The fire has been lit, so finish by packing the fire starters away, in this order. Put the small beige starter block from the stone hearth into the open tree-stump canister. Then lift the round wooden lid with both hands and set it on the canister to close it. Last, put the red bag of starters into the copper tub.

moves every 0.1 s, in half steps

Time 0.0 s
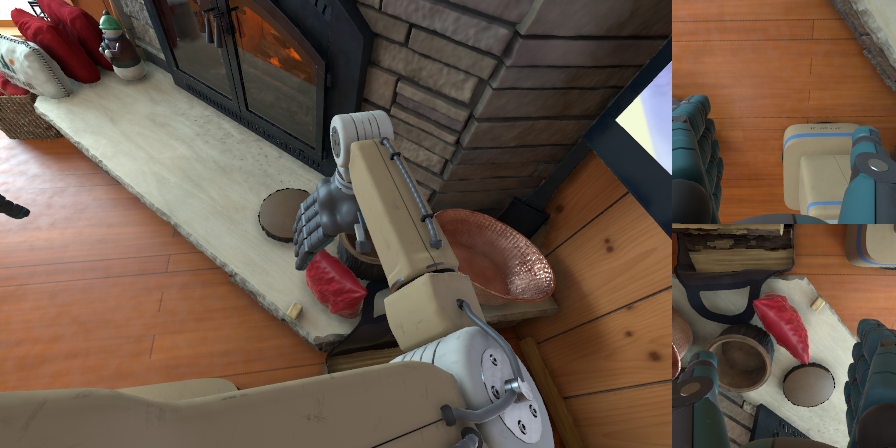C555 R514641335500600499401500488156t500404681i543593684m514593684r486593684l457593684e529572253 L319639345499600500599501513156t500597680i543407683m514407683r486407683l457407683e318600266

R499496498 L499498498
R484490495500510500500t500506500i500494500m500494500r500494500l500494500 L508490509502498495500
R458478491500526500500t500511500i500489500m500489500r500489500l500489500 L520478528505496484500
R435468486502538499500t500511500i500489500m500489500r500489500l500489500 L530466545507494475500
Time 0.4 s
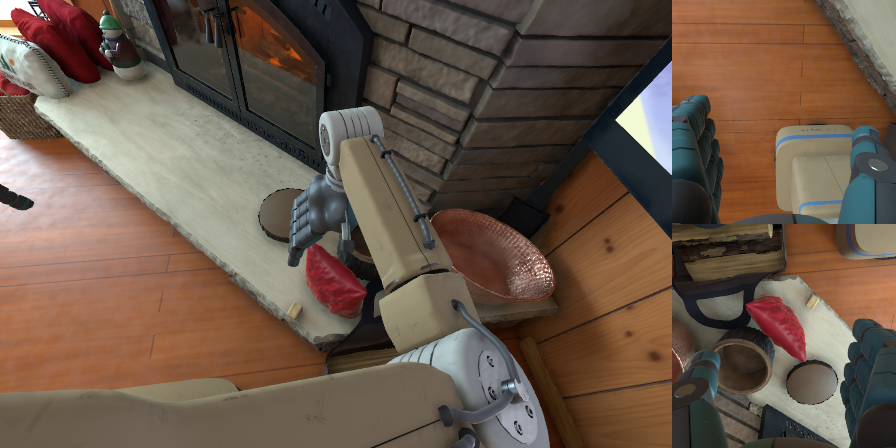C555 R509638334500600500400500501149t500410681i543585684m514585684r486585684l457585684e528572253 L322637349506600502599493514156t500597680i543407683m514407683r486407683l457407683e317599269

R420464483502548499500t500510499i500489499m500489499r500489499l500489499 L538460555507494471500
R420464480500550500500t500509499i500489500m500489500r500489500l500489500 L543456561508492466500
R427466484498546501500t500510499i500489500m500489500r500489500l500489500 L545456564510492465500
R440470488498538501500t500510499i500488500m500488500r500488500l500488500 L545454564510492465500
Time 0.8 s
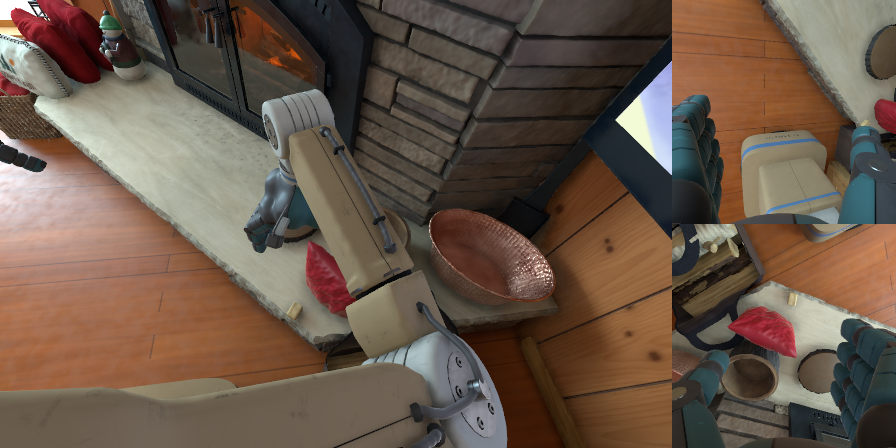C555 R492631330500600500407500536126t500421681i543573684m514573684r486573684l457573684e524578254 L332628363530595509593469518156t500597680i543407683m514407683r486407683l457407683e312591277

R453476490498530501500t500511500i500489500m500489500r500489500l500489500 L545454564510490465500
R471484493500518500500t500511500i500489500m500489500r500489500l500489500 L545454564510490465500
R486492496t500511500i500489500m500489500r500489500l500489500 L545456564510492465500
Rt500511500i500489500m500489500r500489500l500489500 L544456562510492465500
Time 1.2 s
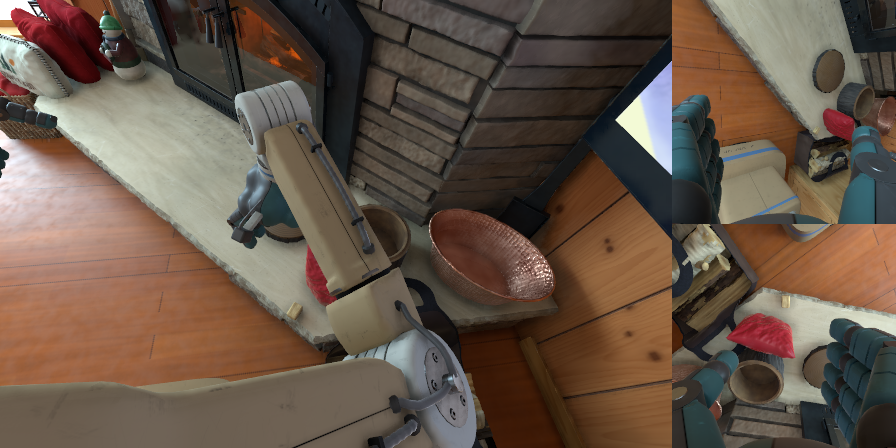C555 R487629329501600500411500546102t500432681i543560684m514560684r486560684l457560684e521582256 L342619378552584517581445521156t500597680i543407683m514407683r486407683l457407683e310584285

Rt500511500i500489500m500489500r500489500l500489500 L544456562510490465500
Rt500511500i500488500m500488500r500488500l500488500 L544456562511490466500
Rt500511500i500488500m500488500r500488500l500488500 L546458561511490466500
Rt500511500i500495500m500495500r500495500l500495500 L544462558510490469500
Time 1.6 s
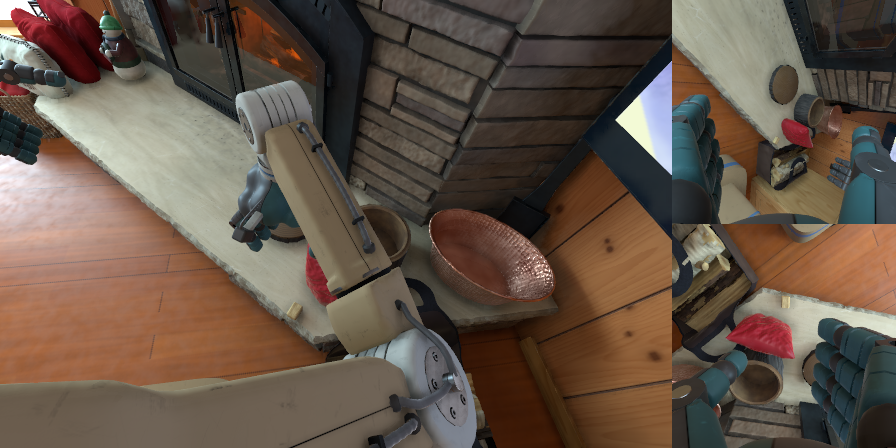C555 R487629329501600500411500546078t500443681i543547684m514547684r486547684l457547684e521582256 L352611392570567526563425521156t500597680i543407683m514407683r486407683l457407683e311577292

Rt500511500i500495500m500495500r500495500l500495500 L537466550508492473500
Rt500501500i500499500m500499500r500499500l500499500 L530470541506494478500
Rt500506499i500495499m500495499r500495499l500495499 L522476531506494483500
Rt500502500i500497500m500497500r500497500l500497500 L514484517505494488500
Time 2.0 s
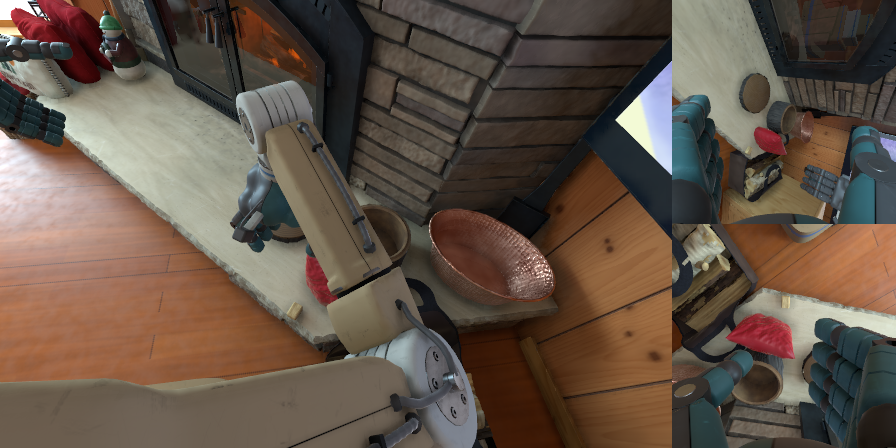C555 R487629330500600500411500546068t500449680i543544683m514544683r486544683l457544683e521582256 L358605401578554531550416520156t500597680i543407683m514407683r486407683l457407683e314571297

Rt500505500
Rt500503500i500499500m500499500r500499500l500499500
Rt500512498i500495499m500495499r500495499l500495499
Rt500502500i500500499m500500499r500500499l500500499
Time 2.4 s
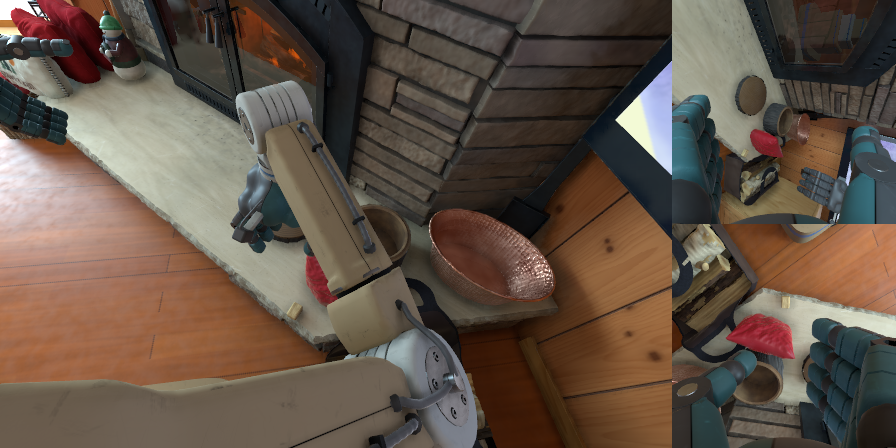C555 R487629329500600500411500546059t500455680i543540683m514540683r486540683l457540683e521582256 L359605402578553532549415520156t500597680i543407683m514407683r486407683l457407683e314571297

Rt500501500i500501500m500501500r500501500l500501500
hold
R498492497 L499494494
L499492494
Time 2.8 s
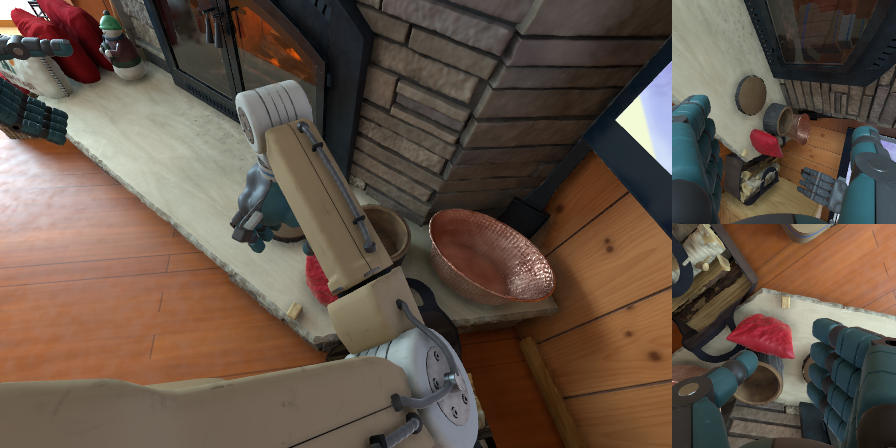C555 R487629329500600500411500546061t500455680i543542683m514542683r486542683l457542683e521581256 L359605401578553532549415520156t500597680i543407683m514407683r486407683l457407683e314572297

hold
hold
hold
R499500498 L498498497
R498506497e495512507 L500506496e503498510
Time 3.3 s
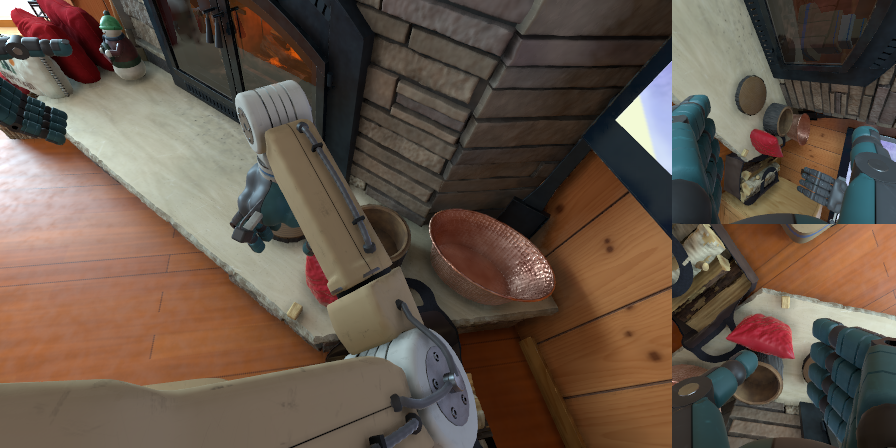C555 R487629329500600500411500546061t500455680i543542683m514542683r486542683l457542683e521581256 L359605401578553532549415520156t500597680i543407683m514407683r486407683l457407683e314572297

R500514496e499520507 L500516496e503510510
R501522497e500526509 L500524496e503522510
R499528498498500501500e500532509 L498528497e500530509
R499536498e499538510 L498536497e500536509
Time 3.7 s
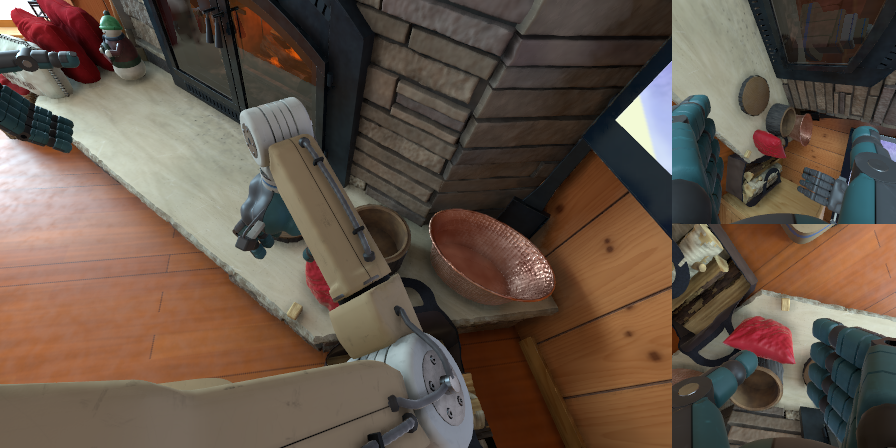C555 R487636329500600499411500546061t500455680i543542683m514542683r486542683l457542683e522586256 L359612401578553532549415520156t500597680i543407683m514407683r486407683l457407683e314578297

R499542498e497544506 L498544497e501540511
R499546498e496546505 L499546498e503540510
R499540498e498542505 L498542497e500540509
R500534496e501538506 L500536496e500540509
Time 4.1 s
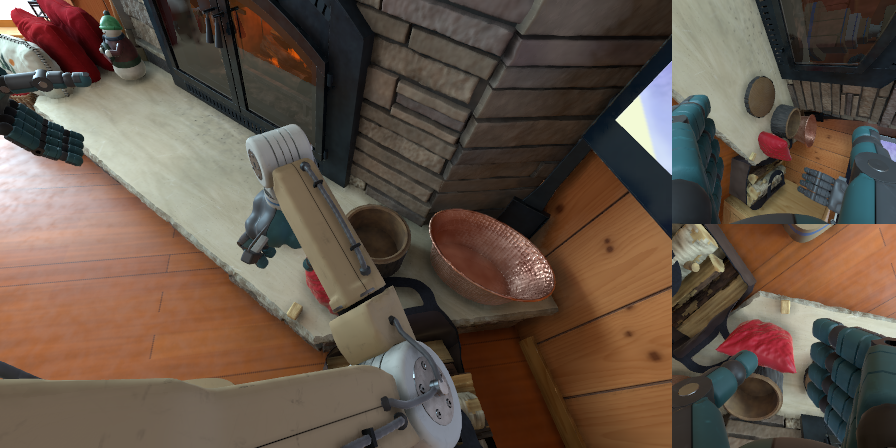C555 R487646329500600499411500546061t500455680i543542683m514542683r486542683l457542683e522594256 L359622401578553532549415520156t500597680i543407683m514407683r486407683l457407683e313589297

R500534496e502536508 L500534496e500540509
R501534497e503536510 L498534497499500498500e499540510
R499536498e503536510 L498536497e499542510
R499536498e500538509 L499538498e500544509
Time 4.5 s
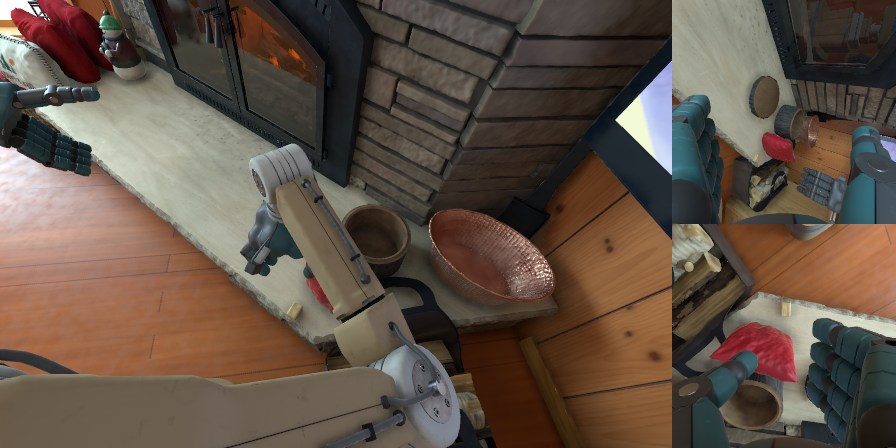C555 R487654329500600499411500546061t500455680i543542683m514542683r486542683l457542683e524600257 L359631401579553532549415521156t500597680i543407683m514407683r486407683l457407683e312600297

R499536498e502538508 L501538497e500544509
R499538498e502538508 L498538497500500500500e500544509
R501538497e503536510 L498538497e499544510
R501536497e505534509 L501536497e499544510
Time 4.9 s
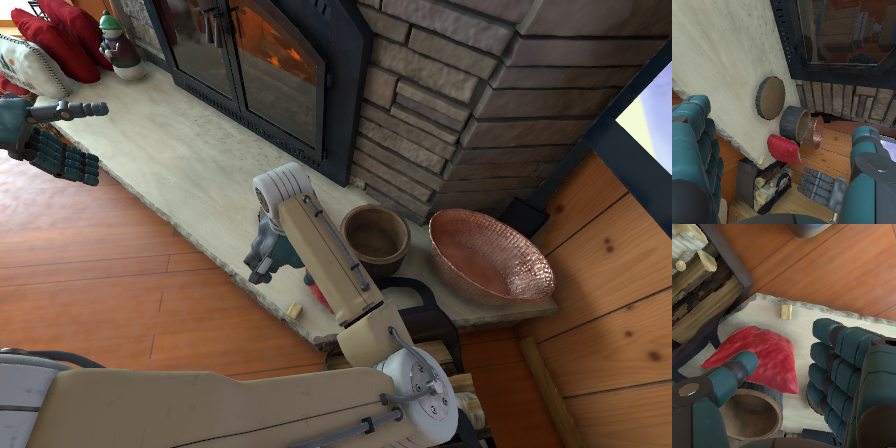C555 R487663329500600499411501546061t500455680i543542683m514542683r486542683l457542683e526606257 L359640401578553532549415521156t500597680i543407683m514407683r486407683l457407683e311611297

R499534498500500500500e504534511 L501534497e499544510
R499534498e504532511 L499534498e498544508
R499538498e503534510 L498538497e498546508
R501538497e505534509 L498538497e498546508
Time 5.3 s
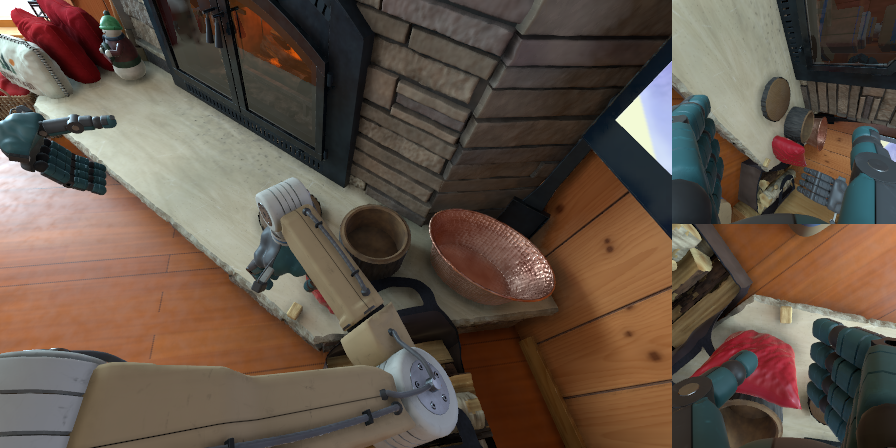C555 R487672329500600499411501546061t500455680i543542683m514542683r486542683l457542683e529612258 L359649401578553532549415521156t500597680i543407683m514407683r486407683l457407683e310622297

R501534497e506530510 L498536497e498546508
R499532498e507528512 L499534498e499544510
R499534498e507528512 L499534498e499546510
R501538497e506530510 L501538497e499546510
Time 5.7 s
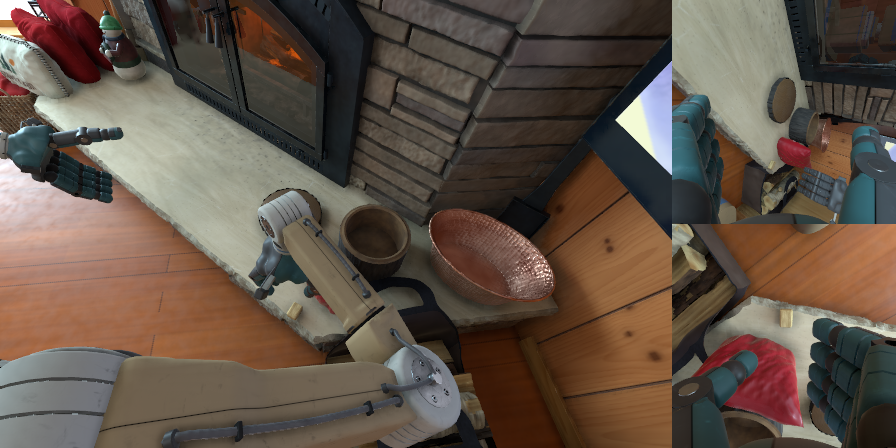C555 R487681329500600499411501546061t500455680i543542683m514542683r486542683l457542683e531616260 L359658401578553532549415521156t500597680i543407683m514407683r486407683l457407683e309633298

R501536497500500500500e507526512 L501536497e498546508
R501534497e507526512 L499536498e499546510
R499534498e507526512 L499536498e498544508
R501536497e507526512 L499536498e498544508
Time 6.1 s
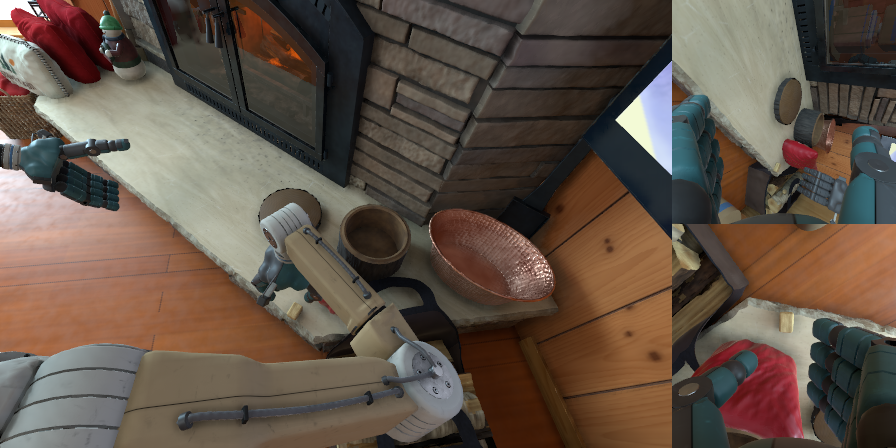C555 R487689329500600499411501546061t500455680i543542683m514542683r486542683l457542683e534619262 L359666401578553532549415521156t500597680i543407683m514407683r486407683l457407683e308644298

R501536497e507522512 L499532498e496546509
R501534497e508518514 L499534498e496546509
R499534498e507516517 L499534498e496546509
R500534500e508514518 L499534498e496548509
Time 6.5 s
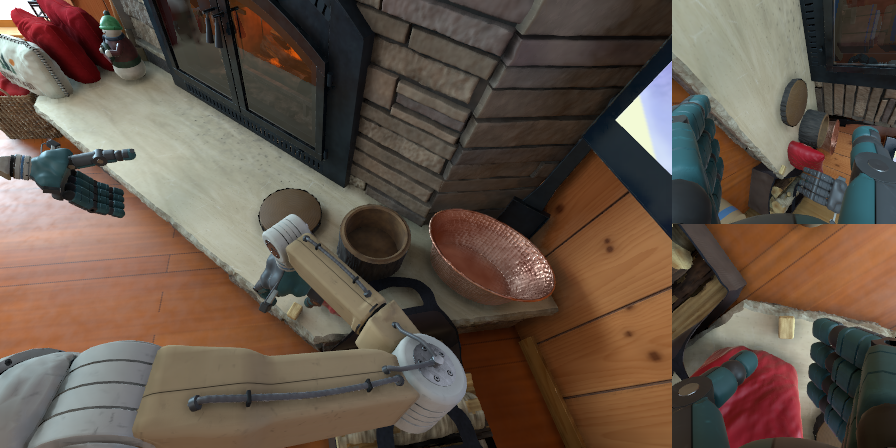C555 R487698329500600499411501546062t500455680i543542683m514542683r486542683l457542683e537620264 L359675401578553532549415521156t500597680i543407683m514407683r486407683l457407683e306655299

R499534498e508510518 L499534498e496548509
R501534497e509504520 L499534498e496548509
R501530497e510490526 L499530498e494546510
R500522500e510462538 L500522500e492544511
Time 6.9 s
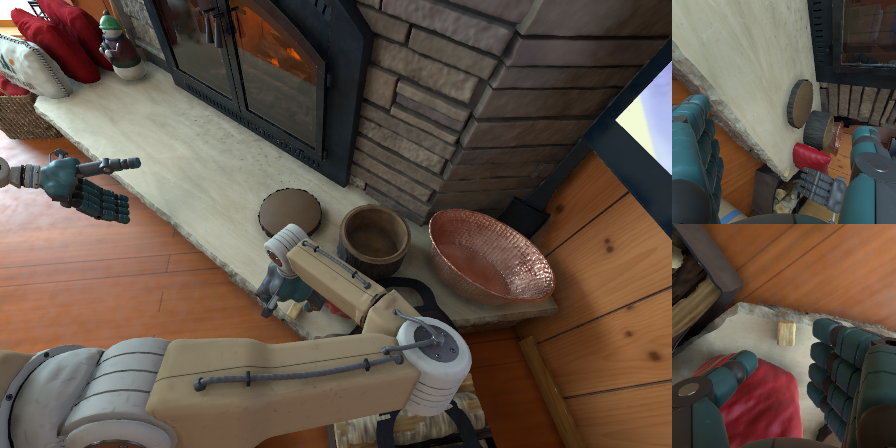C555 R486706329500600499411501546062t500455680i543542683m514542683r486542683l457542683e539617269 L359682401578554532549416521156t500597680i543407683m514407683r486407683l457407683e304666299

R502512499e505468529 L500512500502500499500e496530509
R502504499e501490513 Le499514507
hold
R503496496501500502500
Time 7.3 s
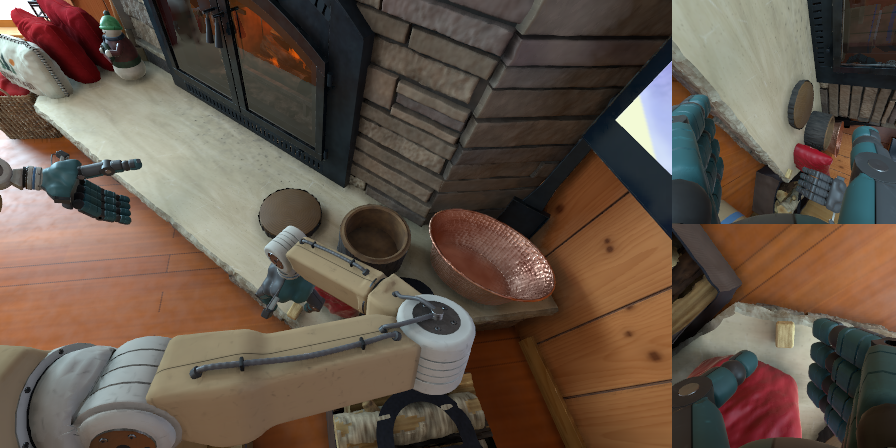C555 R486708329500600500411500546062t500455680i543542683m514542683r486542683l457542683e540609275 L359683401578553532549415520156t500597680i543407683m514407683r486407683l457407683e303671300

L499500498
hold
hold
R505514497502504499500
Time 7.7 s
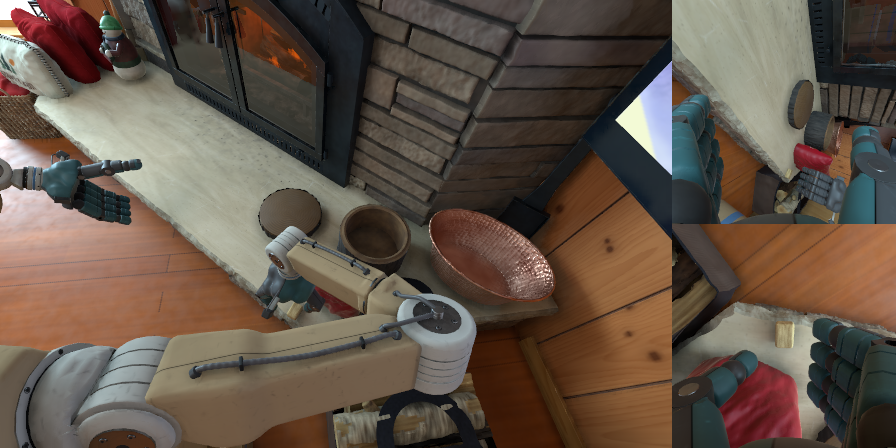C555 R487708329500600500411500546062t500455680i543542683m514542683r486542683l457542683e540609275 L359683401579553532549415520156t500597680i543407683m514407683r486407683l457407683e303671300

R507536496502506499500
R507552496502506499500
R505554497502506499500
R502550499
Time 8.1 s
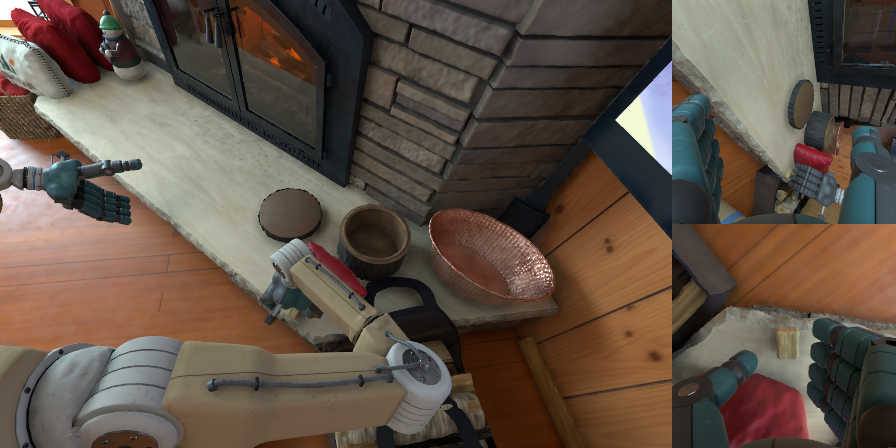C555 R488720329500600500414499550062t500455680i543542683m514542683r486542683l457542683e537633265 L359683401578553532549415520156t500597680i543407683m514407683r486407683l457407683e303671300

R499542498
R500532500
R502522499
R502510499
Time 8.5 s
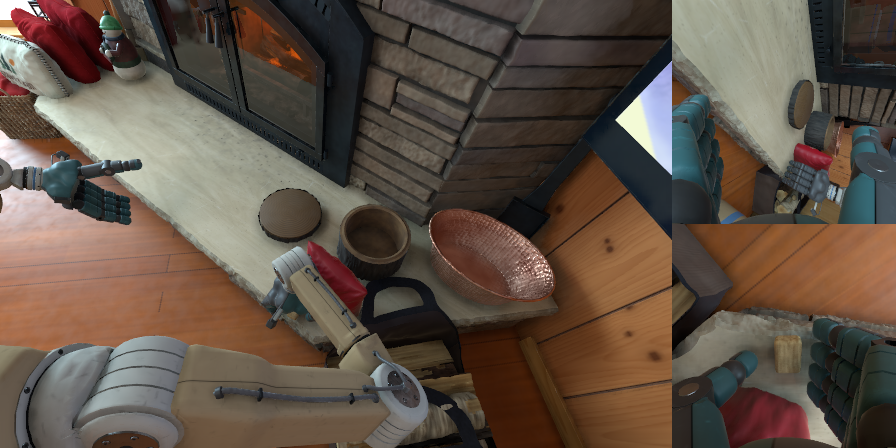C555 R488727329500600500414500550062t500455680i543542683m514542683r486542683l457542683e531647260 L359683401578553532549415520156t500597680i543407683m514407683r486407683l457407683e303671300

hold
hold
R501496497
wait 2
R500492500t500503500i500497500m500497500r500497500l500497500
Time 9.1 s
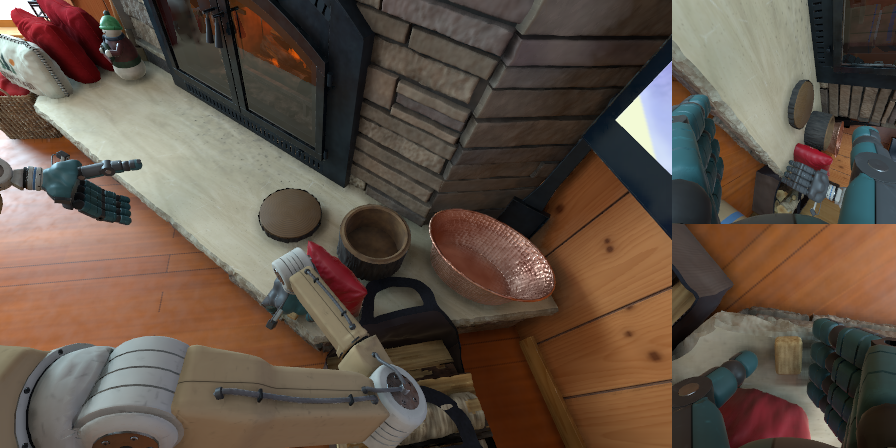C555 R488727329500600501414500550062t500455680i543542683m514542683r486542683l457542683e531648259 L359683401578553532549415520156t500597680i543407683m514407683r486407683l457407683e303671300

Rt500508500i500492500m500492500r500492500l500492500
Rt500512500i500488500m500488500r500488500l500488500
Rt500512500i500488500m500488500r500488500l500488500
Rt500512500i500488500m500488500r500488500l500488500
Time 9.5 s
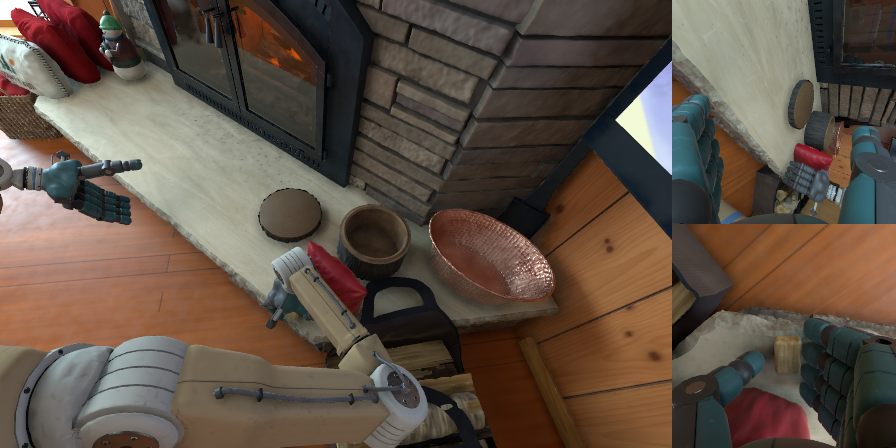C555 R488727329500600501414500550041t500464680i543531683m514531683r486531683l457531683e531647259 L359683401578553532549415520156t500597680i543407683m514407683r486407683l457407683e303671300

R501496497t500512500i500488500m500488500r500488500l500488500
Rt500512500i500494500m500494500r500494500l500494500
Rt500505500i500495500m500495500r500495500l500495500
Rt500505498i500498499m500498499r500498499l500498499
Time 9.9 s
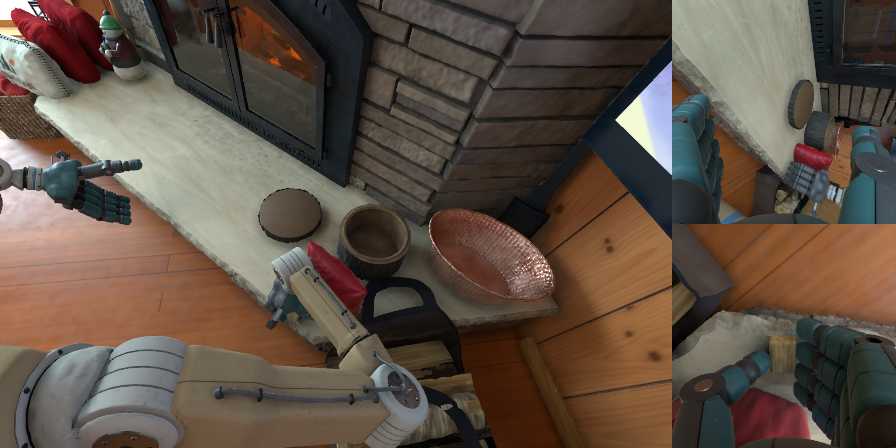C555 R488727329500600501414500550028t500470681i543524684m514524684r486524684l457524684e531647259 L359683401578553532549415520156t500597680i543407683m514407683r486407683l457407683e303671300

R500494500t500514495i500494498m500493498r500493498l500494498
R500488500t500524490i500490496m500490496r500490496l500490496
R499478498t500526489i500489496m500488496r500488496l500489496
R501468497t500526489i500488496l500488496
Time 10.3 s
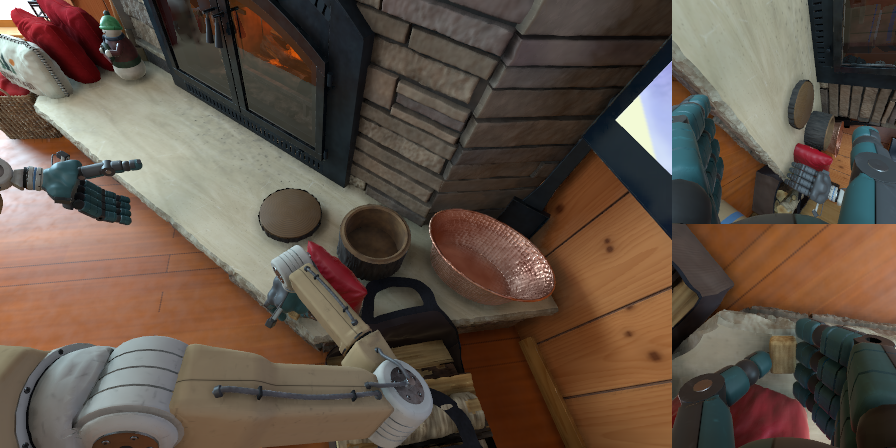C555 R487724329500600501414500550025t500472680i543523683m514523683r486523683l457523683e532644260 L359683401579553532549415520156t500597680i543407683m514407683r486407683l457407683e303671300

R501456497505500497500t500525490m500488496r500488496
R500448496509500495500
R500462496
hold
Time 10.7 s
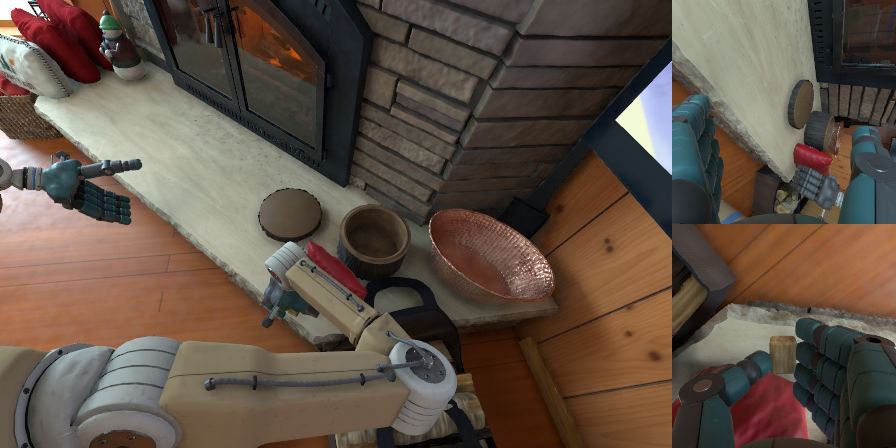C555 R487716329503600505414500550025t500472680i543523683m514523683r486523683l457523683e538630264 L359683401579553532549415520156t500597680i543407683m514407683r486407683l457407683e303671300

hold
hold
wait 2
R502494499
R503492498
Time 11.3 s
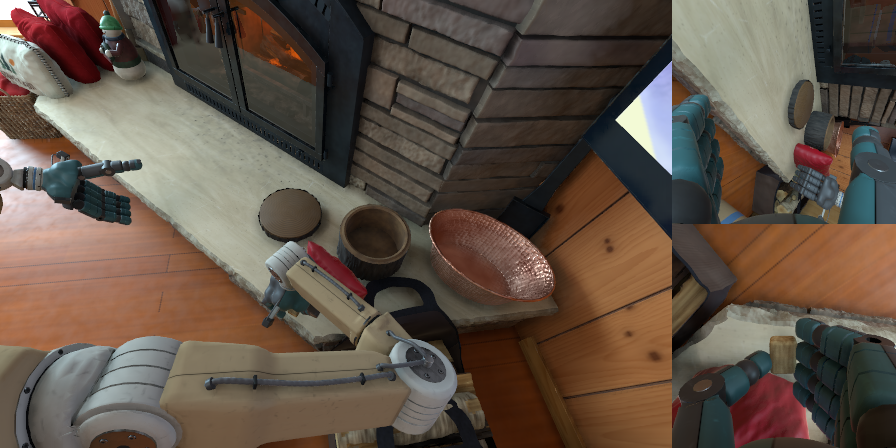C555 R487717329502600504414500550025t500472680i543523683m514523683r486523683l457523683e538629265 L359683401578553532549415520156t500597680i543407683m514407683r486407683l457407683e303671300

hold
hold
hold
R491468508503510501500
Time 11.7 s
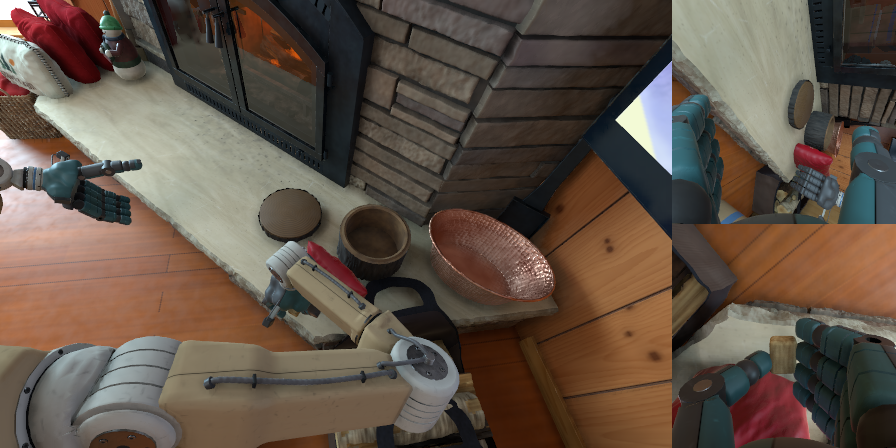C555 R488716329502600505414500550025t500472680i543523683m514523683r486523683l457523683e538628265 L359683401578553532549415520156t500597680i543407683m514407683r486407683l457407683e303671300

R479438519504518500500
R473416529504524500500
R471412539505530502500
R473412554506534503500
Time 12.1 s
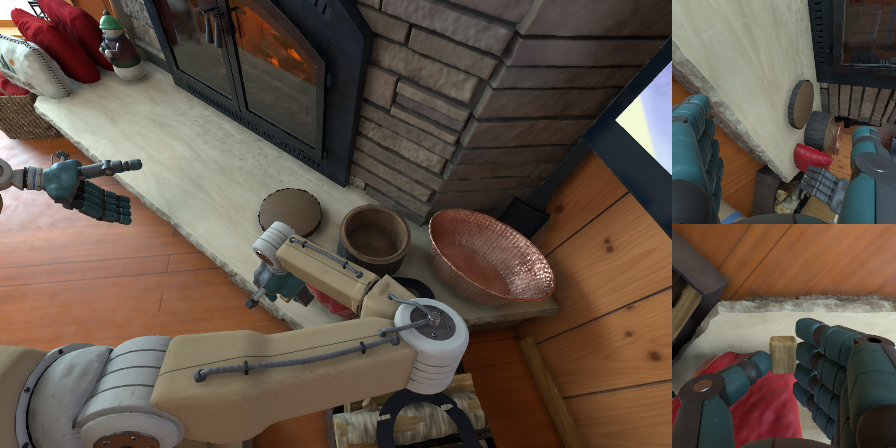C555 R482701336503600508424497565025t500472680i543523683m514523683r486523683l457523683e539613277 L359683401579553532549415520156t500597680i543407683m514407683r486407683l457407683e303671300

R479420565506536503500
R485432575506538503500
R490444584509538504500
R495458590509538504500
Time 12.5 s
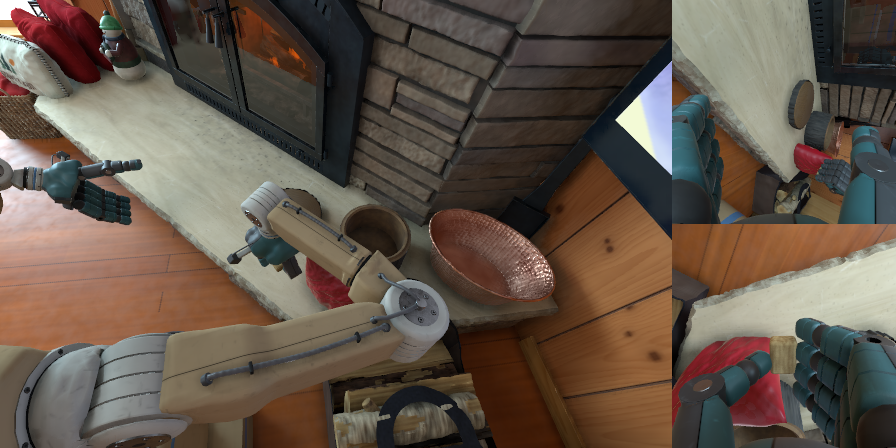C555 R477687352503599512445492583025t500472680i543523683m514523683r486523683l457523683e535623287 L359684401578553532549415520156t500597680i543407683m514407683r486407683l457407683e303671300

R500466594507538505500
R509476594505538504500
R518480589505538504500
R532486578505538504500
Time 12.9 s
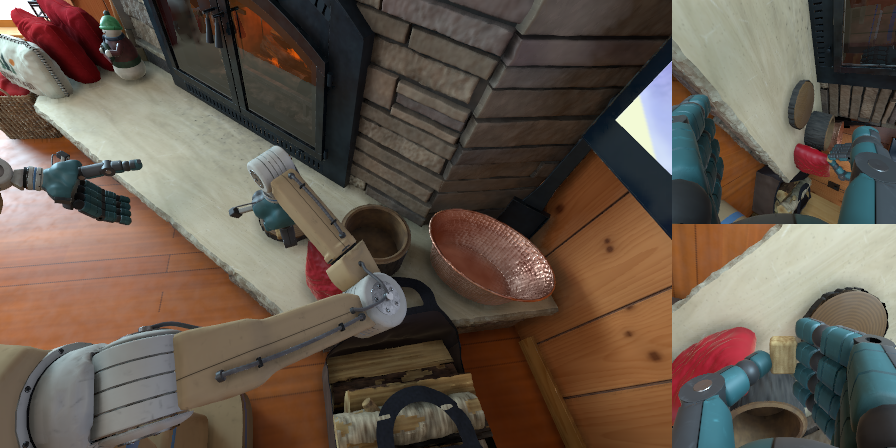C555 R479682372502599514472488595025t500472680i543523683m514523683r486523683l457523683e525639300 L359684401578553532549415520156t500597680i543407683m514407683r486407683l457407683e303671300

R549490567504538503500
R570494550501536502500
R587500536499536503500
R601506517497534504500
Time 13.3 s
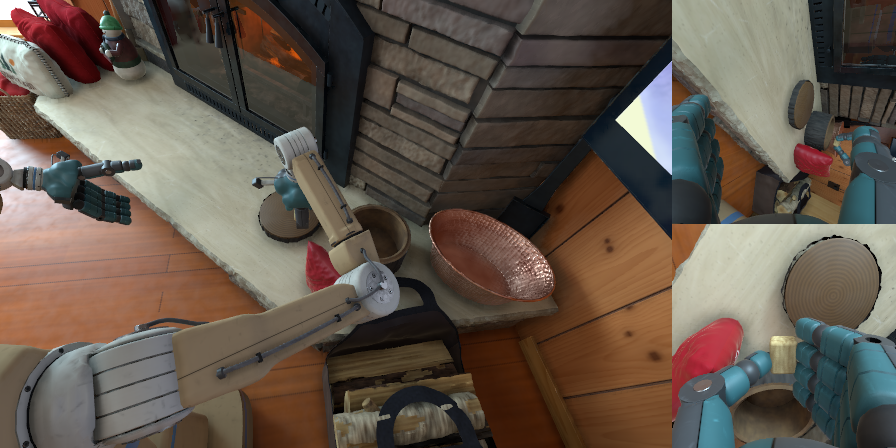C555 R493681385503599512499488599025t500472680i543523683m514523683r486523683l457523683e524637304 L359684401578553532549415520156t500597680i543407683m514407683r486407683l457407683e303671300

R609510503495532503500
R612510495495528503500
R611510493495528503500
R610508491495528503500
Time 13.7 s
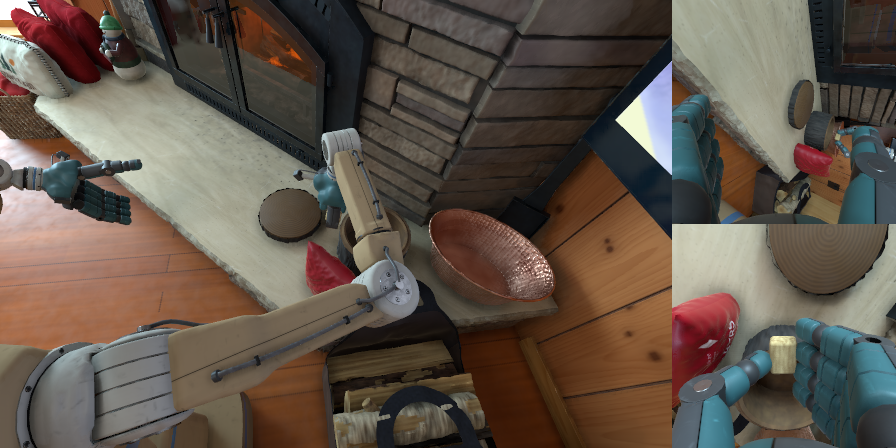C555 R517684385502600507522493597025t500472680i543523683m514523683r486523683l457523683e529628299 L359683401578553532549415520156t500597680i543407683m514407683r486407683l457407683e303671300

R608508492494528501500
R604508492496526500500
R590508493496522500500
R574504493497518499500
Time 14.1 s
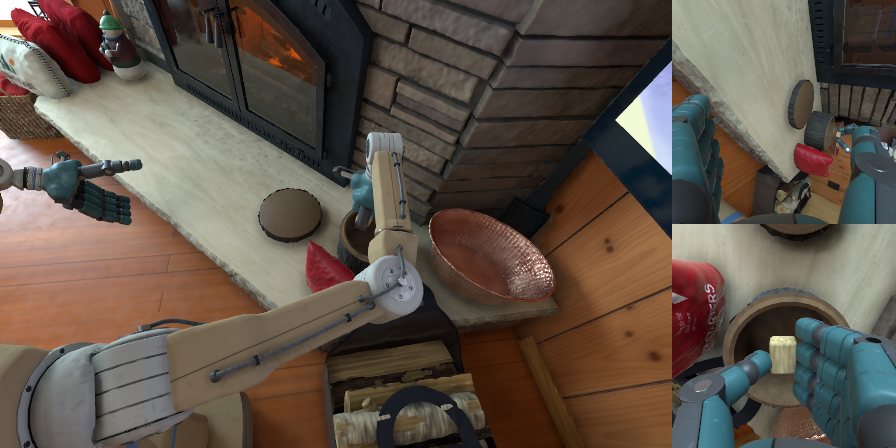C555 R539687384500600501541499591025t500472680i543523683m514523683r486523683l457523683e529625301 L359683401578553532549415520156t500597680i543407683m514407683r486407683l457407683e303671300

R554502495497514499500t500524491m500487495r500487495
R529500495499508498500
R507498496
hold
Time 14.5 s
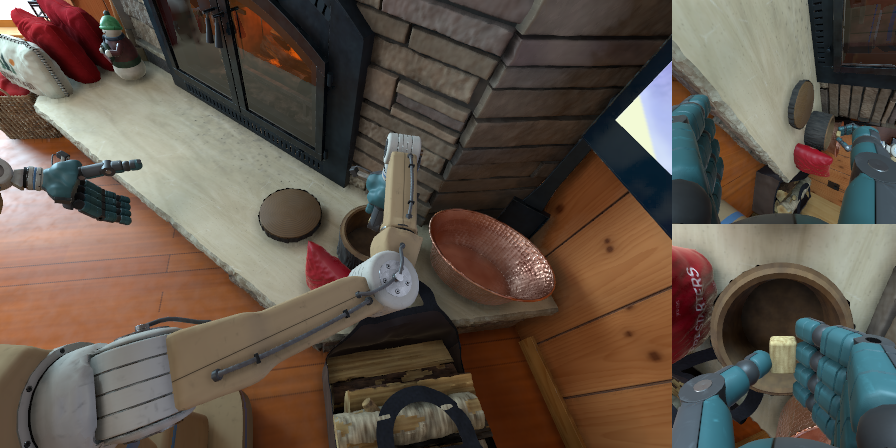C555 R547688384500600500547500588025t500472680i543523683m514523683r486523683l457523683e528625303 L359684401578553532549415520156t500597680i543407683m514407683r486407683l457407683e303671300

hold
R499514494
R500532491
R499548489
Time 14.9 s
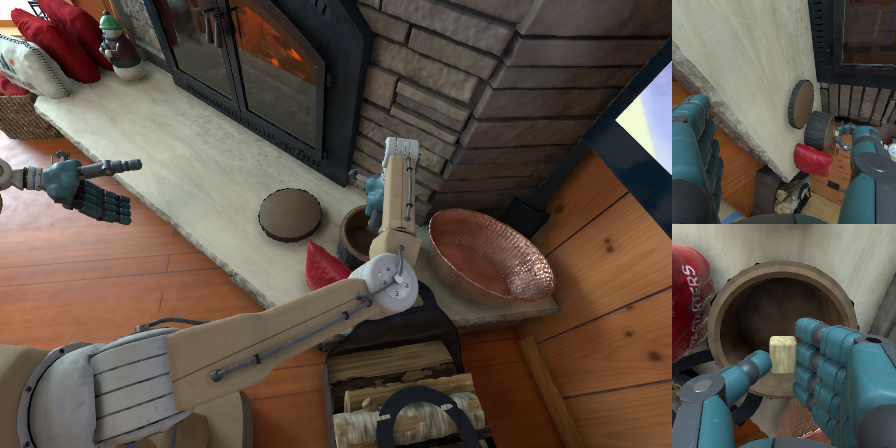C555 R547692383500600500547500588025t500472680i543523683m514523683r486523683l457523683e528627302 L359684401578553532549415520156t500597680i543407683m514407683r486407683l457407683e303671300

R498554492
R498562497
R498568497
R499570498
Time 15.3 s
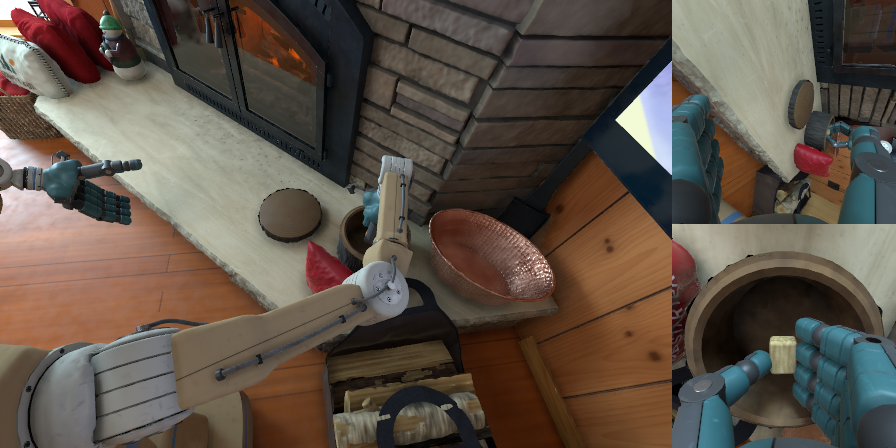C555 R547706383500600500547500588025t500472680i543523683m514523683r486523683l457523683e525635302 L359684401578553532549415520156t500597680i543407683m514407683r486407683l457407683e303671300

R499564498
R499554498
R499544498
R499534498
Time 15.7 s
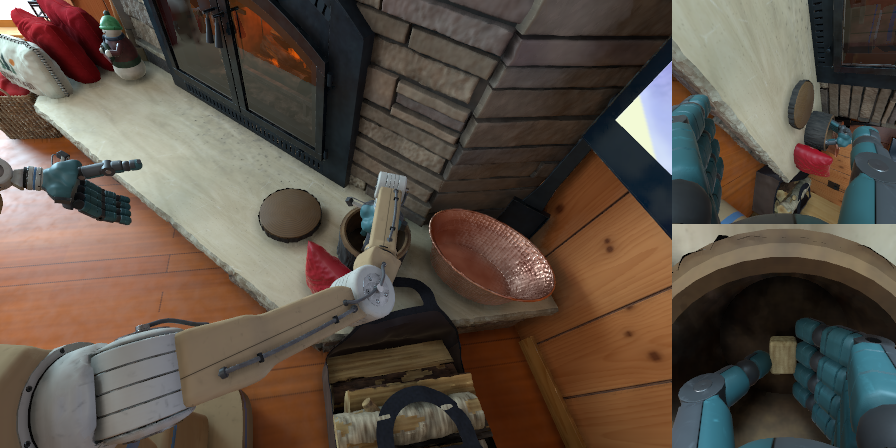C555 R547719383500600500547500588025t500472680i543523683m514523683r486523683l457523683e521642304 L359683401578553532549415520156t500597680i543407683m514407683r486407683l457407683e303671300

R499524498t500518494i500491497m500490497r500490497l500491497
R498510497t500506498i500497499m500497499r500497499l500497499
Rt500499500i500501500m500501500r500501500l500501500
Rt500499500i500502500m500502500r500502500l500502500
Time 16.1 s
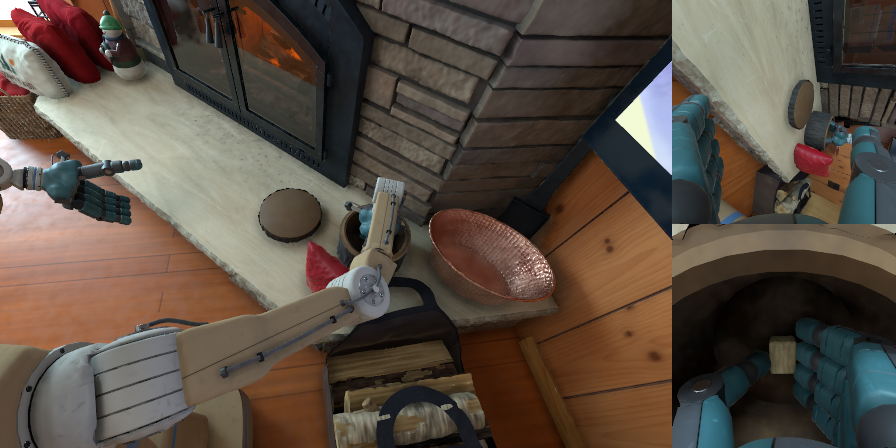C555 R547723383500600500546500589027t500471680i543524684m514524684r486524684l457524684e520644305 L359683401578553532549415520156t500597680i543407683m514407683r486407683l457407683e303671300

Rt500499500i500502500m500502500r500502500l500502500
Rt500498500i500502500m500502500r500502500l500502500
Rt500494500i500507500m500507500r500507500l500507500
Rt500492500i500507500m500509500r500509500l500507500
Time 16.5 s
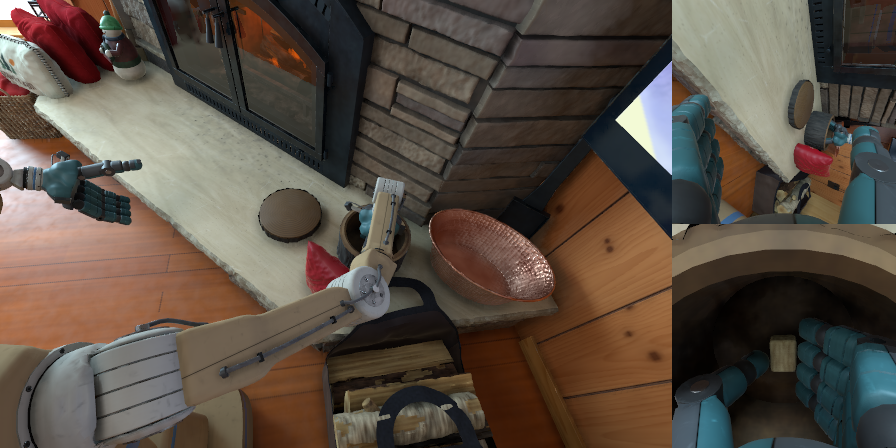C555 R547723383501600500546500589035t500468680i543529684m514529684r486529684l457529684e520644304 L359684401578553532549415520156t500597680i543407683m514407683r486407683l457407683e303671300

Rm500507500r500507500
Rt500497501m500503500r500503500
hold
hold
Rt500501500
Rl500501500
R499494498
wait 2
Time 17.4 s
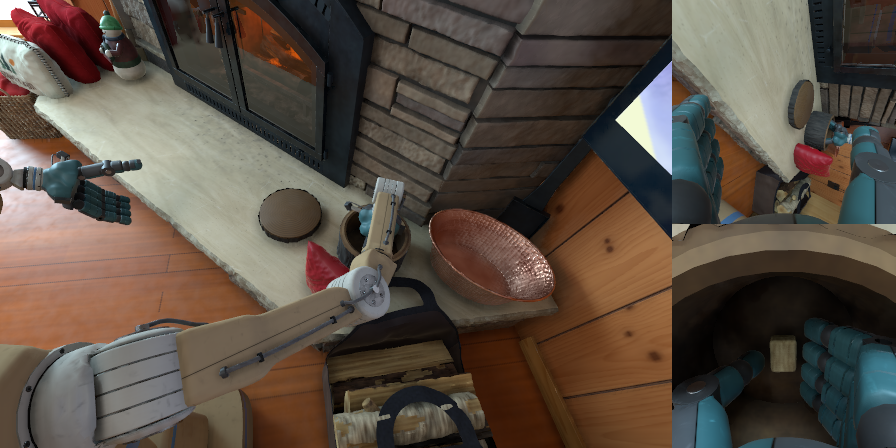C555 R547723383501600500547500588044t500463681i543533684m514533684r486533684l457533684e520644304 L359684401578553532549415520156t500597680i543407683m514407683r486407683l457407683e303671300

R499472498
R498450497l500501499
R498428497
R498416497
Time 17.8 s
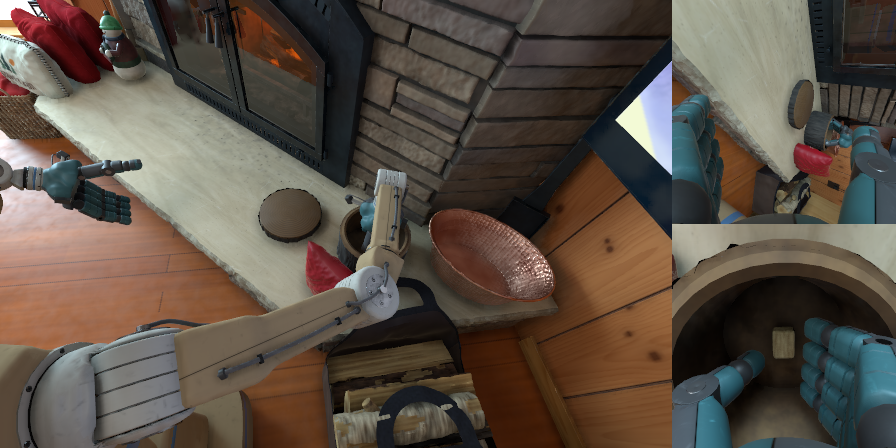C555 R546713383501600500547499589044t500463681i543533684m514533684r486533684l457533684e523640302 L359683401579553532549415520156t500597680i543407683m514407683r486407683l457407683e303671300

R498398497
R494392497499504503500t500498500i500503500m500503500r500503500l500503500
R474398507500512504500t500492500i500508500m500508500r500508500l500508500
R453416519502522508500t500486500i500513500m500513500r500513500l500513500
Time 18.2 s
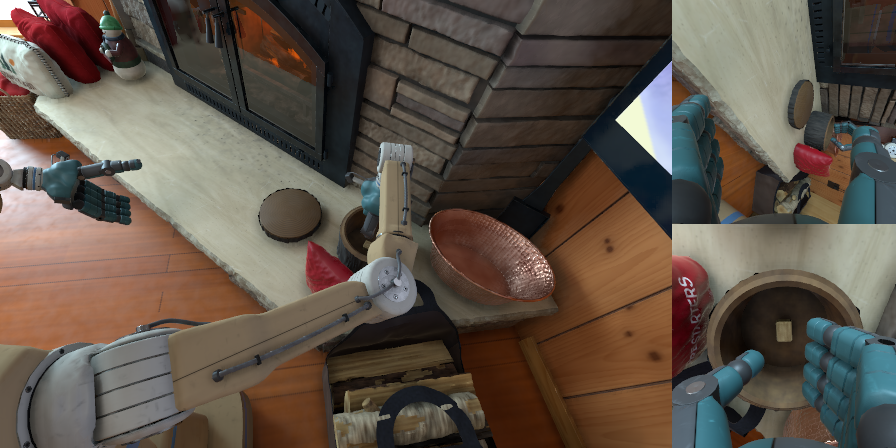C555 R543692384499600501552500586051t500461681i543538684m514538684r486538684l457538684e528629301 L359683401579553532549415520156t500597680i543407683m514407683r486407683l457407683e303671300

R436446529503530510500t500482500i500517500m500517500r500517500l500517500
R425472533506536510500t500480500i500519500m500519500r500519500l500519500
R419488536506536510500t500479500i500519500m500519500r500519500l500519500
R421488535504536511500t500478500i500519500m500519500r500519500l500519500
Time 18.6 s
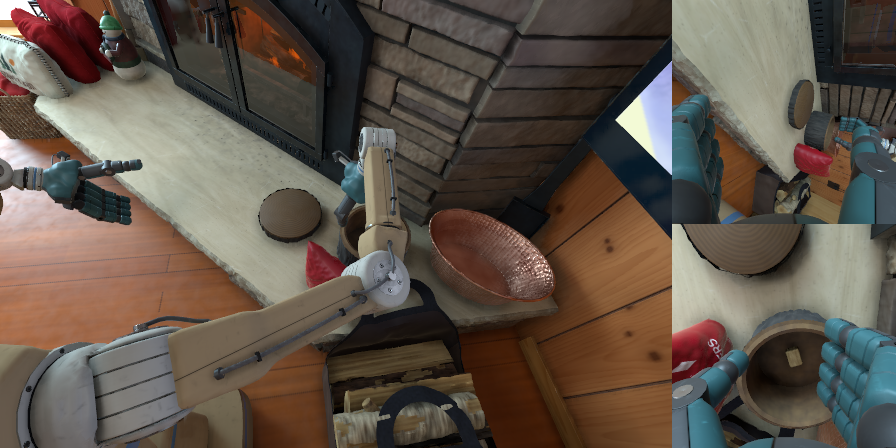C555 R527687392493600505572501569091t500441681i543559684m514559684r486559684l457559684e526629305 L359684401579553532549415520156t500597680i543407683m514407683r486407683l457407683e303671300

R419488536504536511500t500478500i500519500m500519500r500519500l500519500
R419488536506536510500t500478500i500517500m500517500r500517500l500517500
R422488537506536510500t500478499i500519499m500519499r500519499l500519499
R424490536506536510500t500481499i500514500m500514500r500514500l500514500
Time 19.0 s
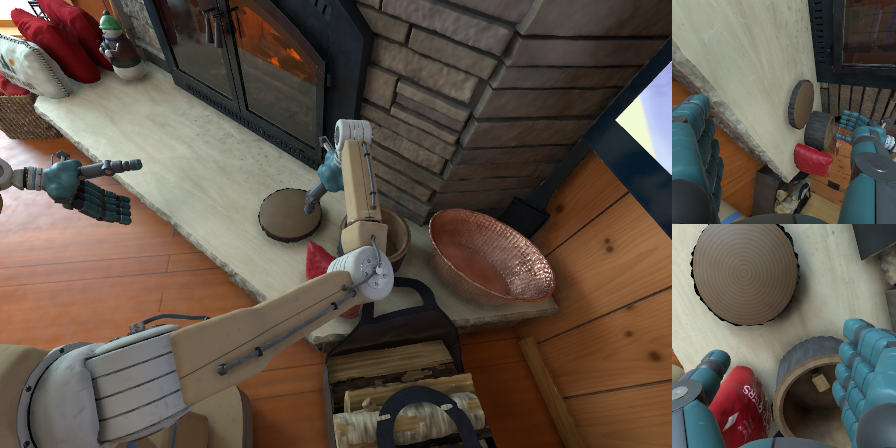C555 R509685400488599511588506546136t500418681i543580684m514580684r486580684l457580684e520634311 L359684401578553532549415520156t500597680i543407683m514407683r486407683l457407683e303671300

R421498535506536510500t500483499i500515500m500515500r500515500l500515500
R419508536506536510500
R422528537506536510500i500507500m500507500r500507500l500507500
R426546535506534510500t500497500
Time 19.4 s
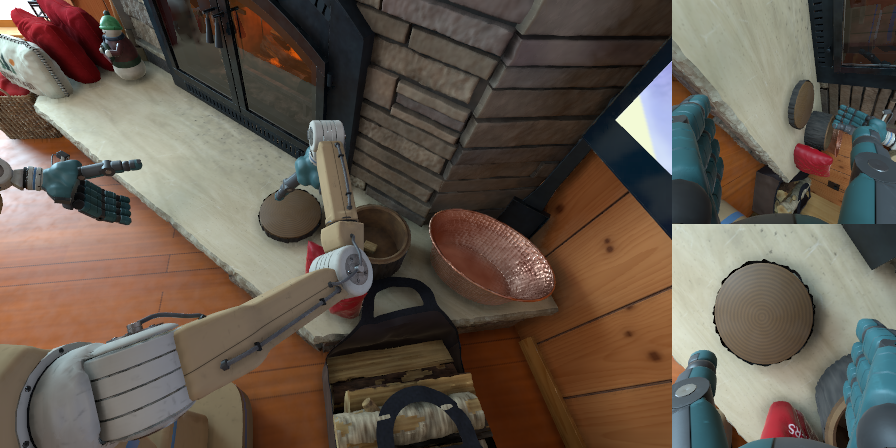C555 R492690409485597518597511520156t500404680i543593684m514593684r486593684l457593684e512642316 L359684401578553532549415520156t500597680i543407683m514407683r486407683l457407683e303671300

R434562530506530510500
R445566524507524508500
R459560516505518504500
R470546512504514503500
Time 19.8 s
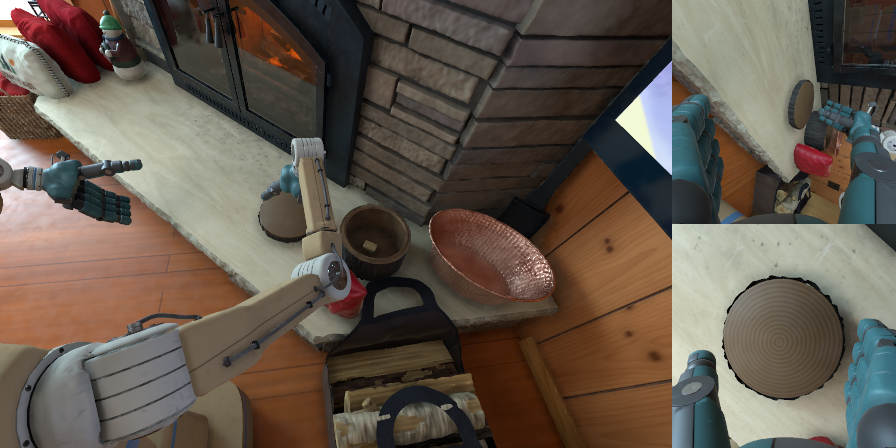C555 R481704414484596523599516504156t500403680i543593684m514593684r486593684l457593684e503653317 L359684401578553532549415520156t500597680i543407683m514407683r486407683l457407683e303671300

R485524506504508503500
hold
hold
R499494498500500500500
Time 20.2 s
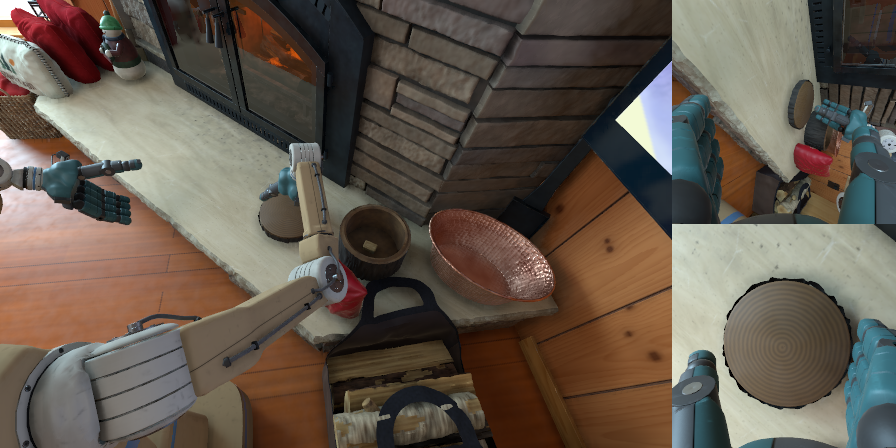C555 R480706414483595525599517502156t500403680i543593684m514593684r486593684l457593684e501655316 L359683401578553532549415520156t500597680i543407683m514407683r486407683l457407683e303671300

hold
R502498499
R511508496500502500500
R521520493
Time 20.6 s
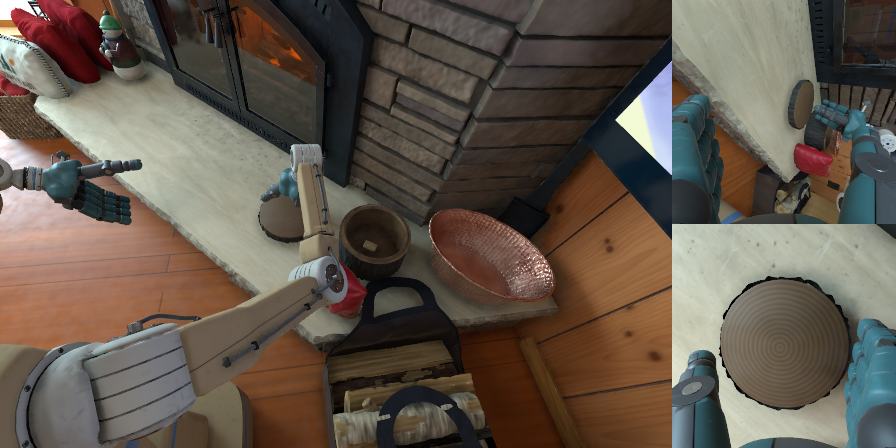C555 R481708414483596524599517501156t500403680i543593684m514593684r486593684l457593684e501656316 L359684401578553532549415520156t500597680i543407683m514407683r486407683l457407683e303671300

R525528491500502500500
R523530492
R515534494502502499500
R504534495
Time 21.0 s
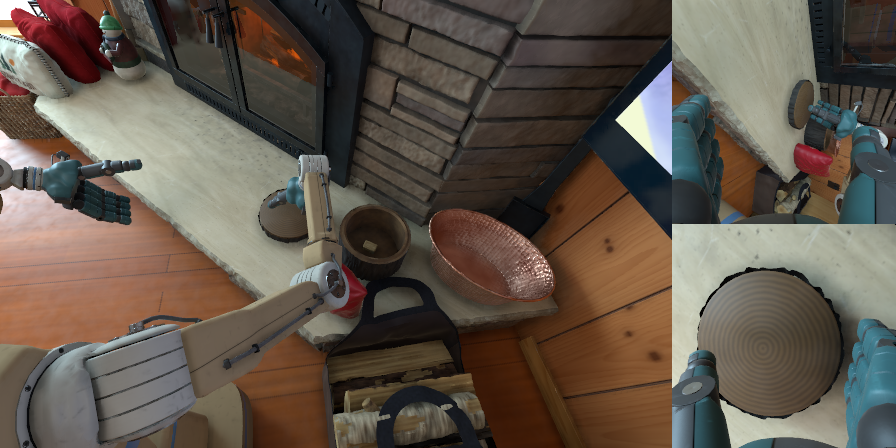C555 R485716413484596525599517500156t500403680i543593684m514593684r486593684l457593684e502657314 L359683401578553532549415520156t500597680i543407683m514407683r486407683l457407683e303671300

R492528498
R479516500
R469504501
R462498501
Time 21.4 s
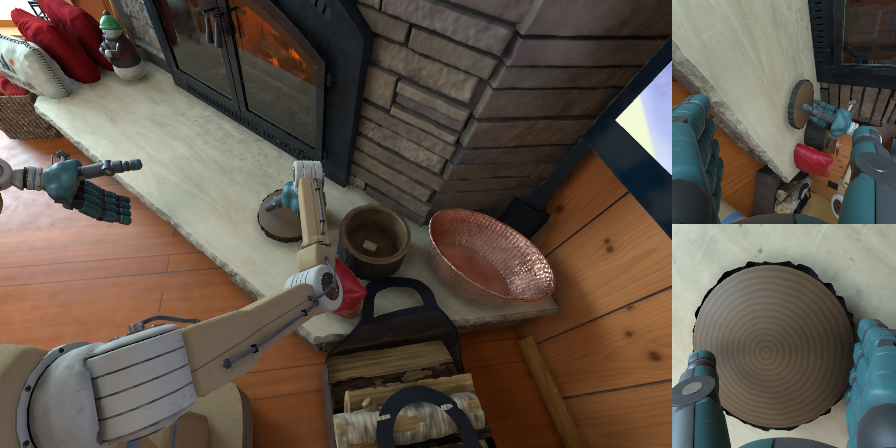C555 R481720413484596525599516500156t500403680i543594684m514594684r486594684l457594684e499660314 L359683401578553532549415520156t500597680i543407683m514407683r486407683l457407683e303671300

R448494502
R439494502m500499500r500499500
R433494503
R429496503
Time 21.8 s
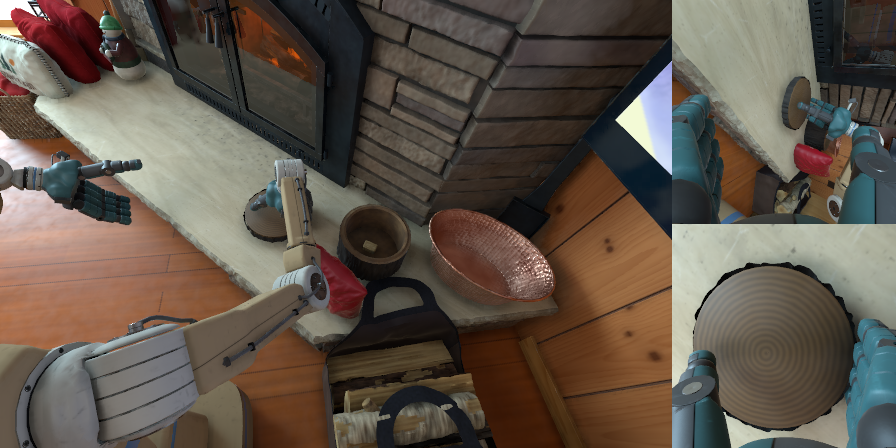C555 R468720413484596525599516500156t500403680i543594684m514594684r486594684l457594684e492664315 L359684401578553532549415520156t500597680i543407683m514407683r486407683l457407683e303671300

R427496504
R429496503
R429496503
R429496503
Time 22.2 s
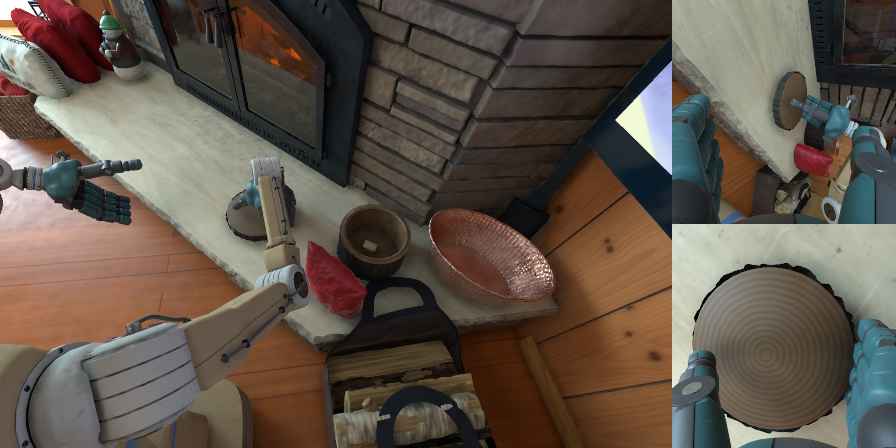C555 R452720414484596525599516500156t500403680i543594683m514594683r486594683l457594683e482668317 L359684401578553532549415520156t500597680i543407683m514407683r486407683l457407683e303671300

R426494503m500498500
R427496504r500498500
R429496503
R429496503
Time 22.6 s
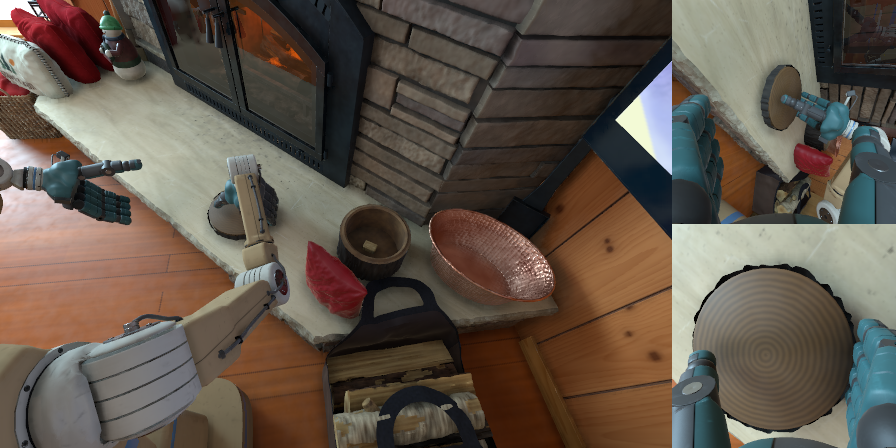C555 R436720415484596525599516500156t500403680i543593683m514593683r486593683l457593683e470671320 L359684401578553532549415520156t500597680i543407683m514407683r486407683l457407683e303671300

R429496503
R429496503
R429496503
R430496502501502502500
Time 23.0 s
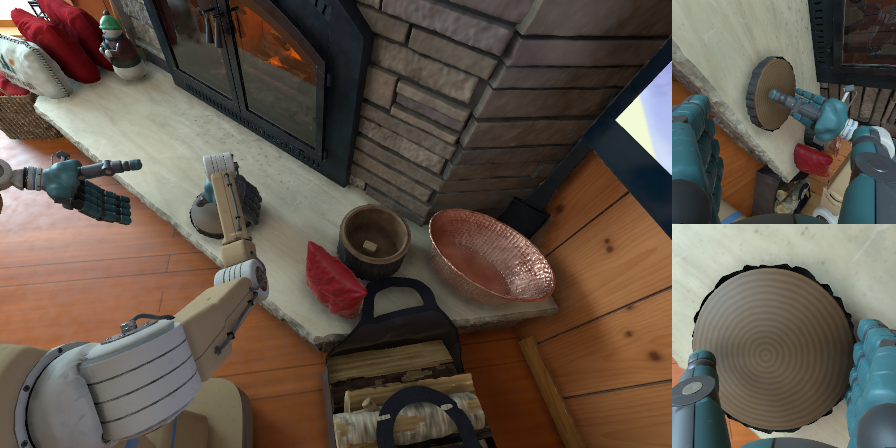C555 R421720416484596525599516500156t500403680i543593683m514593683r486593683l457593683e458671322 L359684401578553532549415520156t500597680i543407683m514407683r486407683l457407683e303671300

R433496503
R442496503
R451496502
R463496500
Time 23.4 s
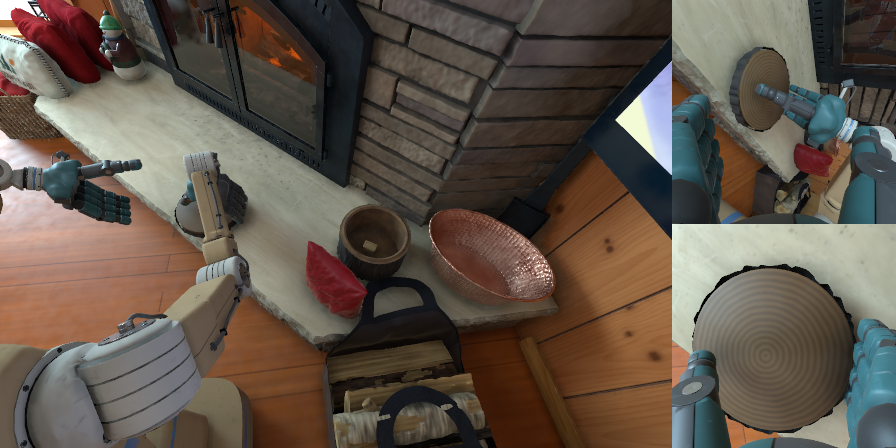C555 R409720416484596525599516499156t500403680i543593683m514593683r486593683l457593683e448671323 L359684401579553532549415520156t500597680i543407683m514407683r486407683l457407683e303671300

R479496500m500498500
R493496499
hold
hold
R514470497
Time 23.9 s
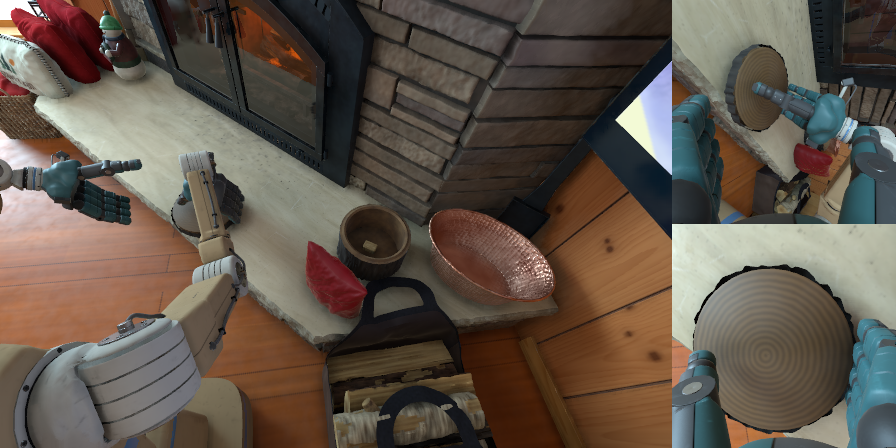C555 R407720416484596525599517499156t500403680i543593683m514593683r486593683l457593683e446670323 L359684401579553532549415520156t500597680i543407683m514407683r486407683l457407683e303671300

R529440495500498500500
R542418497499492498500m500499500
R552416498497482495500t500503500i500497500m500497500r500497500l500497500
R579432502496470493500t500509500i500492500m500492500r500492500l500492500
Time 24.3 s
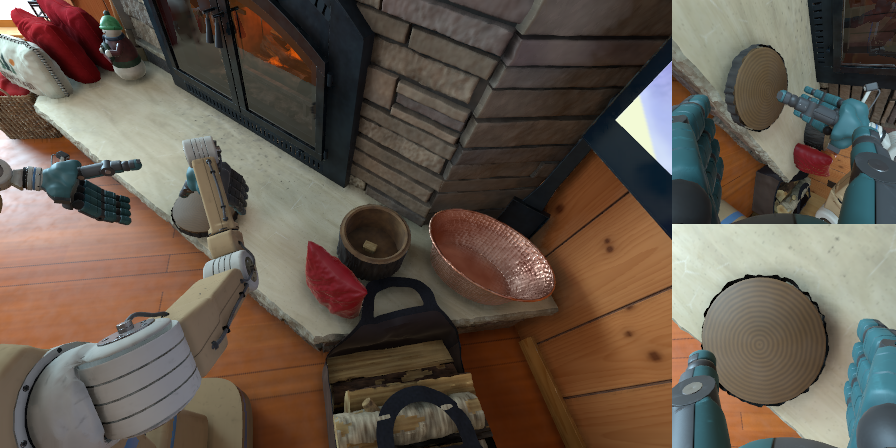C555 R415706416484596524599515506156t500404681i543592684m514592684r486592684l457592684e453667327 L359683401579553532549415520156t500597680i543407683m514407683r486407683l457407683e303671300

R605452503497460490500t500512500i500488500m500488500r500488500l500488500
R619466500496456489500t500511500i500489500m500489500r500489500l500489500
R620466497496456489500t500510499i500489500m500489500r500489500l500489500
R620468493496456489500t500510499i500489500m500489500r500489500l500489500
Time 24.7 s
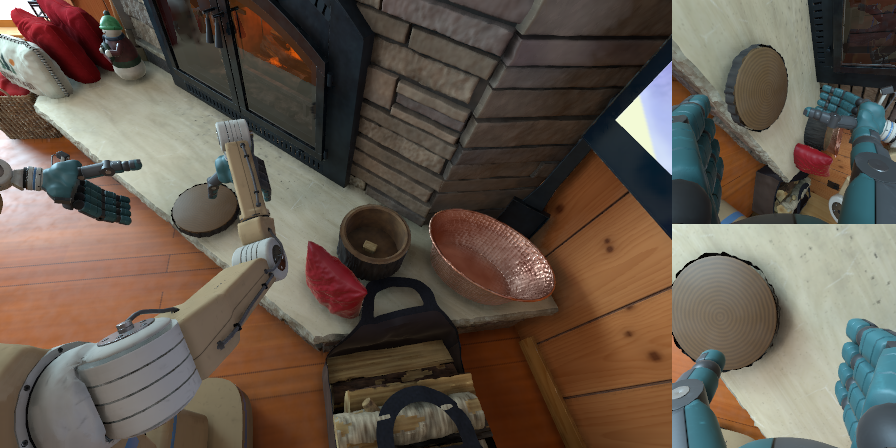C555 R439697417485597517593508536137t500416681i543579684m514579684r486579684l457579684e471659331 L359684401579553532549415520156t500597680i543407683m514407683r486407683l457407683e303671300

R618470486497454490500t500510499i500489500m500489500r500489500l500489500
R616476478497454490500t500510499i500489499m500489499r500489499l500489499
R615480472497454490500t500511500i500489500m500489500r500489500l500489500
R614482466498452492500t500511500i500489500m500489500r500489500l500489500
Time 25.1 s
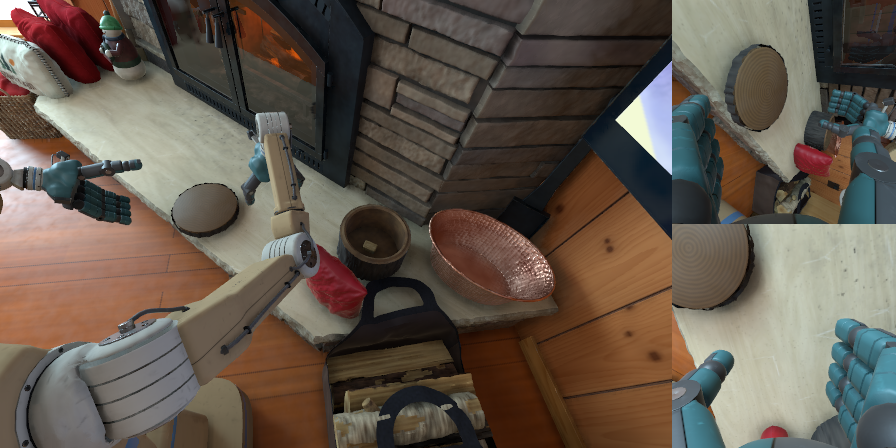C555 R465693413487599510575503566113t500427681i543566683m514566683r486566683l457566683e488652329 L359684401579553532549415520156t500597680i543407683m514407683r486407683l457407683e303671300

R614484461498452492500t500512500i500488500m500488500r500488500l500488500
R612484458498454492500t500511500i500488500m500488500r500488500l500488500
R612484458498454492500t500511500i500488500m500488500r500488500l500488500
R612486458499452494500t500511500i500488500m500488500r500488500l500488500
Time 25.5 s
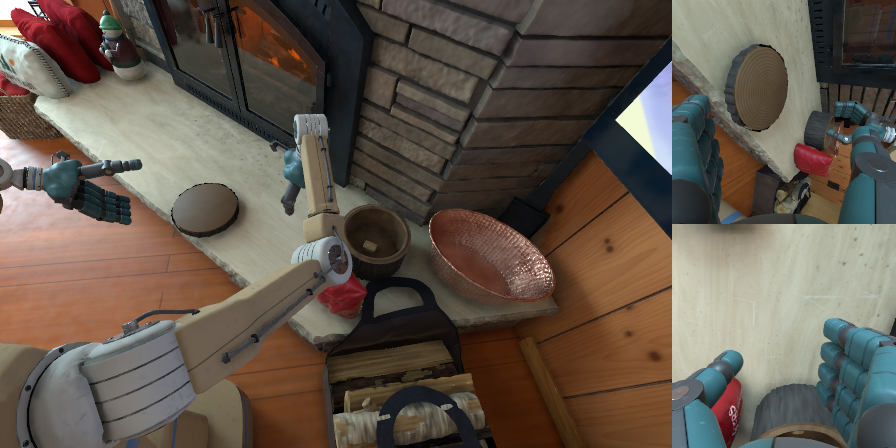C555 R490690405489599505546501589089t500438681i543553684m514553684r486553684l457553684e505645322 L359683401579553532549415520156t500597680i543407683m514407683r486407683l457407683e303671300

R610486459501452493500t500511500i500488500m500488500r500488500l500488500
R611486456501452493500t500511500i500495500m500495500r500495500l500495500
R610486455501452493500t500512500i500495500m500495500r500495500l500495500
R609490448499452494500t500503500i500498500m500498500r500498500l500498500
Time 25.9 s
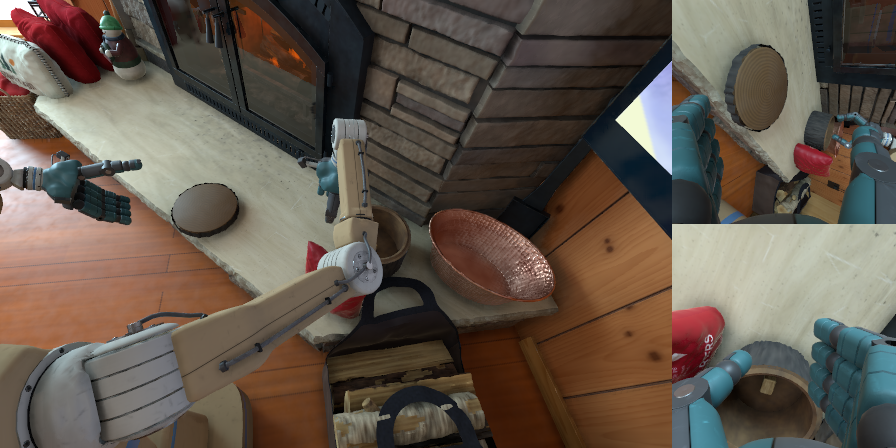C555 R514688397492600502511499599069t500449681i543544684m514544684r486544684l457544684e518636314 L359683401579553532549415520156t500597680i543407683m514407683r486407683l457407683e303671300

R606492443499452494500t500510498i500493499m500493499r500493499l500493499
R602496436502452495500t500503500i500499500m500499500r500499500l500499500
R597500432502450495500t500507499i500497499m500497499r500497499l500497499
R594504427501452493500t500501500i500502500m500502500r500502500l500502500
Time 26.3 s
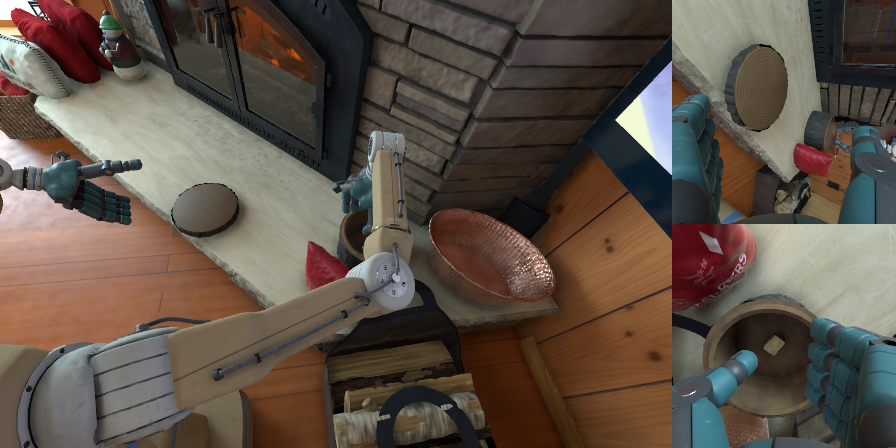C555 R537688384495600500474499596059t500455680i543540683m514540683r486540683l457540683e528627302 L359683401579553532549415520156t500597680i543407683m514407683r486407683l457407683e303671300

R588506423501454493500t500501500
R576504427502458495500
R566502438500464496500
R552502450500472496500
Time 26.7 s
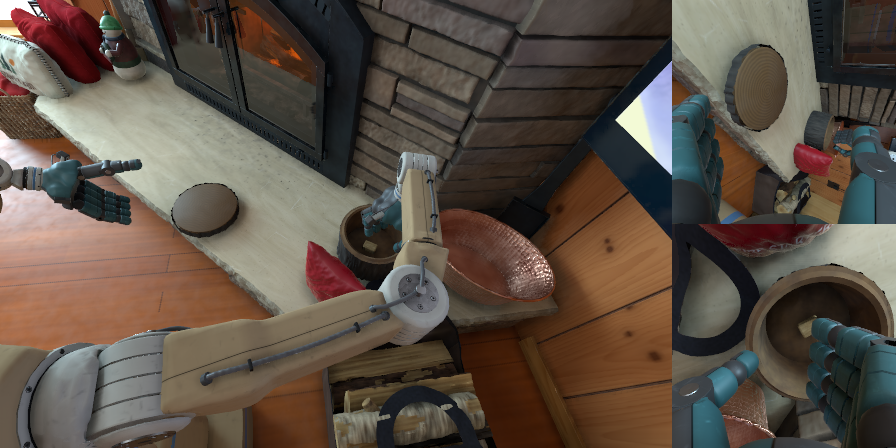C555 R555690370499600500444499583059t500456680i543541683m514541683r486541683l457541683e536615289 L359683401579553532549415520156t500597680i543407683m514407683r486407683l457407683e303671300

R538500461501480497500
R519496476499490498500
hold
hold
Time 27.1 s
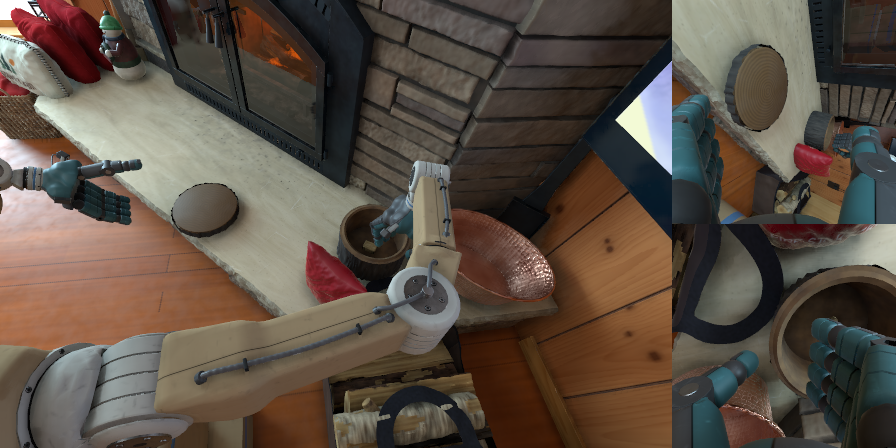C555 R561691365500600500437500577059t500456680i543541683m514541683r486541683l457541683e537611286 L359684401579553532549415520156t500597680i543407683m514407683r486407683l457407683e303671300

hold
R503518496502500499500
R505544497
R503562498
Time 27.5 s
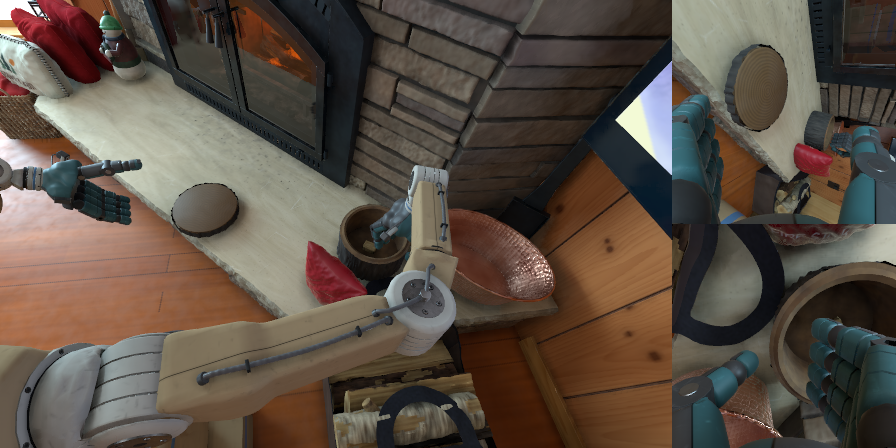C555 R561696365500600500437500577059t500456680i543541683m514541683r486541683l457541683e537616287 L359683401578553532549415520156t500597680i543407683m514407683r486407683l457407683e303671300

R502566499
R499564498
R499556498
R501542497502500499500
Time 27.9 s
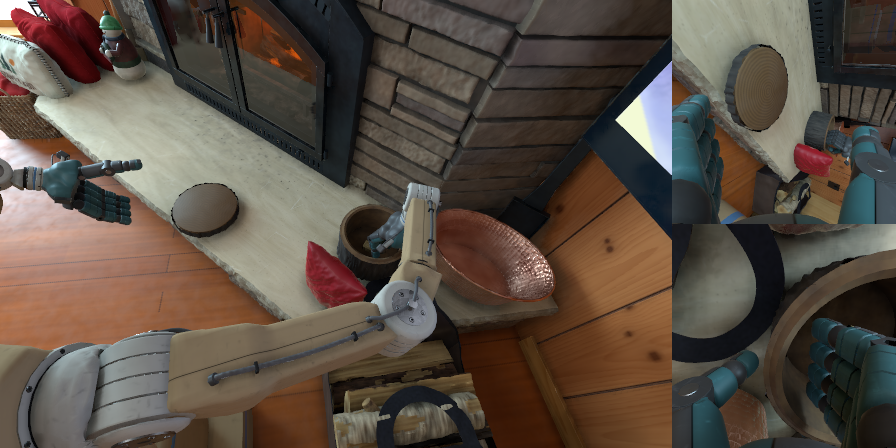C555 R562711365500600500437500577059t500456680i543541683m514541683r486541683l457541683e533628289 L359684401578553532549415520156t500597680i543407683m514407683r486407683l457407683e303671300

R499530498
R499514498
R498502497
hold
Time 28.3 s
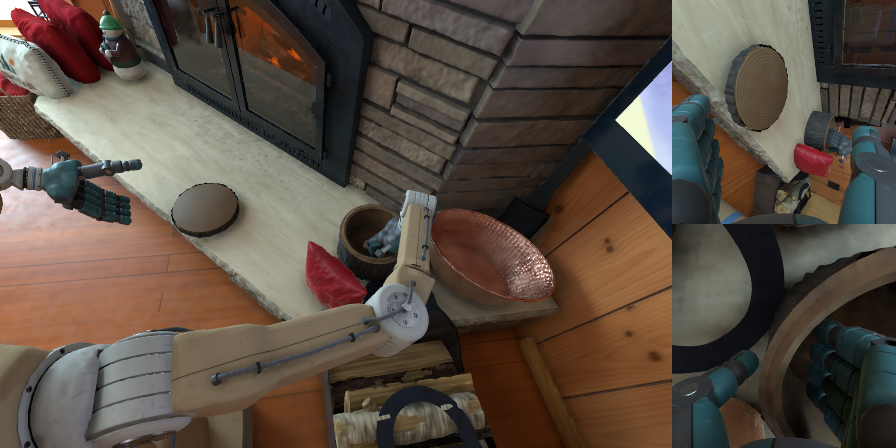C555 R562716366500600500437500577059t500456680i543541683m514541683r486541683l457541683e532632289 L359683401578553532549415520156t500597680i543407683m514407683r486407683l457407683e303671300

Rt500502500i500498500m500498500r500498500l500498500
Rt500508500i500492500m500492500r500492500l500492500
Rt500512500i500488500m500488500r500488500l500488500
Rt500512500i500488500m500488500r500488500l500488500
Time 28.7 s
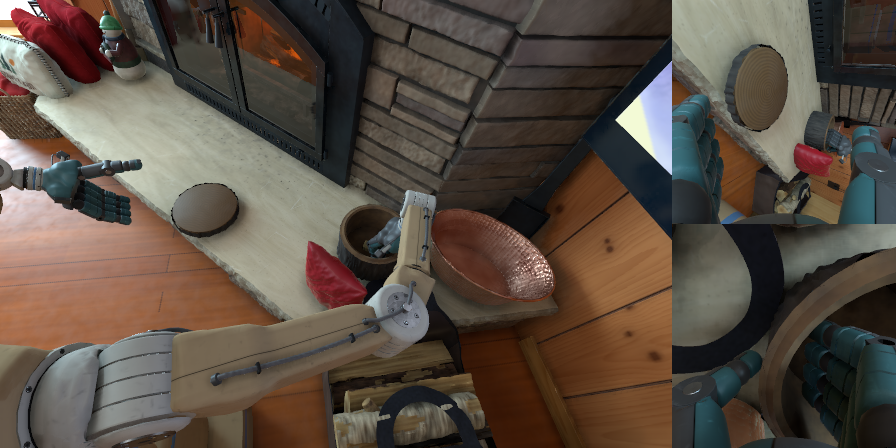C555 R562716366500600500437500577045t500462680i543533683m514533683r486533683l457533683e532632289 L359684401578553532549415520156t500597680i543407683m514407683r486407683l457407683e303671300

Rt500512500i500488500m500488500r500488500l500488500
Rt500500501i500488500m500488500r500488500l500488500
Rt500497500i500489500m500489500r500489500l500489500
Rt500503499i500502500m500502500r500502500l500502500
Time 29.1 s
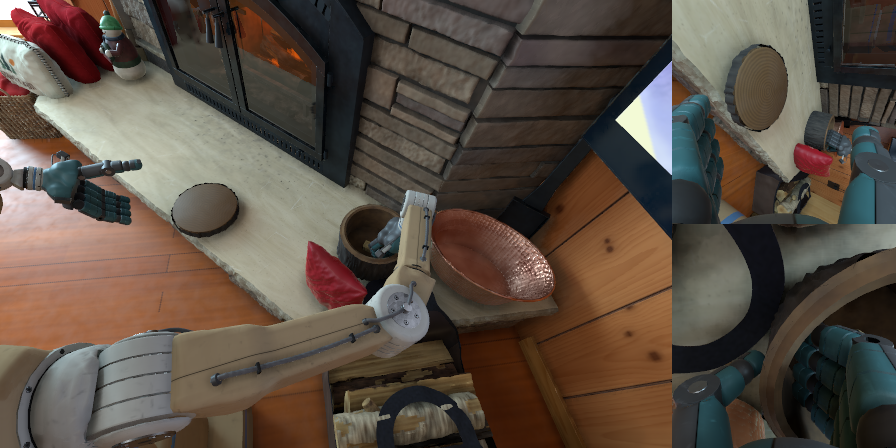C555 R562716366500600500437500577031t500464681i543521684m514521684r486521684l457521684e532632289 L359683401578553532549415520156t500597680i543407683m514407683r486407683l457407683e303671300

R499496498t500515496i500500499m500500499r500500499l500502499
Rt500526491i500497497m500497497r500497497l500499497
Rt500528490i500493497m500493497r500493497l500493497
Ri500492497l500492497
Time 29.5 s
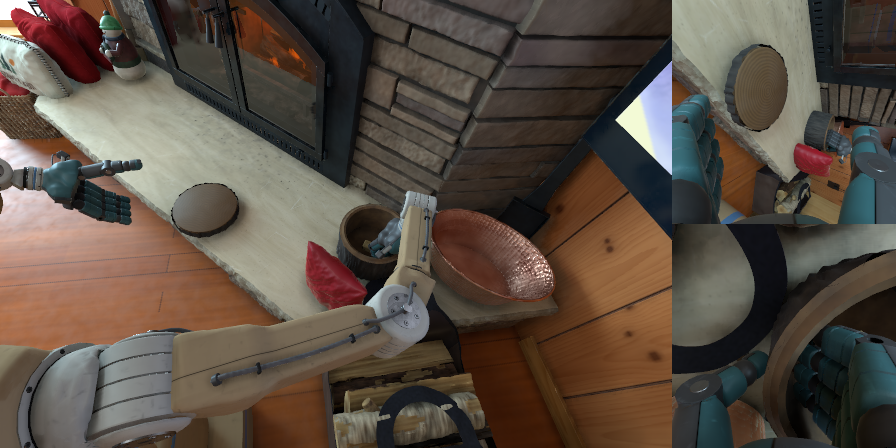C555 R562716365500600500436500577028t500470679i543524683m514523683r486523683l457524683e532632289 L359683401578553532549415520156t500597680i543407683m514407683r486407683l457407683e303671300

Rt500525491i500490497m500491497r500491497l500490497
hold
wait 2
R497482502498502497500
R494474506494502494500
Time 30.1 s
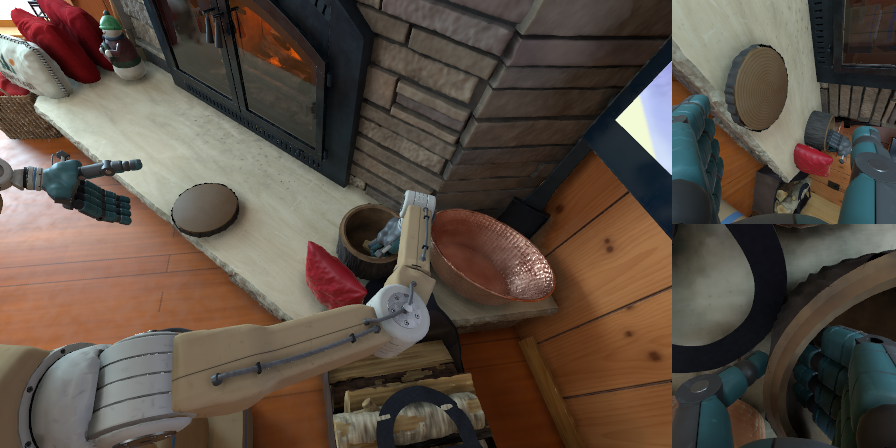C555 R561715365501600499437501577027t500470679i543523683m514523683r486523683l457523683e532632289 L359684401578553532549415520156t500597680i543407683m514407683r486407683l457407683e303671300

R491464509491502491500
R491460512491500491500
R490456515490500490500 L499496498
R488454516489502488500
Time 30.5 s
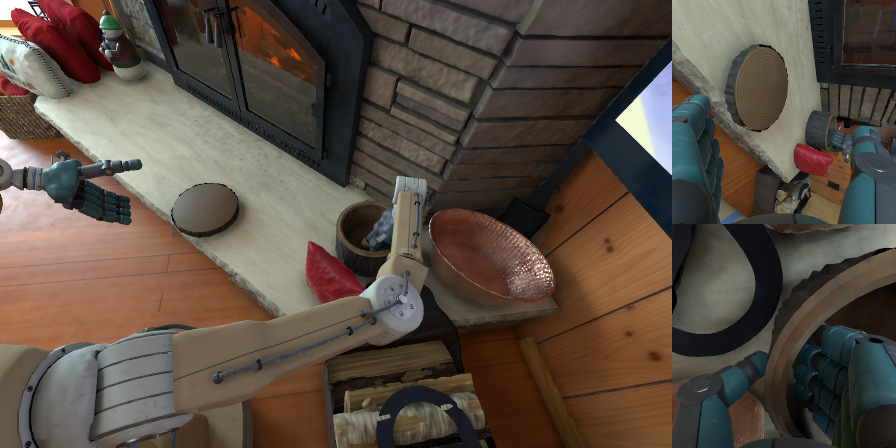C555 R559709368507599491436511576025t500472679i543523683m514523683r486523683l457523683e531632294 L359683401578553532549415520156t500597680i543407683m514407683r486407683l457407683e303671300

R485454518489504488500t500522492i500490497
R482456517487504489500
R479460521489502488500
R476464523490502490500
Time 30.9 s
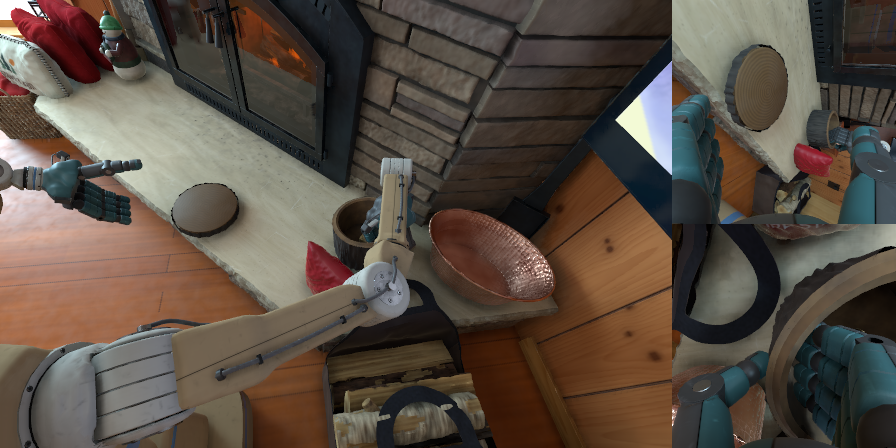C555 R556702372514597483438523575024t500473679i543523683m514523683r486523683l457523683e526634301 L359683401578553532549415520156t500597680i543407683m514407683r486407683l457407683e303671300

R473470522491502491500
R471472521493502492500
R470480519
R467488519
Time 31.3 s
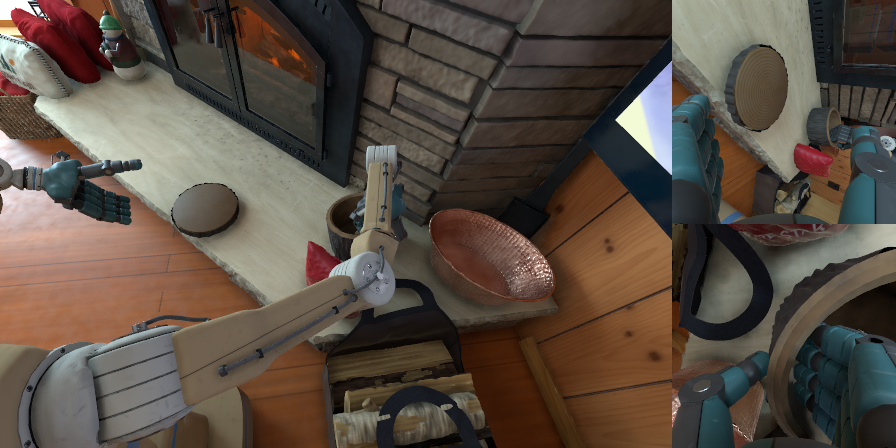C555 R550699376518596478440528575024t500473679i543523683m514523683r486523683l457523683e521636308 L359683401578553532549415520156t500597680i543407683m514407683r486407683l457407683e303671300

R464492518t500519493i500489496l500489496
R460494518501498502500
R458494519
R460492518
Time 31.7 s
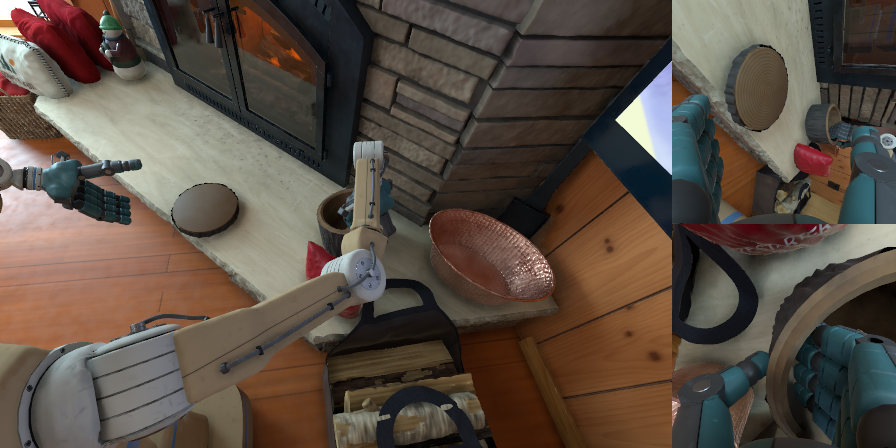C555 R542700380518596479440528575024t500473679i543523683m514523683r486523683l457523683e518639312 L359683401578553532549415520156t500597680i543407683m514407683r486407683l457407683e303671300

R463492516
R469492515501498502500
R481494506
hold
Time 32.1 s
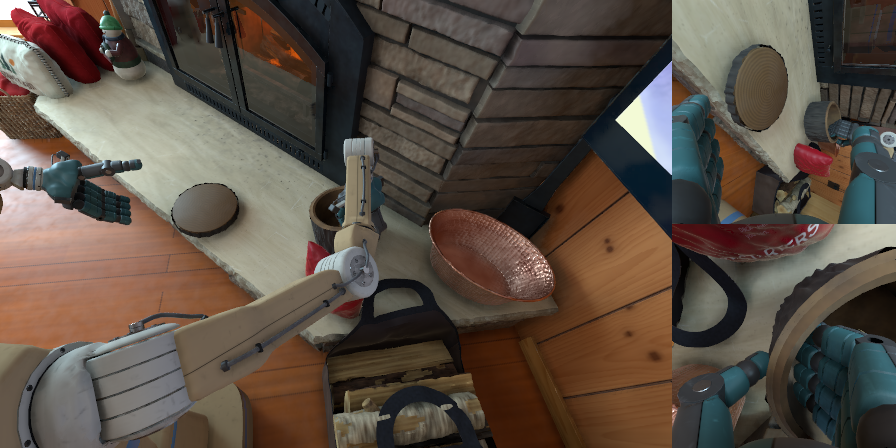C555 R537700383518596479440528575024t500473679i543523683m514523683r486523683l457523683e515641314 L359684401578553532549415520156t500597680i543407683m514407683r486407683l457407683e303671300

hold
hold
R482496501502500503500
R466502505505500504500
R451508511507498508500
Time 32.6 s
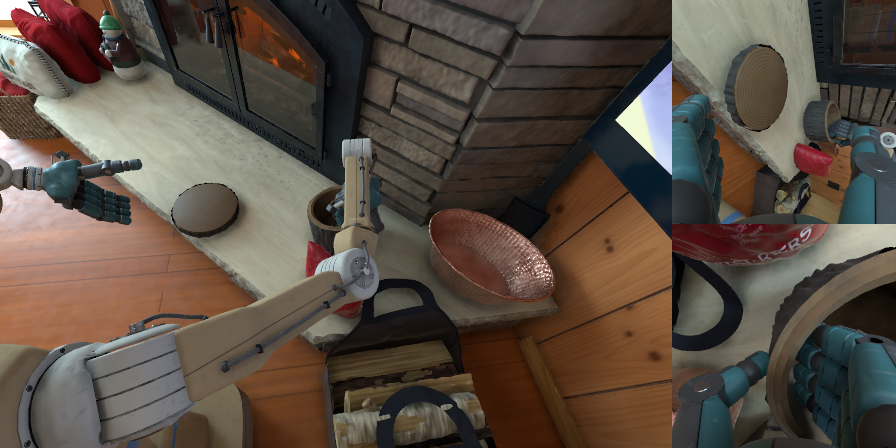C555 R534701384517597481440525576024t500473679i543523683m514523683r486523683l457523683e515642313 L359683401578553532549415520156t500597680i543407683m514407683r486407683l457407683e303671300

R445512512507498508500
R436514513508496509500
R428516515509496511500
R425516514508498509500
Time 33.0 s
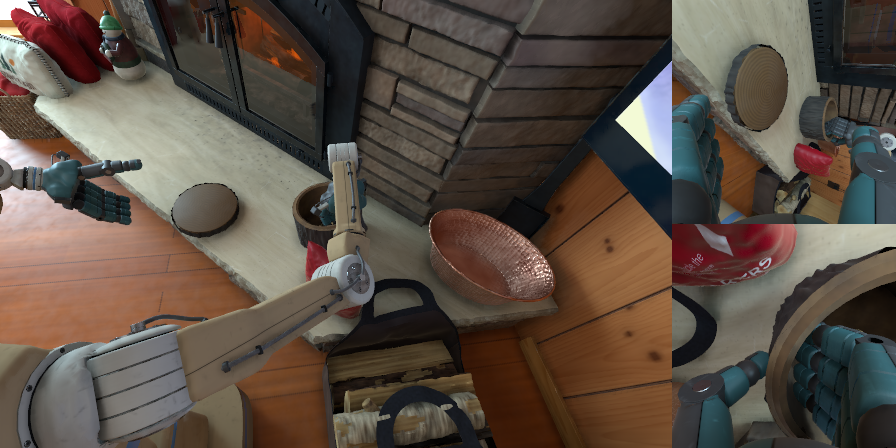C555 R521705387512598487439517577024t500473679i543523682m514523682r486523682l457523682e513646312 L359683401578553532549415520156t500597680i543407683m514407683r486407683l457407683e303671300

R424516513508498509500
R424514511507496508500
R424510511507496508500
R423506509507498508500
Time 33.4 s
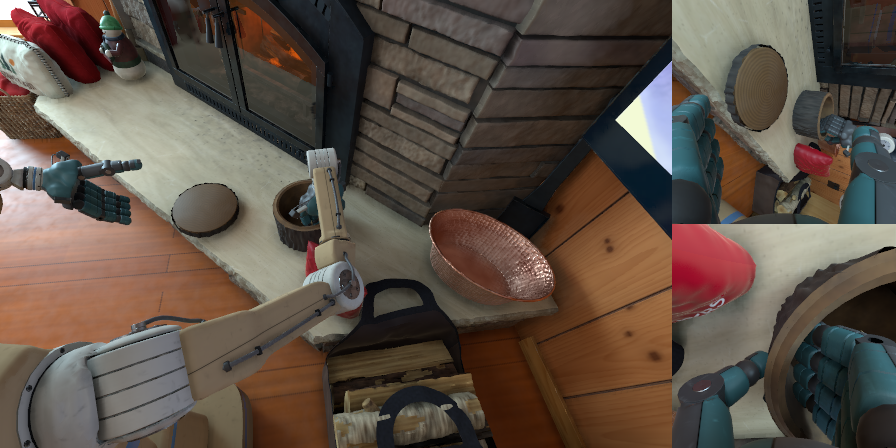C555 R505710389507600494438509578024t500473679i543523682m514523682r486523682l457523682e509653311 L359683401578553532549415520156t500597680i543407683m514407683r486407683l457407683e303671300

R424508508504498507500
R430510507504498507500
R438508505506496506500
R448506502505496504500
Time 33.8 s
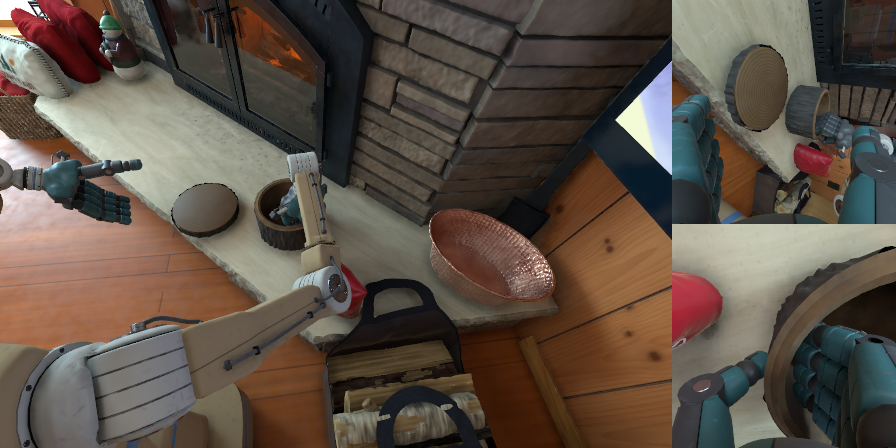C555 R490713391502600498438503578024t500473679i543523682m514523682r486523682l457523682e503659312 L359684401578553532549415520156t500597680i543407683m514407683r486407683l457407683e303671300

R457504501504498503500
R468502500504498503500
R469508499t500515495i500492498m500494499r500494499l500493498
Rt500505499i500498500m500498500r500498500l500498500
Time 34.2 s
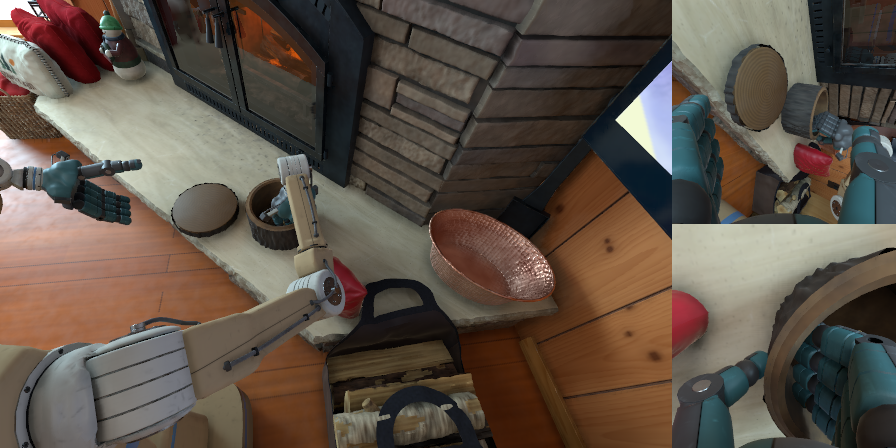C555 R484714391501600500438500578024t500472679i543522682m514522682r486522682l457522682e500661311 L359683401579553532549415520156t500597680i543407683m514407683r486407683l457407683e303671300

Rt500499500i500501500m500501500r500501500l500501500
R496506497500498500500i500502500m500502500r500502500l500502500
Rt500499500i500503500m500503500r500503500l500503500
R498498497t500499500i500503500m500503500r500503500l500503500
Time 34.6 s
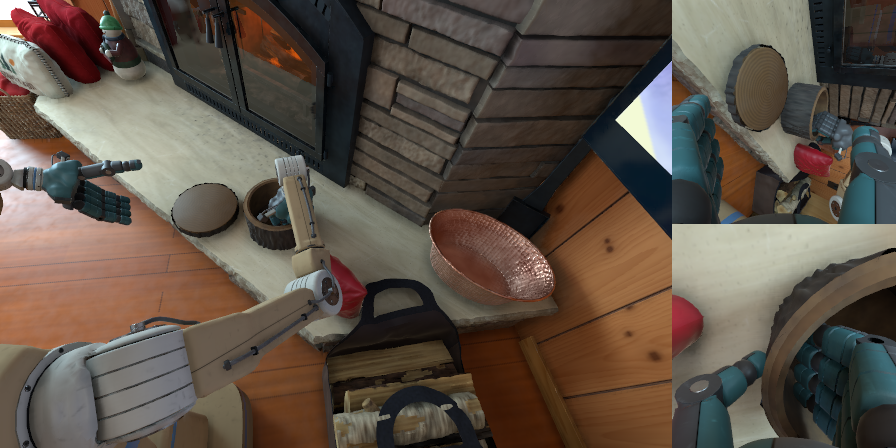C555 R482715391500600500437500578029t500469679i543524682m514524682r486524682l457524682e499662311 L359684401578553532549415520156t500597680i543407683m514407683r486407683l457407683e303671300

Rt500495500i500508500m500507500r500507500l500507500
Rt500489501i500514501m500512501r500512501l500512501
Rt500487501i500512501m500511501r500511501l500511501
Rt500491501m500508501r500508501l500508501
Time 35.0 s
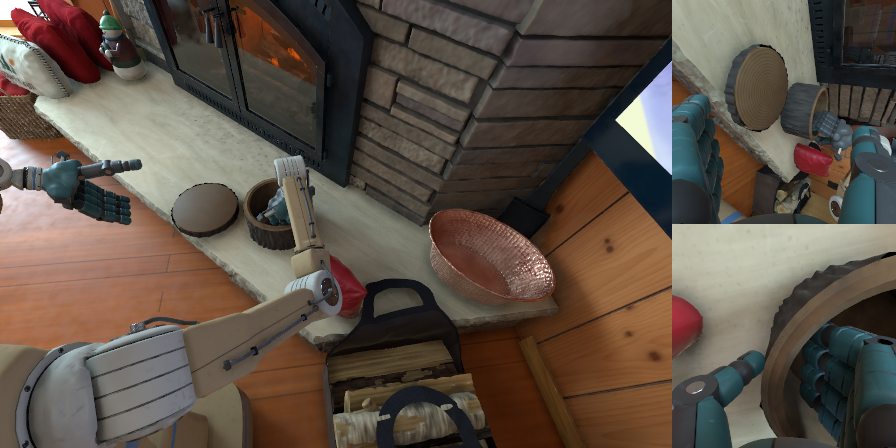C555 R482715391500600500437500577046t500462680i543534683m514534683r486534683l457534683e499662311 L359683401578553532549415520156t500597680i543407683m514407683r486407683l457407683e303671300

Rt500496500
hold
hold
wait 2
R501476497502500499500
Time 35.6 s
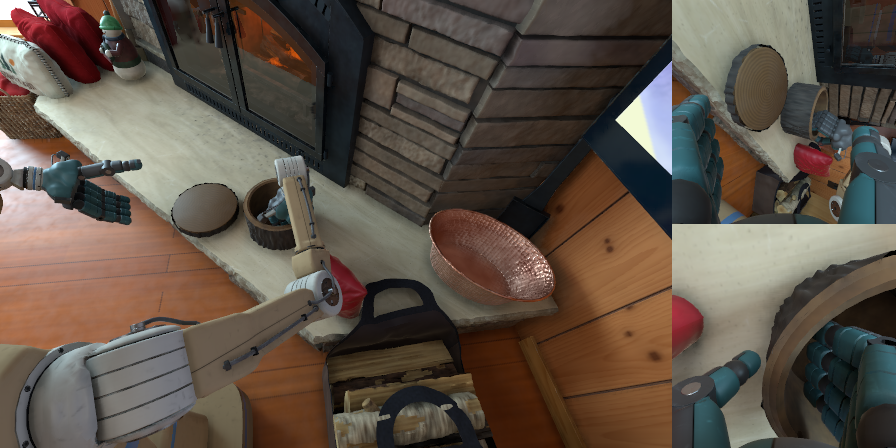C555 R482715391500600500437500578053t500458680i543538683m514538683r486538683l457538683e499662311 L359683401578553532549415520156t500597680i543407683m514407683r486407683l457407683e303671300

R500452496506500499500
R498428497508500498500
R498418497508502498500
R495412503509514500500
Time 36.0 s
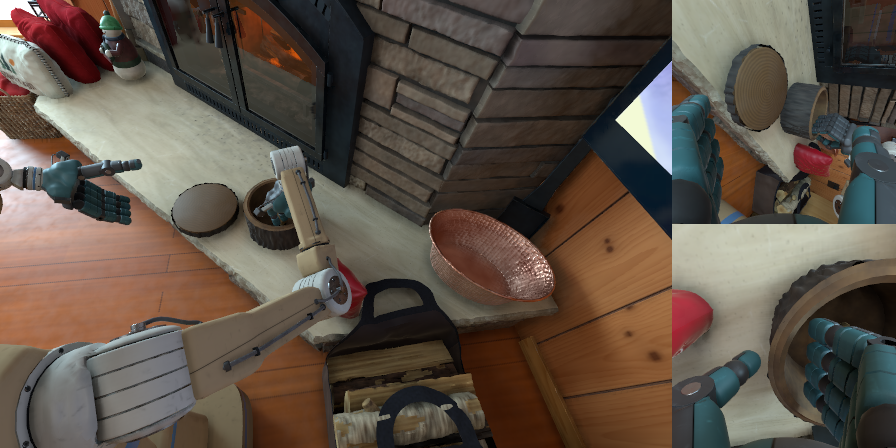C555 R482702391501600506437496578053t500458680i543538683m514538683r486538683l457538683e504658311 L359683401579553532549415520156t500597680i543407683m514407683r486407683l457407683e303671300

R492420507508528502500
R487446514508544507500
R485474518508556509500t500497500i500504500m500504500r500504500l500504500
R483488519506562510500t500492500i500509500m500509500r500509500l500509500
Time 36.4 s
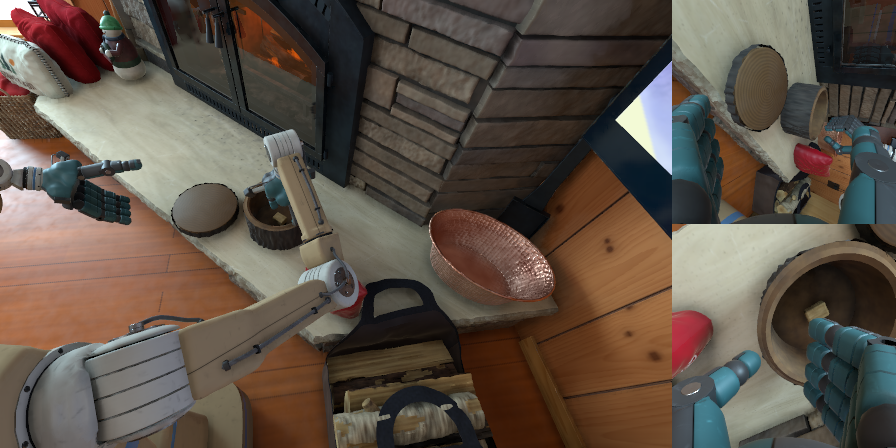C555 R479691394500599512464489593054t500458680i543538683m514538683r486538683l457538683e506653313 L359684401579553532549415520156t500597680i543407683m514407683r486407683l457407683e303671300

R481488520506562510500t500486500i500514500m500514500r500514500l500514500
R482486521507562512500t500482500i500517500m500517500r500517500l500517500
R483488519507562512500t500480500i500519500m500519500r500519500l500519500
R483488519506562510500t500479500i500519500m500519500r500519500l500519500
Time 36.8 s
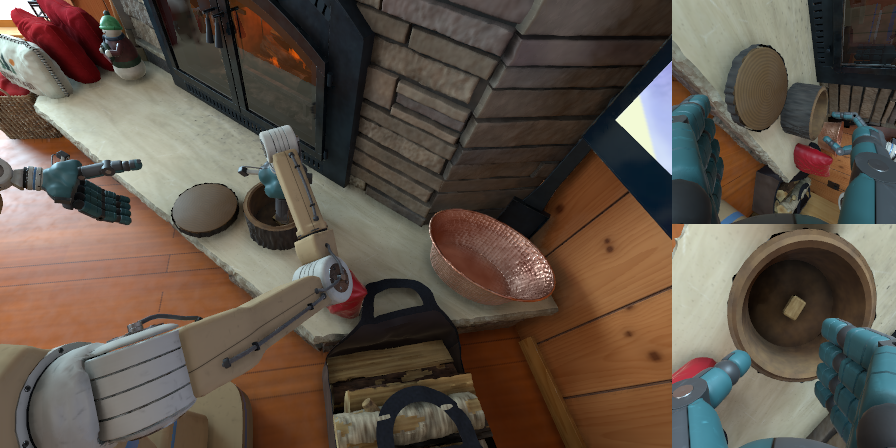C555 R476690399499599516512485598086t500444680i543555684m514555684r486555684l457555684e503654316 L359683401578553532549415520156t500597680i543407683m514407683r486407683l457407683e303671300

R481488520508562509500t500478500i500519500m500519500r500519500l500519500
R481488520508562509500t500479500i500519500m500519500r500519500l500519500
R483488519506562510500t500478500i500514500m500514500r500514500l500514500
R481486520507562512500t500481500i500518500m500518500r500518500l500518500
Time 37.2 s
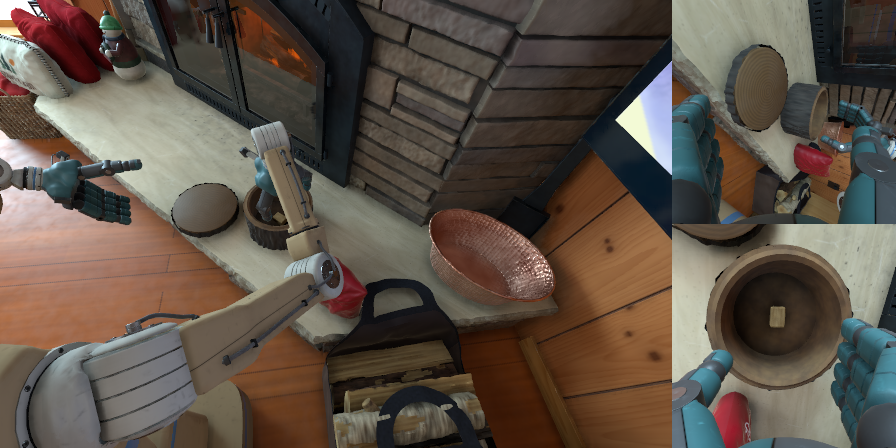C555 R472688403500598520557483580130t500421681i543577684m514577684r486577684l457577684e499655319 L359683401578553532549415520156t500597680i543407683m514407683r486407683l457407683e303671300

R483486519508560509500t500483500i500516500m500516500r500516500l500516500
R484488516507554508500
R485490515507544508500t500493499
R491492508503526505500
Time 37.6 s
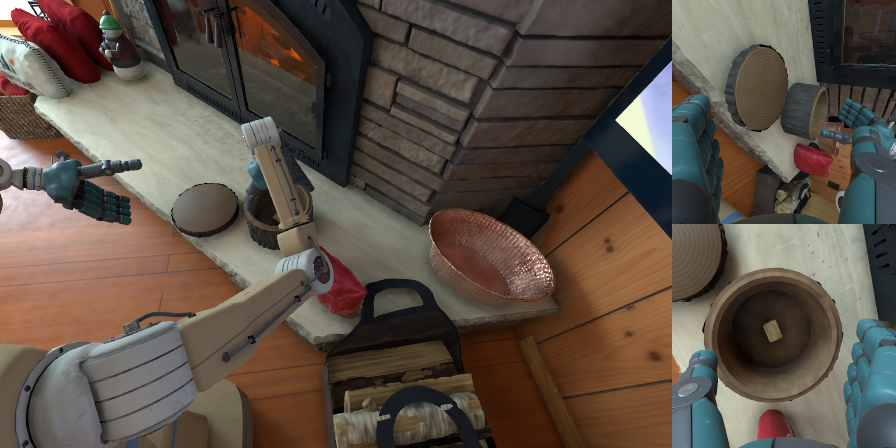C555 R468686408503597524585485550156t500405681i543593684m514593684r486593684l457593684e494656322 L359683401578553532549415520156t500597680i543407683m514407683r486407683l457407683e303671300

R498494501501508502500
hold
hold
R493494525510500501500 L500502500503500496500
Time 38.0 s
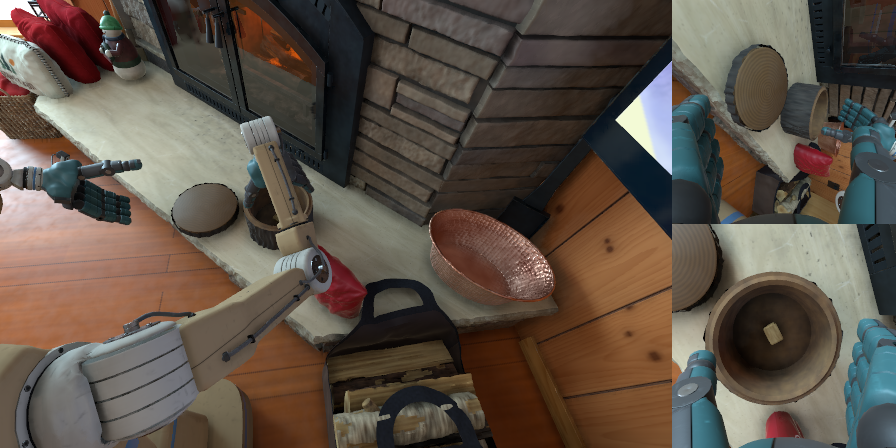C555 R468686408503597524587486547156t500404680i543593684m514593684r486593684l457593684e493656322 L359683401578553532549415520156t500597680i543407683m514407683r486407683l457407683e303671300

R487492555520500503500 L501506502503502494500
R482490574525500504500 L504510503502502492500
R480488582528500505500 L504510503504500491500
R473490586531500506500 L503512501504500491500
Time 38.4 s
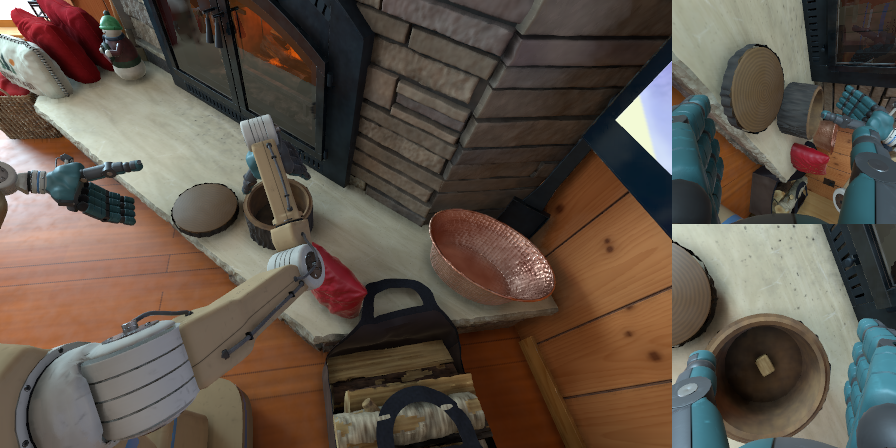C555 R464685423500592539588482544156t500404680i543593684m514593684r486593684l457593684e489657325 L360686402582548532544412518156t500597680i543407683m514407683r486407683l457407683e303671299

R463494585528500509500 L504514503504502491500
R447502578522500515500 L505514502505502488500
R432510563514500517500 L505514502505502488500
R420518545505500520500 L504516503503502489500
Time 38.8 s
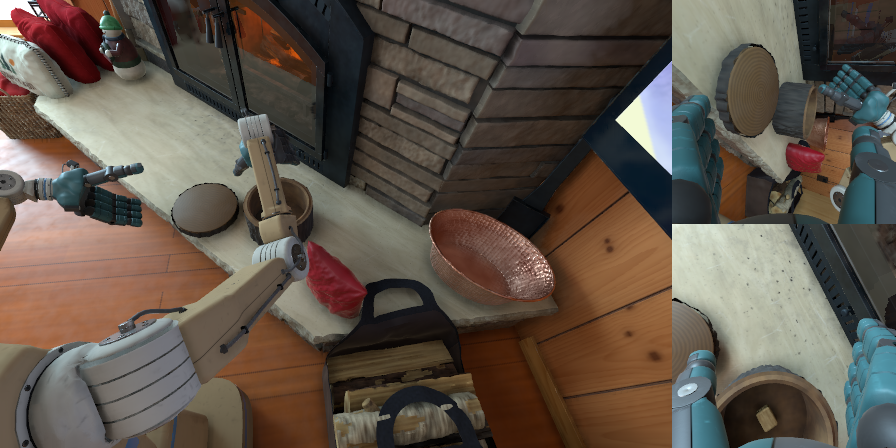C555 R453687440490585552590485542156t500404680i543593684m514593684r486593684l457593684e479657330 L361690403586540532537408514156t500597680i543407683m514407683r486407683l457407683e305672298

R412524527496500521500 L505514504505500488500
R409528505487498521500 L504514503505500488500
R410532486480498518500 L504514503504500491500
R420532467474500515500 L504510503502502492500
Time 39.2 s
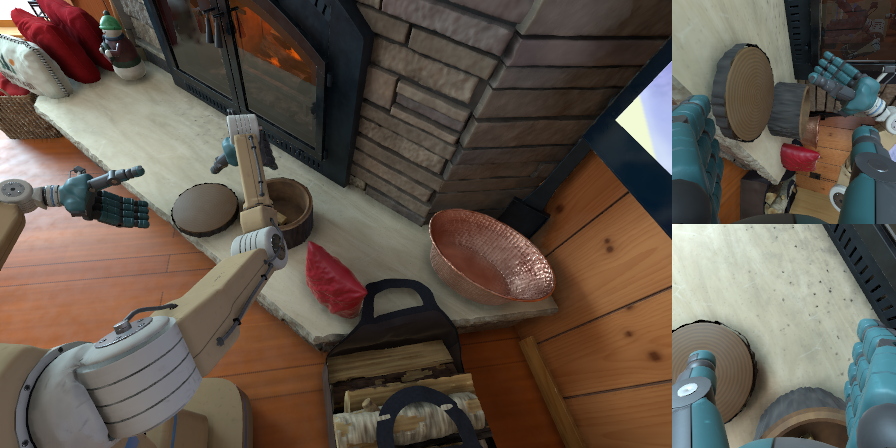C555 R434694442478587543590502543156t500404680i543593684m514593684r486593684l457593684e467655335 L362693404589531533530405510156t500597680i543407683m514407683r486407683l457407683e306673299

R428530453469500510500 L505510502502502492500
R436528444467500507500 L504508500502500492500
R446526441466500505500 L504508500503500494500
R455522445470500503500 L503506501503500494500
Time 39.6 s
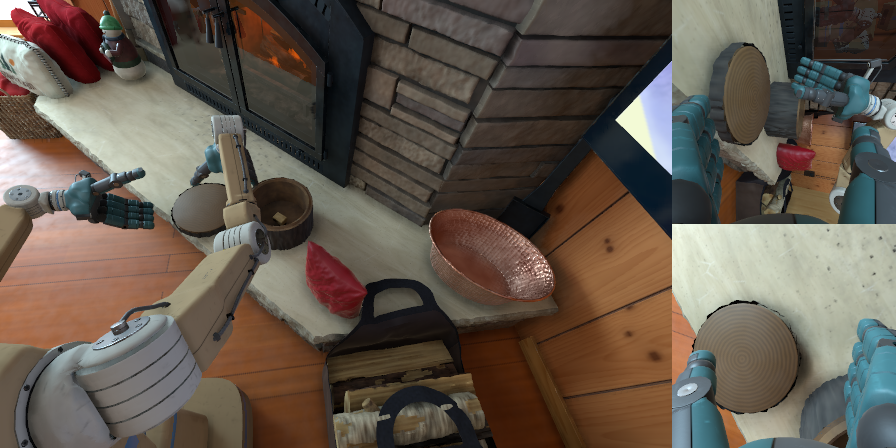C555 R420701430473594521590517539156t500404680i543593684m514593684r486593684l457593684e458654337 L363696404591525532524403508156t500597680i543407683m514407683r486407683l457407683e308673300

R462518453474500503500 L503504501502500495500
R469514460479500503500 L503504501503500496500
R476510470483500503500 L503502501503502496500
R487504482
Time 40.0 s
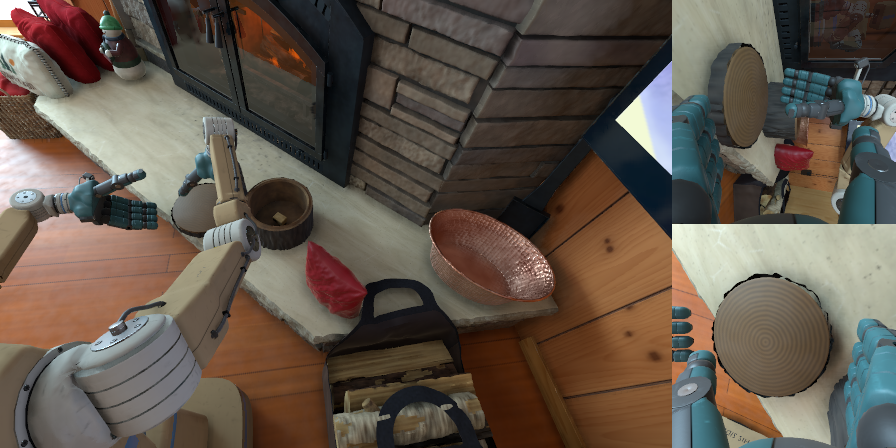C555 R413705421471596506590525536156t500404680i543593684m514593684r486593684l457593684e453653338 L364698405592521532520402506156t500597680i543407683m514407683r486407683l457407683e309672302

R496498493
hold
hold
R499516498 L509510500
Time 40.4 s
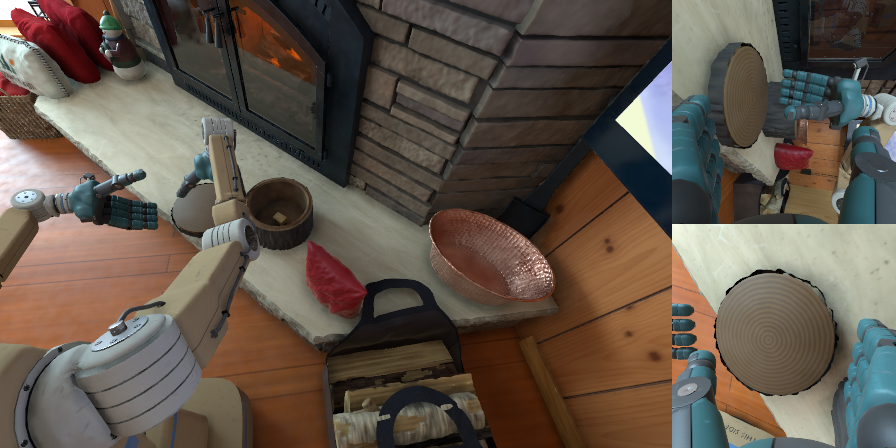C555 R412706421471596505590525536156t500404680i543593684m514593684r486593684l457593684e453653338 L364698405593521532520402506156t500597680i543407683m514407683r486407683l457407683e309672302

R497536499 L518522504
R497550499 L527530508
R497548499500500500500 L530524508498498501500
R491536496 L529514507498498501500
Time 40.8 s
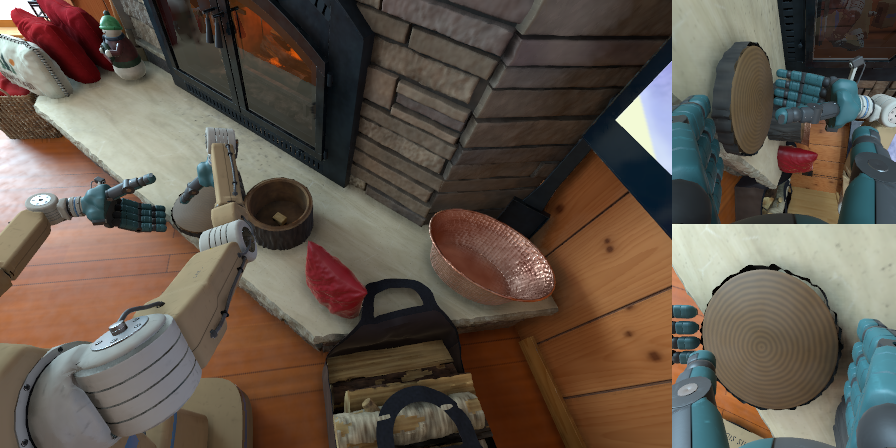C555 R412716421471596504590526536156t500404680i543593684m514593684r486593684l457593684e451654337 L368704407592520532519402507156t500597680i543407683m514407683r486407683l457407683e314670305

R482522492 L526504506
R479508491 L523498503
R482500489 L520496503
R483496491 L518494504
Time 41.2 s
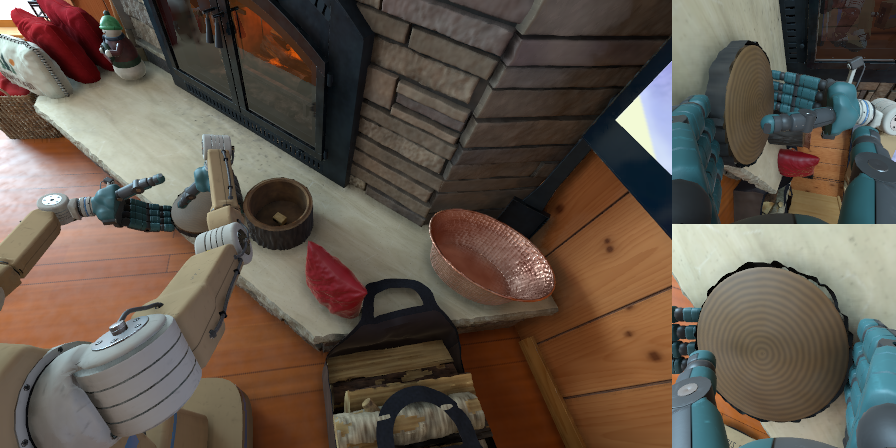C555 R408719420471596504590525536156t500403680i543594684m514594684r486594684l457594684e449656336 L373705409592521532520402507156t500597680i543407683m514407683r486407683l457407683e317670307

R482496492 L518494504
R479496491i500499500r500499500l500499500 L522494502
R476494490m500497501 L522492502
R478494489m500495501 L521492500
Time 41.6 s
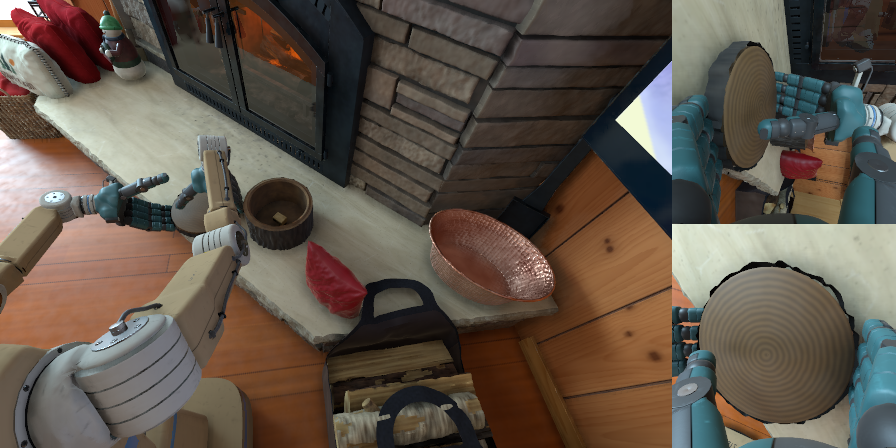C555 R407720419473596505591524535156t500404680i543599681m514599681r486599681l457599681e447656336 L375706410591524532523403509156t500597680i543405683m514405683r486405683l457405683e318669308

Rm500492502 Lm500502501r500502501l500502501
Rm500490504 Li500502501m500503501r500503501
R484496493m500489504 Ll500503501
Rm500488505 Li500503501
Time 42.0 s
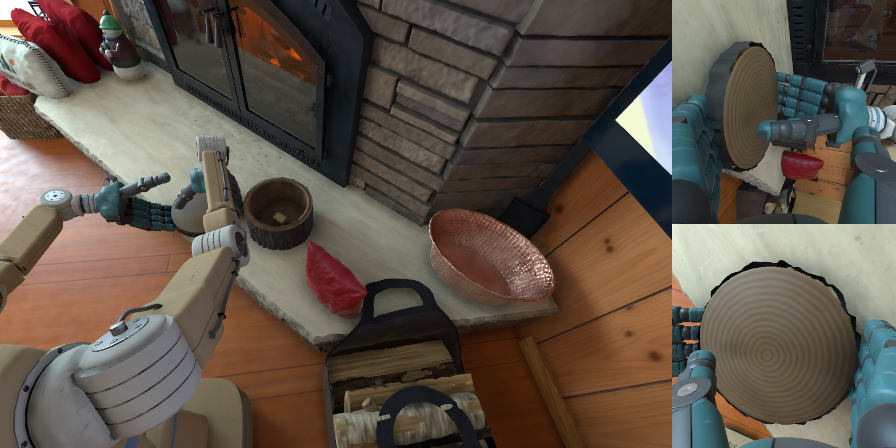C555 R406720419473596505591524535156t500404680i543599681m514599681r486599681l457599681e447657336 L375706410591526532524403509156t500597680i543405683m514405683r486405683l457405683e318669308

R484490493m500486505 L517486497r500504501
R484484493m500485506 L517480497m500504502r500504502l500503502
R484476493m500484506 L517472497l500504502
R484468493m500483506 L515462498i500503501
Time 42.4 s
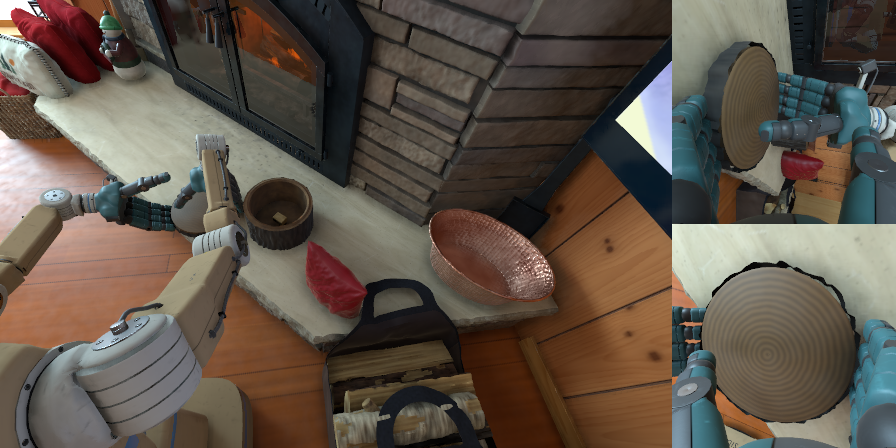C555 R406718419473596505591524535156t500404680i543598681m514599681r486598681l457598681e447657336 L375705410591526532524403510156t500597680i543403682m514403682r486403682l457403682e318670307

R486458492m500482506 L516448500m500507503r500507503l500507503
R486450492 L516438500i500504502m500508504r500508504
R484444493m500481507 L515432498m500509504r500509504l500509504
R484440493m500480507 L515430498m500510504r500510504
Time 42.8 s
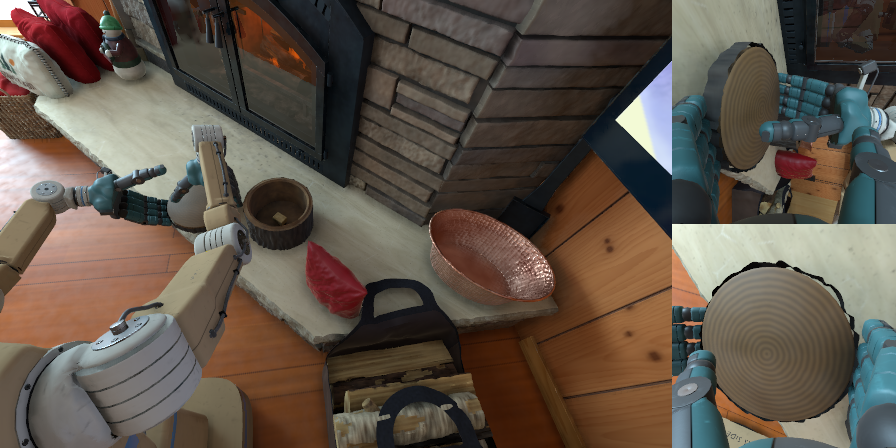C555 R406709419473596505591524535156t500404680i543598681m514598681r486598682l457598682e448656337 L375696410591526532525404509156t500597680i543403682m514403682r486403682l457403682e316671305

R484442493m500479507 L516432500m500510504r500510504l500510504
R484448493m500479507 L517436502i500503501m500511504r500511504l500510504
R484466493m500478508 L517454502r500511504l500511504
Rm500477508 Lm500511504r500512504
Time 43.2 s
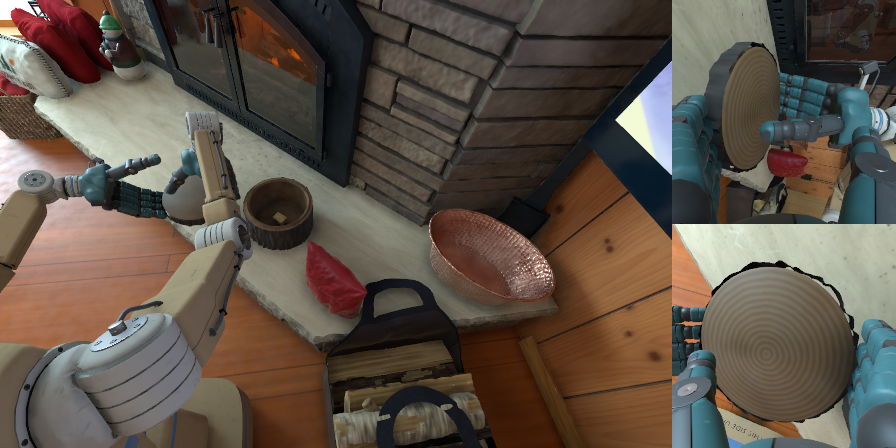C555 R406699419473596506591523535156t500404680i543597682m514597682r486597682l457597682e449653338 L375687410591527532525404510156t500597680i543405683m514405683r486405683l457405683e314670305

Lm500511504l500511504
Rm500476508 Lm500511504r500511504
Rm500475508 Lr500511504
R483492491 L518480499m500511504r500511504l500510504
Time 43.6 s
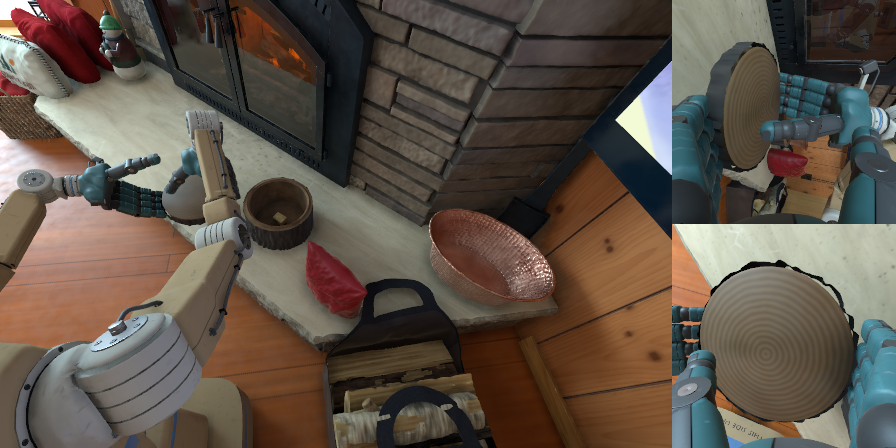C555 R406700419473596505591524535156t500404680i543597682m514597682r486597682l457597682e449653338 L375687410591527532525404510156t500597680i543406683m514406683r486406683l457406683e314670305

R483482491m500474508 L519470501l500511504
R483468491m500473508 L517456502506502485500
R485454490498500505500 L520442503r500511504
R490446490497502504500m500472509 L523434501507504484500m500511504r500512504
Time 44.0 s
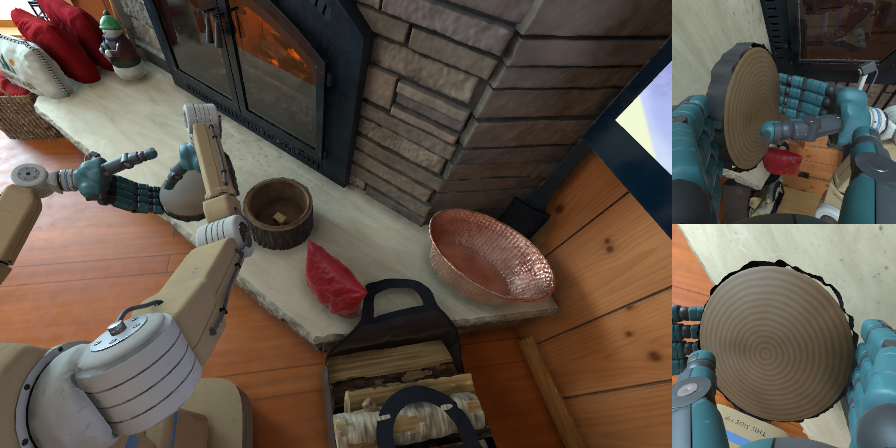C555 R407693419473596506591524533156t500404680i543597682m514597682r486597682l457597682e450652339 L375681410591526531525404509156t500597680i543406683m514406683r486406683l457406683e313669306

R504442486m500471509 L538430499507504484500
R521442484498500505500 L555430499507506484500l500511504
R544456480499502507500m500470509 L577442494506506483500m500511504
R559474478498504508500 L594458491506506483500
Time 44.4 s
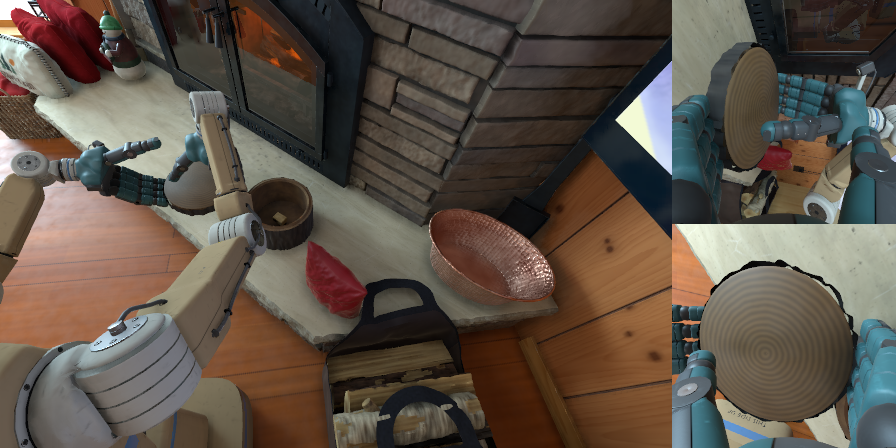C555 R417684417473596507592524530156t500403680i543596682m514596682r486596682l457596682e457650340 L384671409593525527523403508156t500597680i543406683m514406683r486406683l457406683e316668309

R569488475497504506500m500469509 L604472490506506483500l500511504
R571494476497502506500 L606476489506508483500
R571496476498502508500m500468509 L607478486506508483500m500512504
R571496476498504508500m500467509 L608480488506506483500
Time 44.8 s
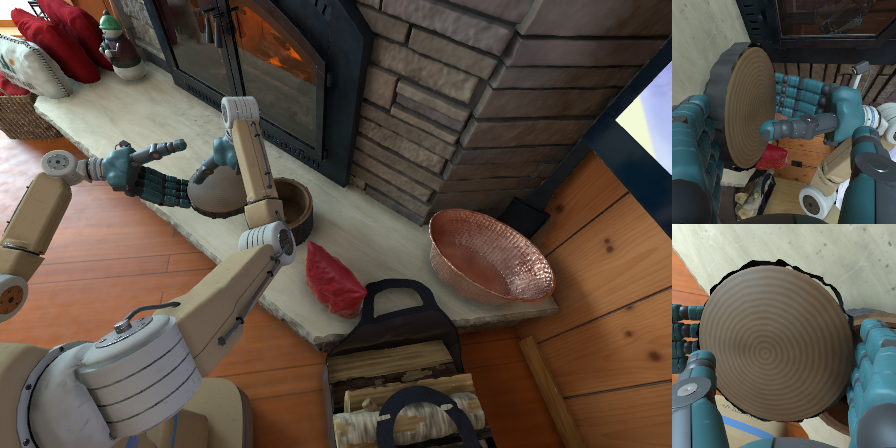C555 R436683414472596508593525525156t500403680i543596682m514596682r486596682l457596682e473652336 L402670408595523522522403506156t500597680i543406683m514407683r486406683l457407683e328668311

R571496476498504508500 L610480487506506483500
R570496477498502508500m500466509 L609480485505506484500
R565498477497502511500 L606480484505506484500r500512504
R560500480499502510500m500465509 L600482485505506484500
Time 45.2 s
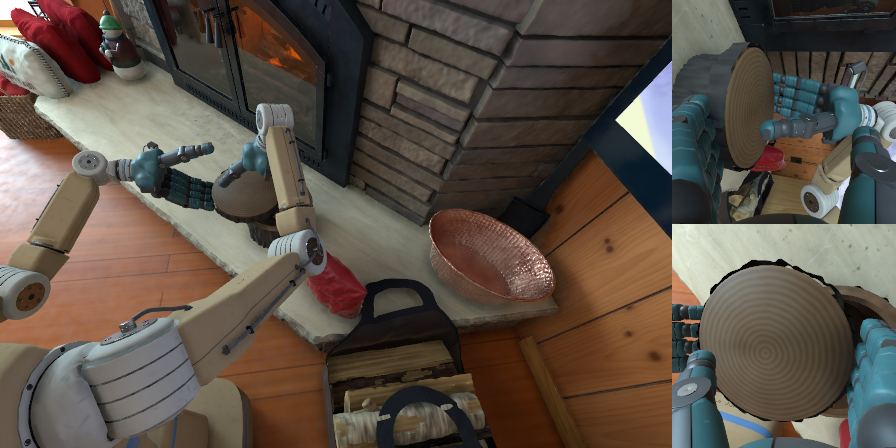C555 R455684410470595509594528520156t500403680i543596682m514596682r486596682l457596682e490650330 L420670406596523518522403505156t500597680i543407683m514407683r486407683l457407683e340666313

R551502481499500510500m500464510 L592484488
R541500484498500508500 L584484487505504484500
R531500485m500463510 L575486486r500512504
R519500489499498507500 L562486488m500511505r500512505
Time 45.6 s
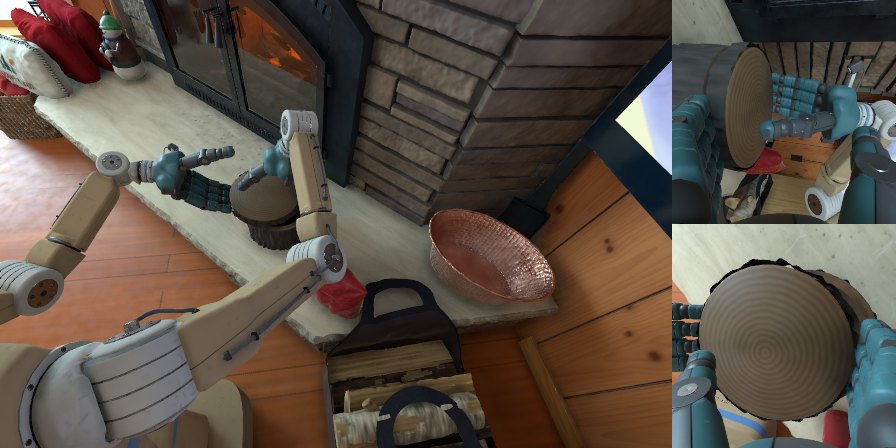C555 R468686408469595509594529518156t500403680i543596682m514596682r486596682l457596682e500647325 L432671405596523516523403505156t500597680i543407683m514407683r486407683l457407683e348663314

R502498492m500462510 L544484489
Rm500461510
L523482492l500511504
Rm500460510
R479494496
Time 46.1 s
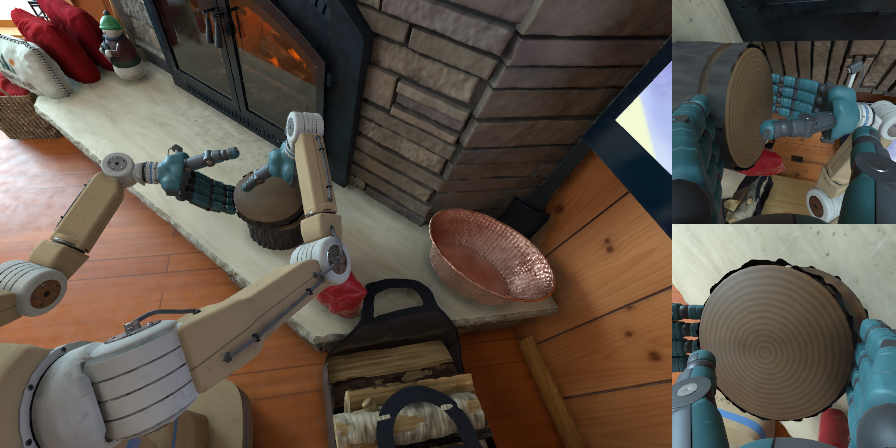C555 R470686408469595509594530518156t500403680i543596683m514596682r486596683l457596683e502646323 L434672405596523516523403505156t500597680i543407684m514407684r486406684l457407684e350663314

R485502497 L529488495m500512504
R489510501m500459510 L535498497
R488512500 L532500496
R485510497m500458510 L529496495
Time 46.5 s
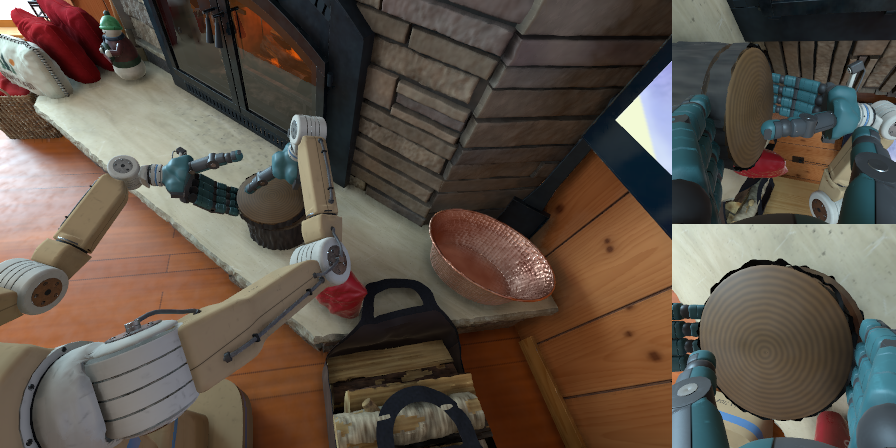C555 R472689409468595509594530518156t500403680i543595683m514595683r486595683l457595683e502647323 L436675405596523516523403505156t500597680i543407684m514407684r486407684l457407684e351662314

R489504497 L534490495r500512504
R495500498 L540486494
R497498499m500457510 L544482493
R497496499 L544484493
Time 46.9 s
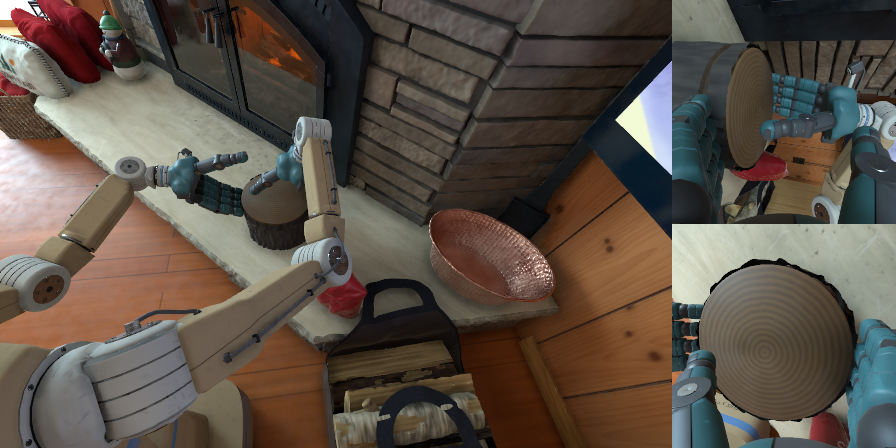C555 R476691409469595509594530518156t500403680i543595683m514595683r486595683l457595683e503646323 L440676406596523516523403505156t500597680i543407684m514407684r486407684l457407684e352660315

R497496499500496504500m500456510 L542484493505500481500m500510503
R495494498 L538484490506500478500l500510503
R490498499500498500500m500456510 L533488489505500476500
R487502498501498497500 L529494486506500474500
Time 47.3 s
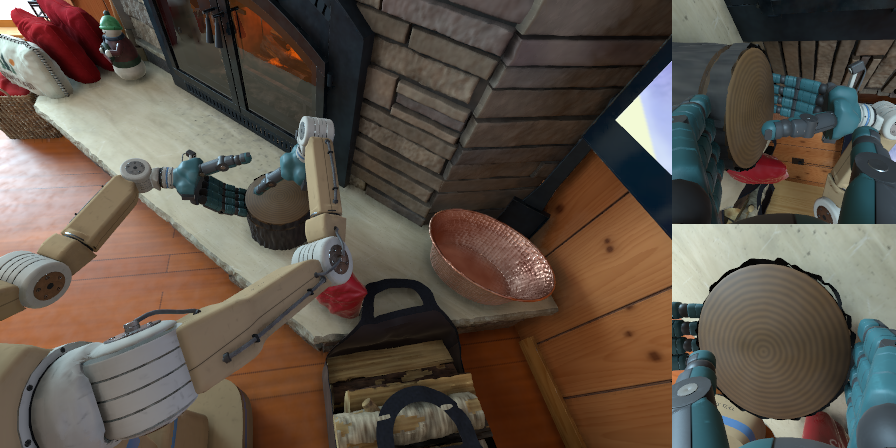C555 R478691410472595509595526518156t500403680i543594683m514594683r486594683l457594683e503645323 L442678407596521516521402504156t500597680i543408684m514408684r486408684l457408684e354658317

R482506496502498499500 L524500486505500472500r500511504
R482506496500496500500 L519504485506500474500l500509503
R495504498499496503500m500457509 L505502481505500476500m500507503r500508503l500507503
R510498501 L489498481m500505502r500505502l500504502
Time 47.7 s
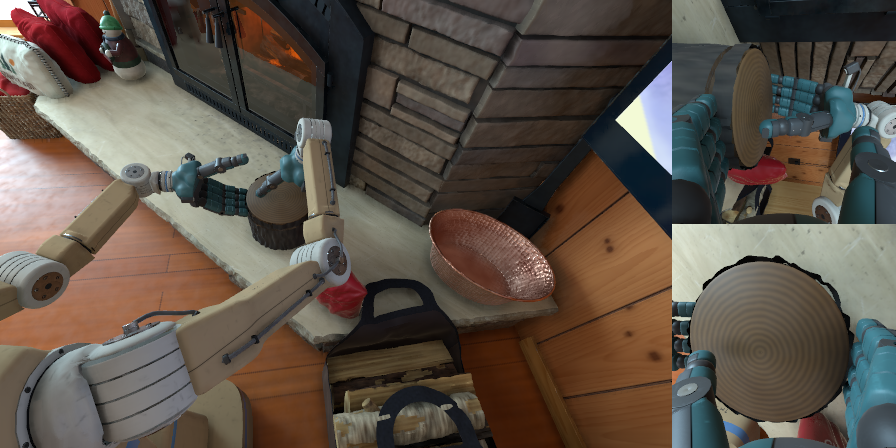C555 R480693410474596510595524519156t500403680i543590685m514590685r486590685l457590685e502647323 L440679407597516516516401504156t500597680i543414686m514414686r486414686l457414686e353658317

R523492503 L471490477m500502501r500502501l500501501
R529486502 L457486481m500499500r500501500l500499500
R521484500m500486504 L465486487m500495498r500497499l500495498
Rm500503499 L486490492m500494498r500495498l500494498
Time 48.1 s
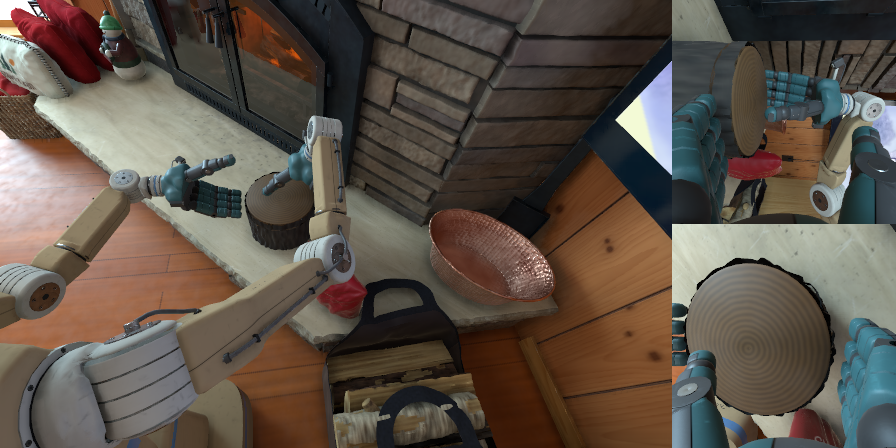C555 R484691411472596509595526520156t500403680i543585686m514585686r486585686l457585686e504644323 L434678404598510516510401502156t500597680i543411685m514411685r486411685l457411685e349664313

Rm500507498 Lr500495498
Rm500506497
Rm500503499 Lm500498499r500498499l500498499
hold
R499488498m500501500 L498488497
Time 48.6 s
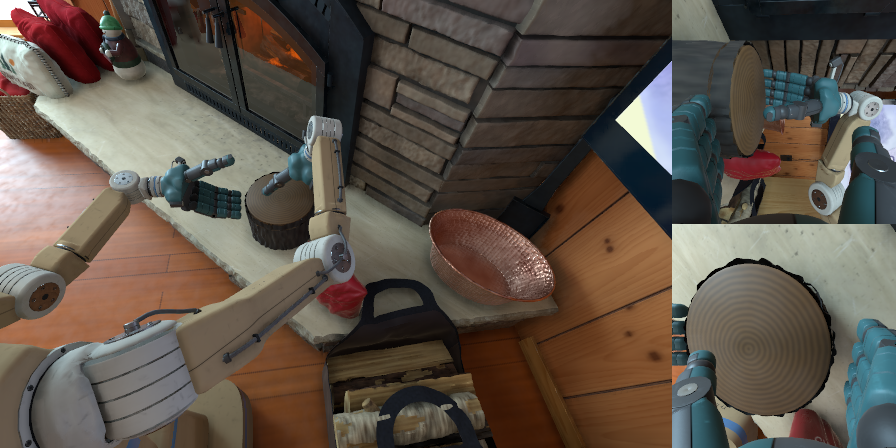C555 R484692411472596509595526520156t500403680i543593684m514593684r486593684l457593684e504644323 L434678404598509516509400501156t500597680i543407684m514407684r486407684l457407684e349664313

R500474500e486484508 L498472497502500499500e501466511
R500454500503500501500e481464506 L498454497e501440511
R499440498e478452506 L500438496e503424510
R500442496502502499500e477452508 L499442494501500502500e503426510
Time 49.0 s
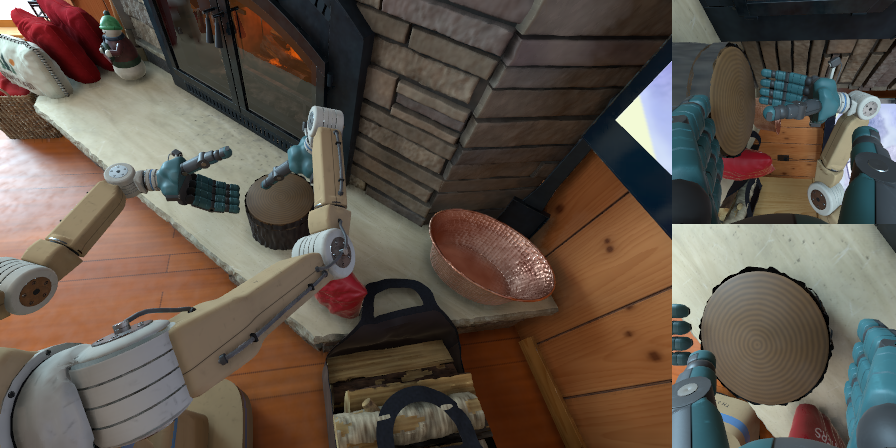C555 R484683411472595510594526520156t500403680i543593683m514593683r486593683l457593683e503637323 L434669404598508516508400500156t500597680i543407683m514407683r486407683l457407683e349656313

R499450498e475454509 L499450494e503426510
R501454497e474454510 L499454494e503424510
R499456498e474452510 L499454494e504422511
R498458497e474452510 L498456492e505418513
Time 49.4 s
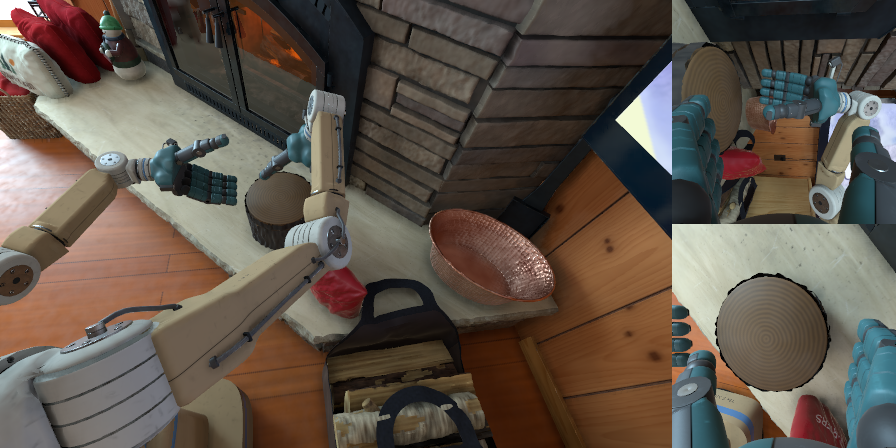C555 R484673411472595510595526519156t500403680i543593683m514593683r486593683l457593683e500626323 L434659404598509516509400500156t500597680i543407683m514407683r486407683l457407683e349642313

R500462496499500498500e471452509 L498462492e505410518
R500474496e471454509 L498474492497502499500e509396525
R498490497e475474509 L497488490e508426523
R498500497500500500500
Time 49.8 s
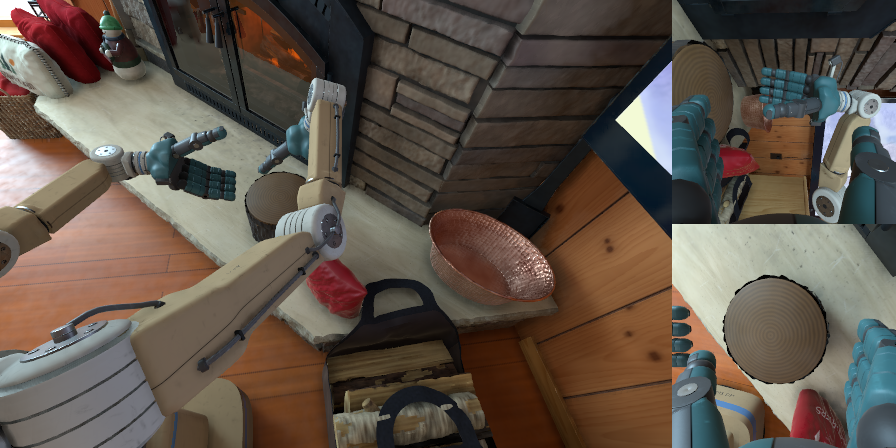C555 R484669411472596510595525520156t500403680i543593683m514593683r486593683l457593683e497618323 L434654404599508515508400501156t500597680i543407683m514407683r486407683l457407683e350626315

L498498492
hold
L498488492
L495490491
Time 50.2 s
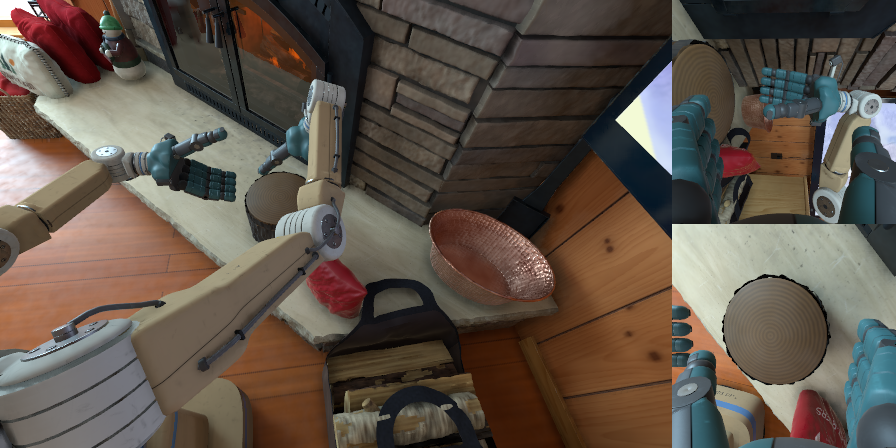C555 R484669411472596509595526520156t500403680i543593683m514593683r486593683l457593683e497618322 L434655404599508515508400501156t500597680i543407683m514407683r486407683l457407683e350626316

R490496499500502500500 L482490485501498502500
R481496499501504497500 L468490479499496503500
R475496500 L458494478499496503500
R475496500502504499500 L458492478500496500500
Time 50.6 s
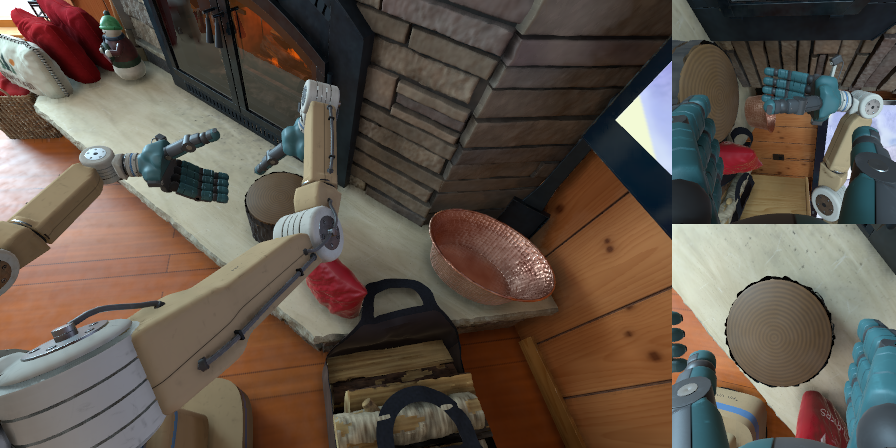C555 R481669411474596510595524518156t500403680i543593683m514593683r486593683l457593683e496620323 L428655402598511517510401502156t500597680i543407683m514407683r486407683l457407683e346636309

R460498502503506498500 L443494472500496500500
R437502506503510494500 L421492462499496503500
R414504509504514491500 L406492454499496503500
R398504514505516493500 L403494454499496503500
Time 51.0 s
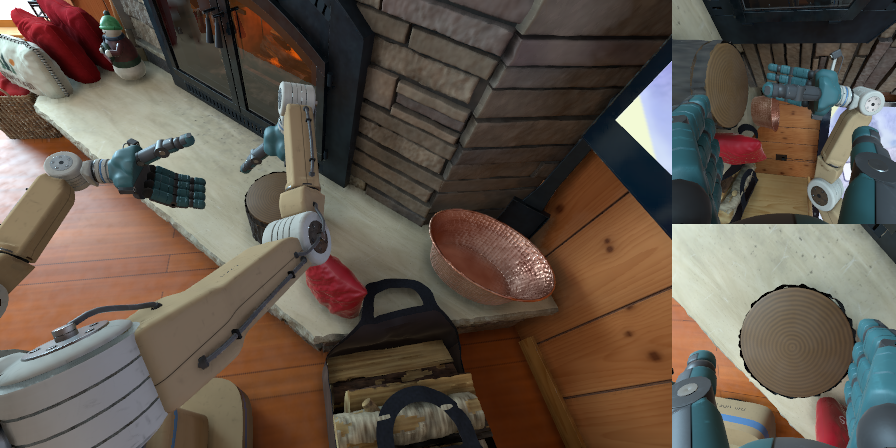C555 R468671413478597514597520511156t500403680i543593683m514593683r486593683l457593683e489625323 L413655394597514521513401503156t500597680i543407683m514407683r486407683l457407683e338649297

R391506515507518492500 L403494454499496503500
R389506514507518492500 L403492454501496502500
R388508512506518490500 L403494454501496502500
R389508514504518491500 L403494454499496503500
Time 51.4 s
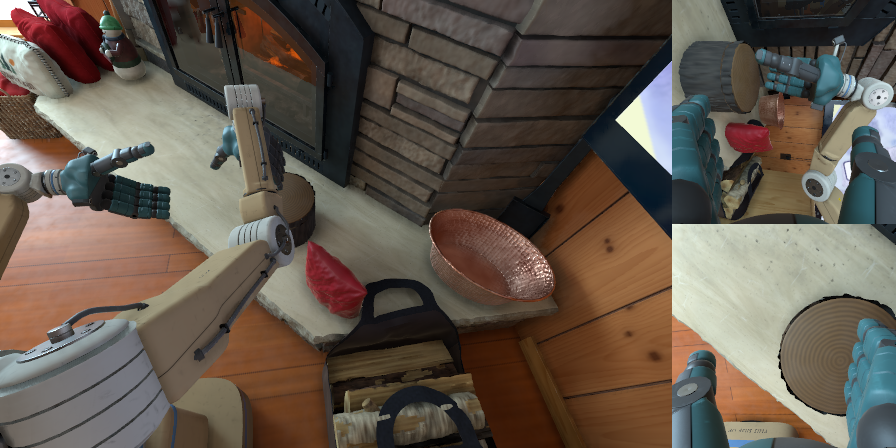C555 R445673416487597520599513498156t500403680i543593683m514593683r486593683l457593683e471633325 L392654384595517526517402505156t500597680i543407683m514407683r486407683l457407683e324657285

R389510514505518493500 L407494456499496503500
R390512513507518492500 L411494460499496503500
R398530511507516492500 L423494465499496503500
R412554510505514493500 L438494471501498502500
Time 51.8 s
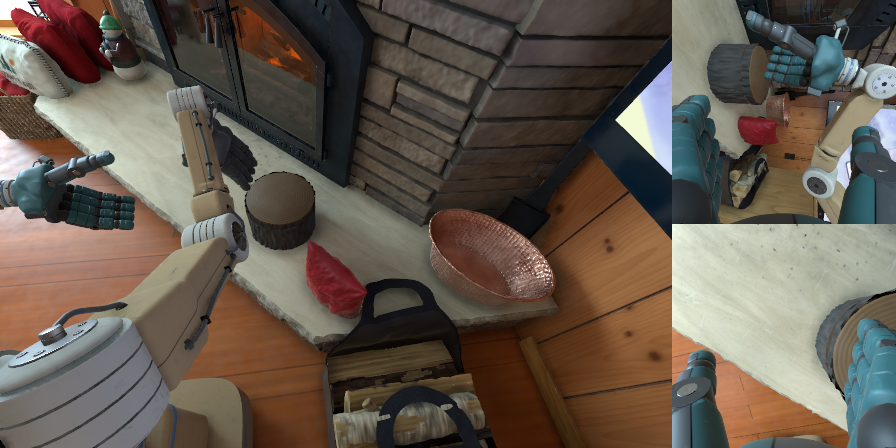C555 R421678419497597525599507486156t500403680i543593683m514593683r486593683l457593683e449634327 L373654375593521529520402507156t500597680i543407683m514407683r486407683l457407683e309659275

R442580507504510495500 L462496482
R472592504 L484496493500500500500
R495592498
R503582498503500501500
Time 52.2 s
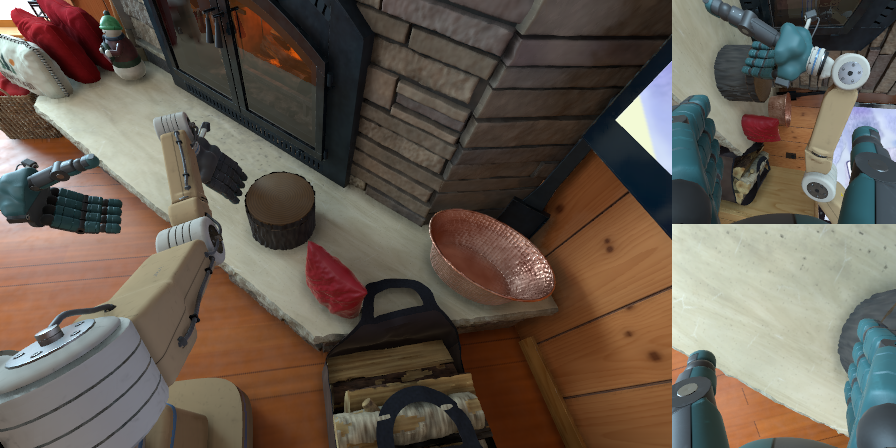C555 R412697420500597526598504481156t500403680i543593683m514593683r486593683l457593683e440636325 L368654372593522530521402507156t500597680i543407683m514407683r486407683l457407683e304659272

R503566498
R504550495
R513530495
R527510492
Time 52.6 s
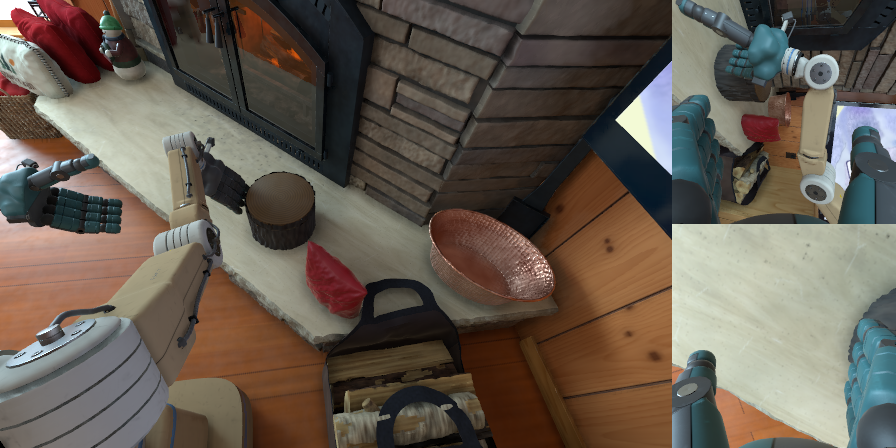C555 R413709420500596526598505481156t500403680i543593683m514593683r486593683l457593683e439637324 L368654372593522530521402507156t500597680i543407683m514407683r486407683l457407683e304659272

R541498491
R550498490500502500500
R564500492499504498500
R583502488499504498500
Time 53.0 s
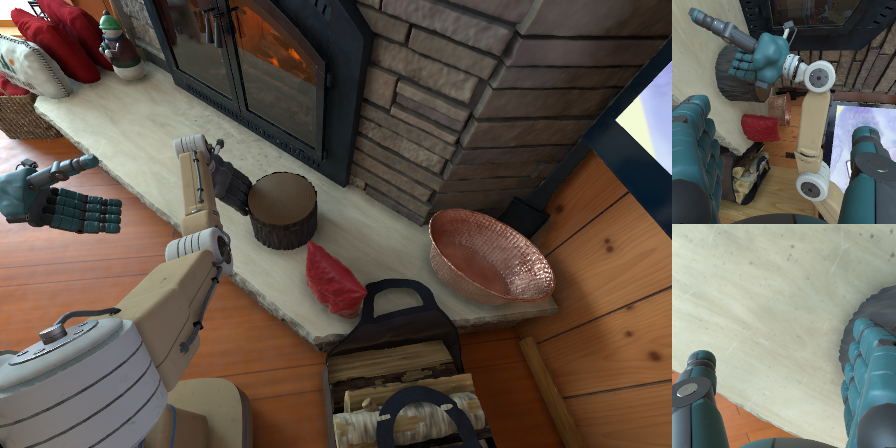C555 R421709419500596527598506480156t500403680i543589685m514589685r486589685l457589685e445640321 L368654372593521530520402507156t500597680i543407683m514407683r486407683l457407683e304659272

R593500487499504498500r500506497 L502496499
R597500485499506498500r500507497
R597500485499506498500r500508497
R597500485499506498500
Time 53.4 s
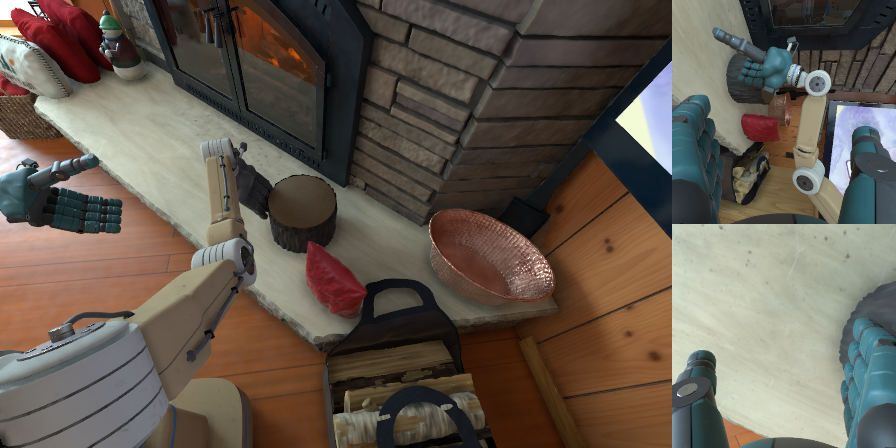C555 R438709417501596527597506476156t500403680i543589685m514589685r486589685l457589685e457644318 L368654372593522530521402507156t500597680i543407683m514407683r486407683l457407683e304659272

R597498485r500509496
R593498482498504497500r500510496
R587498483498506497500 L502496499
R578498484r500511495
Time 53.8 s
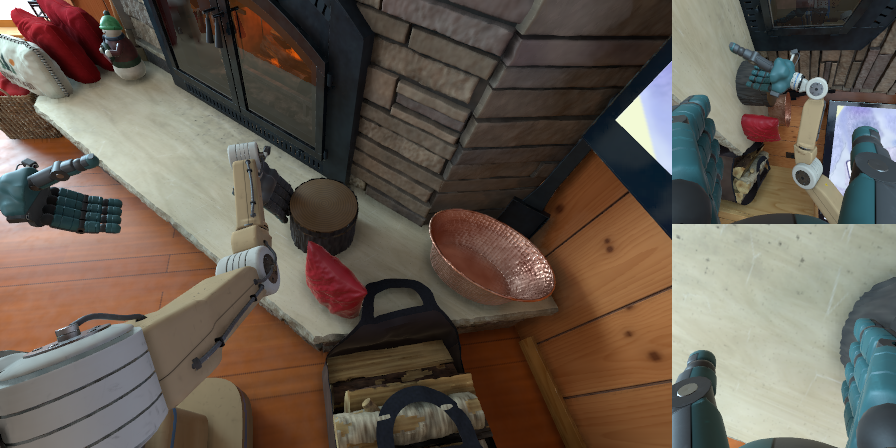C555 R455709415502596526596506472156t500403680i543590685m514590685r486590685l457590685e468645315 L368654372593522530521402507156t500597680i543407683m514407683r486407683l457407683e304659272

R569498484501504497500r500511495
R559498487501504497500r500512495
R543498490m500503499
R527498494r500512494
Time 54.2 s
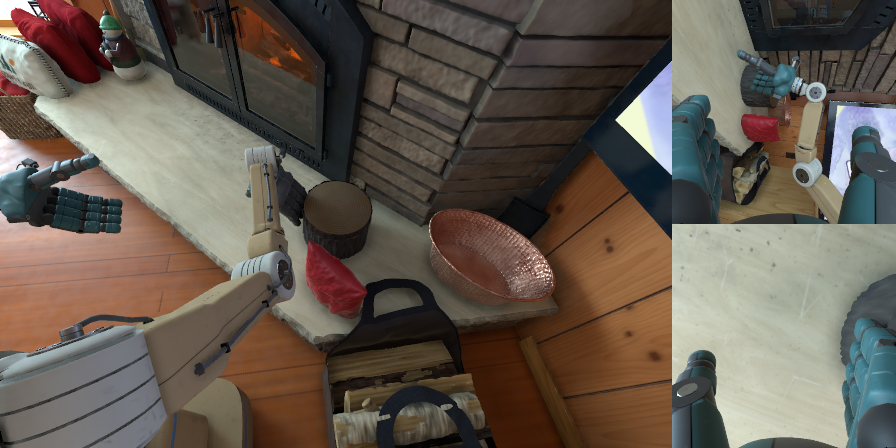C555 R465709413502596527595506469156t500403680i543591685m514591685r486591685l457591685e475645312 L368653372593522530521402507156t500597680i543407683m514407683r486407683l457407683e304659272

Rr500513494
hold
R510496497
Rr500512494
hold
Rr500513494 L498498501
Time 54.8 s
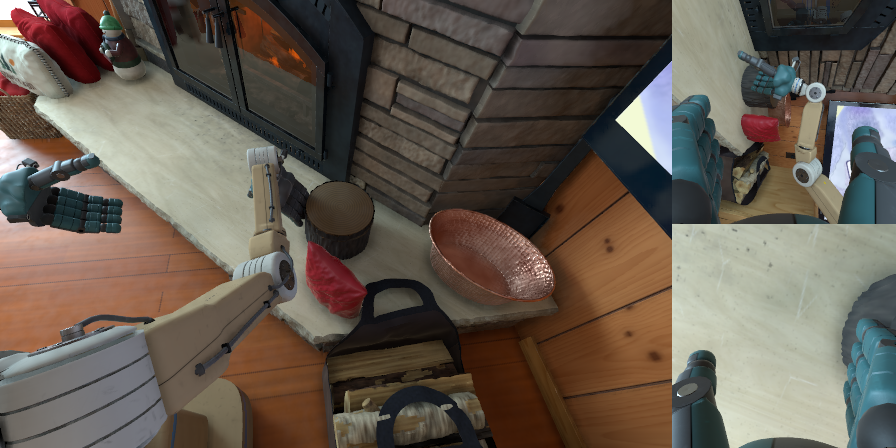C555 R466709413502596527595506469156t500403680i543592684m514592684r486592684l457592684e476645312 L368653373593522530521402507156t500597680i543407683m514407683r486407683l457407683e304659272

hold
hold
R509496500 L499496498
R504496511r500513494
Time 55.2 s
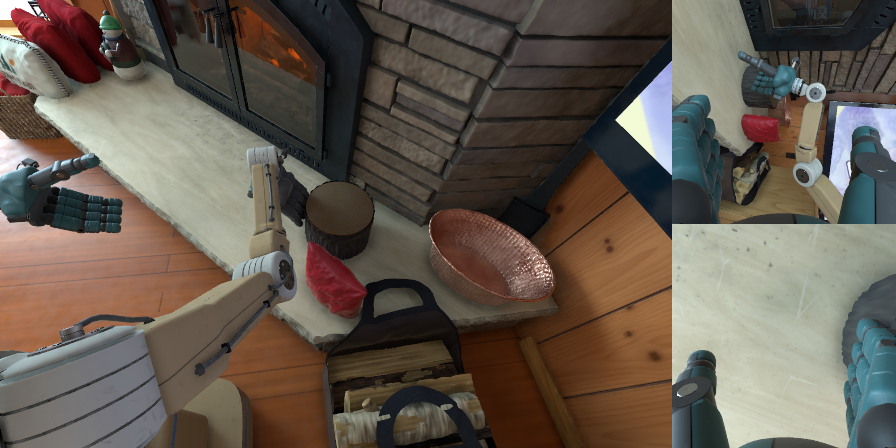C555 R466709413503596527595506469156t500403680i543593684m514593684r486593684l457593684e476645313 L368654373593522530521402507156t500597680i543407683m514407683r486407683l457407683e304659272

R501494527498502497500
R501494538499506498500
R504494544500510500500r500509495
R509494541500514500500r500501499
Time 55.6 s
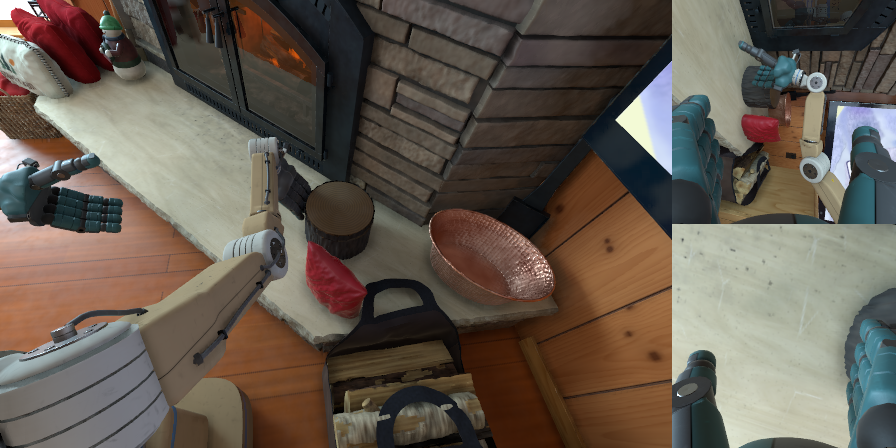C555 R467710422505597525593505464156t500403680i543596682m514596682r486596682l457596682e471638321 L368654373593522530521402507156t500597680i543407683m514407683r486407683l457407683e304659272

R514492538502518499500r500498500
R515492531502518499500r500498501
R514490522502514499500
R516490505502508499500
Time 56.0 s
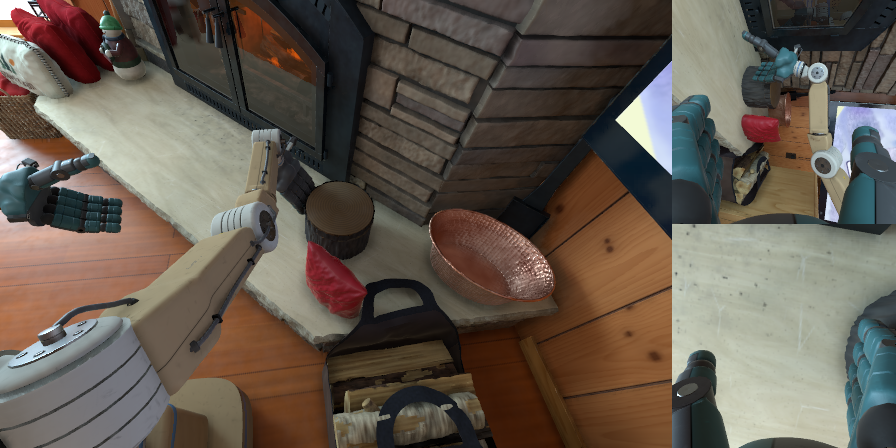C555 R470709428508597525588505453156t500403680i543594683m514594683r486594683l457594683e466628330 L368654373593522530521402507156t500597680i543407683m514407683r486407683l457407683e304659272

R523494487
R531496478
R540496473
R555498467
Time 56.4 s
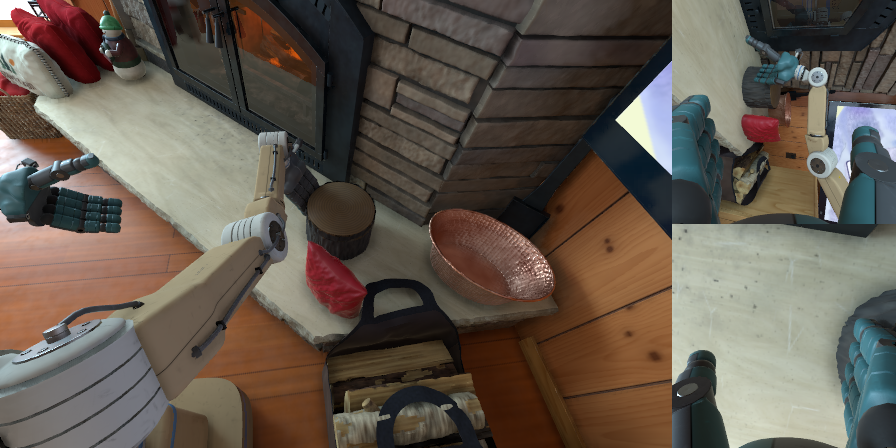C555 R475708426507596526588506454156t500403680i543589685m514589685r486589685l457589685e471631326 L368654373593522530521402507156t500597680i543407683m514407683r486407683l457407683e304659272

R564500459
R571500455m500506497r500506497 L501496497
R570500456m500507497r500507497
R569498459m500508497r500508497
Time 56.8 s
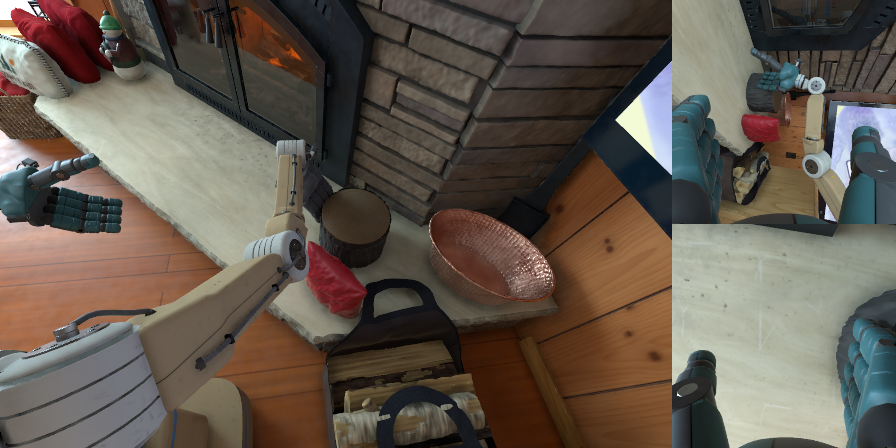C555 R488709419507596526588506453156t500403680i543589685m514589685r486589685l457589685e481636319 L368654373593522530521402507156t500597680i543407683m514407683r486407683l457407683e304659272

R564498462m500508497r500508497
R557498466m500509496r500509496
R549498468m500509496r500509496
R543498474498500497500m500509496r500509496
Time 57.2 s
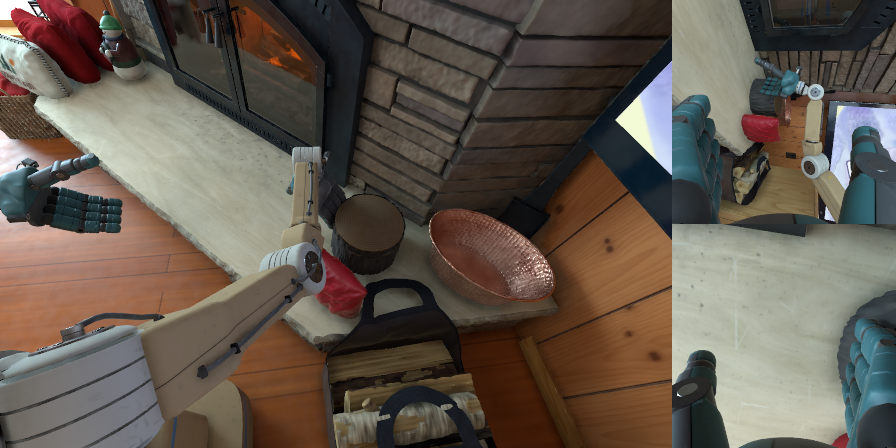C555 R498709413507596526588507453156t500403680i543591684m514591684r486591684l457591684e489637313 L368654373593522530521402507156t500597680i543407683m514407683r486407683l457407683e304659272

R534496479m500509496r500509496
R508488493m500509496r500509496
R485482506m500509496r500509496
R481482511m500506497 L499496498
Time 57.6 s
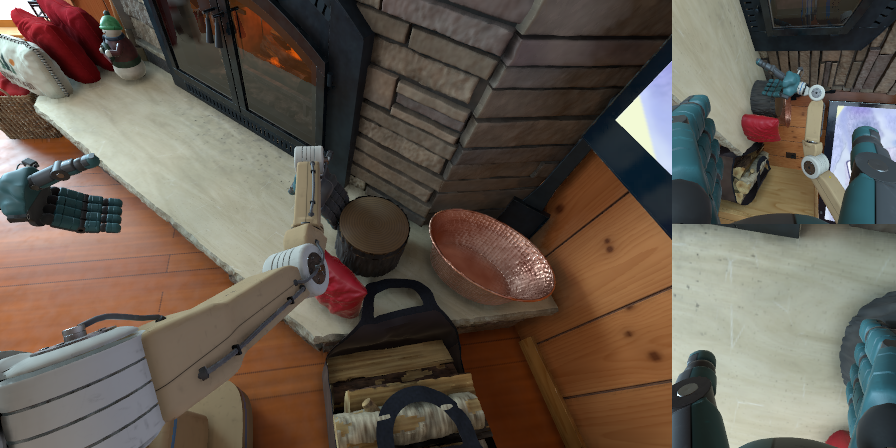C555 R498707413508596526588505453156t500403680i543596682m514596682r486596682l457596682e491637313 L368654373593522530521402507156t500597680i543407683m514407683r486407683l457407683e304659272

Rm500499500r500501500
R496496497m500498501r500498501
L499496498
R499490498t500504500i500495501m500495501r500495501l500495501
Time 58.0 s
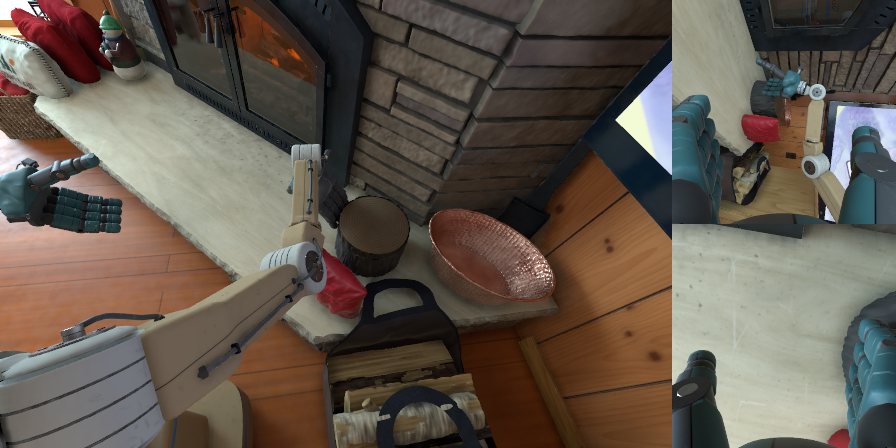C555 R497707413508596525588505453156t500404680i543594683m514594683r486594683l457594683e490637314 L368654373593522530521402507156t500597680i543407683m514407683r486407683l457407683e304659272

R497462499499496498500t500509501i500490501m500490501r500490501l500490501
R495430498498492497500t500513500i500487500m500487500r500487500l500487500
R491402491494486494500t500511500i500488500m500488500r500488500l500488500
R484392479492478493500t500510499i500490499m500490499r500490499l500490499
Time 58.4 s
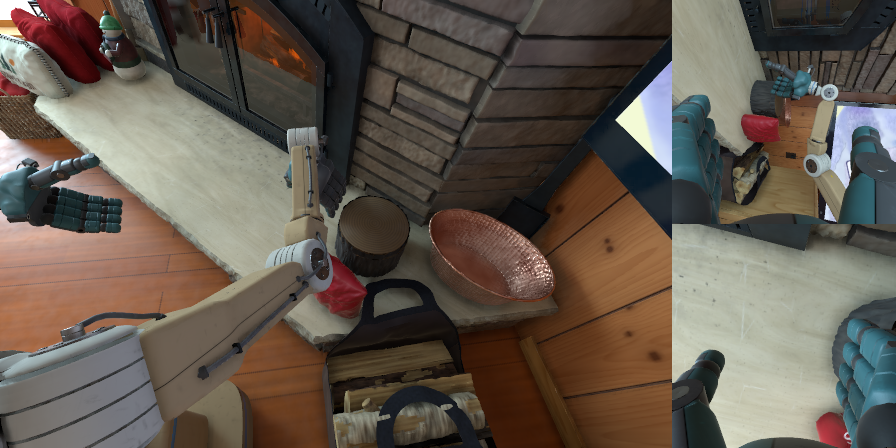C555 R496692413509597524592501460139t500415681i543580684m514580684r486580684l457580684e492634314 L368653373593522530521402507156t500597680i543407683m514407683r486407683l457407683e304659272

R469402458487466489500t500505501i500498500m500498500r500498500l500498500
R460422433482456485500t500500499i500499500m500499500r500499500l500499500
R458446416480450481500t500501500i500499500m500499500r500499500l500499500
R464466408479448482500t500511502i500494501m500494501r500494501l500494501
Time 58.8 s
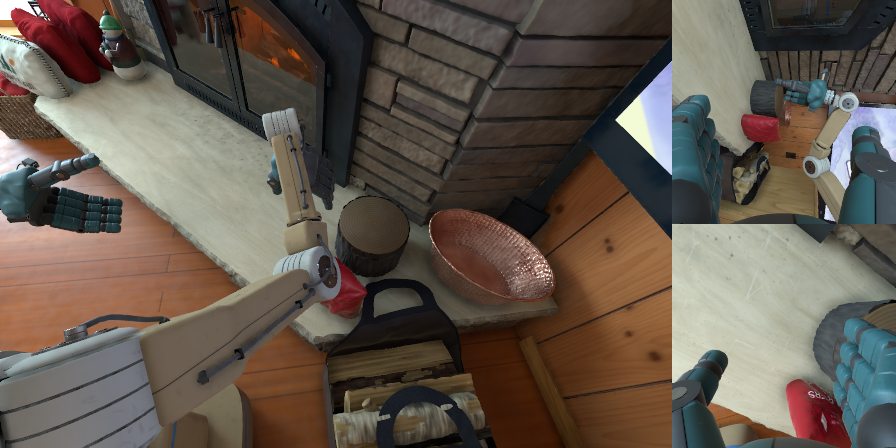C555 R488677398515597517599486493133t500418681i543578684m514578684r486578684l457578684e496635310 L368654373593522530521402507156t500597680i543407683m514407683r486407683l457407683e304659272

R484482399479448482500t500501500i500498500m500498500r500498500l500498500
R511490393479450482500t500504500i500498500m500498500r500498500l500498500
R539498389479452482500t500511501i500496500m500496500r500496500l500496500
R553504390478452485500t500499500i500500499m500500499r500500499l500500499
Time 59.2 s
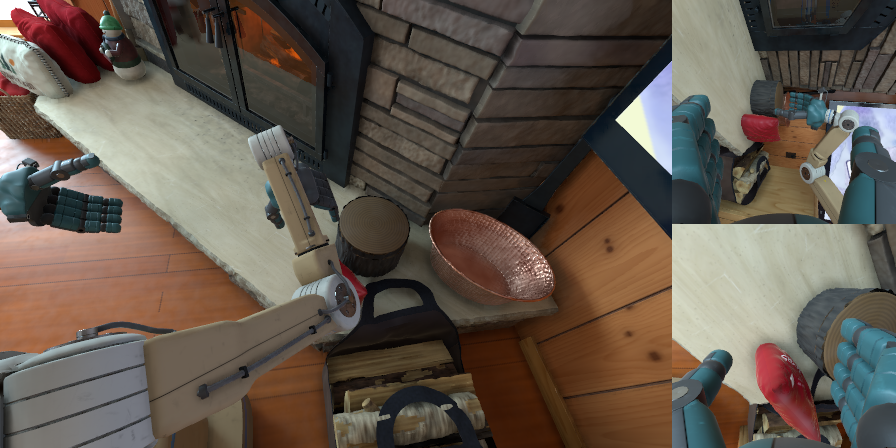C555 R493676375523597512591474532122t500425682i543574684m514574684r486574684l457574684e505639298 L368653373593522530521402506156t500597680i543407683m514407683r486407683l457407683e304659272

R563508391478454485500t500497499i500502500m500502500r500502500l500502500
R564508393481456486500
R561508400483458486500i500502500m500502500r500502500l500502500
R555506410483462486500
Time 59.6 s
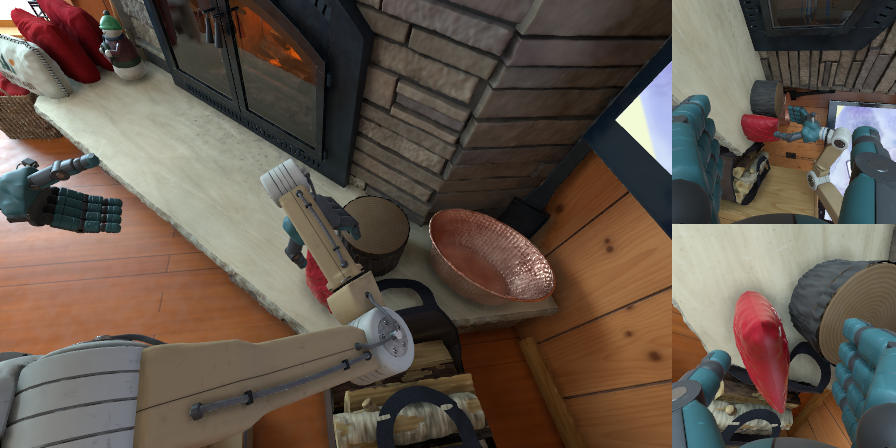C555 R506678354531595509572470563129t500422681i543576684m514576684r486576684l457576684e524630279 L368653373593522530521402506156t500597680i543407683m514407683r486407683l457407683e304659272

R545504424485470490500
R534502442489478492500
R518498467
R507496487497498499500
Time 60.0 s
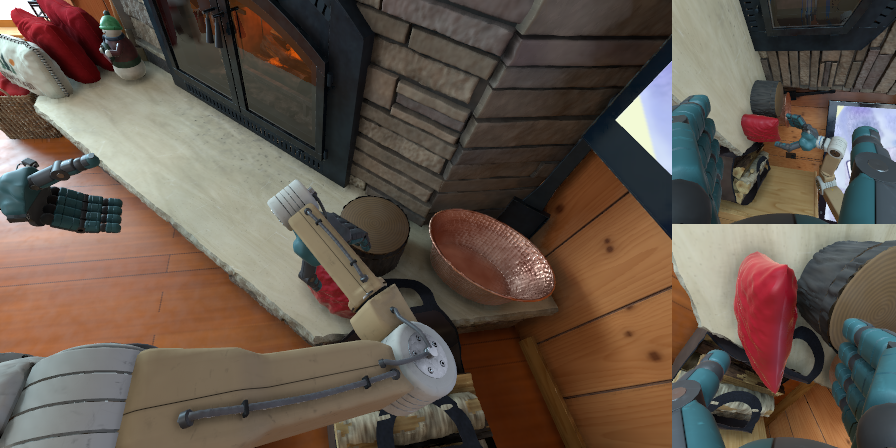C555 R512679344534594508561471574129t500421681i543576684m514576684r486576684l457576684e533618268 L368653373593522530521402507156t500597680i543407683m514407683r486407683l457407683e304658273

L497498499
hold
R500498500t500502500i500498500m500498500r500498500l500498500
R502514499t500503500
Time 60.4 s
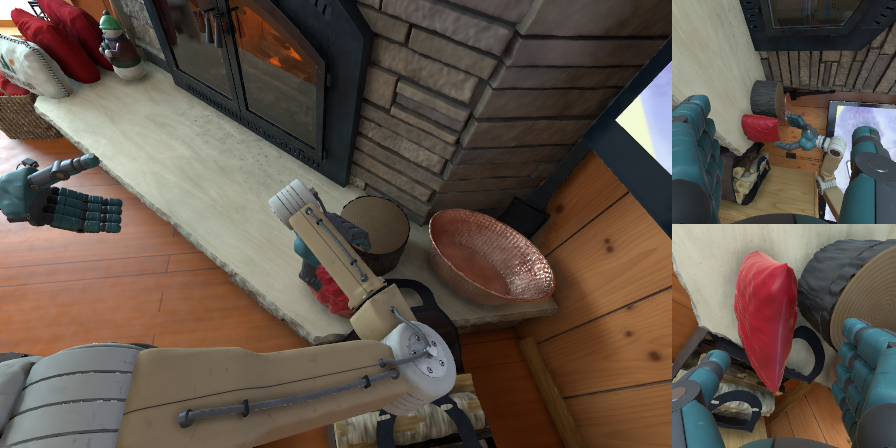C555 R512680344534594508561471574128t500421681i543575684m514575684r486575684l457575684e533618269 L368654373593522530521402507156t500597680i543407683m514407683r486407683l457407683e304658273

R503532498t500501500
R503550496500502500500t500505500i500498500m500498500r500498500l500498500
R501558497t500500499i500499500m500499500r500499500l500499500
R499564498502502499500
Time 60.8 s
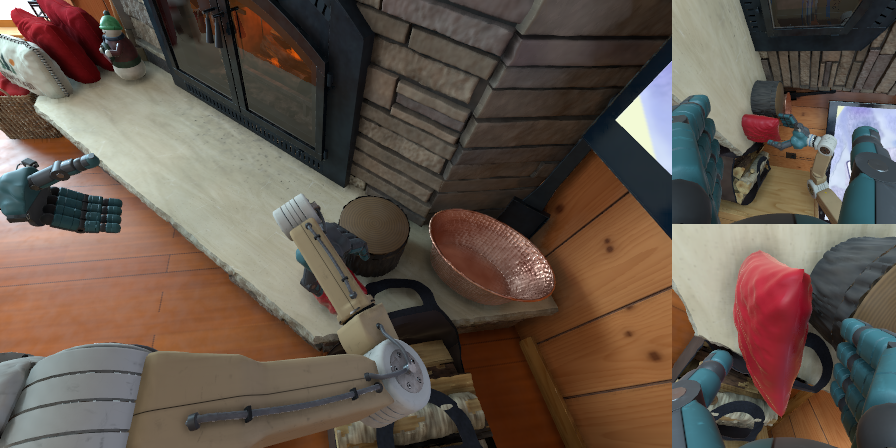C555 R513692344534594507562472573124t500424680i543574684m514574684r486574684l457574684e527629266 L368654373593522530521402507156t500597680i543407683m514407683r486407683l457407683e304658272

R500566500t500498500
R502562499
R499554498
R499542498
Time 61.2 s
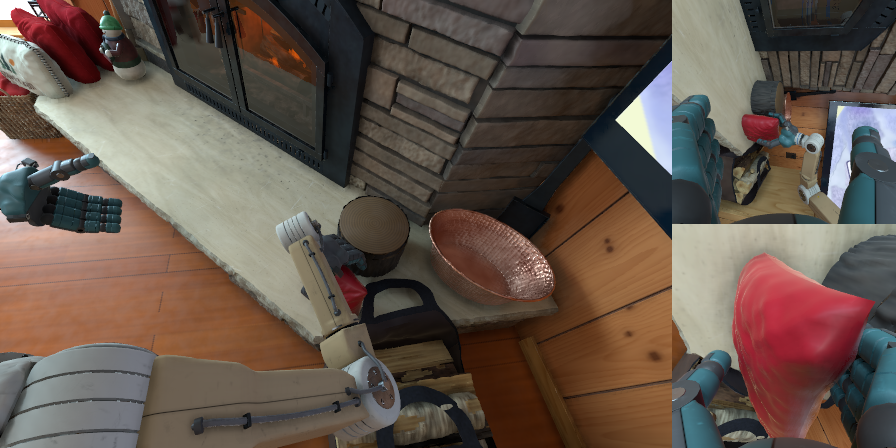C555 R513706344535594507562472573126t500422680i543574684m514574684r486574684l457574684e519642262 L368654373593522530521402507156t500597680i543407683m514407683r486407683l457407683e304658273

R500530500
R500516500
hold
R501496497
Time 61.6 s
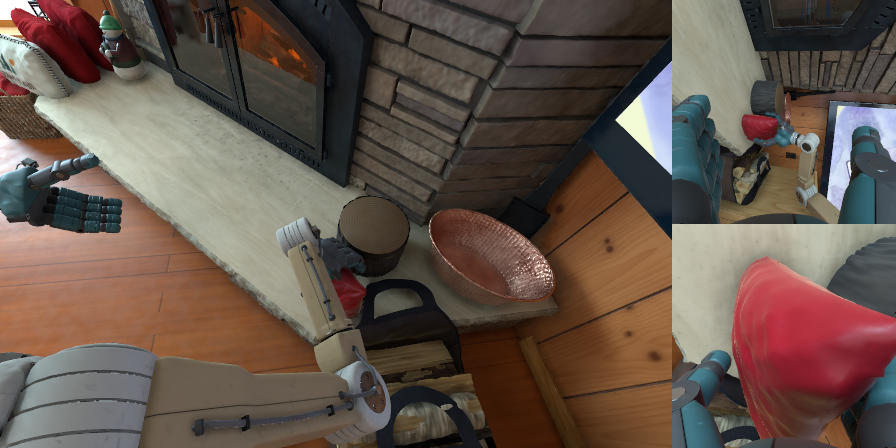C555 R513709344535594507562471573126t500422680i543574684m514574684r486574684l457574684e516645261 L368654373593522530521402507156t500597680i543407683m514407683r486407683l457407683e304658273

Rt500502500i500497500m500497500r500497500l500497500
Rt500508500i500492500m500492500r500492500l500492500
Rt500512500i500488500m500488500r500488500l500488500
Rt500512500i500488500m500488500r500488500l500488500
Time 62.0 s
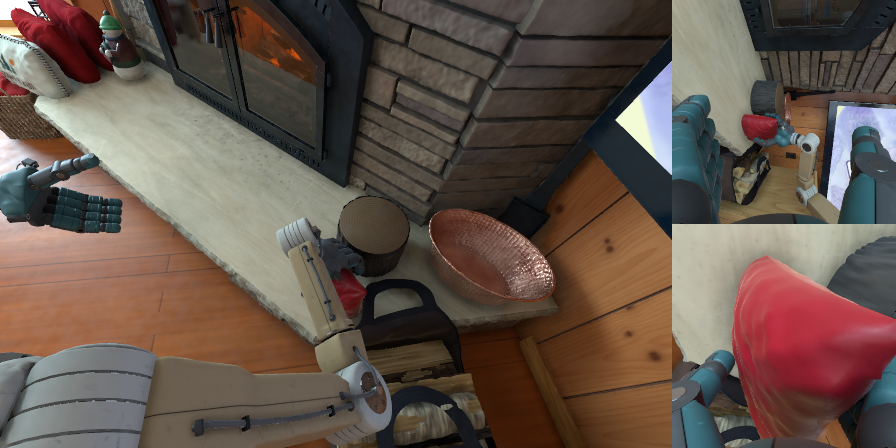C555 R513709344535594507562471573112t500428680i543566683m514566683r486566683l457566683e516645261 L368654373593522530521402507156t500597680i543407683m514407683r486407683l457407683e304658273

Rt500512500i500488500m500488500r500488500l500488500
Rt500499500i500488500m500488500r500488500l500488500
R500496500t500498500i500488500m500488500r500488500l500488500
Rt500498500i500488500m500488500r500501500l500488500
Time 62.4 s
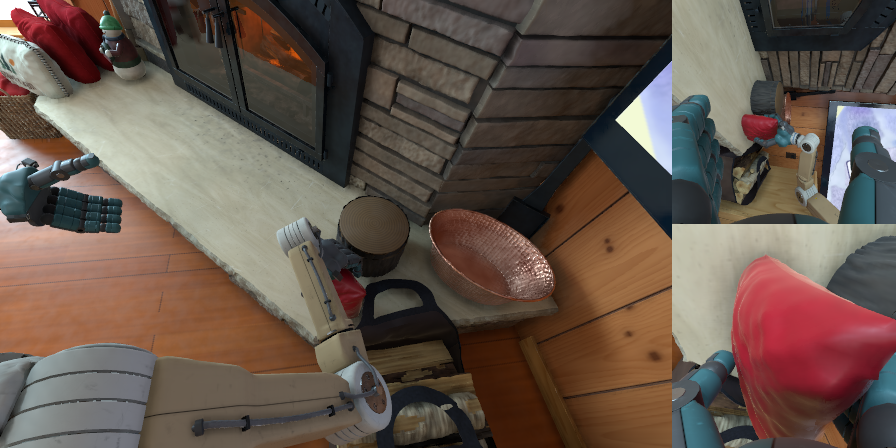C555 R513709344535593507562471573101t500427680i543554684m514554684r486554684l457554684e516645261 L368654373593522530521402507156t500597680i543407683m514407683r486407683l457407683e304658273

Ri500488500m500488500l500488500
Ri500488500m500488500l500488500
Rt500502501i500488500m500488500l500488500
Ri500488500m500488500l500488500
Ri500488500m500488500l500488500
Rt500502501i500488500m500488500l500488500
Ri500488499m500488499l500488499
Rt500502500i500487499m500487499l500487499
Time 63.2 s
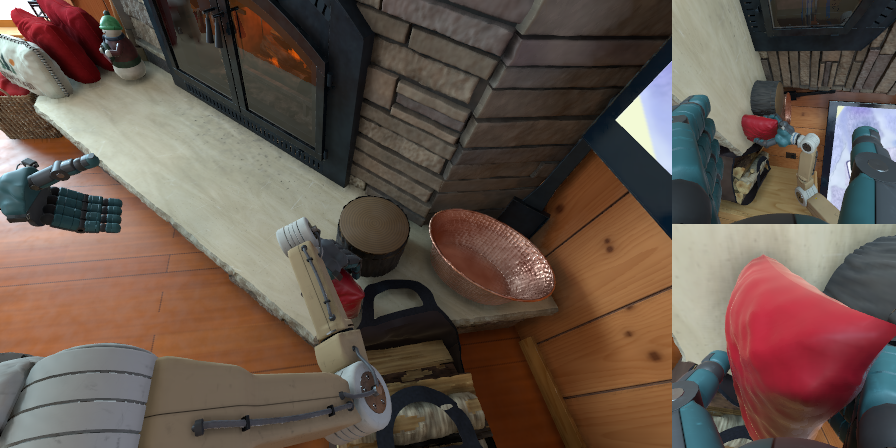C555 R513709344535593507562471573098t500423680i543547684m514547684r486547684l457547684e516645261 L368654373593522530521402507156t500597680i543407683m514407683r486407683l457407683e304658273

hold
Rt500502500
Rt500503501i500487499m500487499l500487499
hold
Ri500487499
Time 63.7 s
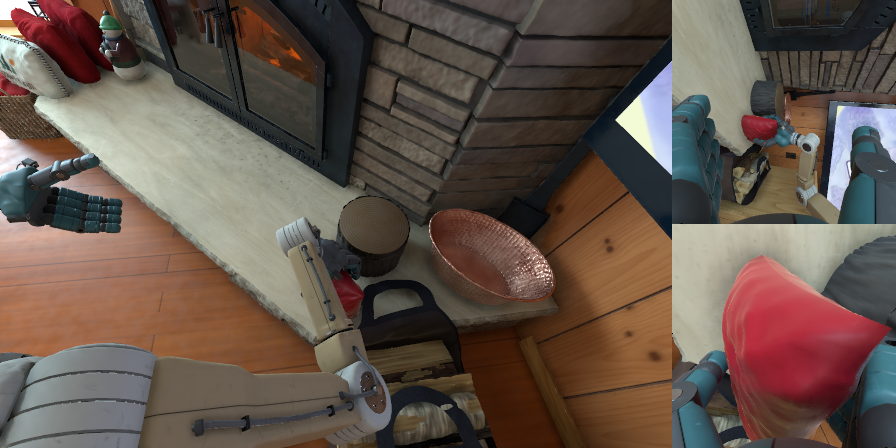C555 R513709344535593507562471573098t500421679i543545684m514544684r486545684l457544684e516645261 L368654373593522530521402507156t500597680i543407683m514407683r486407683l457407683e304658273

Rt500503501i500487499m500487499l500487499
Rm500487499l500487499
R498498497i500487499m500487499l500487499
R498494497i500487499m500487499l500487499
R498490497i500487499m500487499l500487499
R498486497t500503501i500487499m500486499l500486499
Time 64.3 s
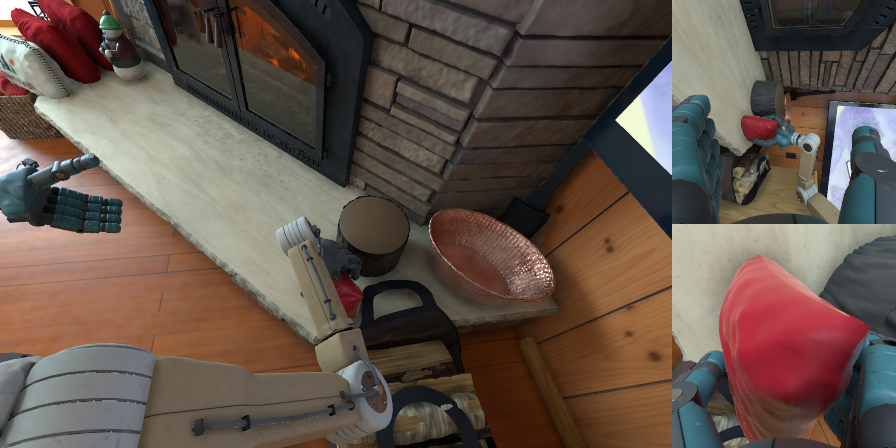C555 R513708344535593507562471573097t500419679i543542684m514542684r486542684l457542684e516644261 L368654373593522530521402507156t500597680i543407683m514407683r486407683l457407683e304658273

R499478498i500486499
R499470498m500486499l500486499 L499496498
R499460498i500486499m500486499l500486499
R501452497t500504501i500486499m500486499l500486499
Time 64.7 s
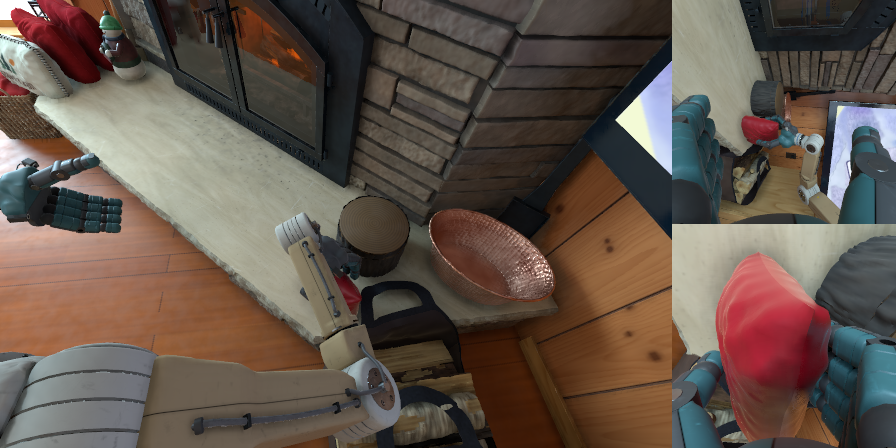C555 R513703344535593507562471573094t500418679i543538684m514538684r486538684l457538684e519641262 L368654373593522530521402507156t500597680i543407683m514407683r486407683l457407683e304659273

R499446498i500486499m500486499l500486499
R499446498t500504501i500485499m500485499l500486499
R500462500l500485499
Ri500485499m500485499l500485499
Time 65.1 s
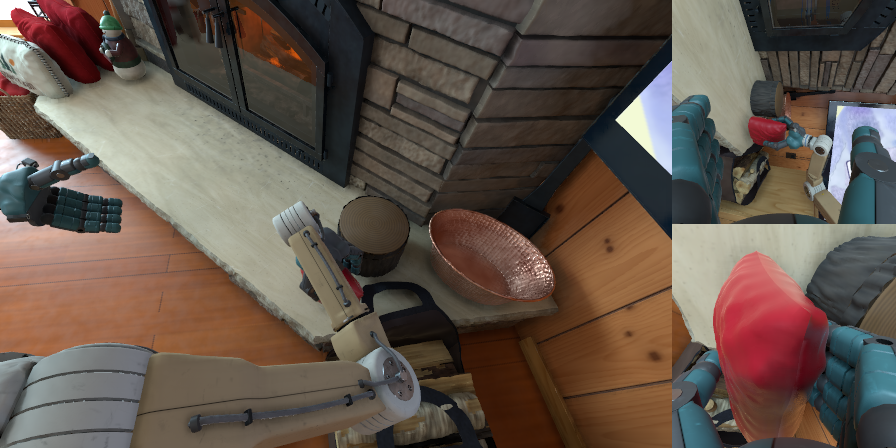C555 R513694344535593508562471573092t500417679i543536685m514536685r486536685l457536685e525634264 L368653373593522530521402506156t500597680i543407683m514407683r486407683l457407683e304658273

Ri500484499m500484499l500484499
R499494498t500504501
Rt500514503i500492497m500492497r500492497l500492497
Rt500527504i500488496m500488496r500488496l500488496
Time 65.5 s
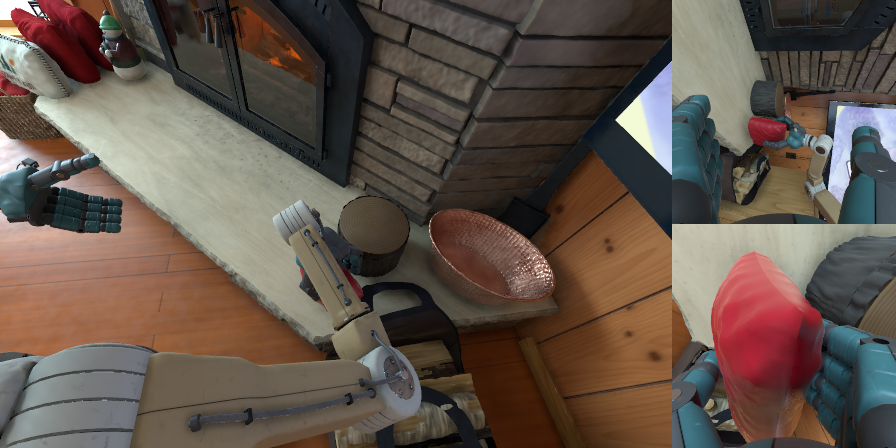C555 R513694344535593507562471573091t500416679i543533685m514533685r486533685l457533685e525634264 L368654373593522530521402507156t500597680i543407683m514407683r486407683l457407683e304658273

Rt500538503i500484495m500484495r500485495l500484495
Ri500487496m500487496l500487496
Ri500488497m500488497r500488497l500488497
Rt500530501i500488497m500488497r500488497l500488497
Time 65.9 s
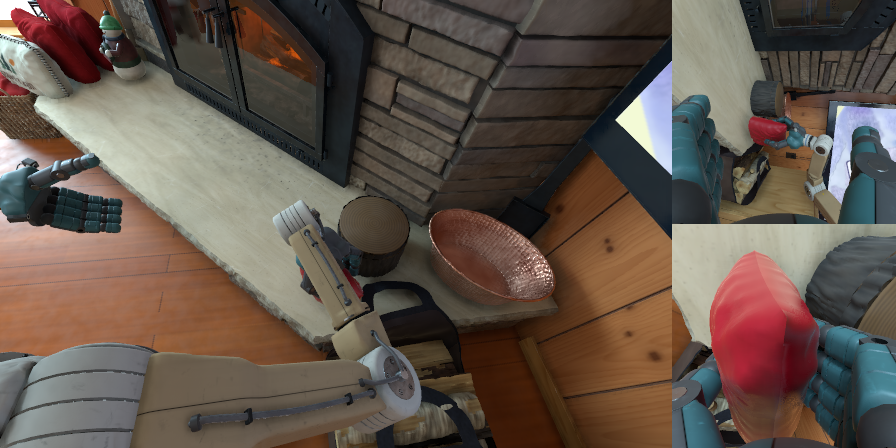C555 R513694344535593507562471573074t500428681i543528683m514528683r486528683l457528683e525634264 L368654373593522530521402507156t500597680i543407683m514407683r486407683l457407683e304658273

Rt500529500i500488497m500487497r500488497l500488497
Ri500488497r500488497l500488497
Rt500528500i500488497m500488497r500488497l500488497
Rt500528500i500487497m500487497r500488497l500487497
Rr500488497
Rt500529499m500487497r500488497
Ri500488497r500488497l500488497
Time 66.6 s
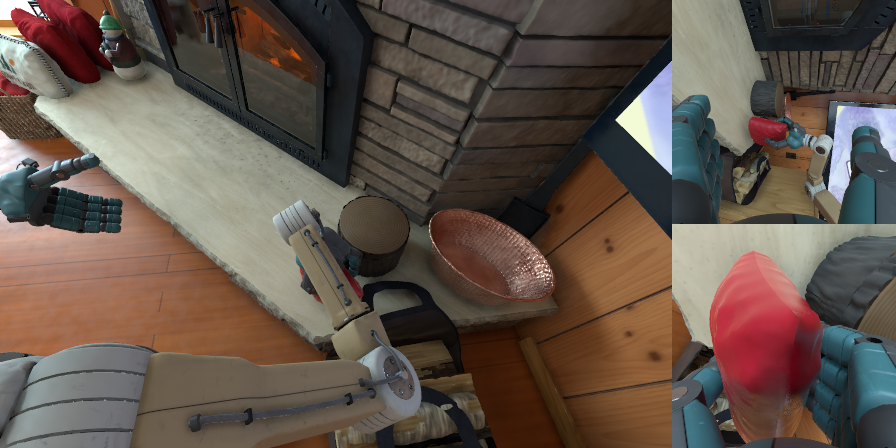C555 R513694344535593507562471573066t500432681i543524683m514524683r486524683l457524683e525634264 L368654373593522530521402507156t500597680i543407683m514407683r486407683l457407683e304658273

Ri500487496m500487496r500488496l500487496
Rt500529499r500487496
Ri500487496m500486496r500487496l500487496
Rt500529498i500487496r500487496l500487496
Ri500487496r500487496l500487496
Rt500529498i500487496m500487496r500487496l500487496
Rt500529498i500486496m500486496r500487496l500486496
Rr500486496
Rt500529498i500486496m500486496l500486496
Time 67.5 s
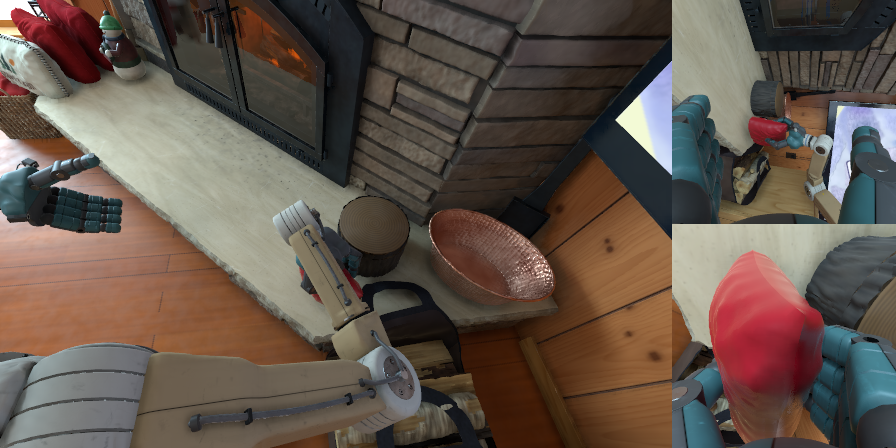C555 R513694344535593507562471573058t500436680i543520684m514520684r486520684l457520684e525634264 L368654373593522530521402507156t500597680i543407683m514407683r486407683l457407683e304658273

Rt500529498i500486496m500486496r500486496l500486496
hold
Rt500530497i500486495m500486495r500486495l500486495
Rt500530498i500486495m500486495l500486495
Rr500486495
Ri500485495m500485495l500485495
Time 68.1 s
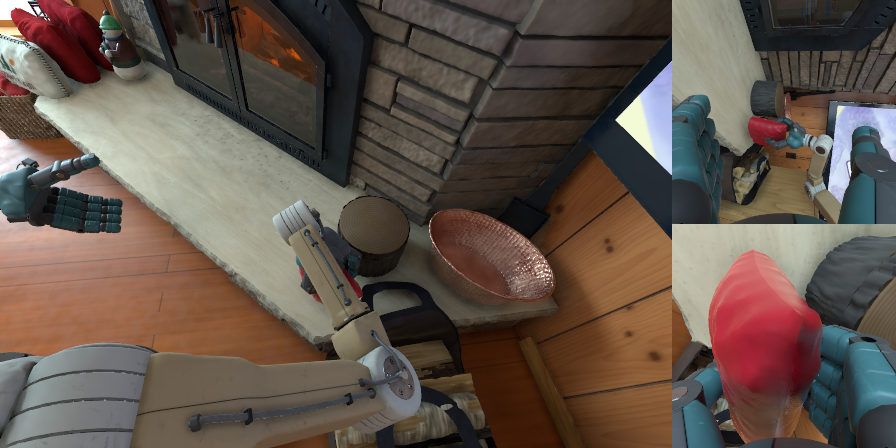C555 R513694344535593507562471573057t500437680i543519684m514519684r486519684l457519684e525634264 L368654373593522530521402507156t500597680i543407683m514407683r486407683l457407683e304658273

hold
Rr500486495
Rt500530497
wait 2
Ri500486495m500486495r500486495l500486495
Rt500530497
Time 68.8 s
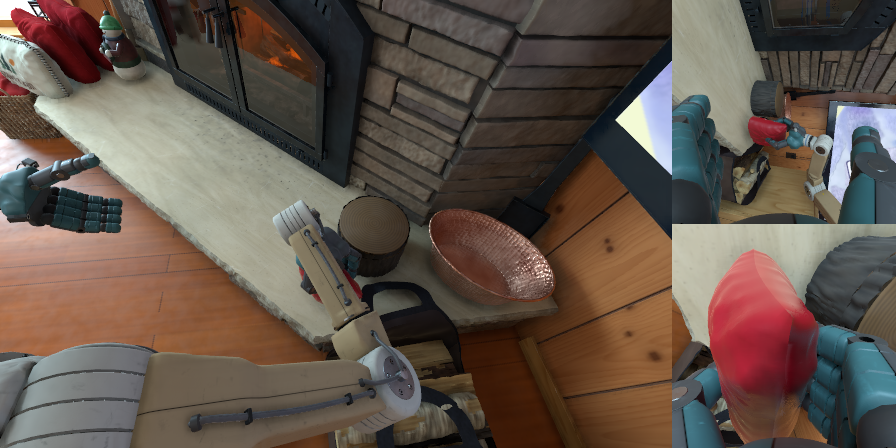C555 R513694344535593507562471573054t500438680i543518684m514518684r486518684l457518684e525634264 L368654373593522530521402507156t500597680i543407683m514407683r486407683l457407683e304658272

hold
Ri500486495m500486495l500486495
Rr500486495
hold
Ri500486495m500486495l500486495
Rt500530497
Rr500486495
Ri500486495m500486495l500486495
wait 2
Rt500530497i500485495m500485495r500486495l500485495
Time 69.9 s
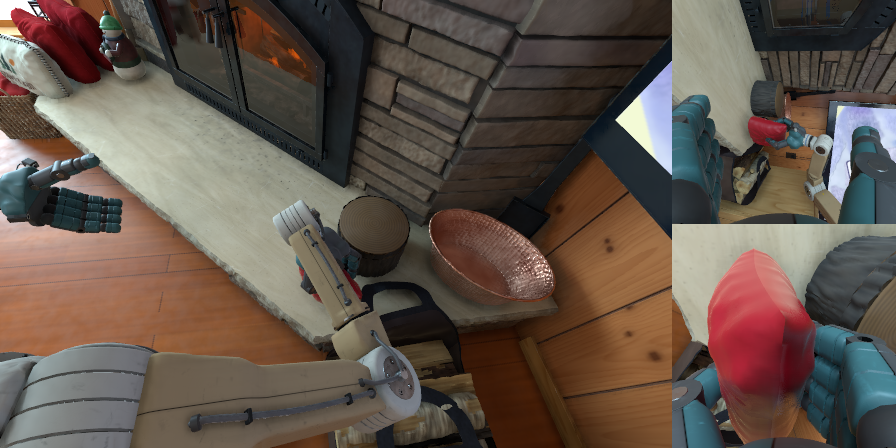C555 R513694344535593507562471573052t500439680i543517684m514517684r486517684l457517684e525634264 L368654373593522530521402507156t500597680i543407683m514407683r486407683l457407683e304658272

hold
hold
Rt500531497r500486494
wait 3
Rr500486494
hold
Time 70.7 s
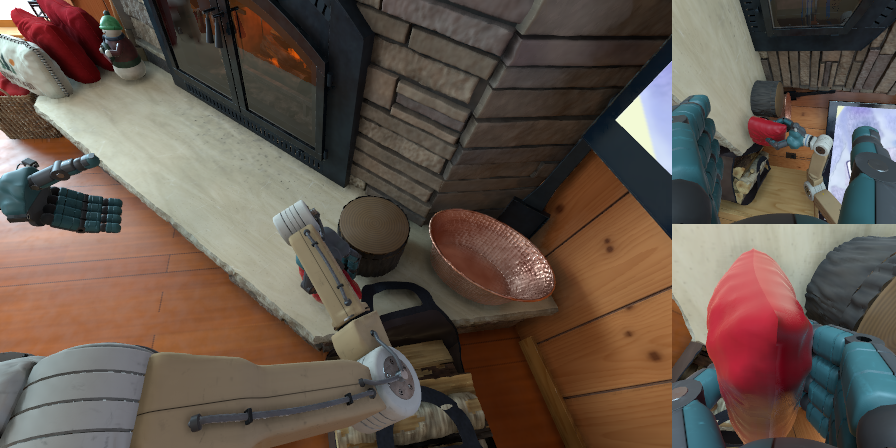C555 R513694344535593507562471573051t500439679i543516684m514516684r486516684l457516684e525634264 L368654373593522530521402507156t500597680i543407683m514407683r486407683l457407683e304658272

hold
R503470501
R504444503
R504430507
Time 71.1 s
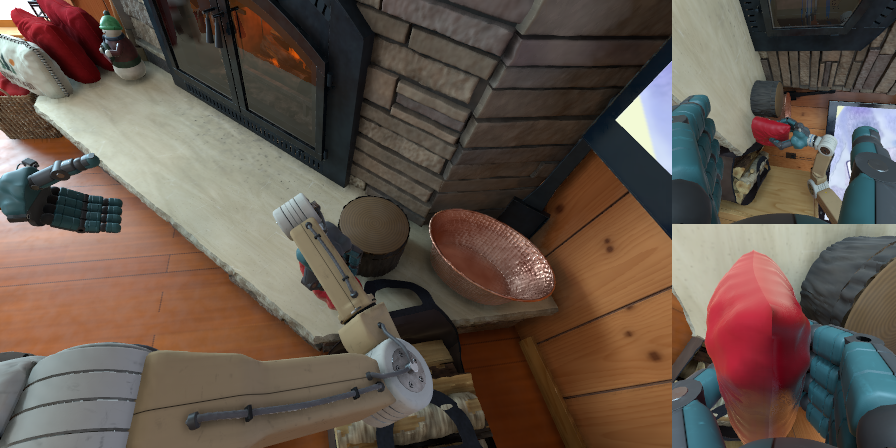C555 R514687345535593508562471572051t500439679i543516684m514516684r486516684l457516684e528629266 L368654373593522530521402507156t500597680i543407683m514407683r486407683l457407683e304658272

R507426508
R516418512
R525410516
R539410524501498497500
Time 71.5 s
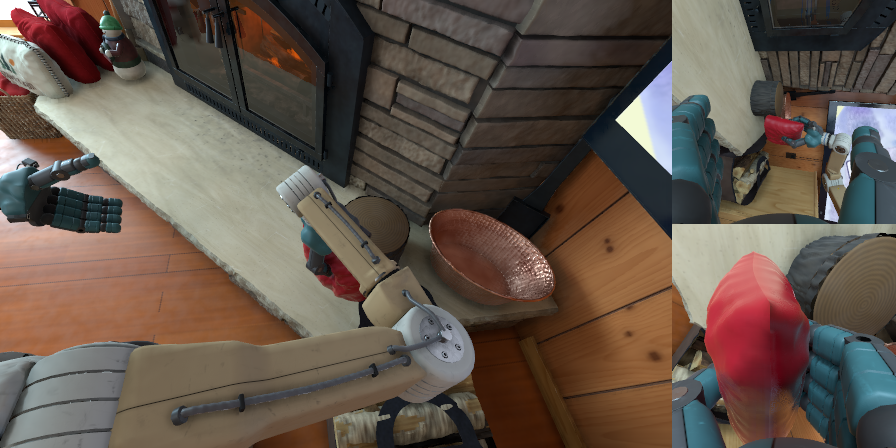C555 R518671348535593508562470572051t500439679i543516684m514516684r486516684l457516684e536609271 L368654373593522530521402507156t500597680i543407683m514407683r486407683l457407683e304658272

R553416532503498496500
R565432539503498496500
R577448544504498495500
R583462545506498494500
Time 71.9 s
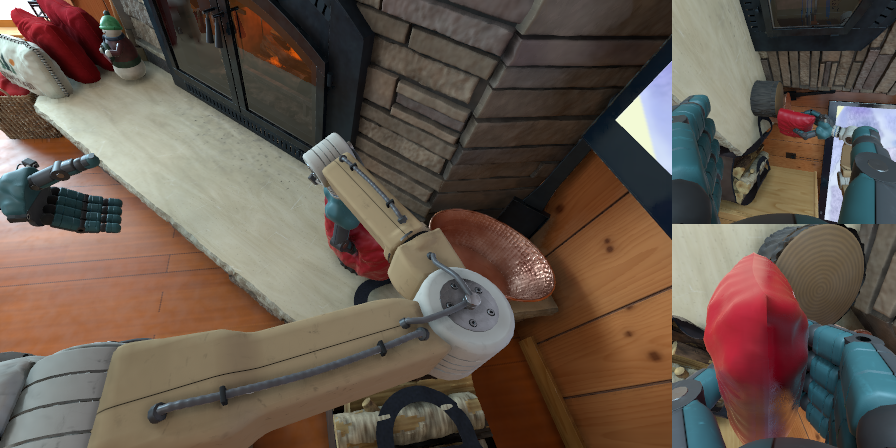C555 R533659358538592511560467573051t500439679i543516684m514516684r486516684l457516684e539588275 L368654373593522530521402507156t500597680i543407683m514407683r486407683l457407683e304658272

R587470545508498493500
R589476540508498493500
R592478533508496493500
R595480527509496492500
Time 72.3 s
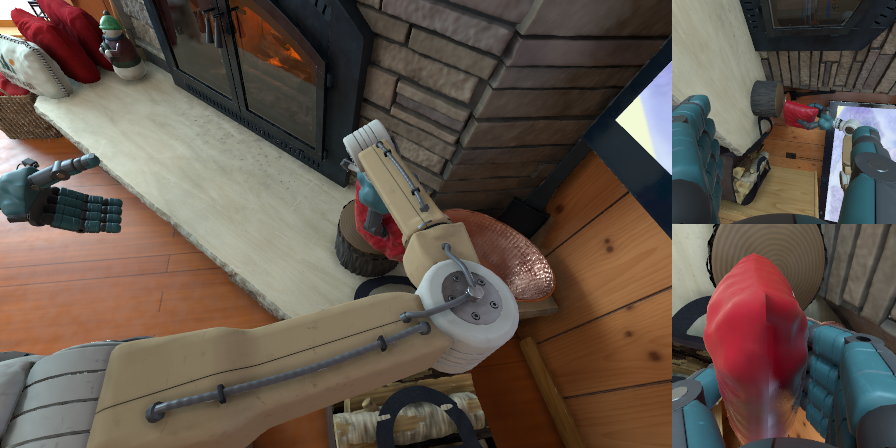C555 R552655368541590516557461572051t500439679i543516684m514516684r486516684l457516684e539585276 L368654373593522530521402507156t500597680i543407683m514407683r486407683l457407683e304658272

R598484519509496492500
R598488511509496492500
R600490503509498491500
R600492494509498491500
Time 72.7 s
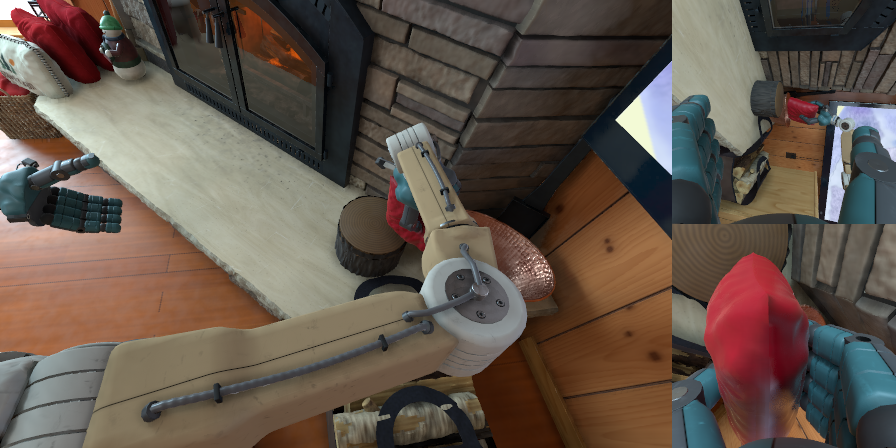C555 R574654371545587522554454571051t500439679i543516684m514516684r486516684l457516684e539583275 L368654373593522530521402507156t500597680i543407683m514407683r486407683l457407683e303658272

R599496488509496492500
R601496484509496492500
R600496483507498492500
R600496483507498492500
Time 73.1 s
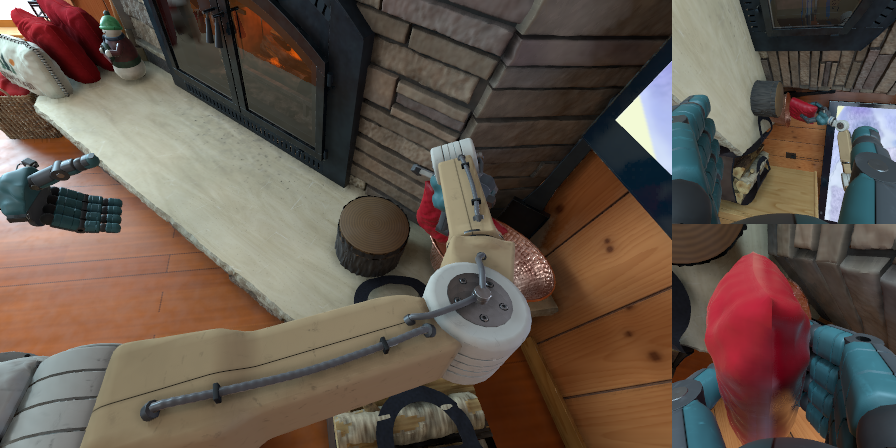C555 R596655370548583527550448569051t500439679i543516684m514516684r486516684l457516684e540582273 L368654373593522530521402507156t500597680i543407683m514407683r486407683l457407683e303658272

R598498482509498492500
R595498481509498492500
R590496484507498492500
R577496486505498493500
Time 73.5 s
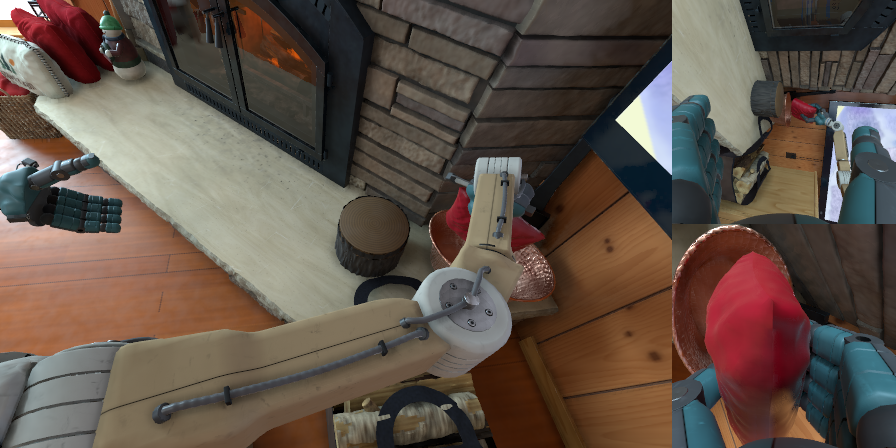C555 R617655367551580533547443567051t500439679i543516684m514516684r486516684l457516684e539589275 L368654373593522530521402507156t500597680i543407683m514407683r486407683l457407683e303658272

R565498489505498493500
R553498489505498493500
R543496490r500486495
R521496493503500496500
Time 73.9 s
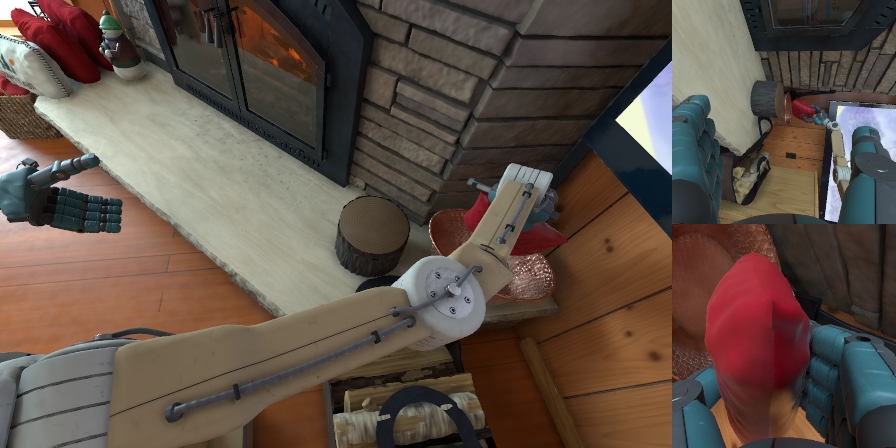C555 R629655366552578535545440566051t500439679i543515684m514515684r486515684l457515684e536594283 L368654373593522530521402507156t500597680i543407683m514407683r486407683l457407683e303658272

Rm500486495
Ri500486495l500486495
hold
hold
Ri500486494m500486494l500486494
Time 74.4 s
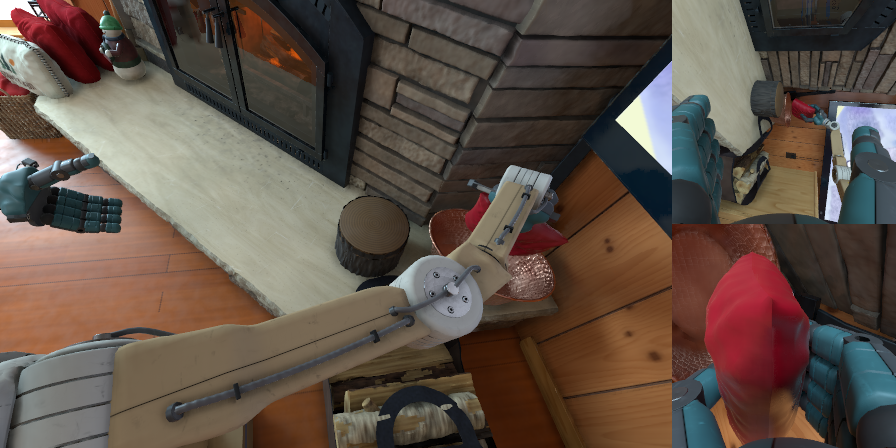C555 R629656366553577536544439566050t500439679i543515684m514515684r486515684l457515684e536595283 L368654373593522530521402507156t500597680i543407683m514407683r486407683l457407683e303658272

R494492494r500486494
hold
hold
Rt500532497
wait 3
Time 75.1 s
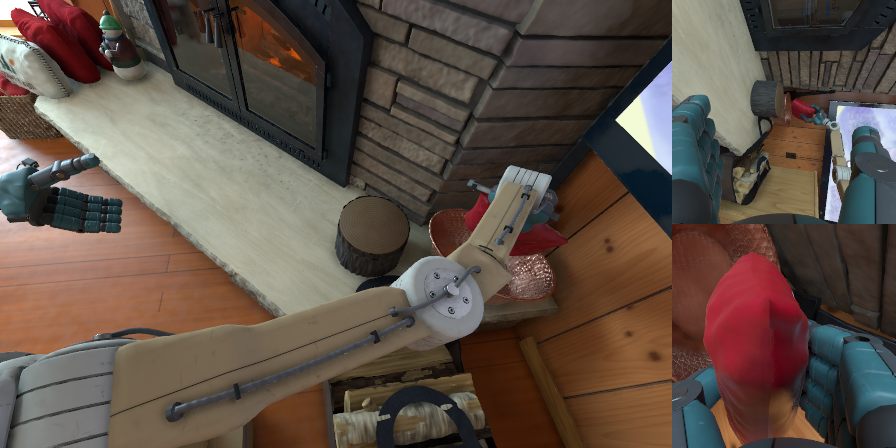C555 R629656366553577536544439566050t500439679i543515684m514515684r486515684l457515684e536595283 L368654373593522530521402507156t500597680i543407683m514407683r486407683l457407683e303658272

hold
hold
R495498496 L499504498
R495512496e496524514 L499518498e505520504
R494530494e499538510 L499536498e501540506
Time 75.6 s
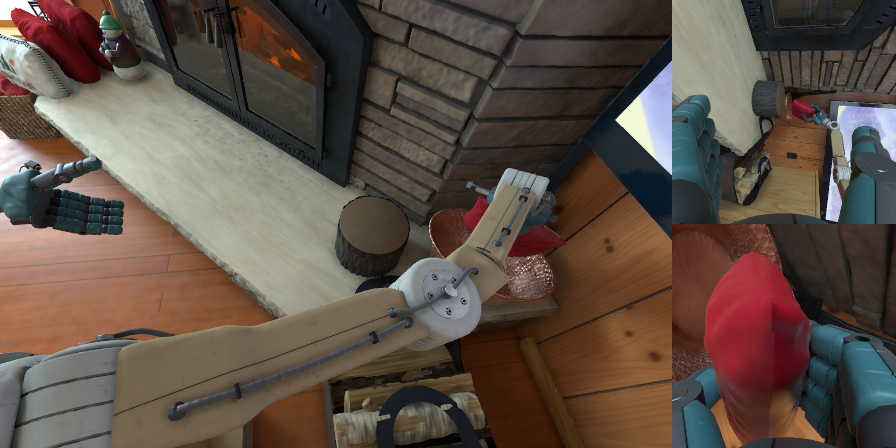C555 R629659366553577536544439566050t500439679i543515684m514515684r486515684l457515684e536597283 L368657373593522530521402507156t500597680i543407683m514407683r486407683l457407683e304660272

R494544494498500501500e500546509 L499548498e498550505
R495546496e498550513 L499550498499500498500e500550504
R495540496e499546510 L499546498e500548504
R497536495e500542509 L499540498e499546507
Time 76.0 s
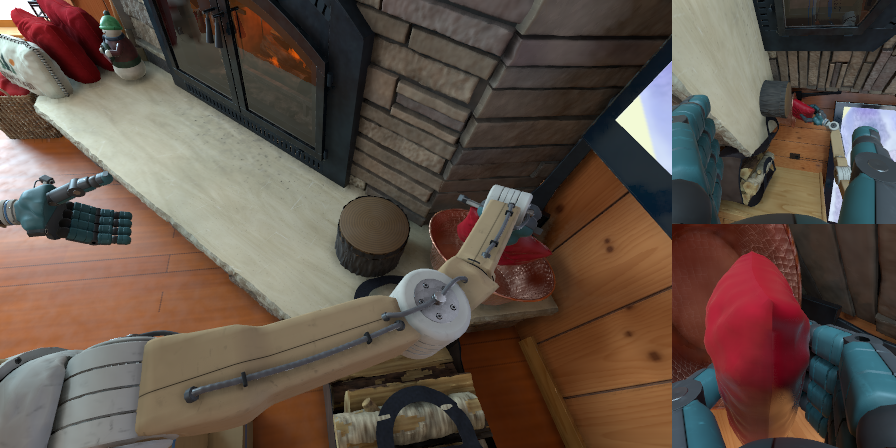C555 R629671366553577535544440566050t500439679i543515684m514515684r486515684l457515684e537605283 L368669373593522530520402508156t500597680i543407683m514407683r486407683l457407683e302671272

R497530495e502538508 L499534498e498546508
R494532494e501538506 L497536499e495546507
R495532496e501536506 L497536499e497546506
R495532496e500536509 L499536498e497546506
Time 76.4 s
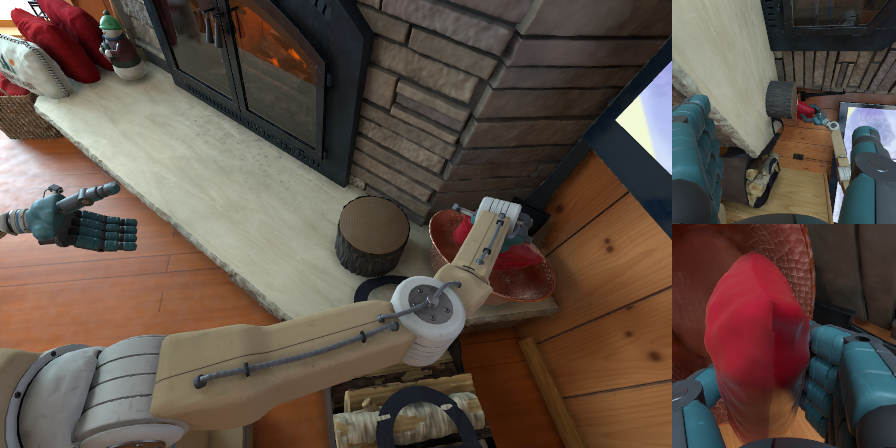C555 R629679366553577535544439566050t500439679i543515684m514515684r486515684l457515684e538611283 L368677373593522530520402507156t500597680i543407683m514407683r486407683l457407683e300681272

R495528496e502532508 L499530498502500499500e496544509
R495516496e501520506 L500518500e492542511
Re501512506 L498502501503500501500e494526510
hold
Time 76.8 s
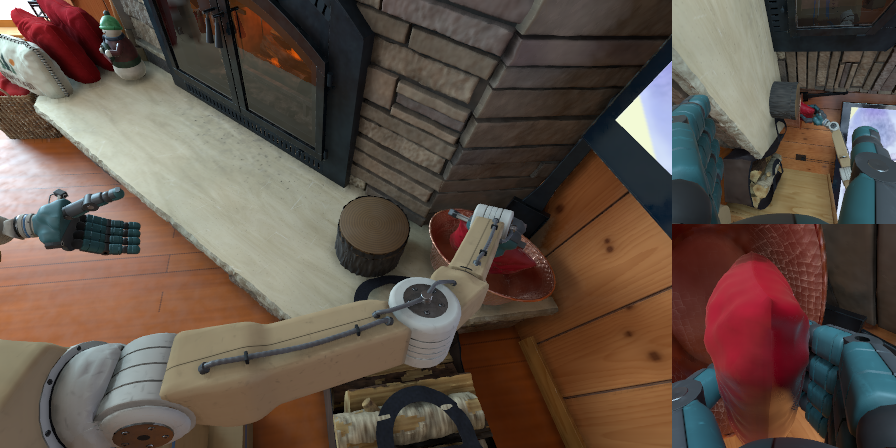C555 R629684366553577535544439566050t500439679i543515684m514515684r486515684l457515684e538613283 L368681373593522530521402506156t500597680i543407683m514407683r486407683l457407683e298689274

hold
R495494491
hold
R495492496 L499498498
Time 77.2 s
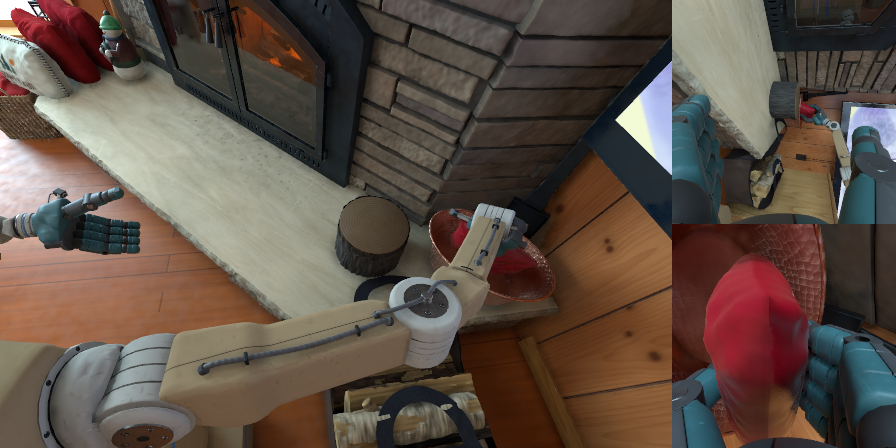C555 R629683366553577535544439566050t500439679i543515684m514515684r486515684l457515684e538613283 L368681373593522530521402506156t500597680i543407683m514407683r486407683l457407683e298689274

R495492496
R494504494502500499500
R494520494 L499498498
R493536492
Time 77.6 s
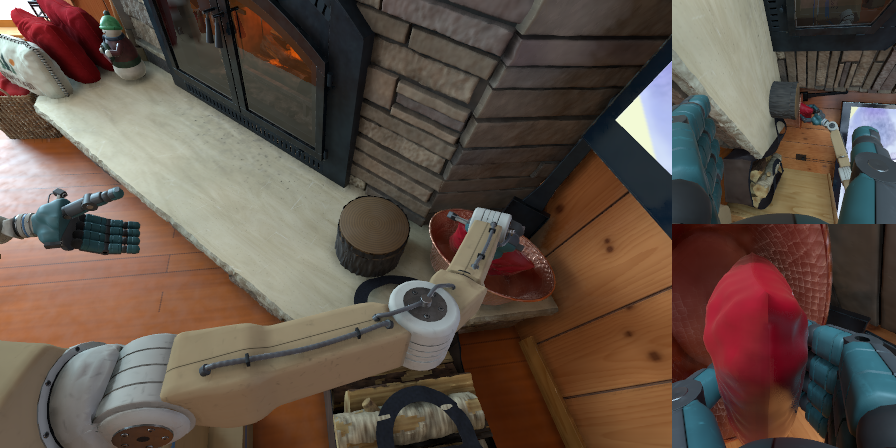C555 R629687366553577536544439566050t500439679i543515684m514515684r486515684l457515684e538615283 L368681373593522530521402506156t500597680i543407683m514407683r486407683l457407683e298689274

R492542493
R493542492
R494536494
R493528495
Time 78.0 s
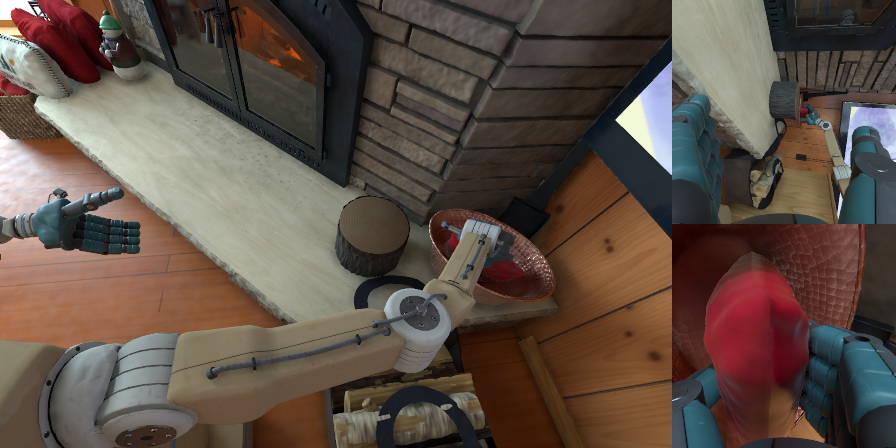C555 R628698365553577536544439566050t500439679i543515684m514515684r486515684l457515684e537623283 L368681373593522530521402506156t500597680i543407683m514407683r486407683l457407683e298689274

R495520496502500499500t500531497
R495508496t500525499i500497498m500497498r500497498l500497498
Rt500508501i500525502m500525502r500525502l500525502
R497498495t500494501i500546500m500546500r500546500l500546500
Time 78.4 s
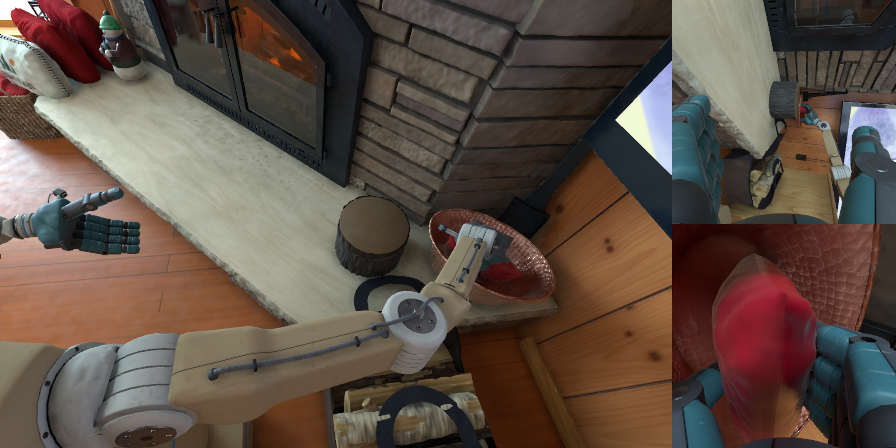C555 R627701365553577536544439566062t500440680i543528686m514528686r486528686l457528686e537626283 L368681373593522530521402506156t500597680i543407683m514407683r486407683l457407683e298689274

Rt500490501i500540499m500541499r500541499l500541499
Rt500487500i500529498m500530498r500532497l500530498
Rt500491500i500517498m500520497r500518498l500517498
Rm500514497r500509498
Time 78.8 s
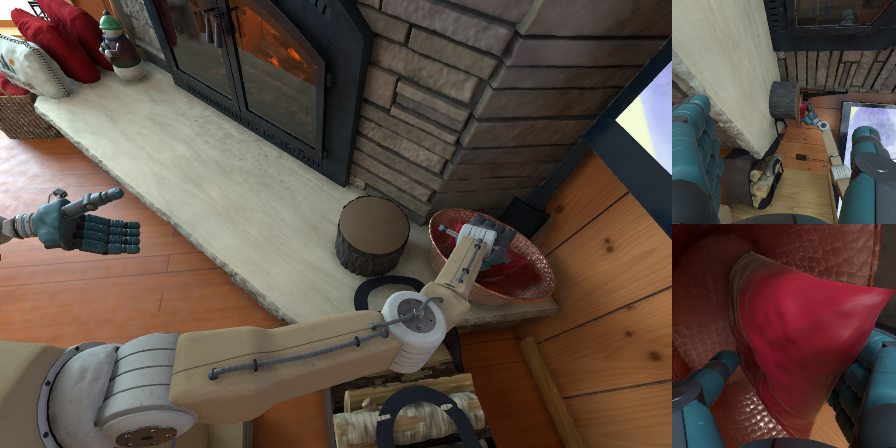C555 R628701365553576536544438565109t500431681i543566684m514566684r486566684l457566684e537626283 L368681373593522530521402506156t500597680i543407683m514407683r486407683l457407683e298689274

Ri500504499m500510497r500504499l500504499
Rm500507498
hold
Rt500498499
hold
Rm500504498
Rm500504498
Rm500503498
Rm500503499
hold
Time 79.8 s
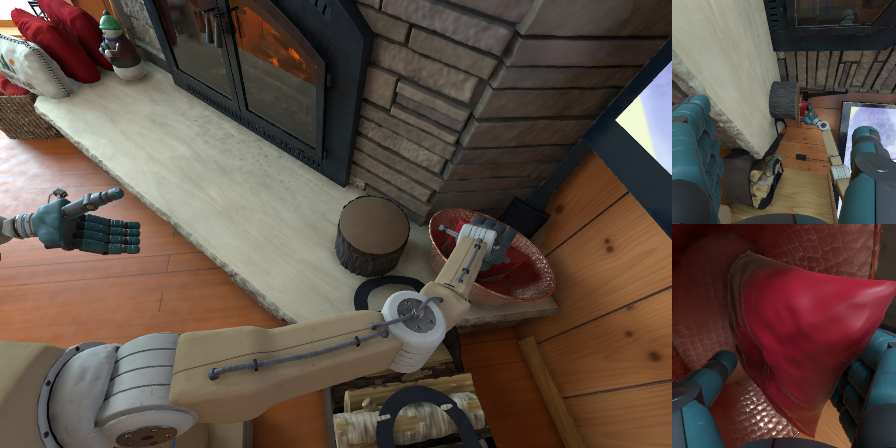C555 R628701365553576536544438565113t500430680i543568683m514568683r486568683l457568683e537626284 L368681373593522530521402506156t500597680i543407683m514407683r486407683l457407683e298689274

Rm500503499
Rm500502499
hold
Rm500502500
Rm500501500
hold
hold
hold
Rm500500499
Rm500500499
Rm500499500
hold
Rt500498499
hold
hold
Rt500497500
hold
hold
hold
Rm500499500
Rt500499499
hold
Rt500500499
Rm500498501
Rt500499500
Rt500499500
hold
hold
hold
Rr500499500
hold
hold
Rm500498501
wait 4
Rm500498500r500499500
R494492494
R496476493
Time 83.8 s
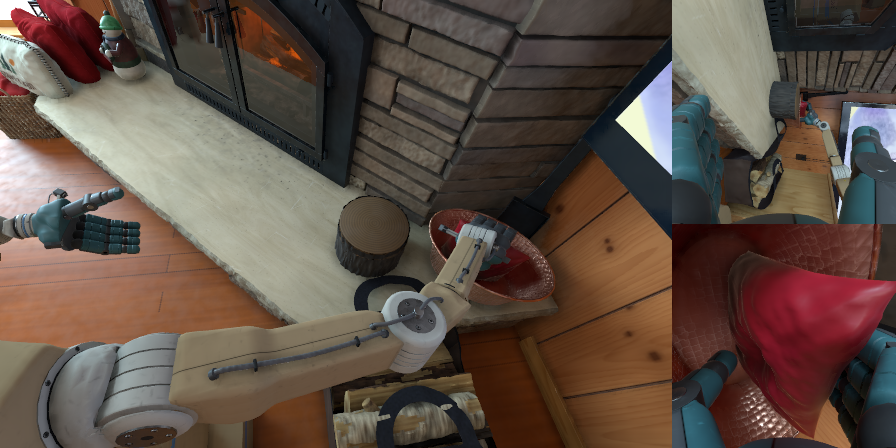C555 R628701365553576537544438565112t500430680i543567684m514567684r486567684l457567684e537626283 L368681373593522530521402506156t500597680i543407683m514407683r486407683l457407683e298689274

R496456493t500496500i500503500m500501501r500502500l500503500
R496438493t500490500i500508500m500507501r500508500l500508500
R497430495t500497500i500503500m500502500r500503500l500503500
R497430495499500503500t500494500i500507500m500506500r500506500l500506500
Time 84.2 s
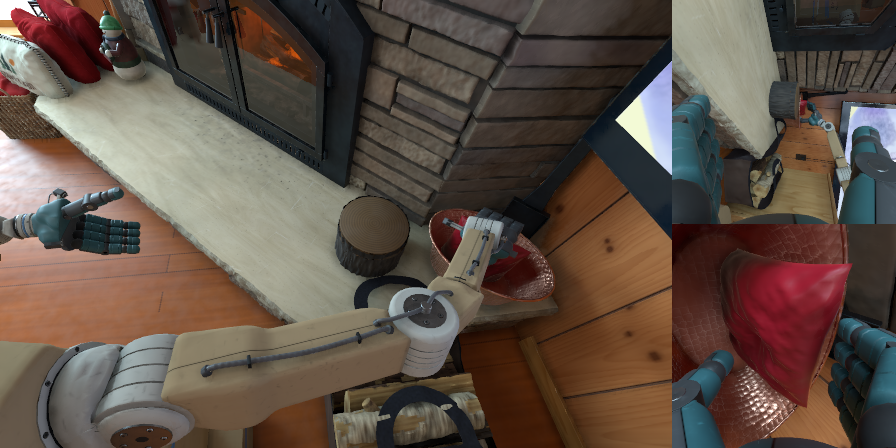C555 R628690365554576536544438565121t500424681i543572684m514572684r486572684l457572684e539616281 L368681373593522530521402506156t500597680i543407683m514407683r486407683l457407683e298689274

R494438494t500491500i500509500m500509500r500509500l500509500
R494460494t500487500i500515500m500515500r500515500l500515500
Rt500482500i500513501m500513501r500513501l500513501
Rt500485500i500514500m500514500r500514500l500514500
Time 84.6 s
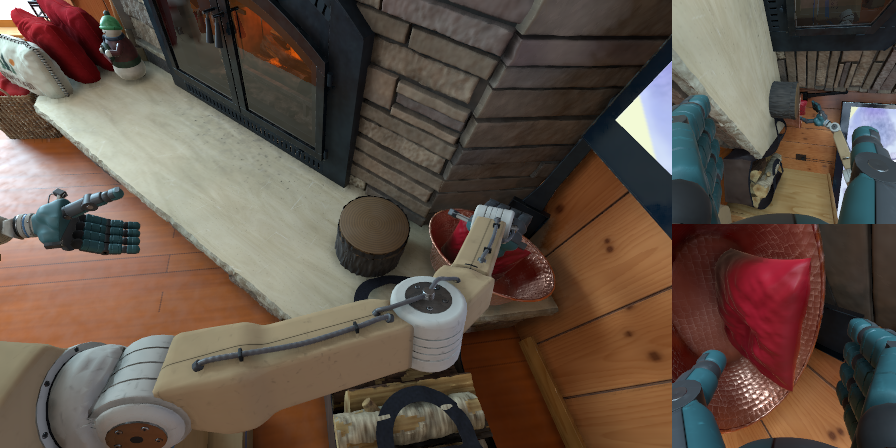C555 R627682365553577536545439565145t500414681i543585684m514585684r486585684l457585684e539608281 L368681373593522530521402506156t500597680i543407683m514407683r486407683l457407683e298689274

hold
hold
hold
R496492493
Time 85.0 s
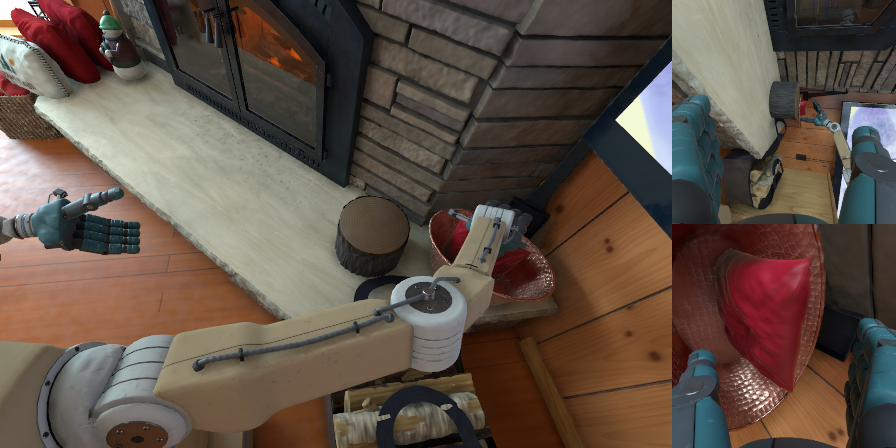C555 R627682365553577536545439565156t500403680i543594684m514594684r486594684l457594684e539608281 L368681373593522530521402506156t500597680i543407683m514407683r486407683l457407683e298689274

hold
R496492493
hold
hold
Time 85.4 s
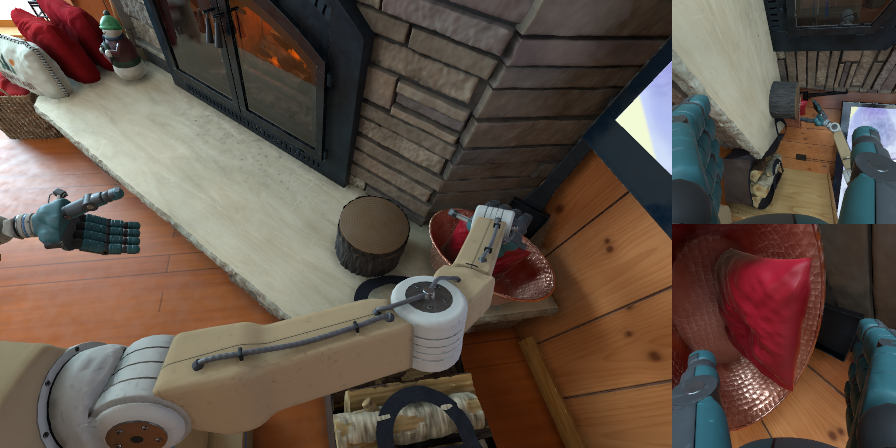C555 R627682365553577536545439565156t500403680i543594684m514594684r486594684l457594684e539607281 L368681373593522530521402506156t500597680i543407683m514407683r486407683l457407683e298689274

hold
R496488493 L499492498
R497476495e501504497 L499480498e507486505
R495460496502500499500e501502493 L498462501502500499500e511468503
R497448495e501496490 L499448498e514454504
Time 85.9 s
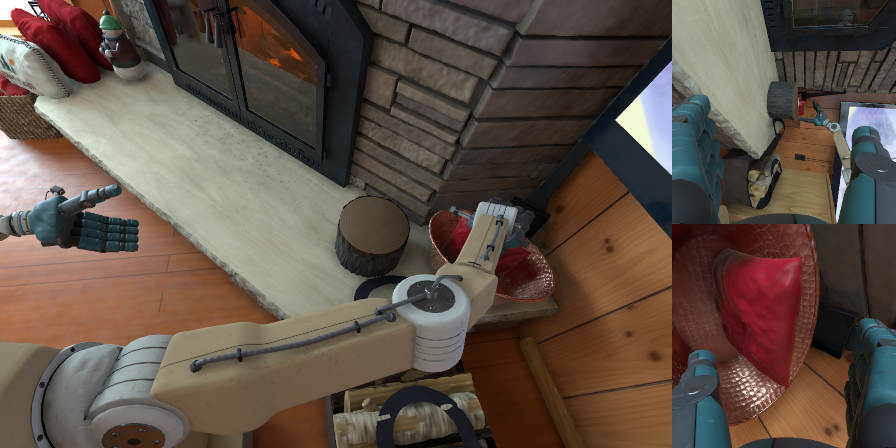C555 R627678365553577537545438565156t500403680i543594684m514594684r486594684l457594684e539605280 L368677373593521530520402506156t500597680i543407683m514407683r486407683l457407683e298685274

R496440493e501488493 L499444498e512452505
R497440495e500486496 L499444498e512454505
R497446495502500499500e499490498 L499450498501500502500e512454505
R497452495e498494501 L499458498e515456503
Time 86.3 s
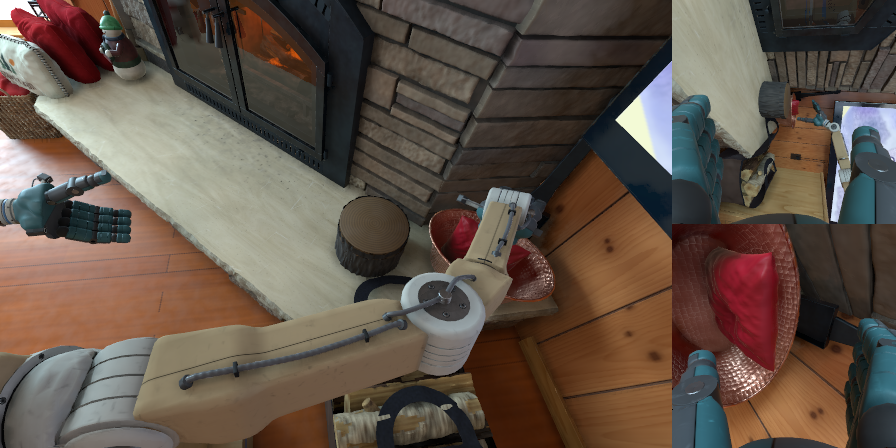C555 R627667365553576537544438565156t500403680i543594684m514594684r486594684l457594684e539599278 L368665373593521530521402505156t500597680i543407683m514407683r486407683l457407683e299675274

R497456495e496496505 L499460498e515456503
R497454495e495494507 L499458498e515456503
R497454495e493492508 L499456498e514454504
R499452494e492490511 L499458498e514454504
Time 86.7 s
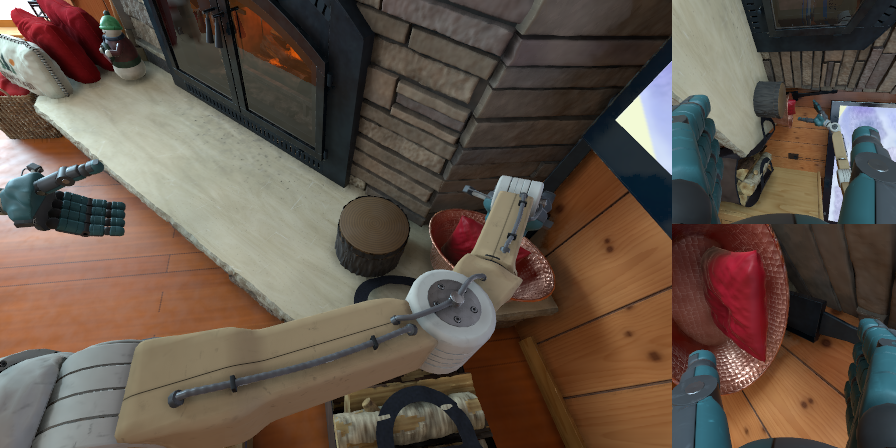C555 R627658365553576537544438565156t500403680i543594684m514594684r486594684l457594684e539595278 L368657373593521530521402505156t500597680i543407683m514407683r486407683l457407683e301665273

R497454495e492488511 L497460499e514454504
R497458495e492488514 L497462499e514454504
R497464495499500498500e489490518 L499466498499500498500e517456502
R497474495e488496520 L501478497e516462500
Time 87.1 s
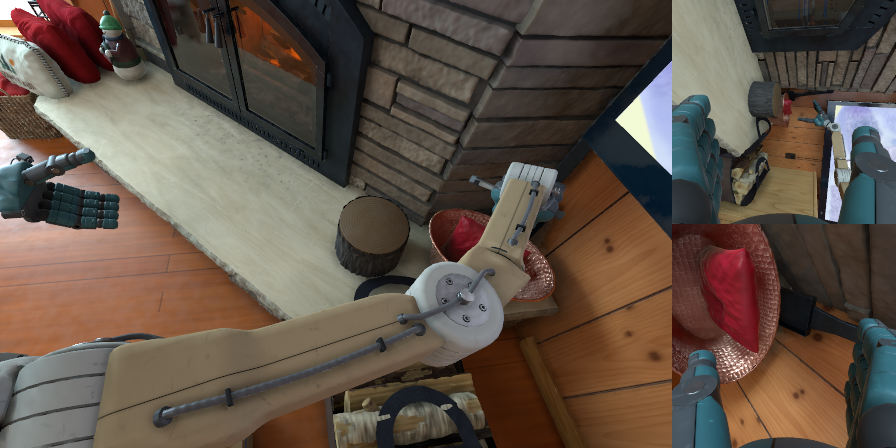C555 R628650365553577537544438565156t500403681i543594684m514594684r486594684l457594684e538590278 L368649373593521530520402505156t500597680i543407683m514407683r486407683l457407683e303655273

R495488496 L499494498498500501500
R497496495500500500500
hold
hold
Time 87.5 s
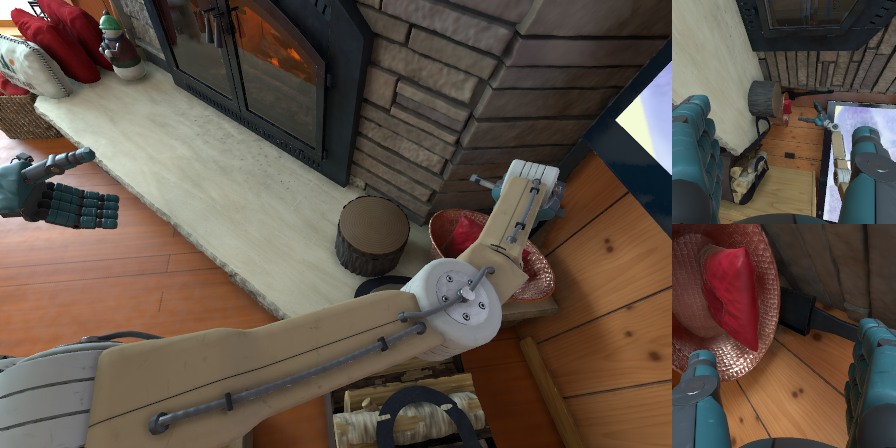C555 R627650365552577537544439566156t500403681i543594684m514594684r486594684l457594684e537589279 L368649373593522530521402506156t500597680i543407683m514407683r486407683l457407683e304653272

hold
hold
hold
hold
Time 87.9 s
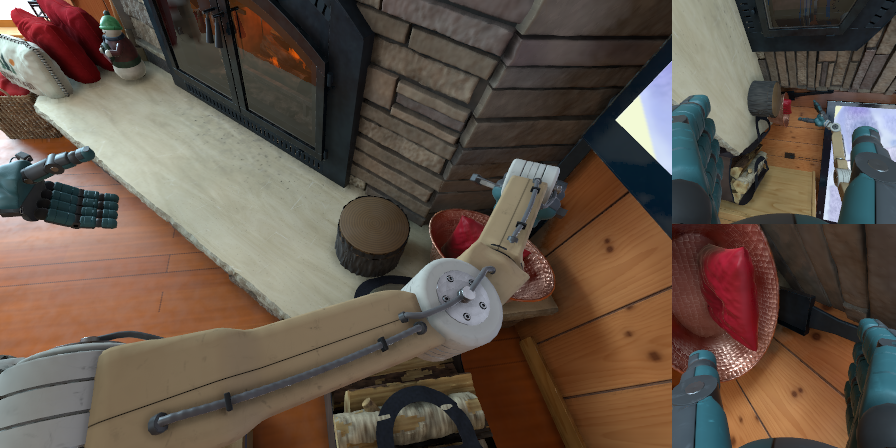C555 R627650365553577537544439565156t500404681i543594684m514594684r486594684l457594684e537589279 L368649373593522530521402506156t500597680i543407683m514407683r486407683l457407683e304653272

hold
hold
hold
hold
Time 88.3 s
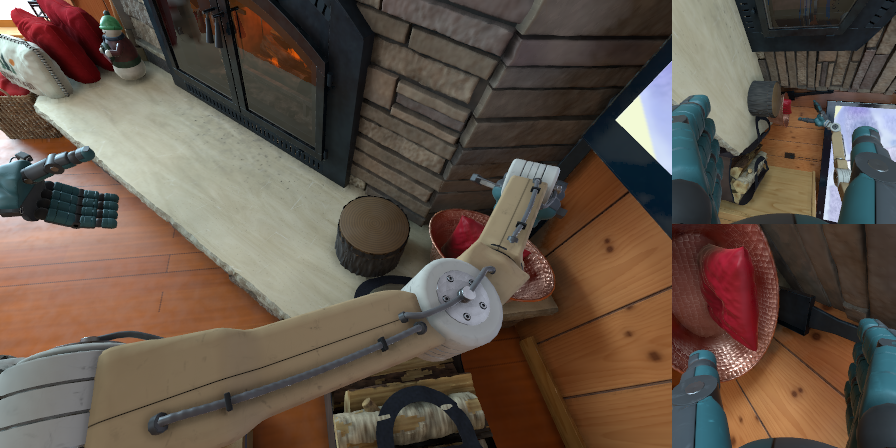C555 R627650365553577537544439565156t500404681i543594684m514594684r486594684l457594684e537589279 L368649373593522530521402506156t500597680i543407683m514407683r486407683l457407683e304653272

done
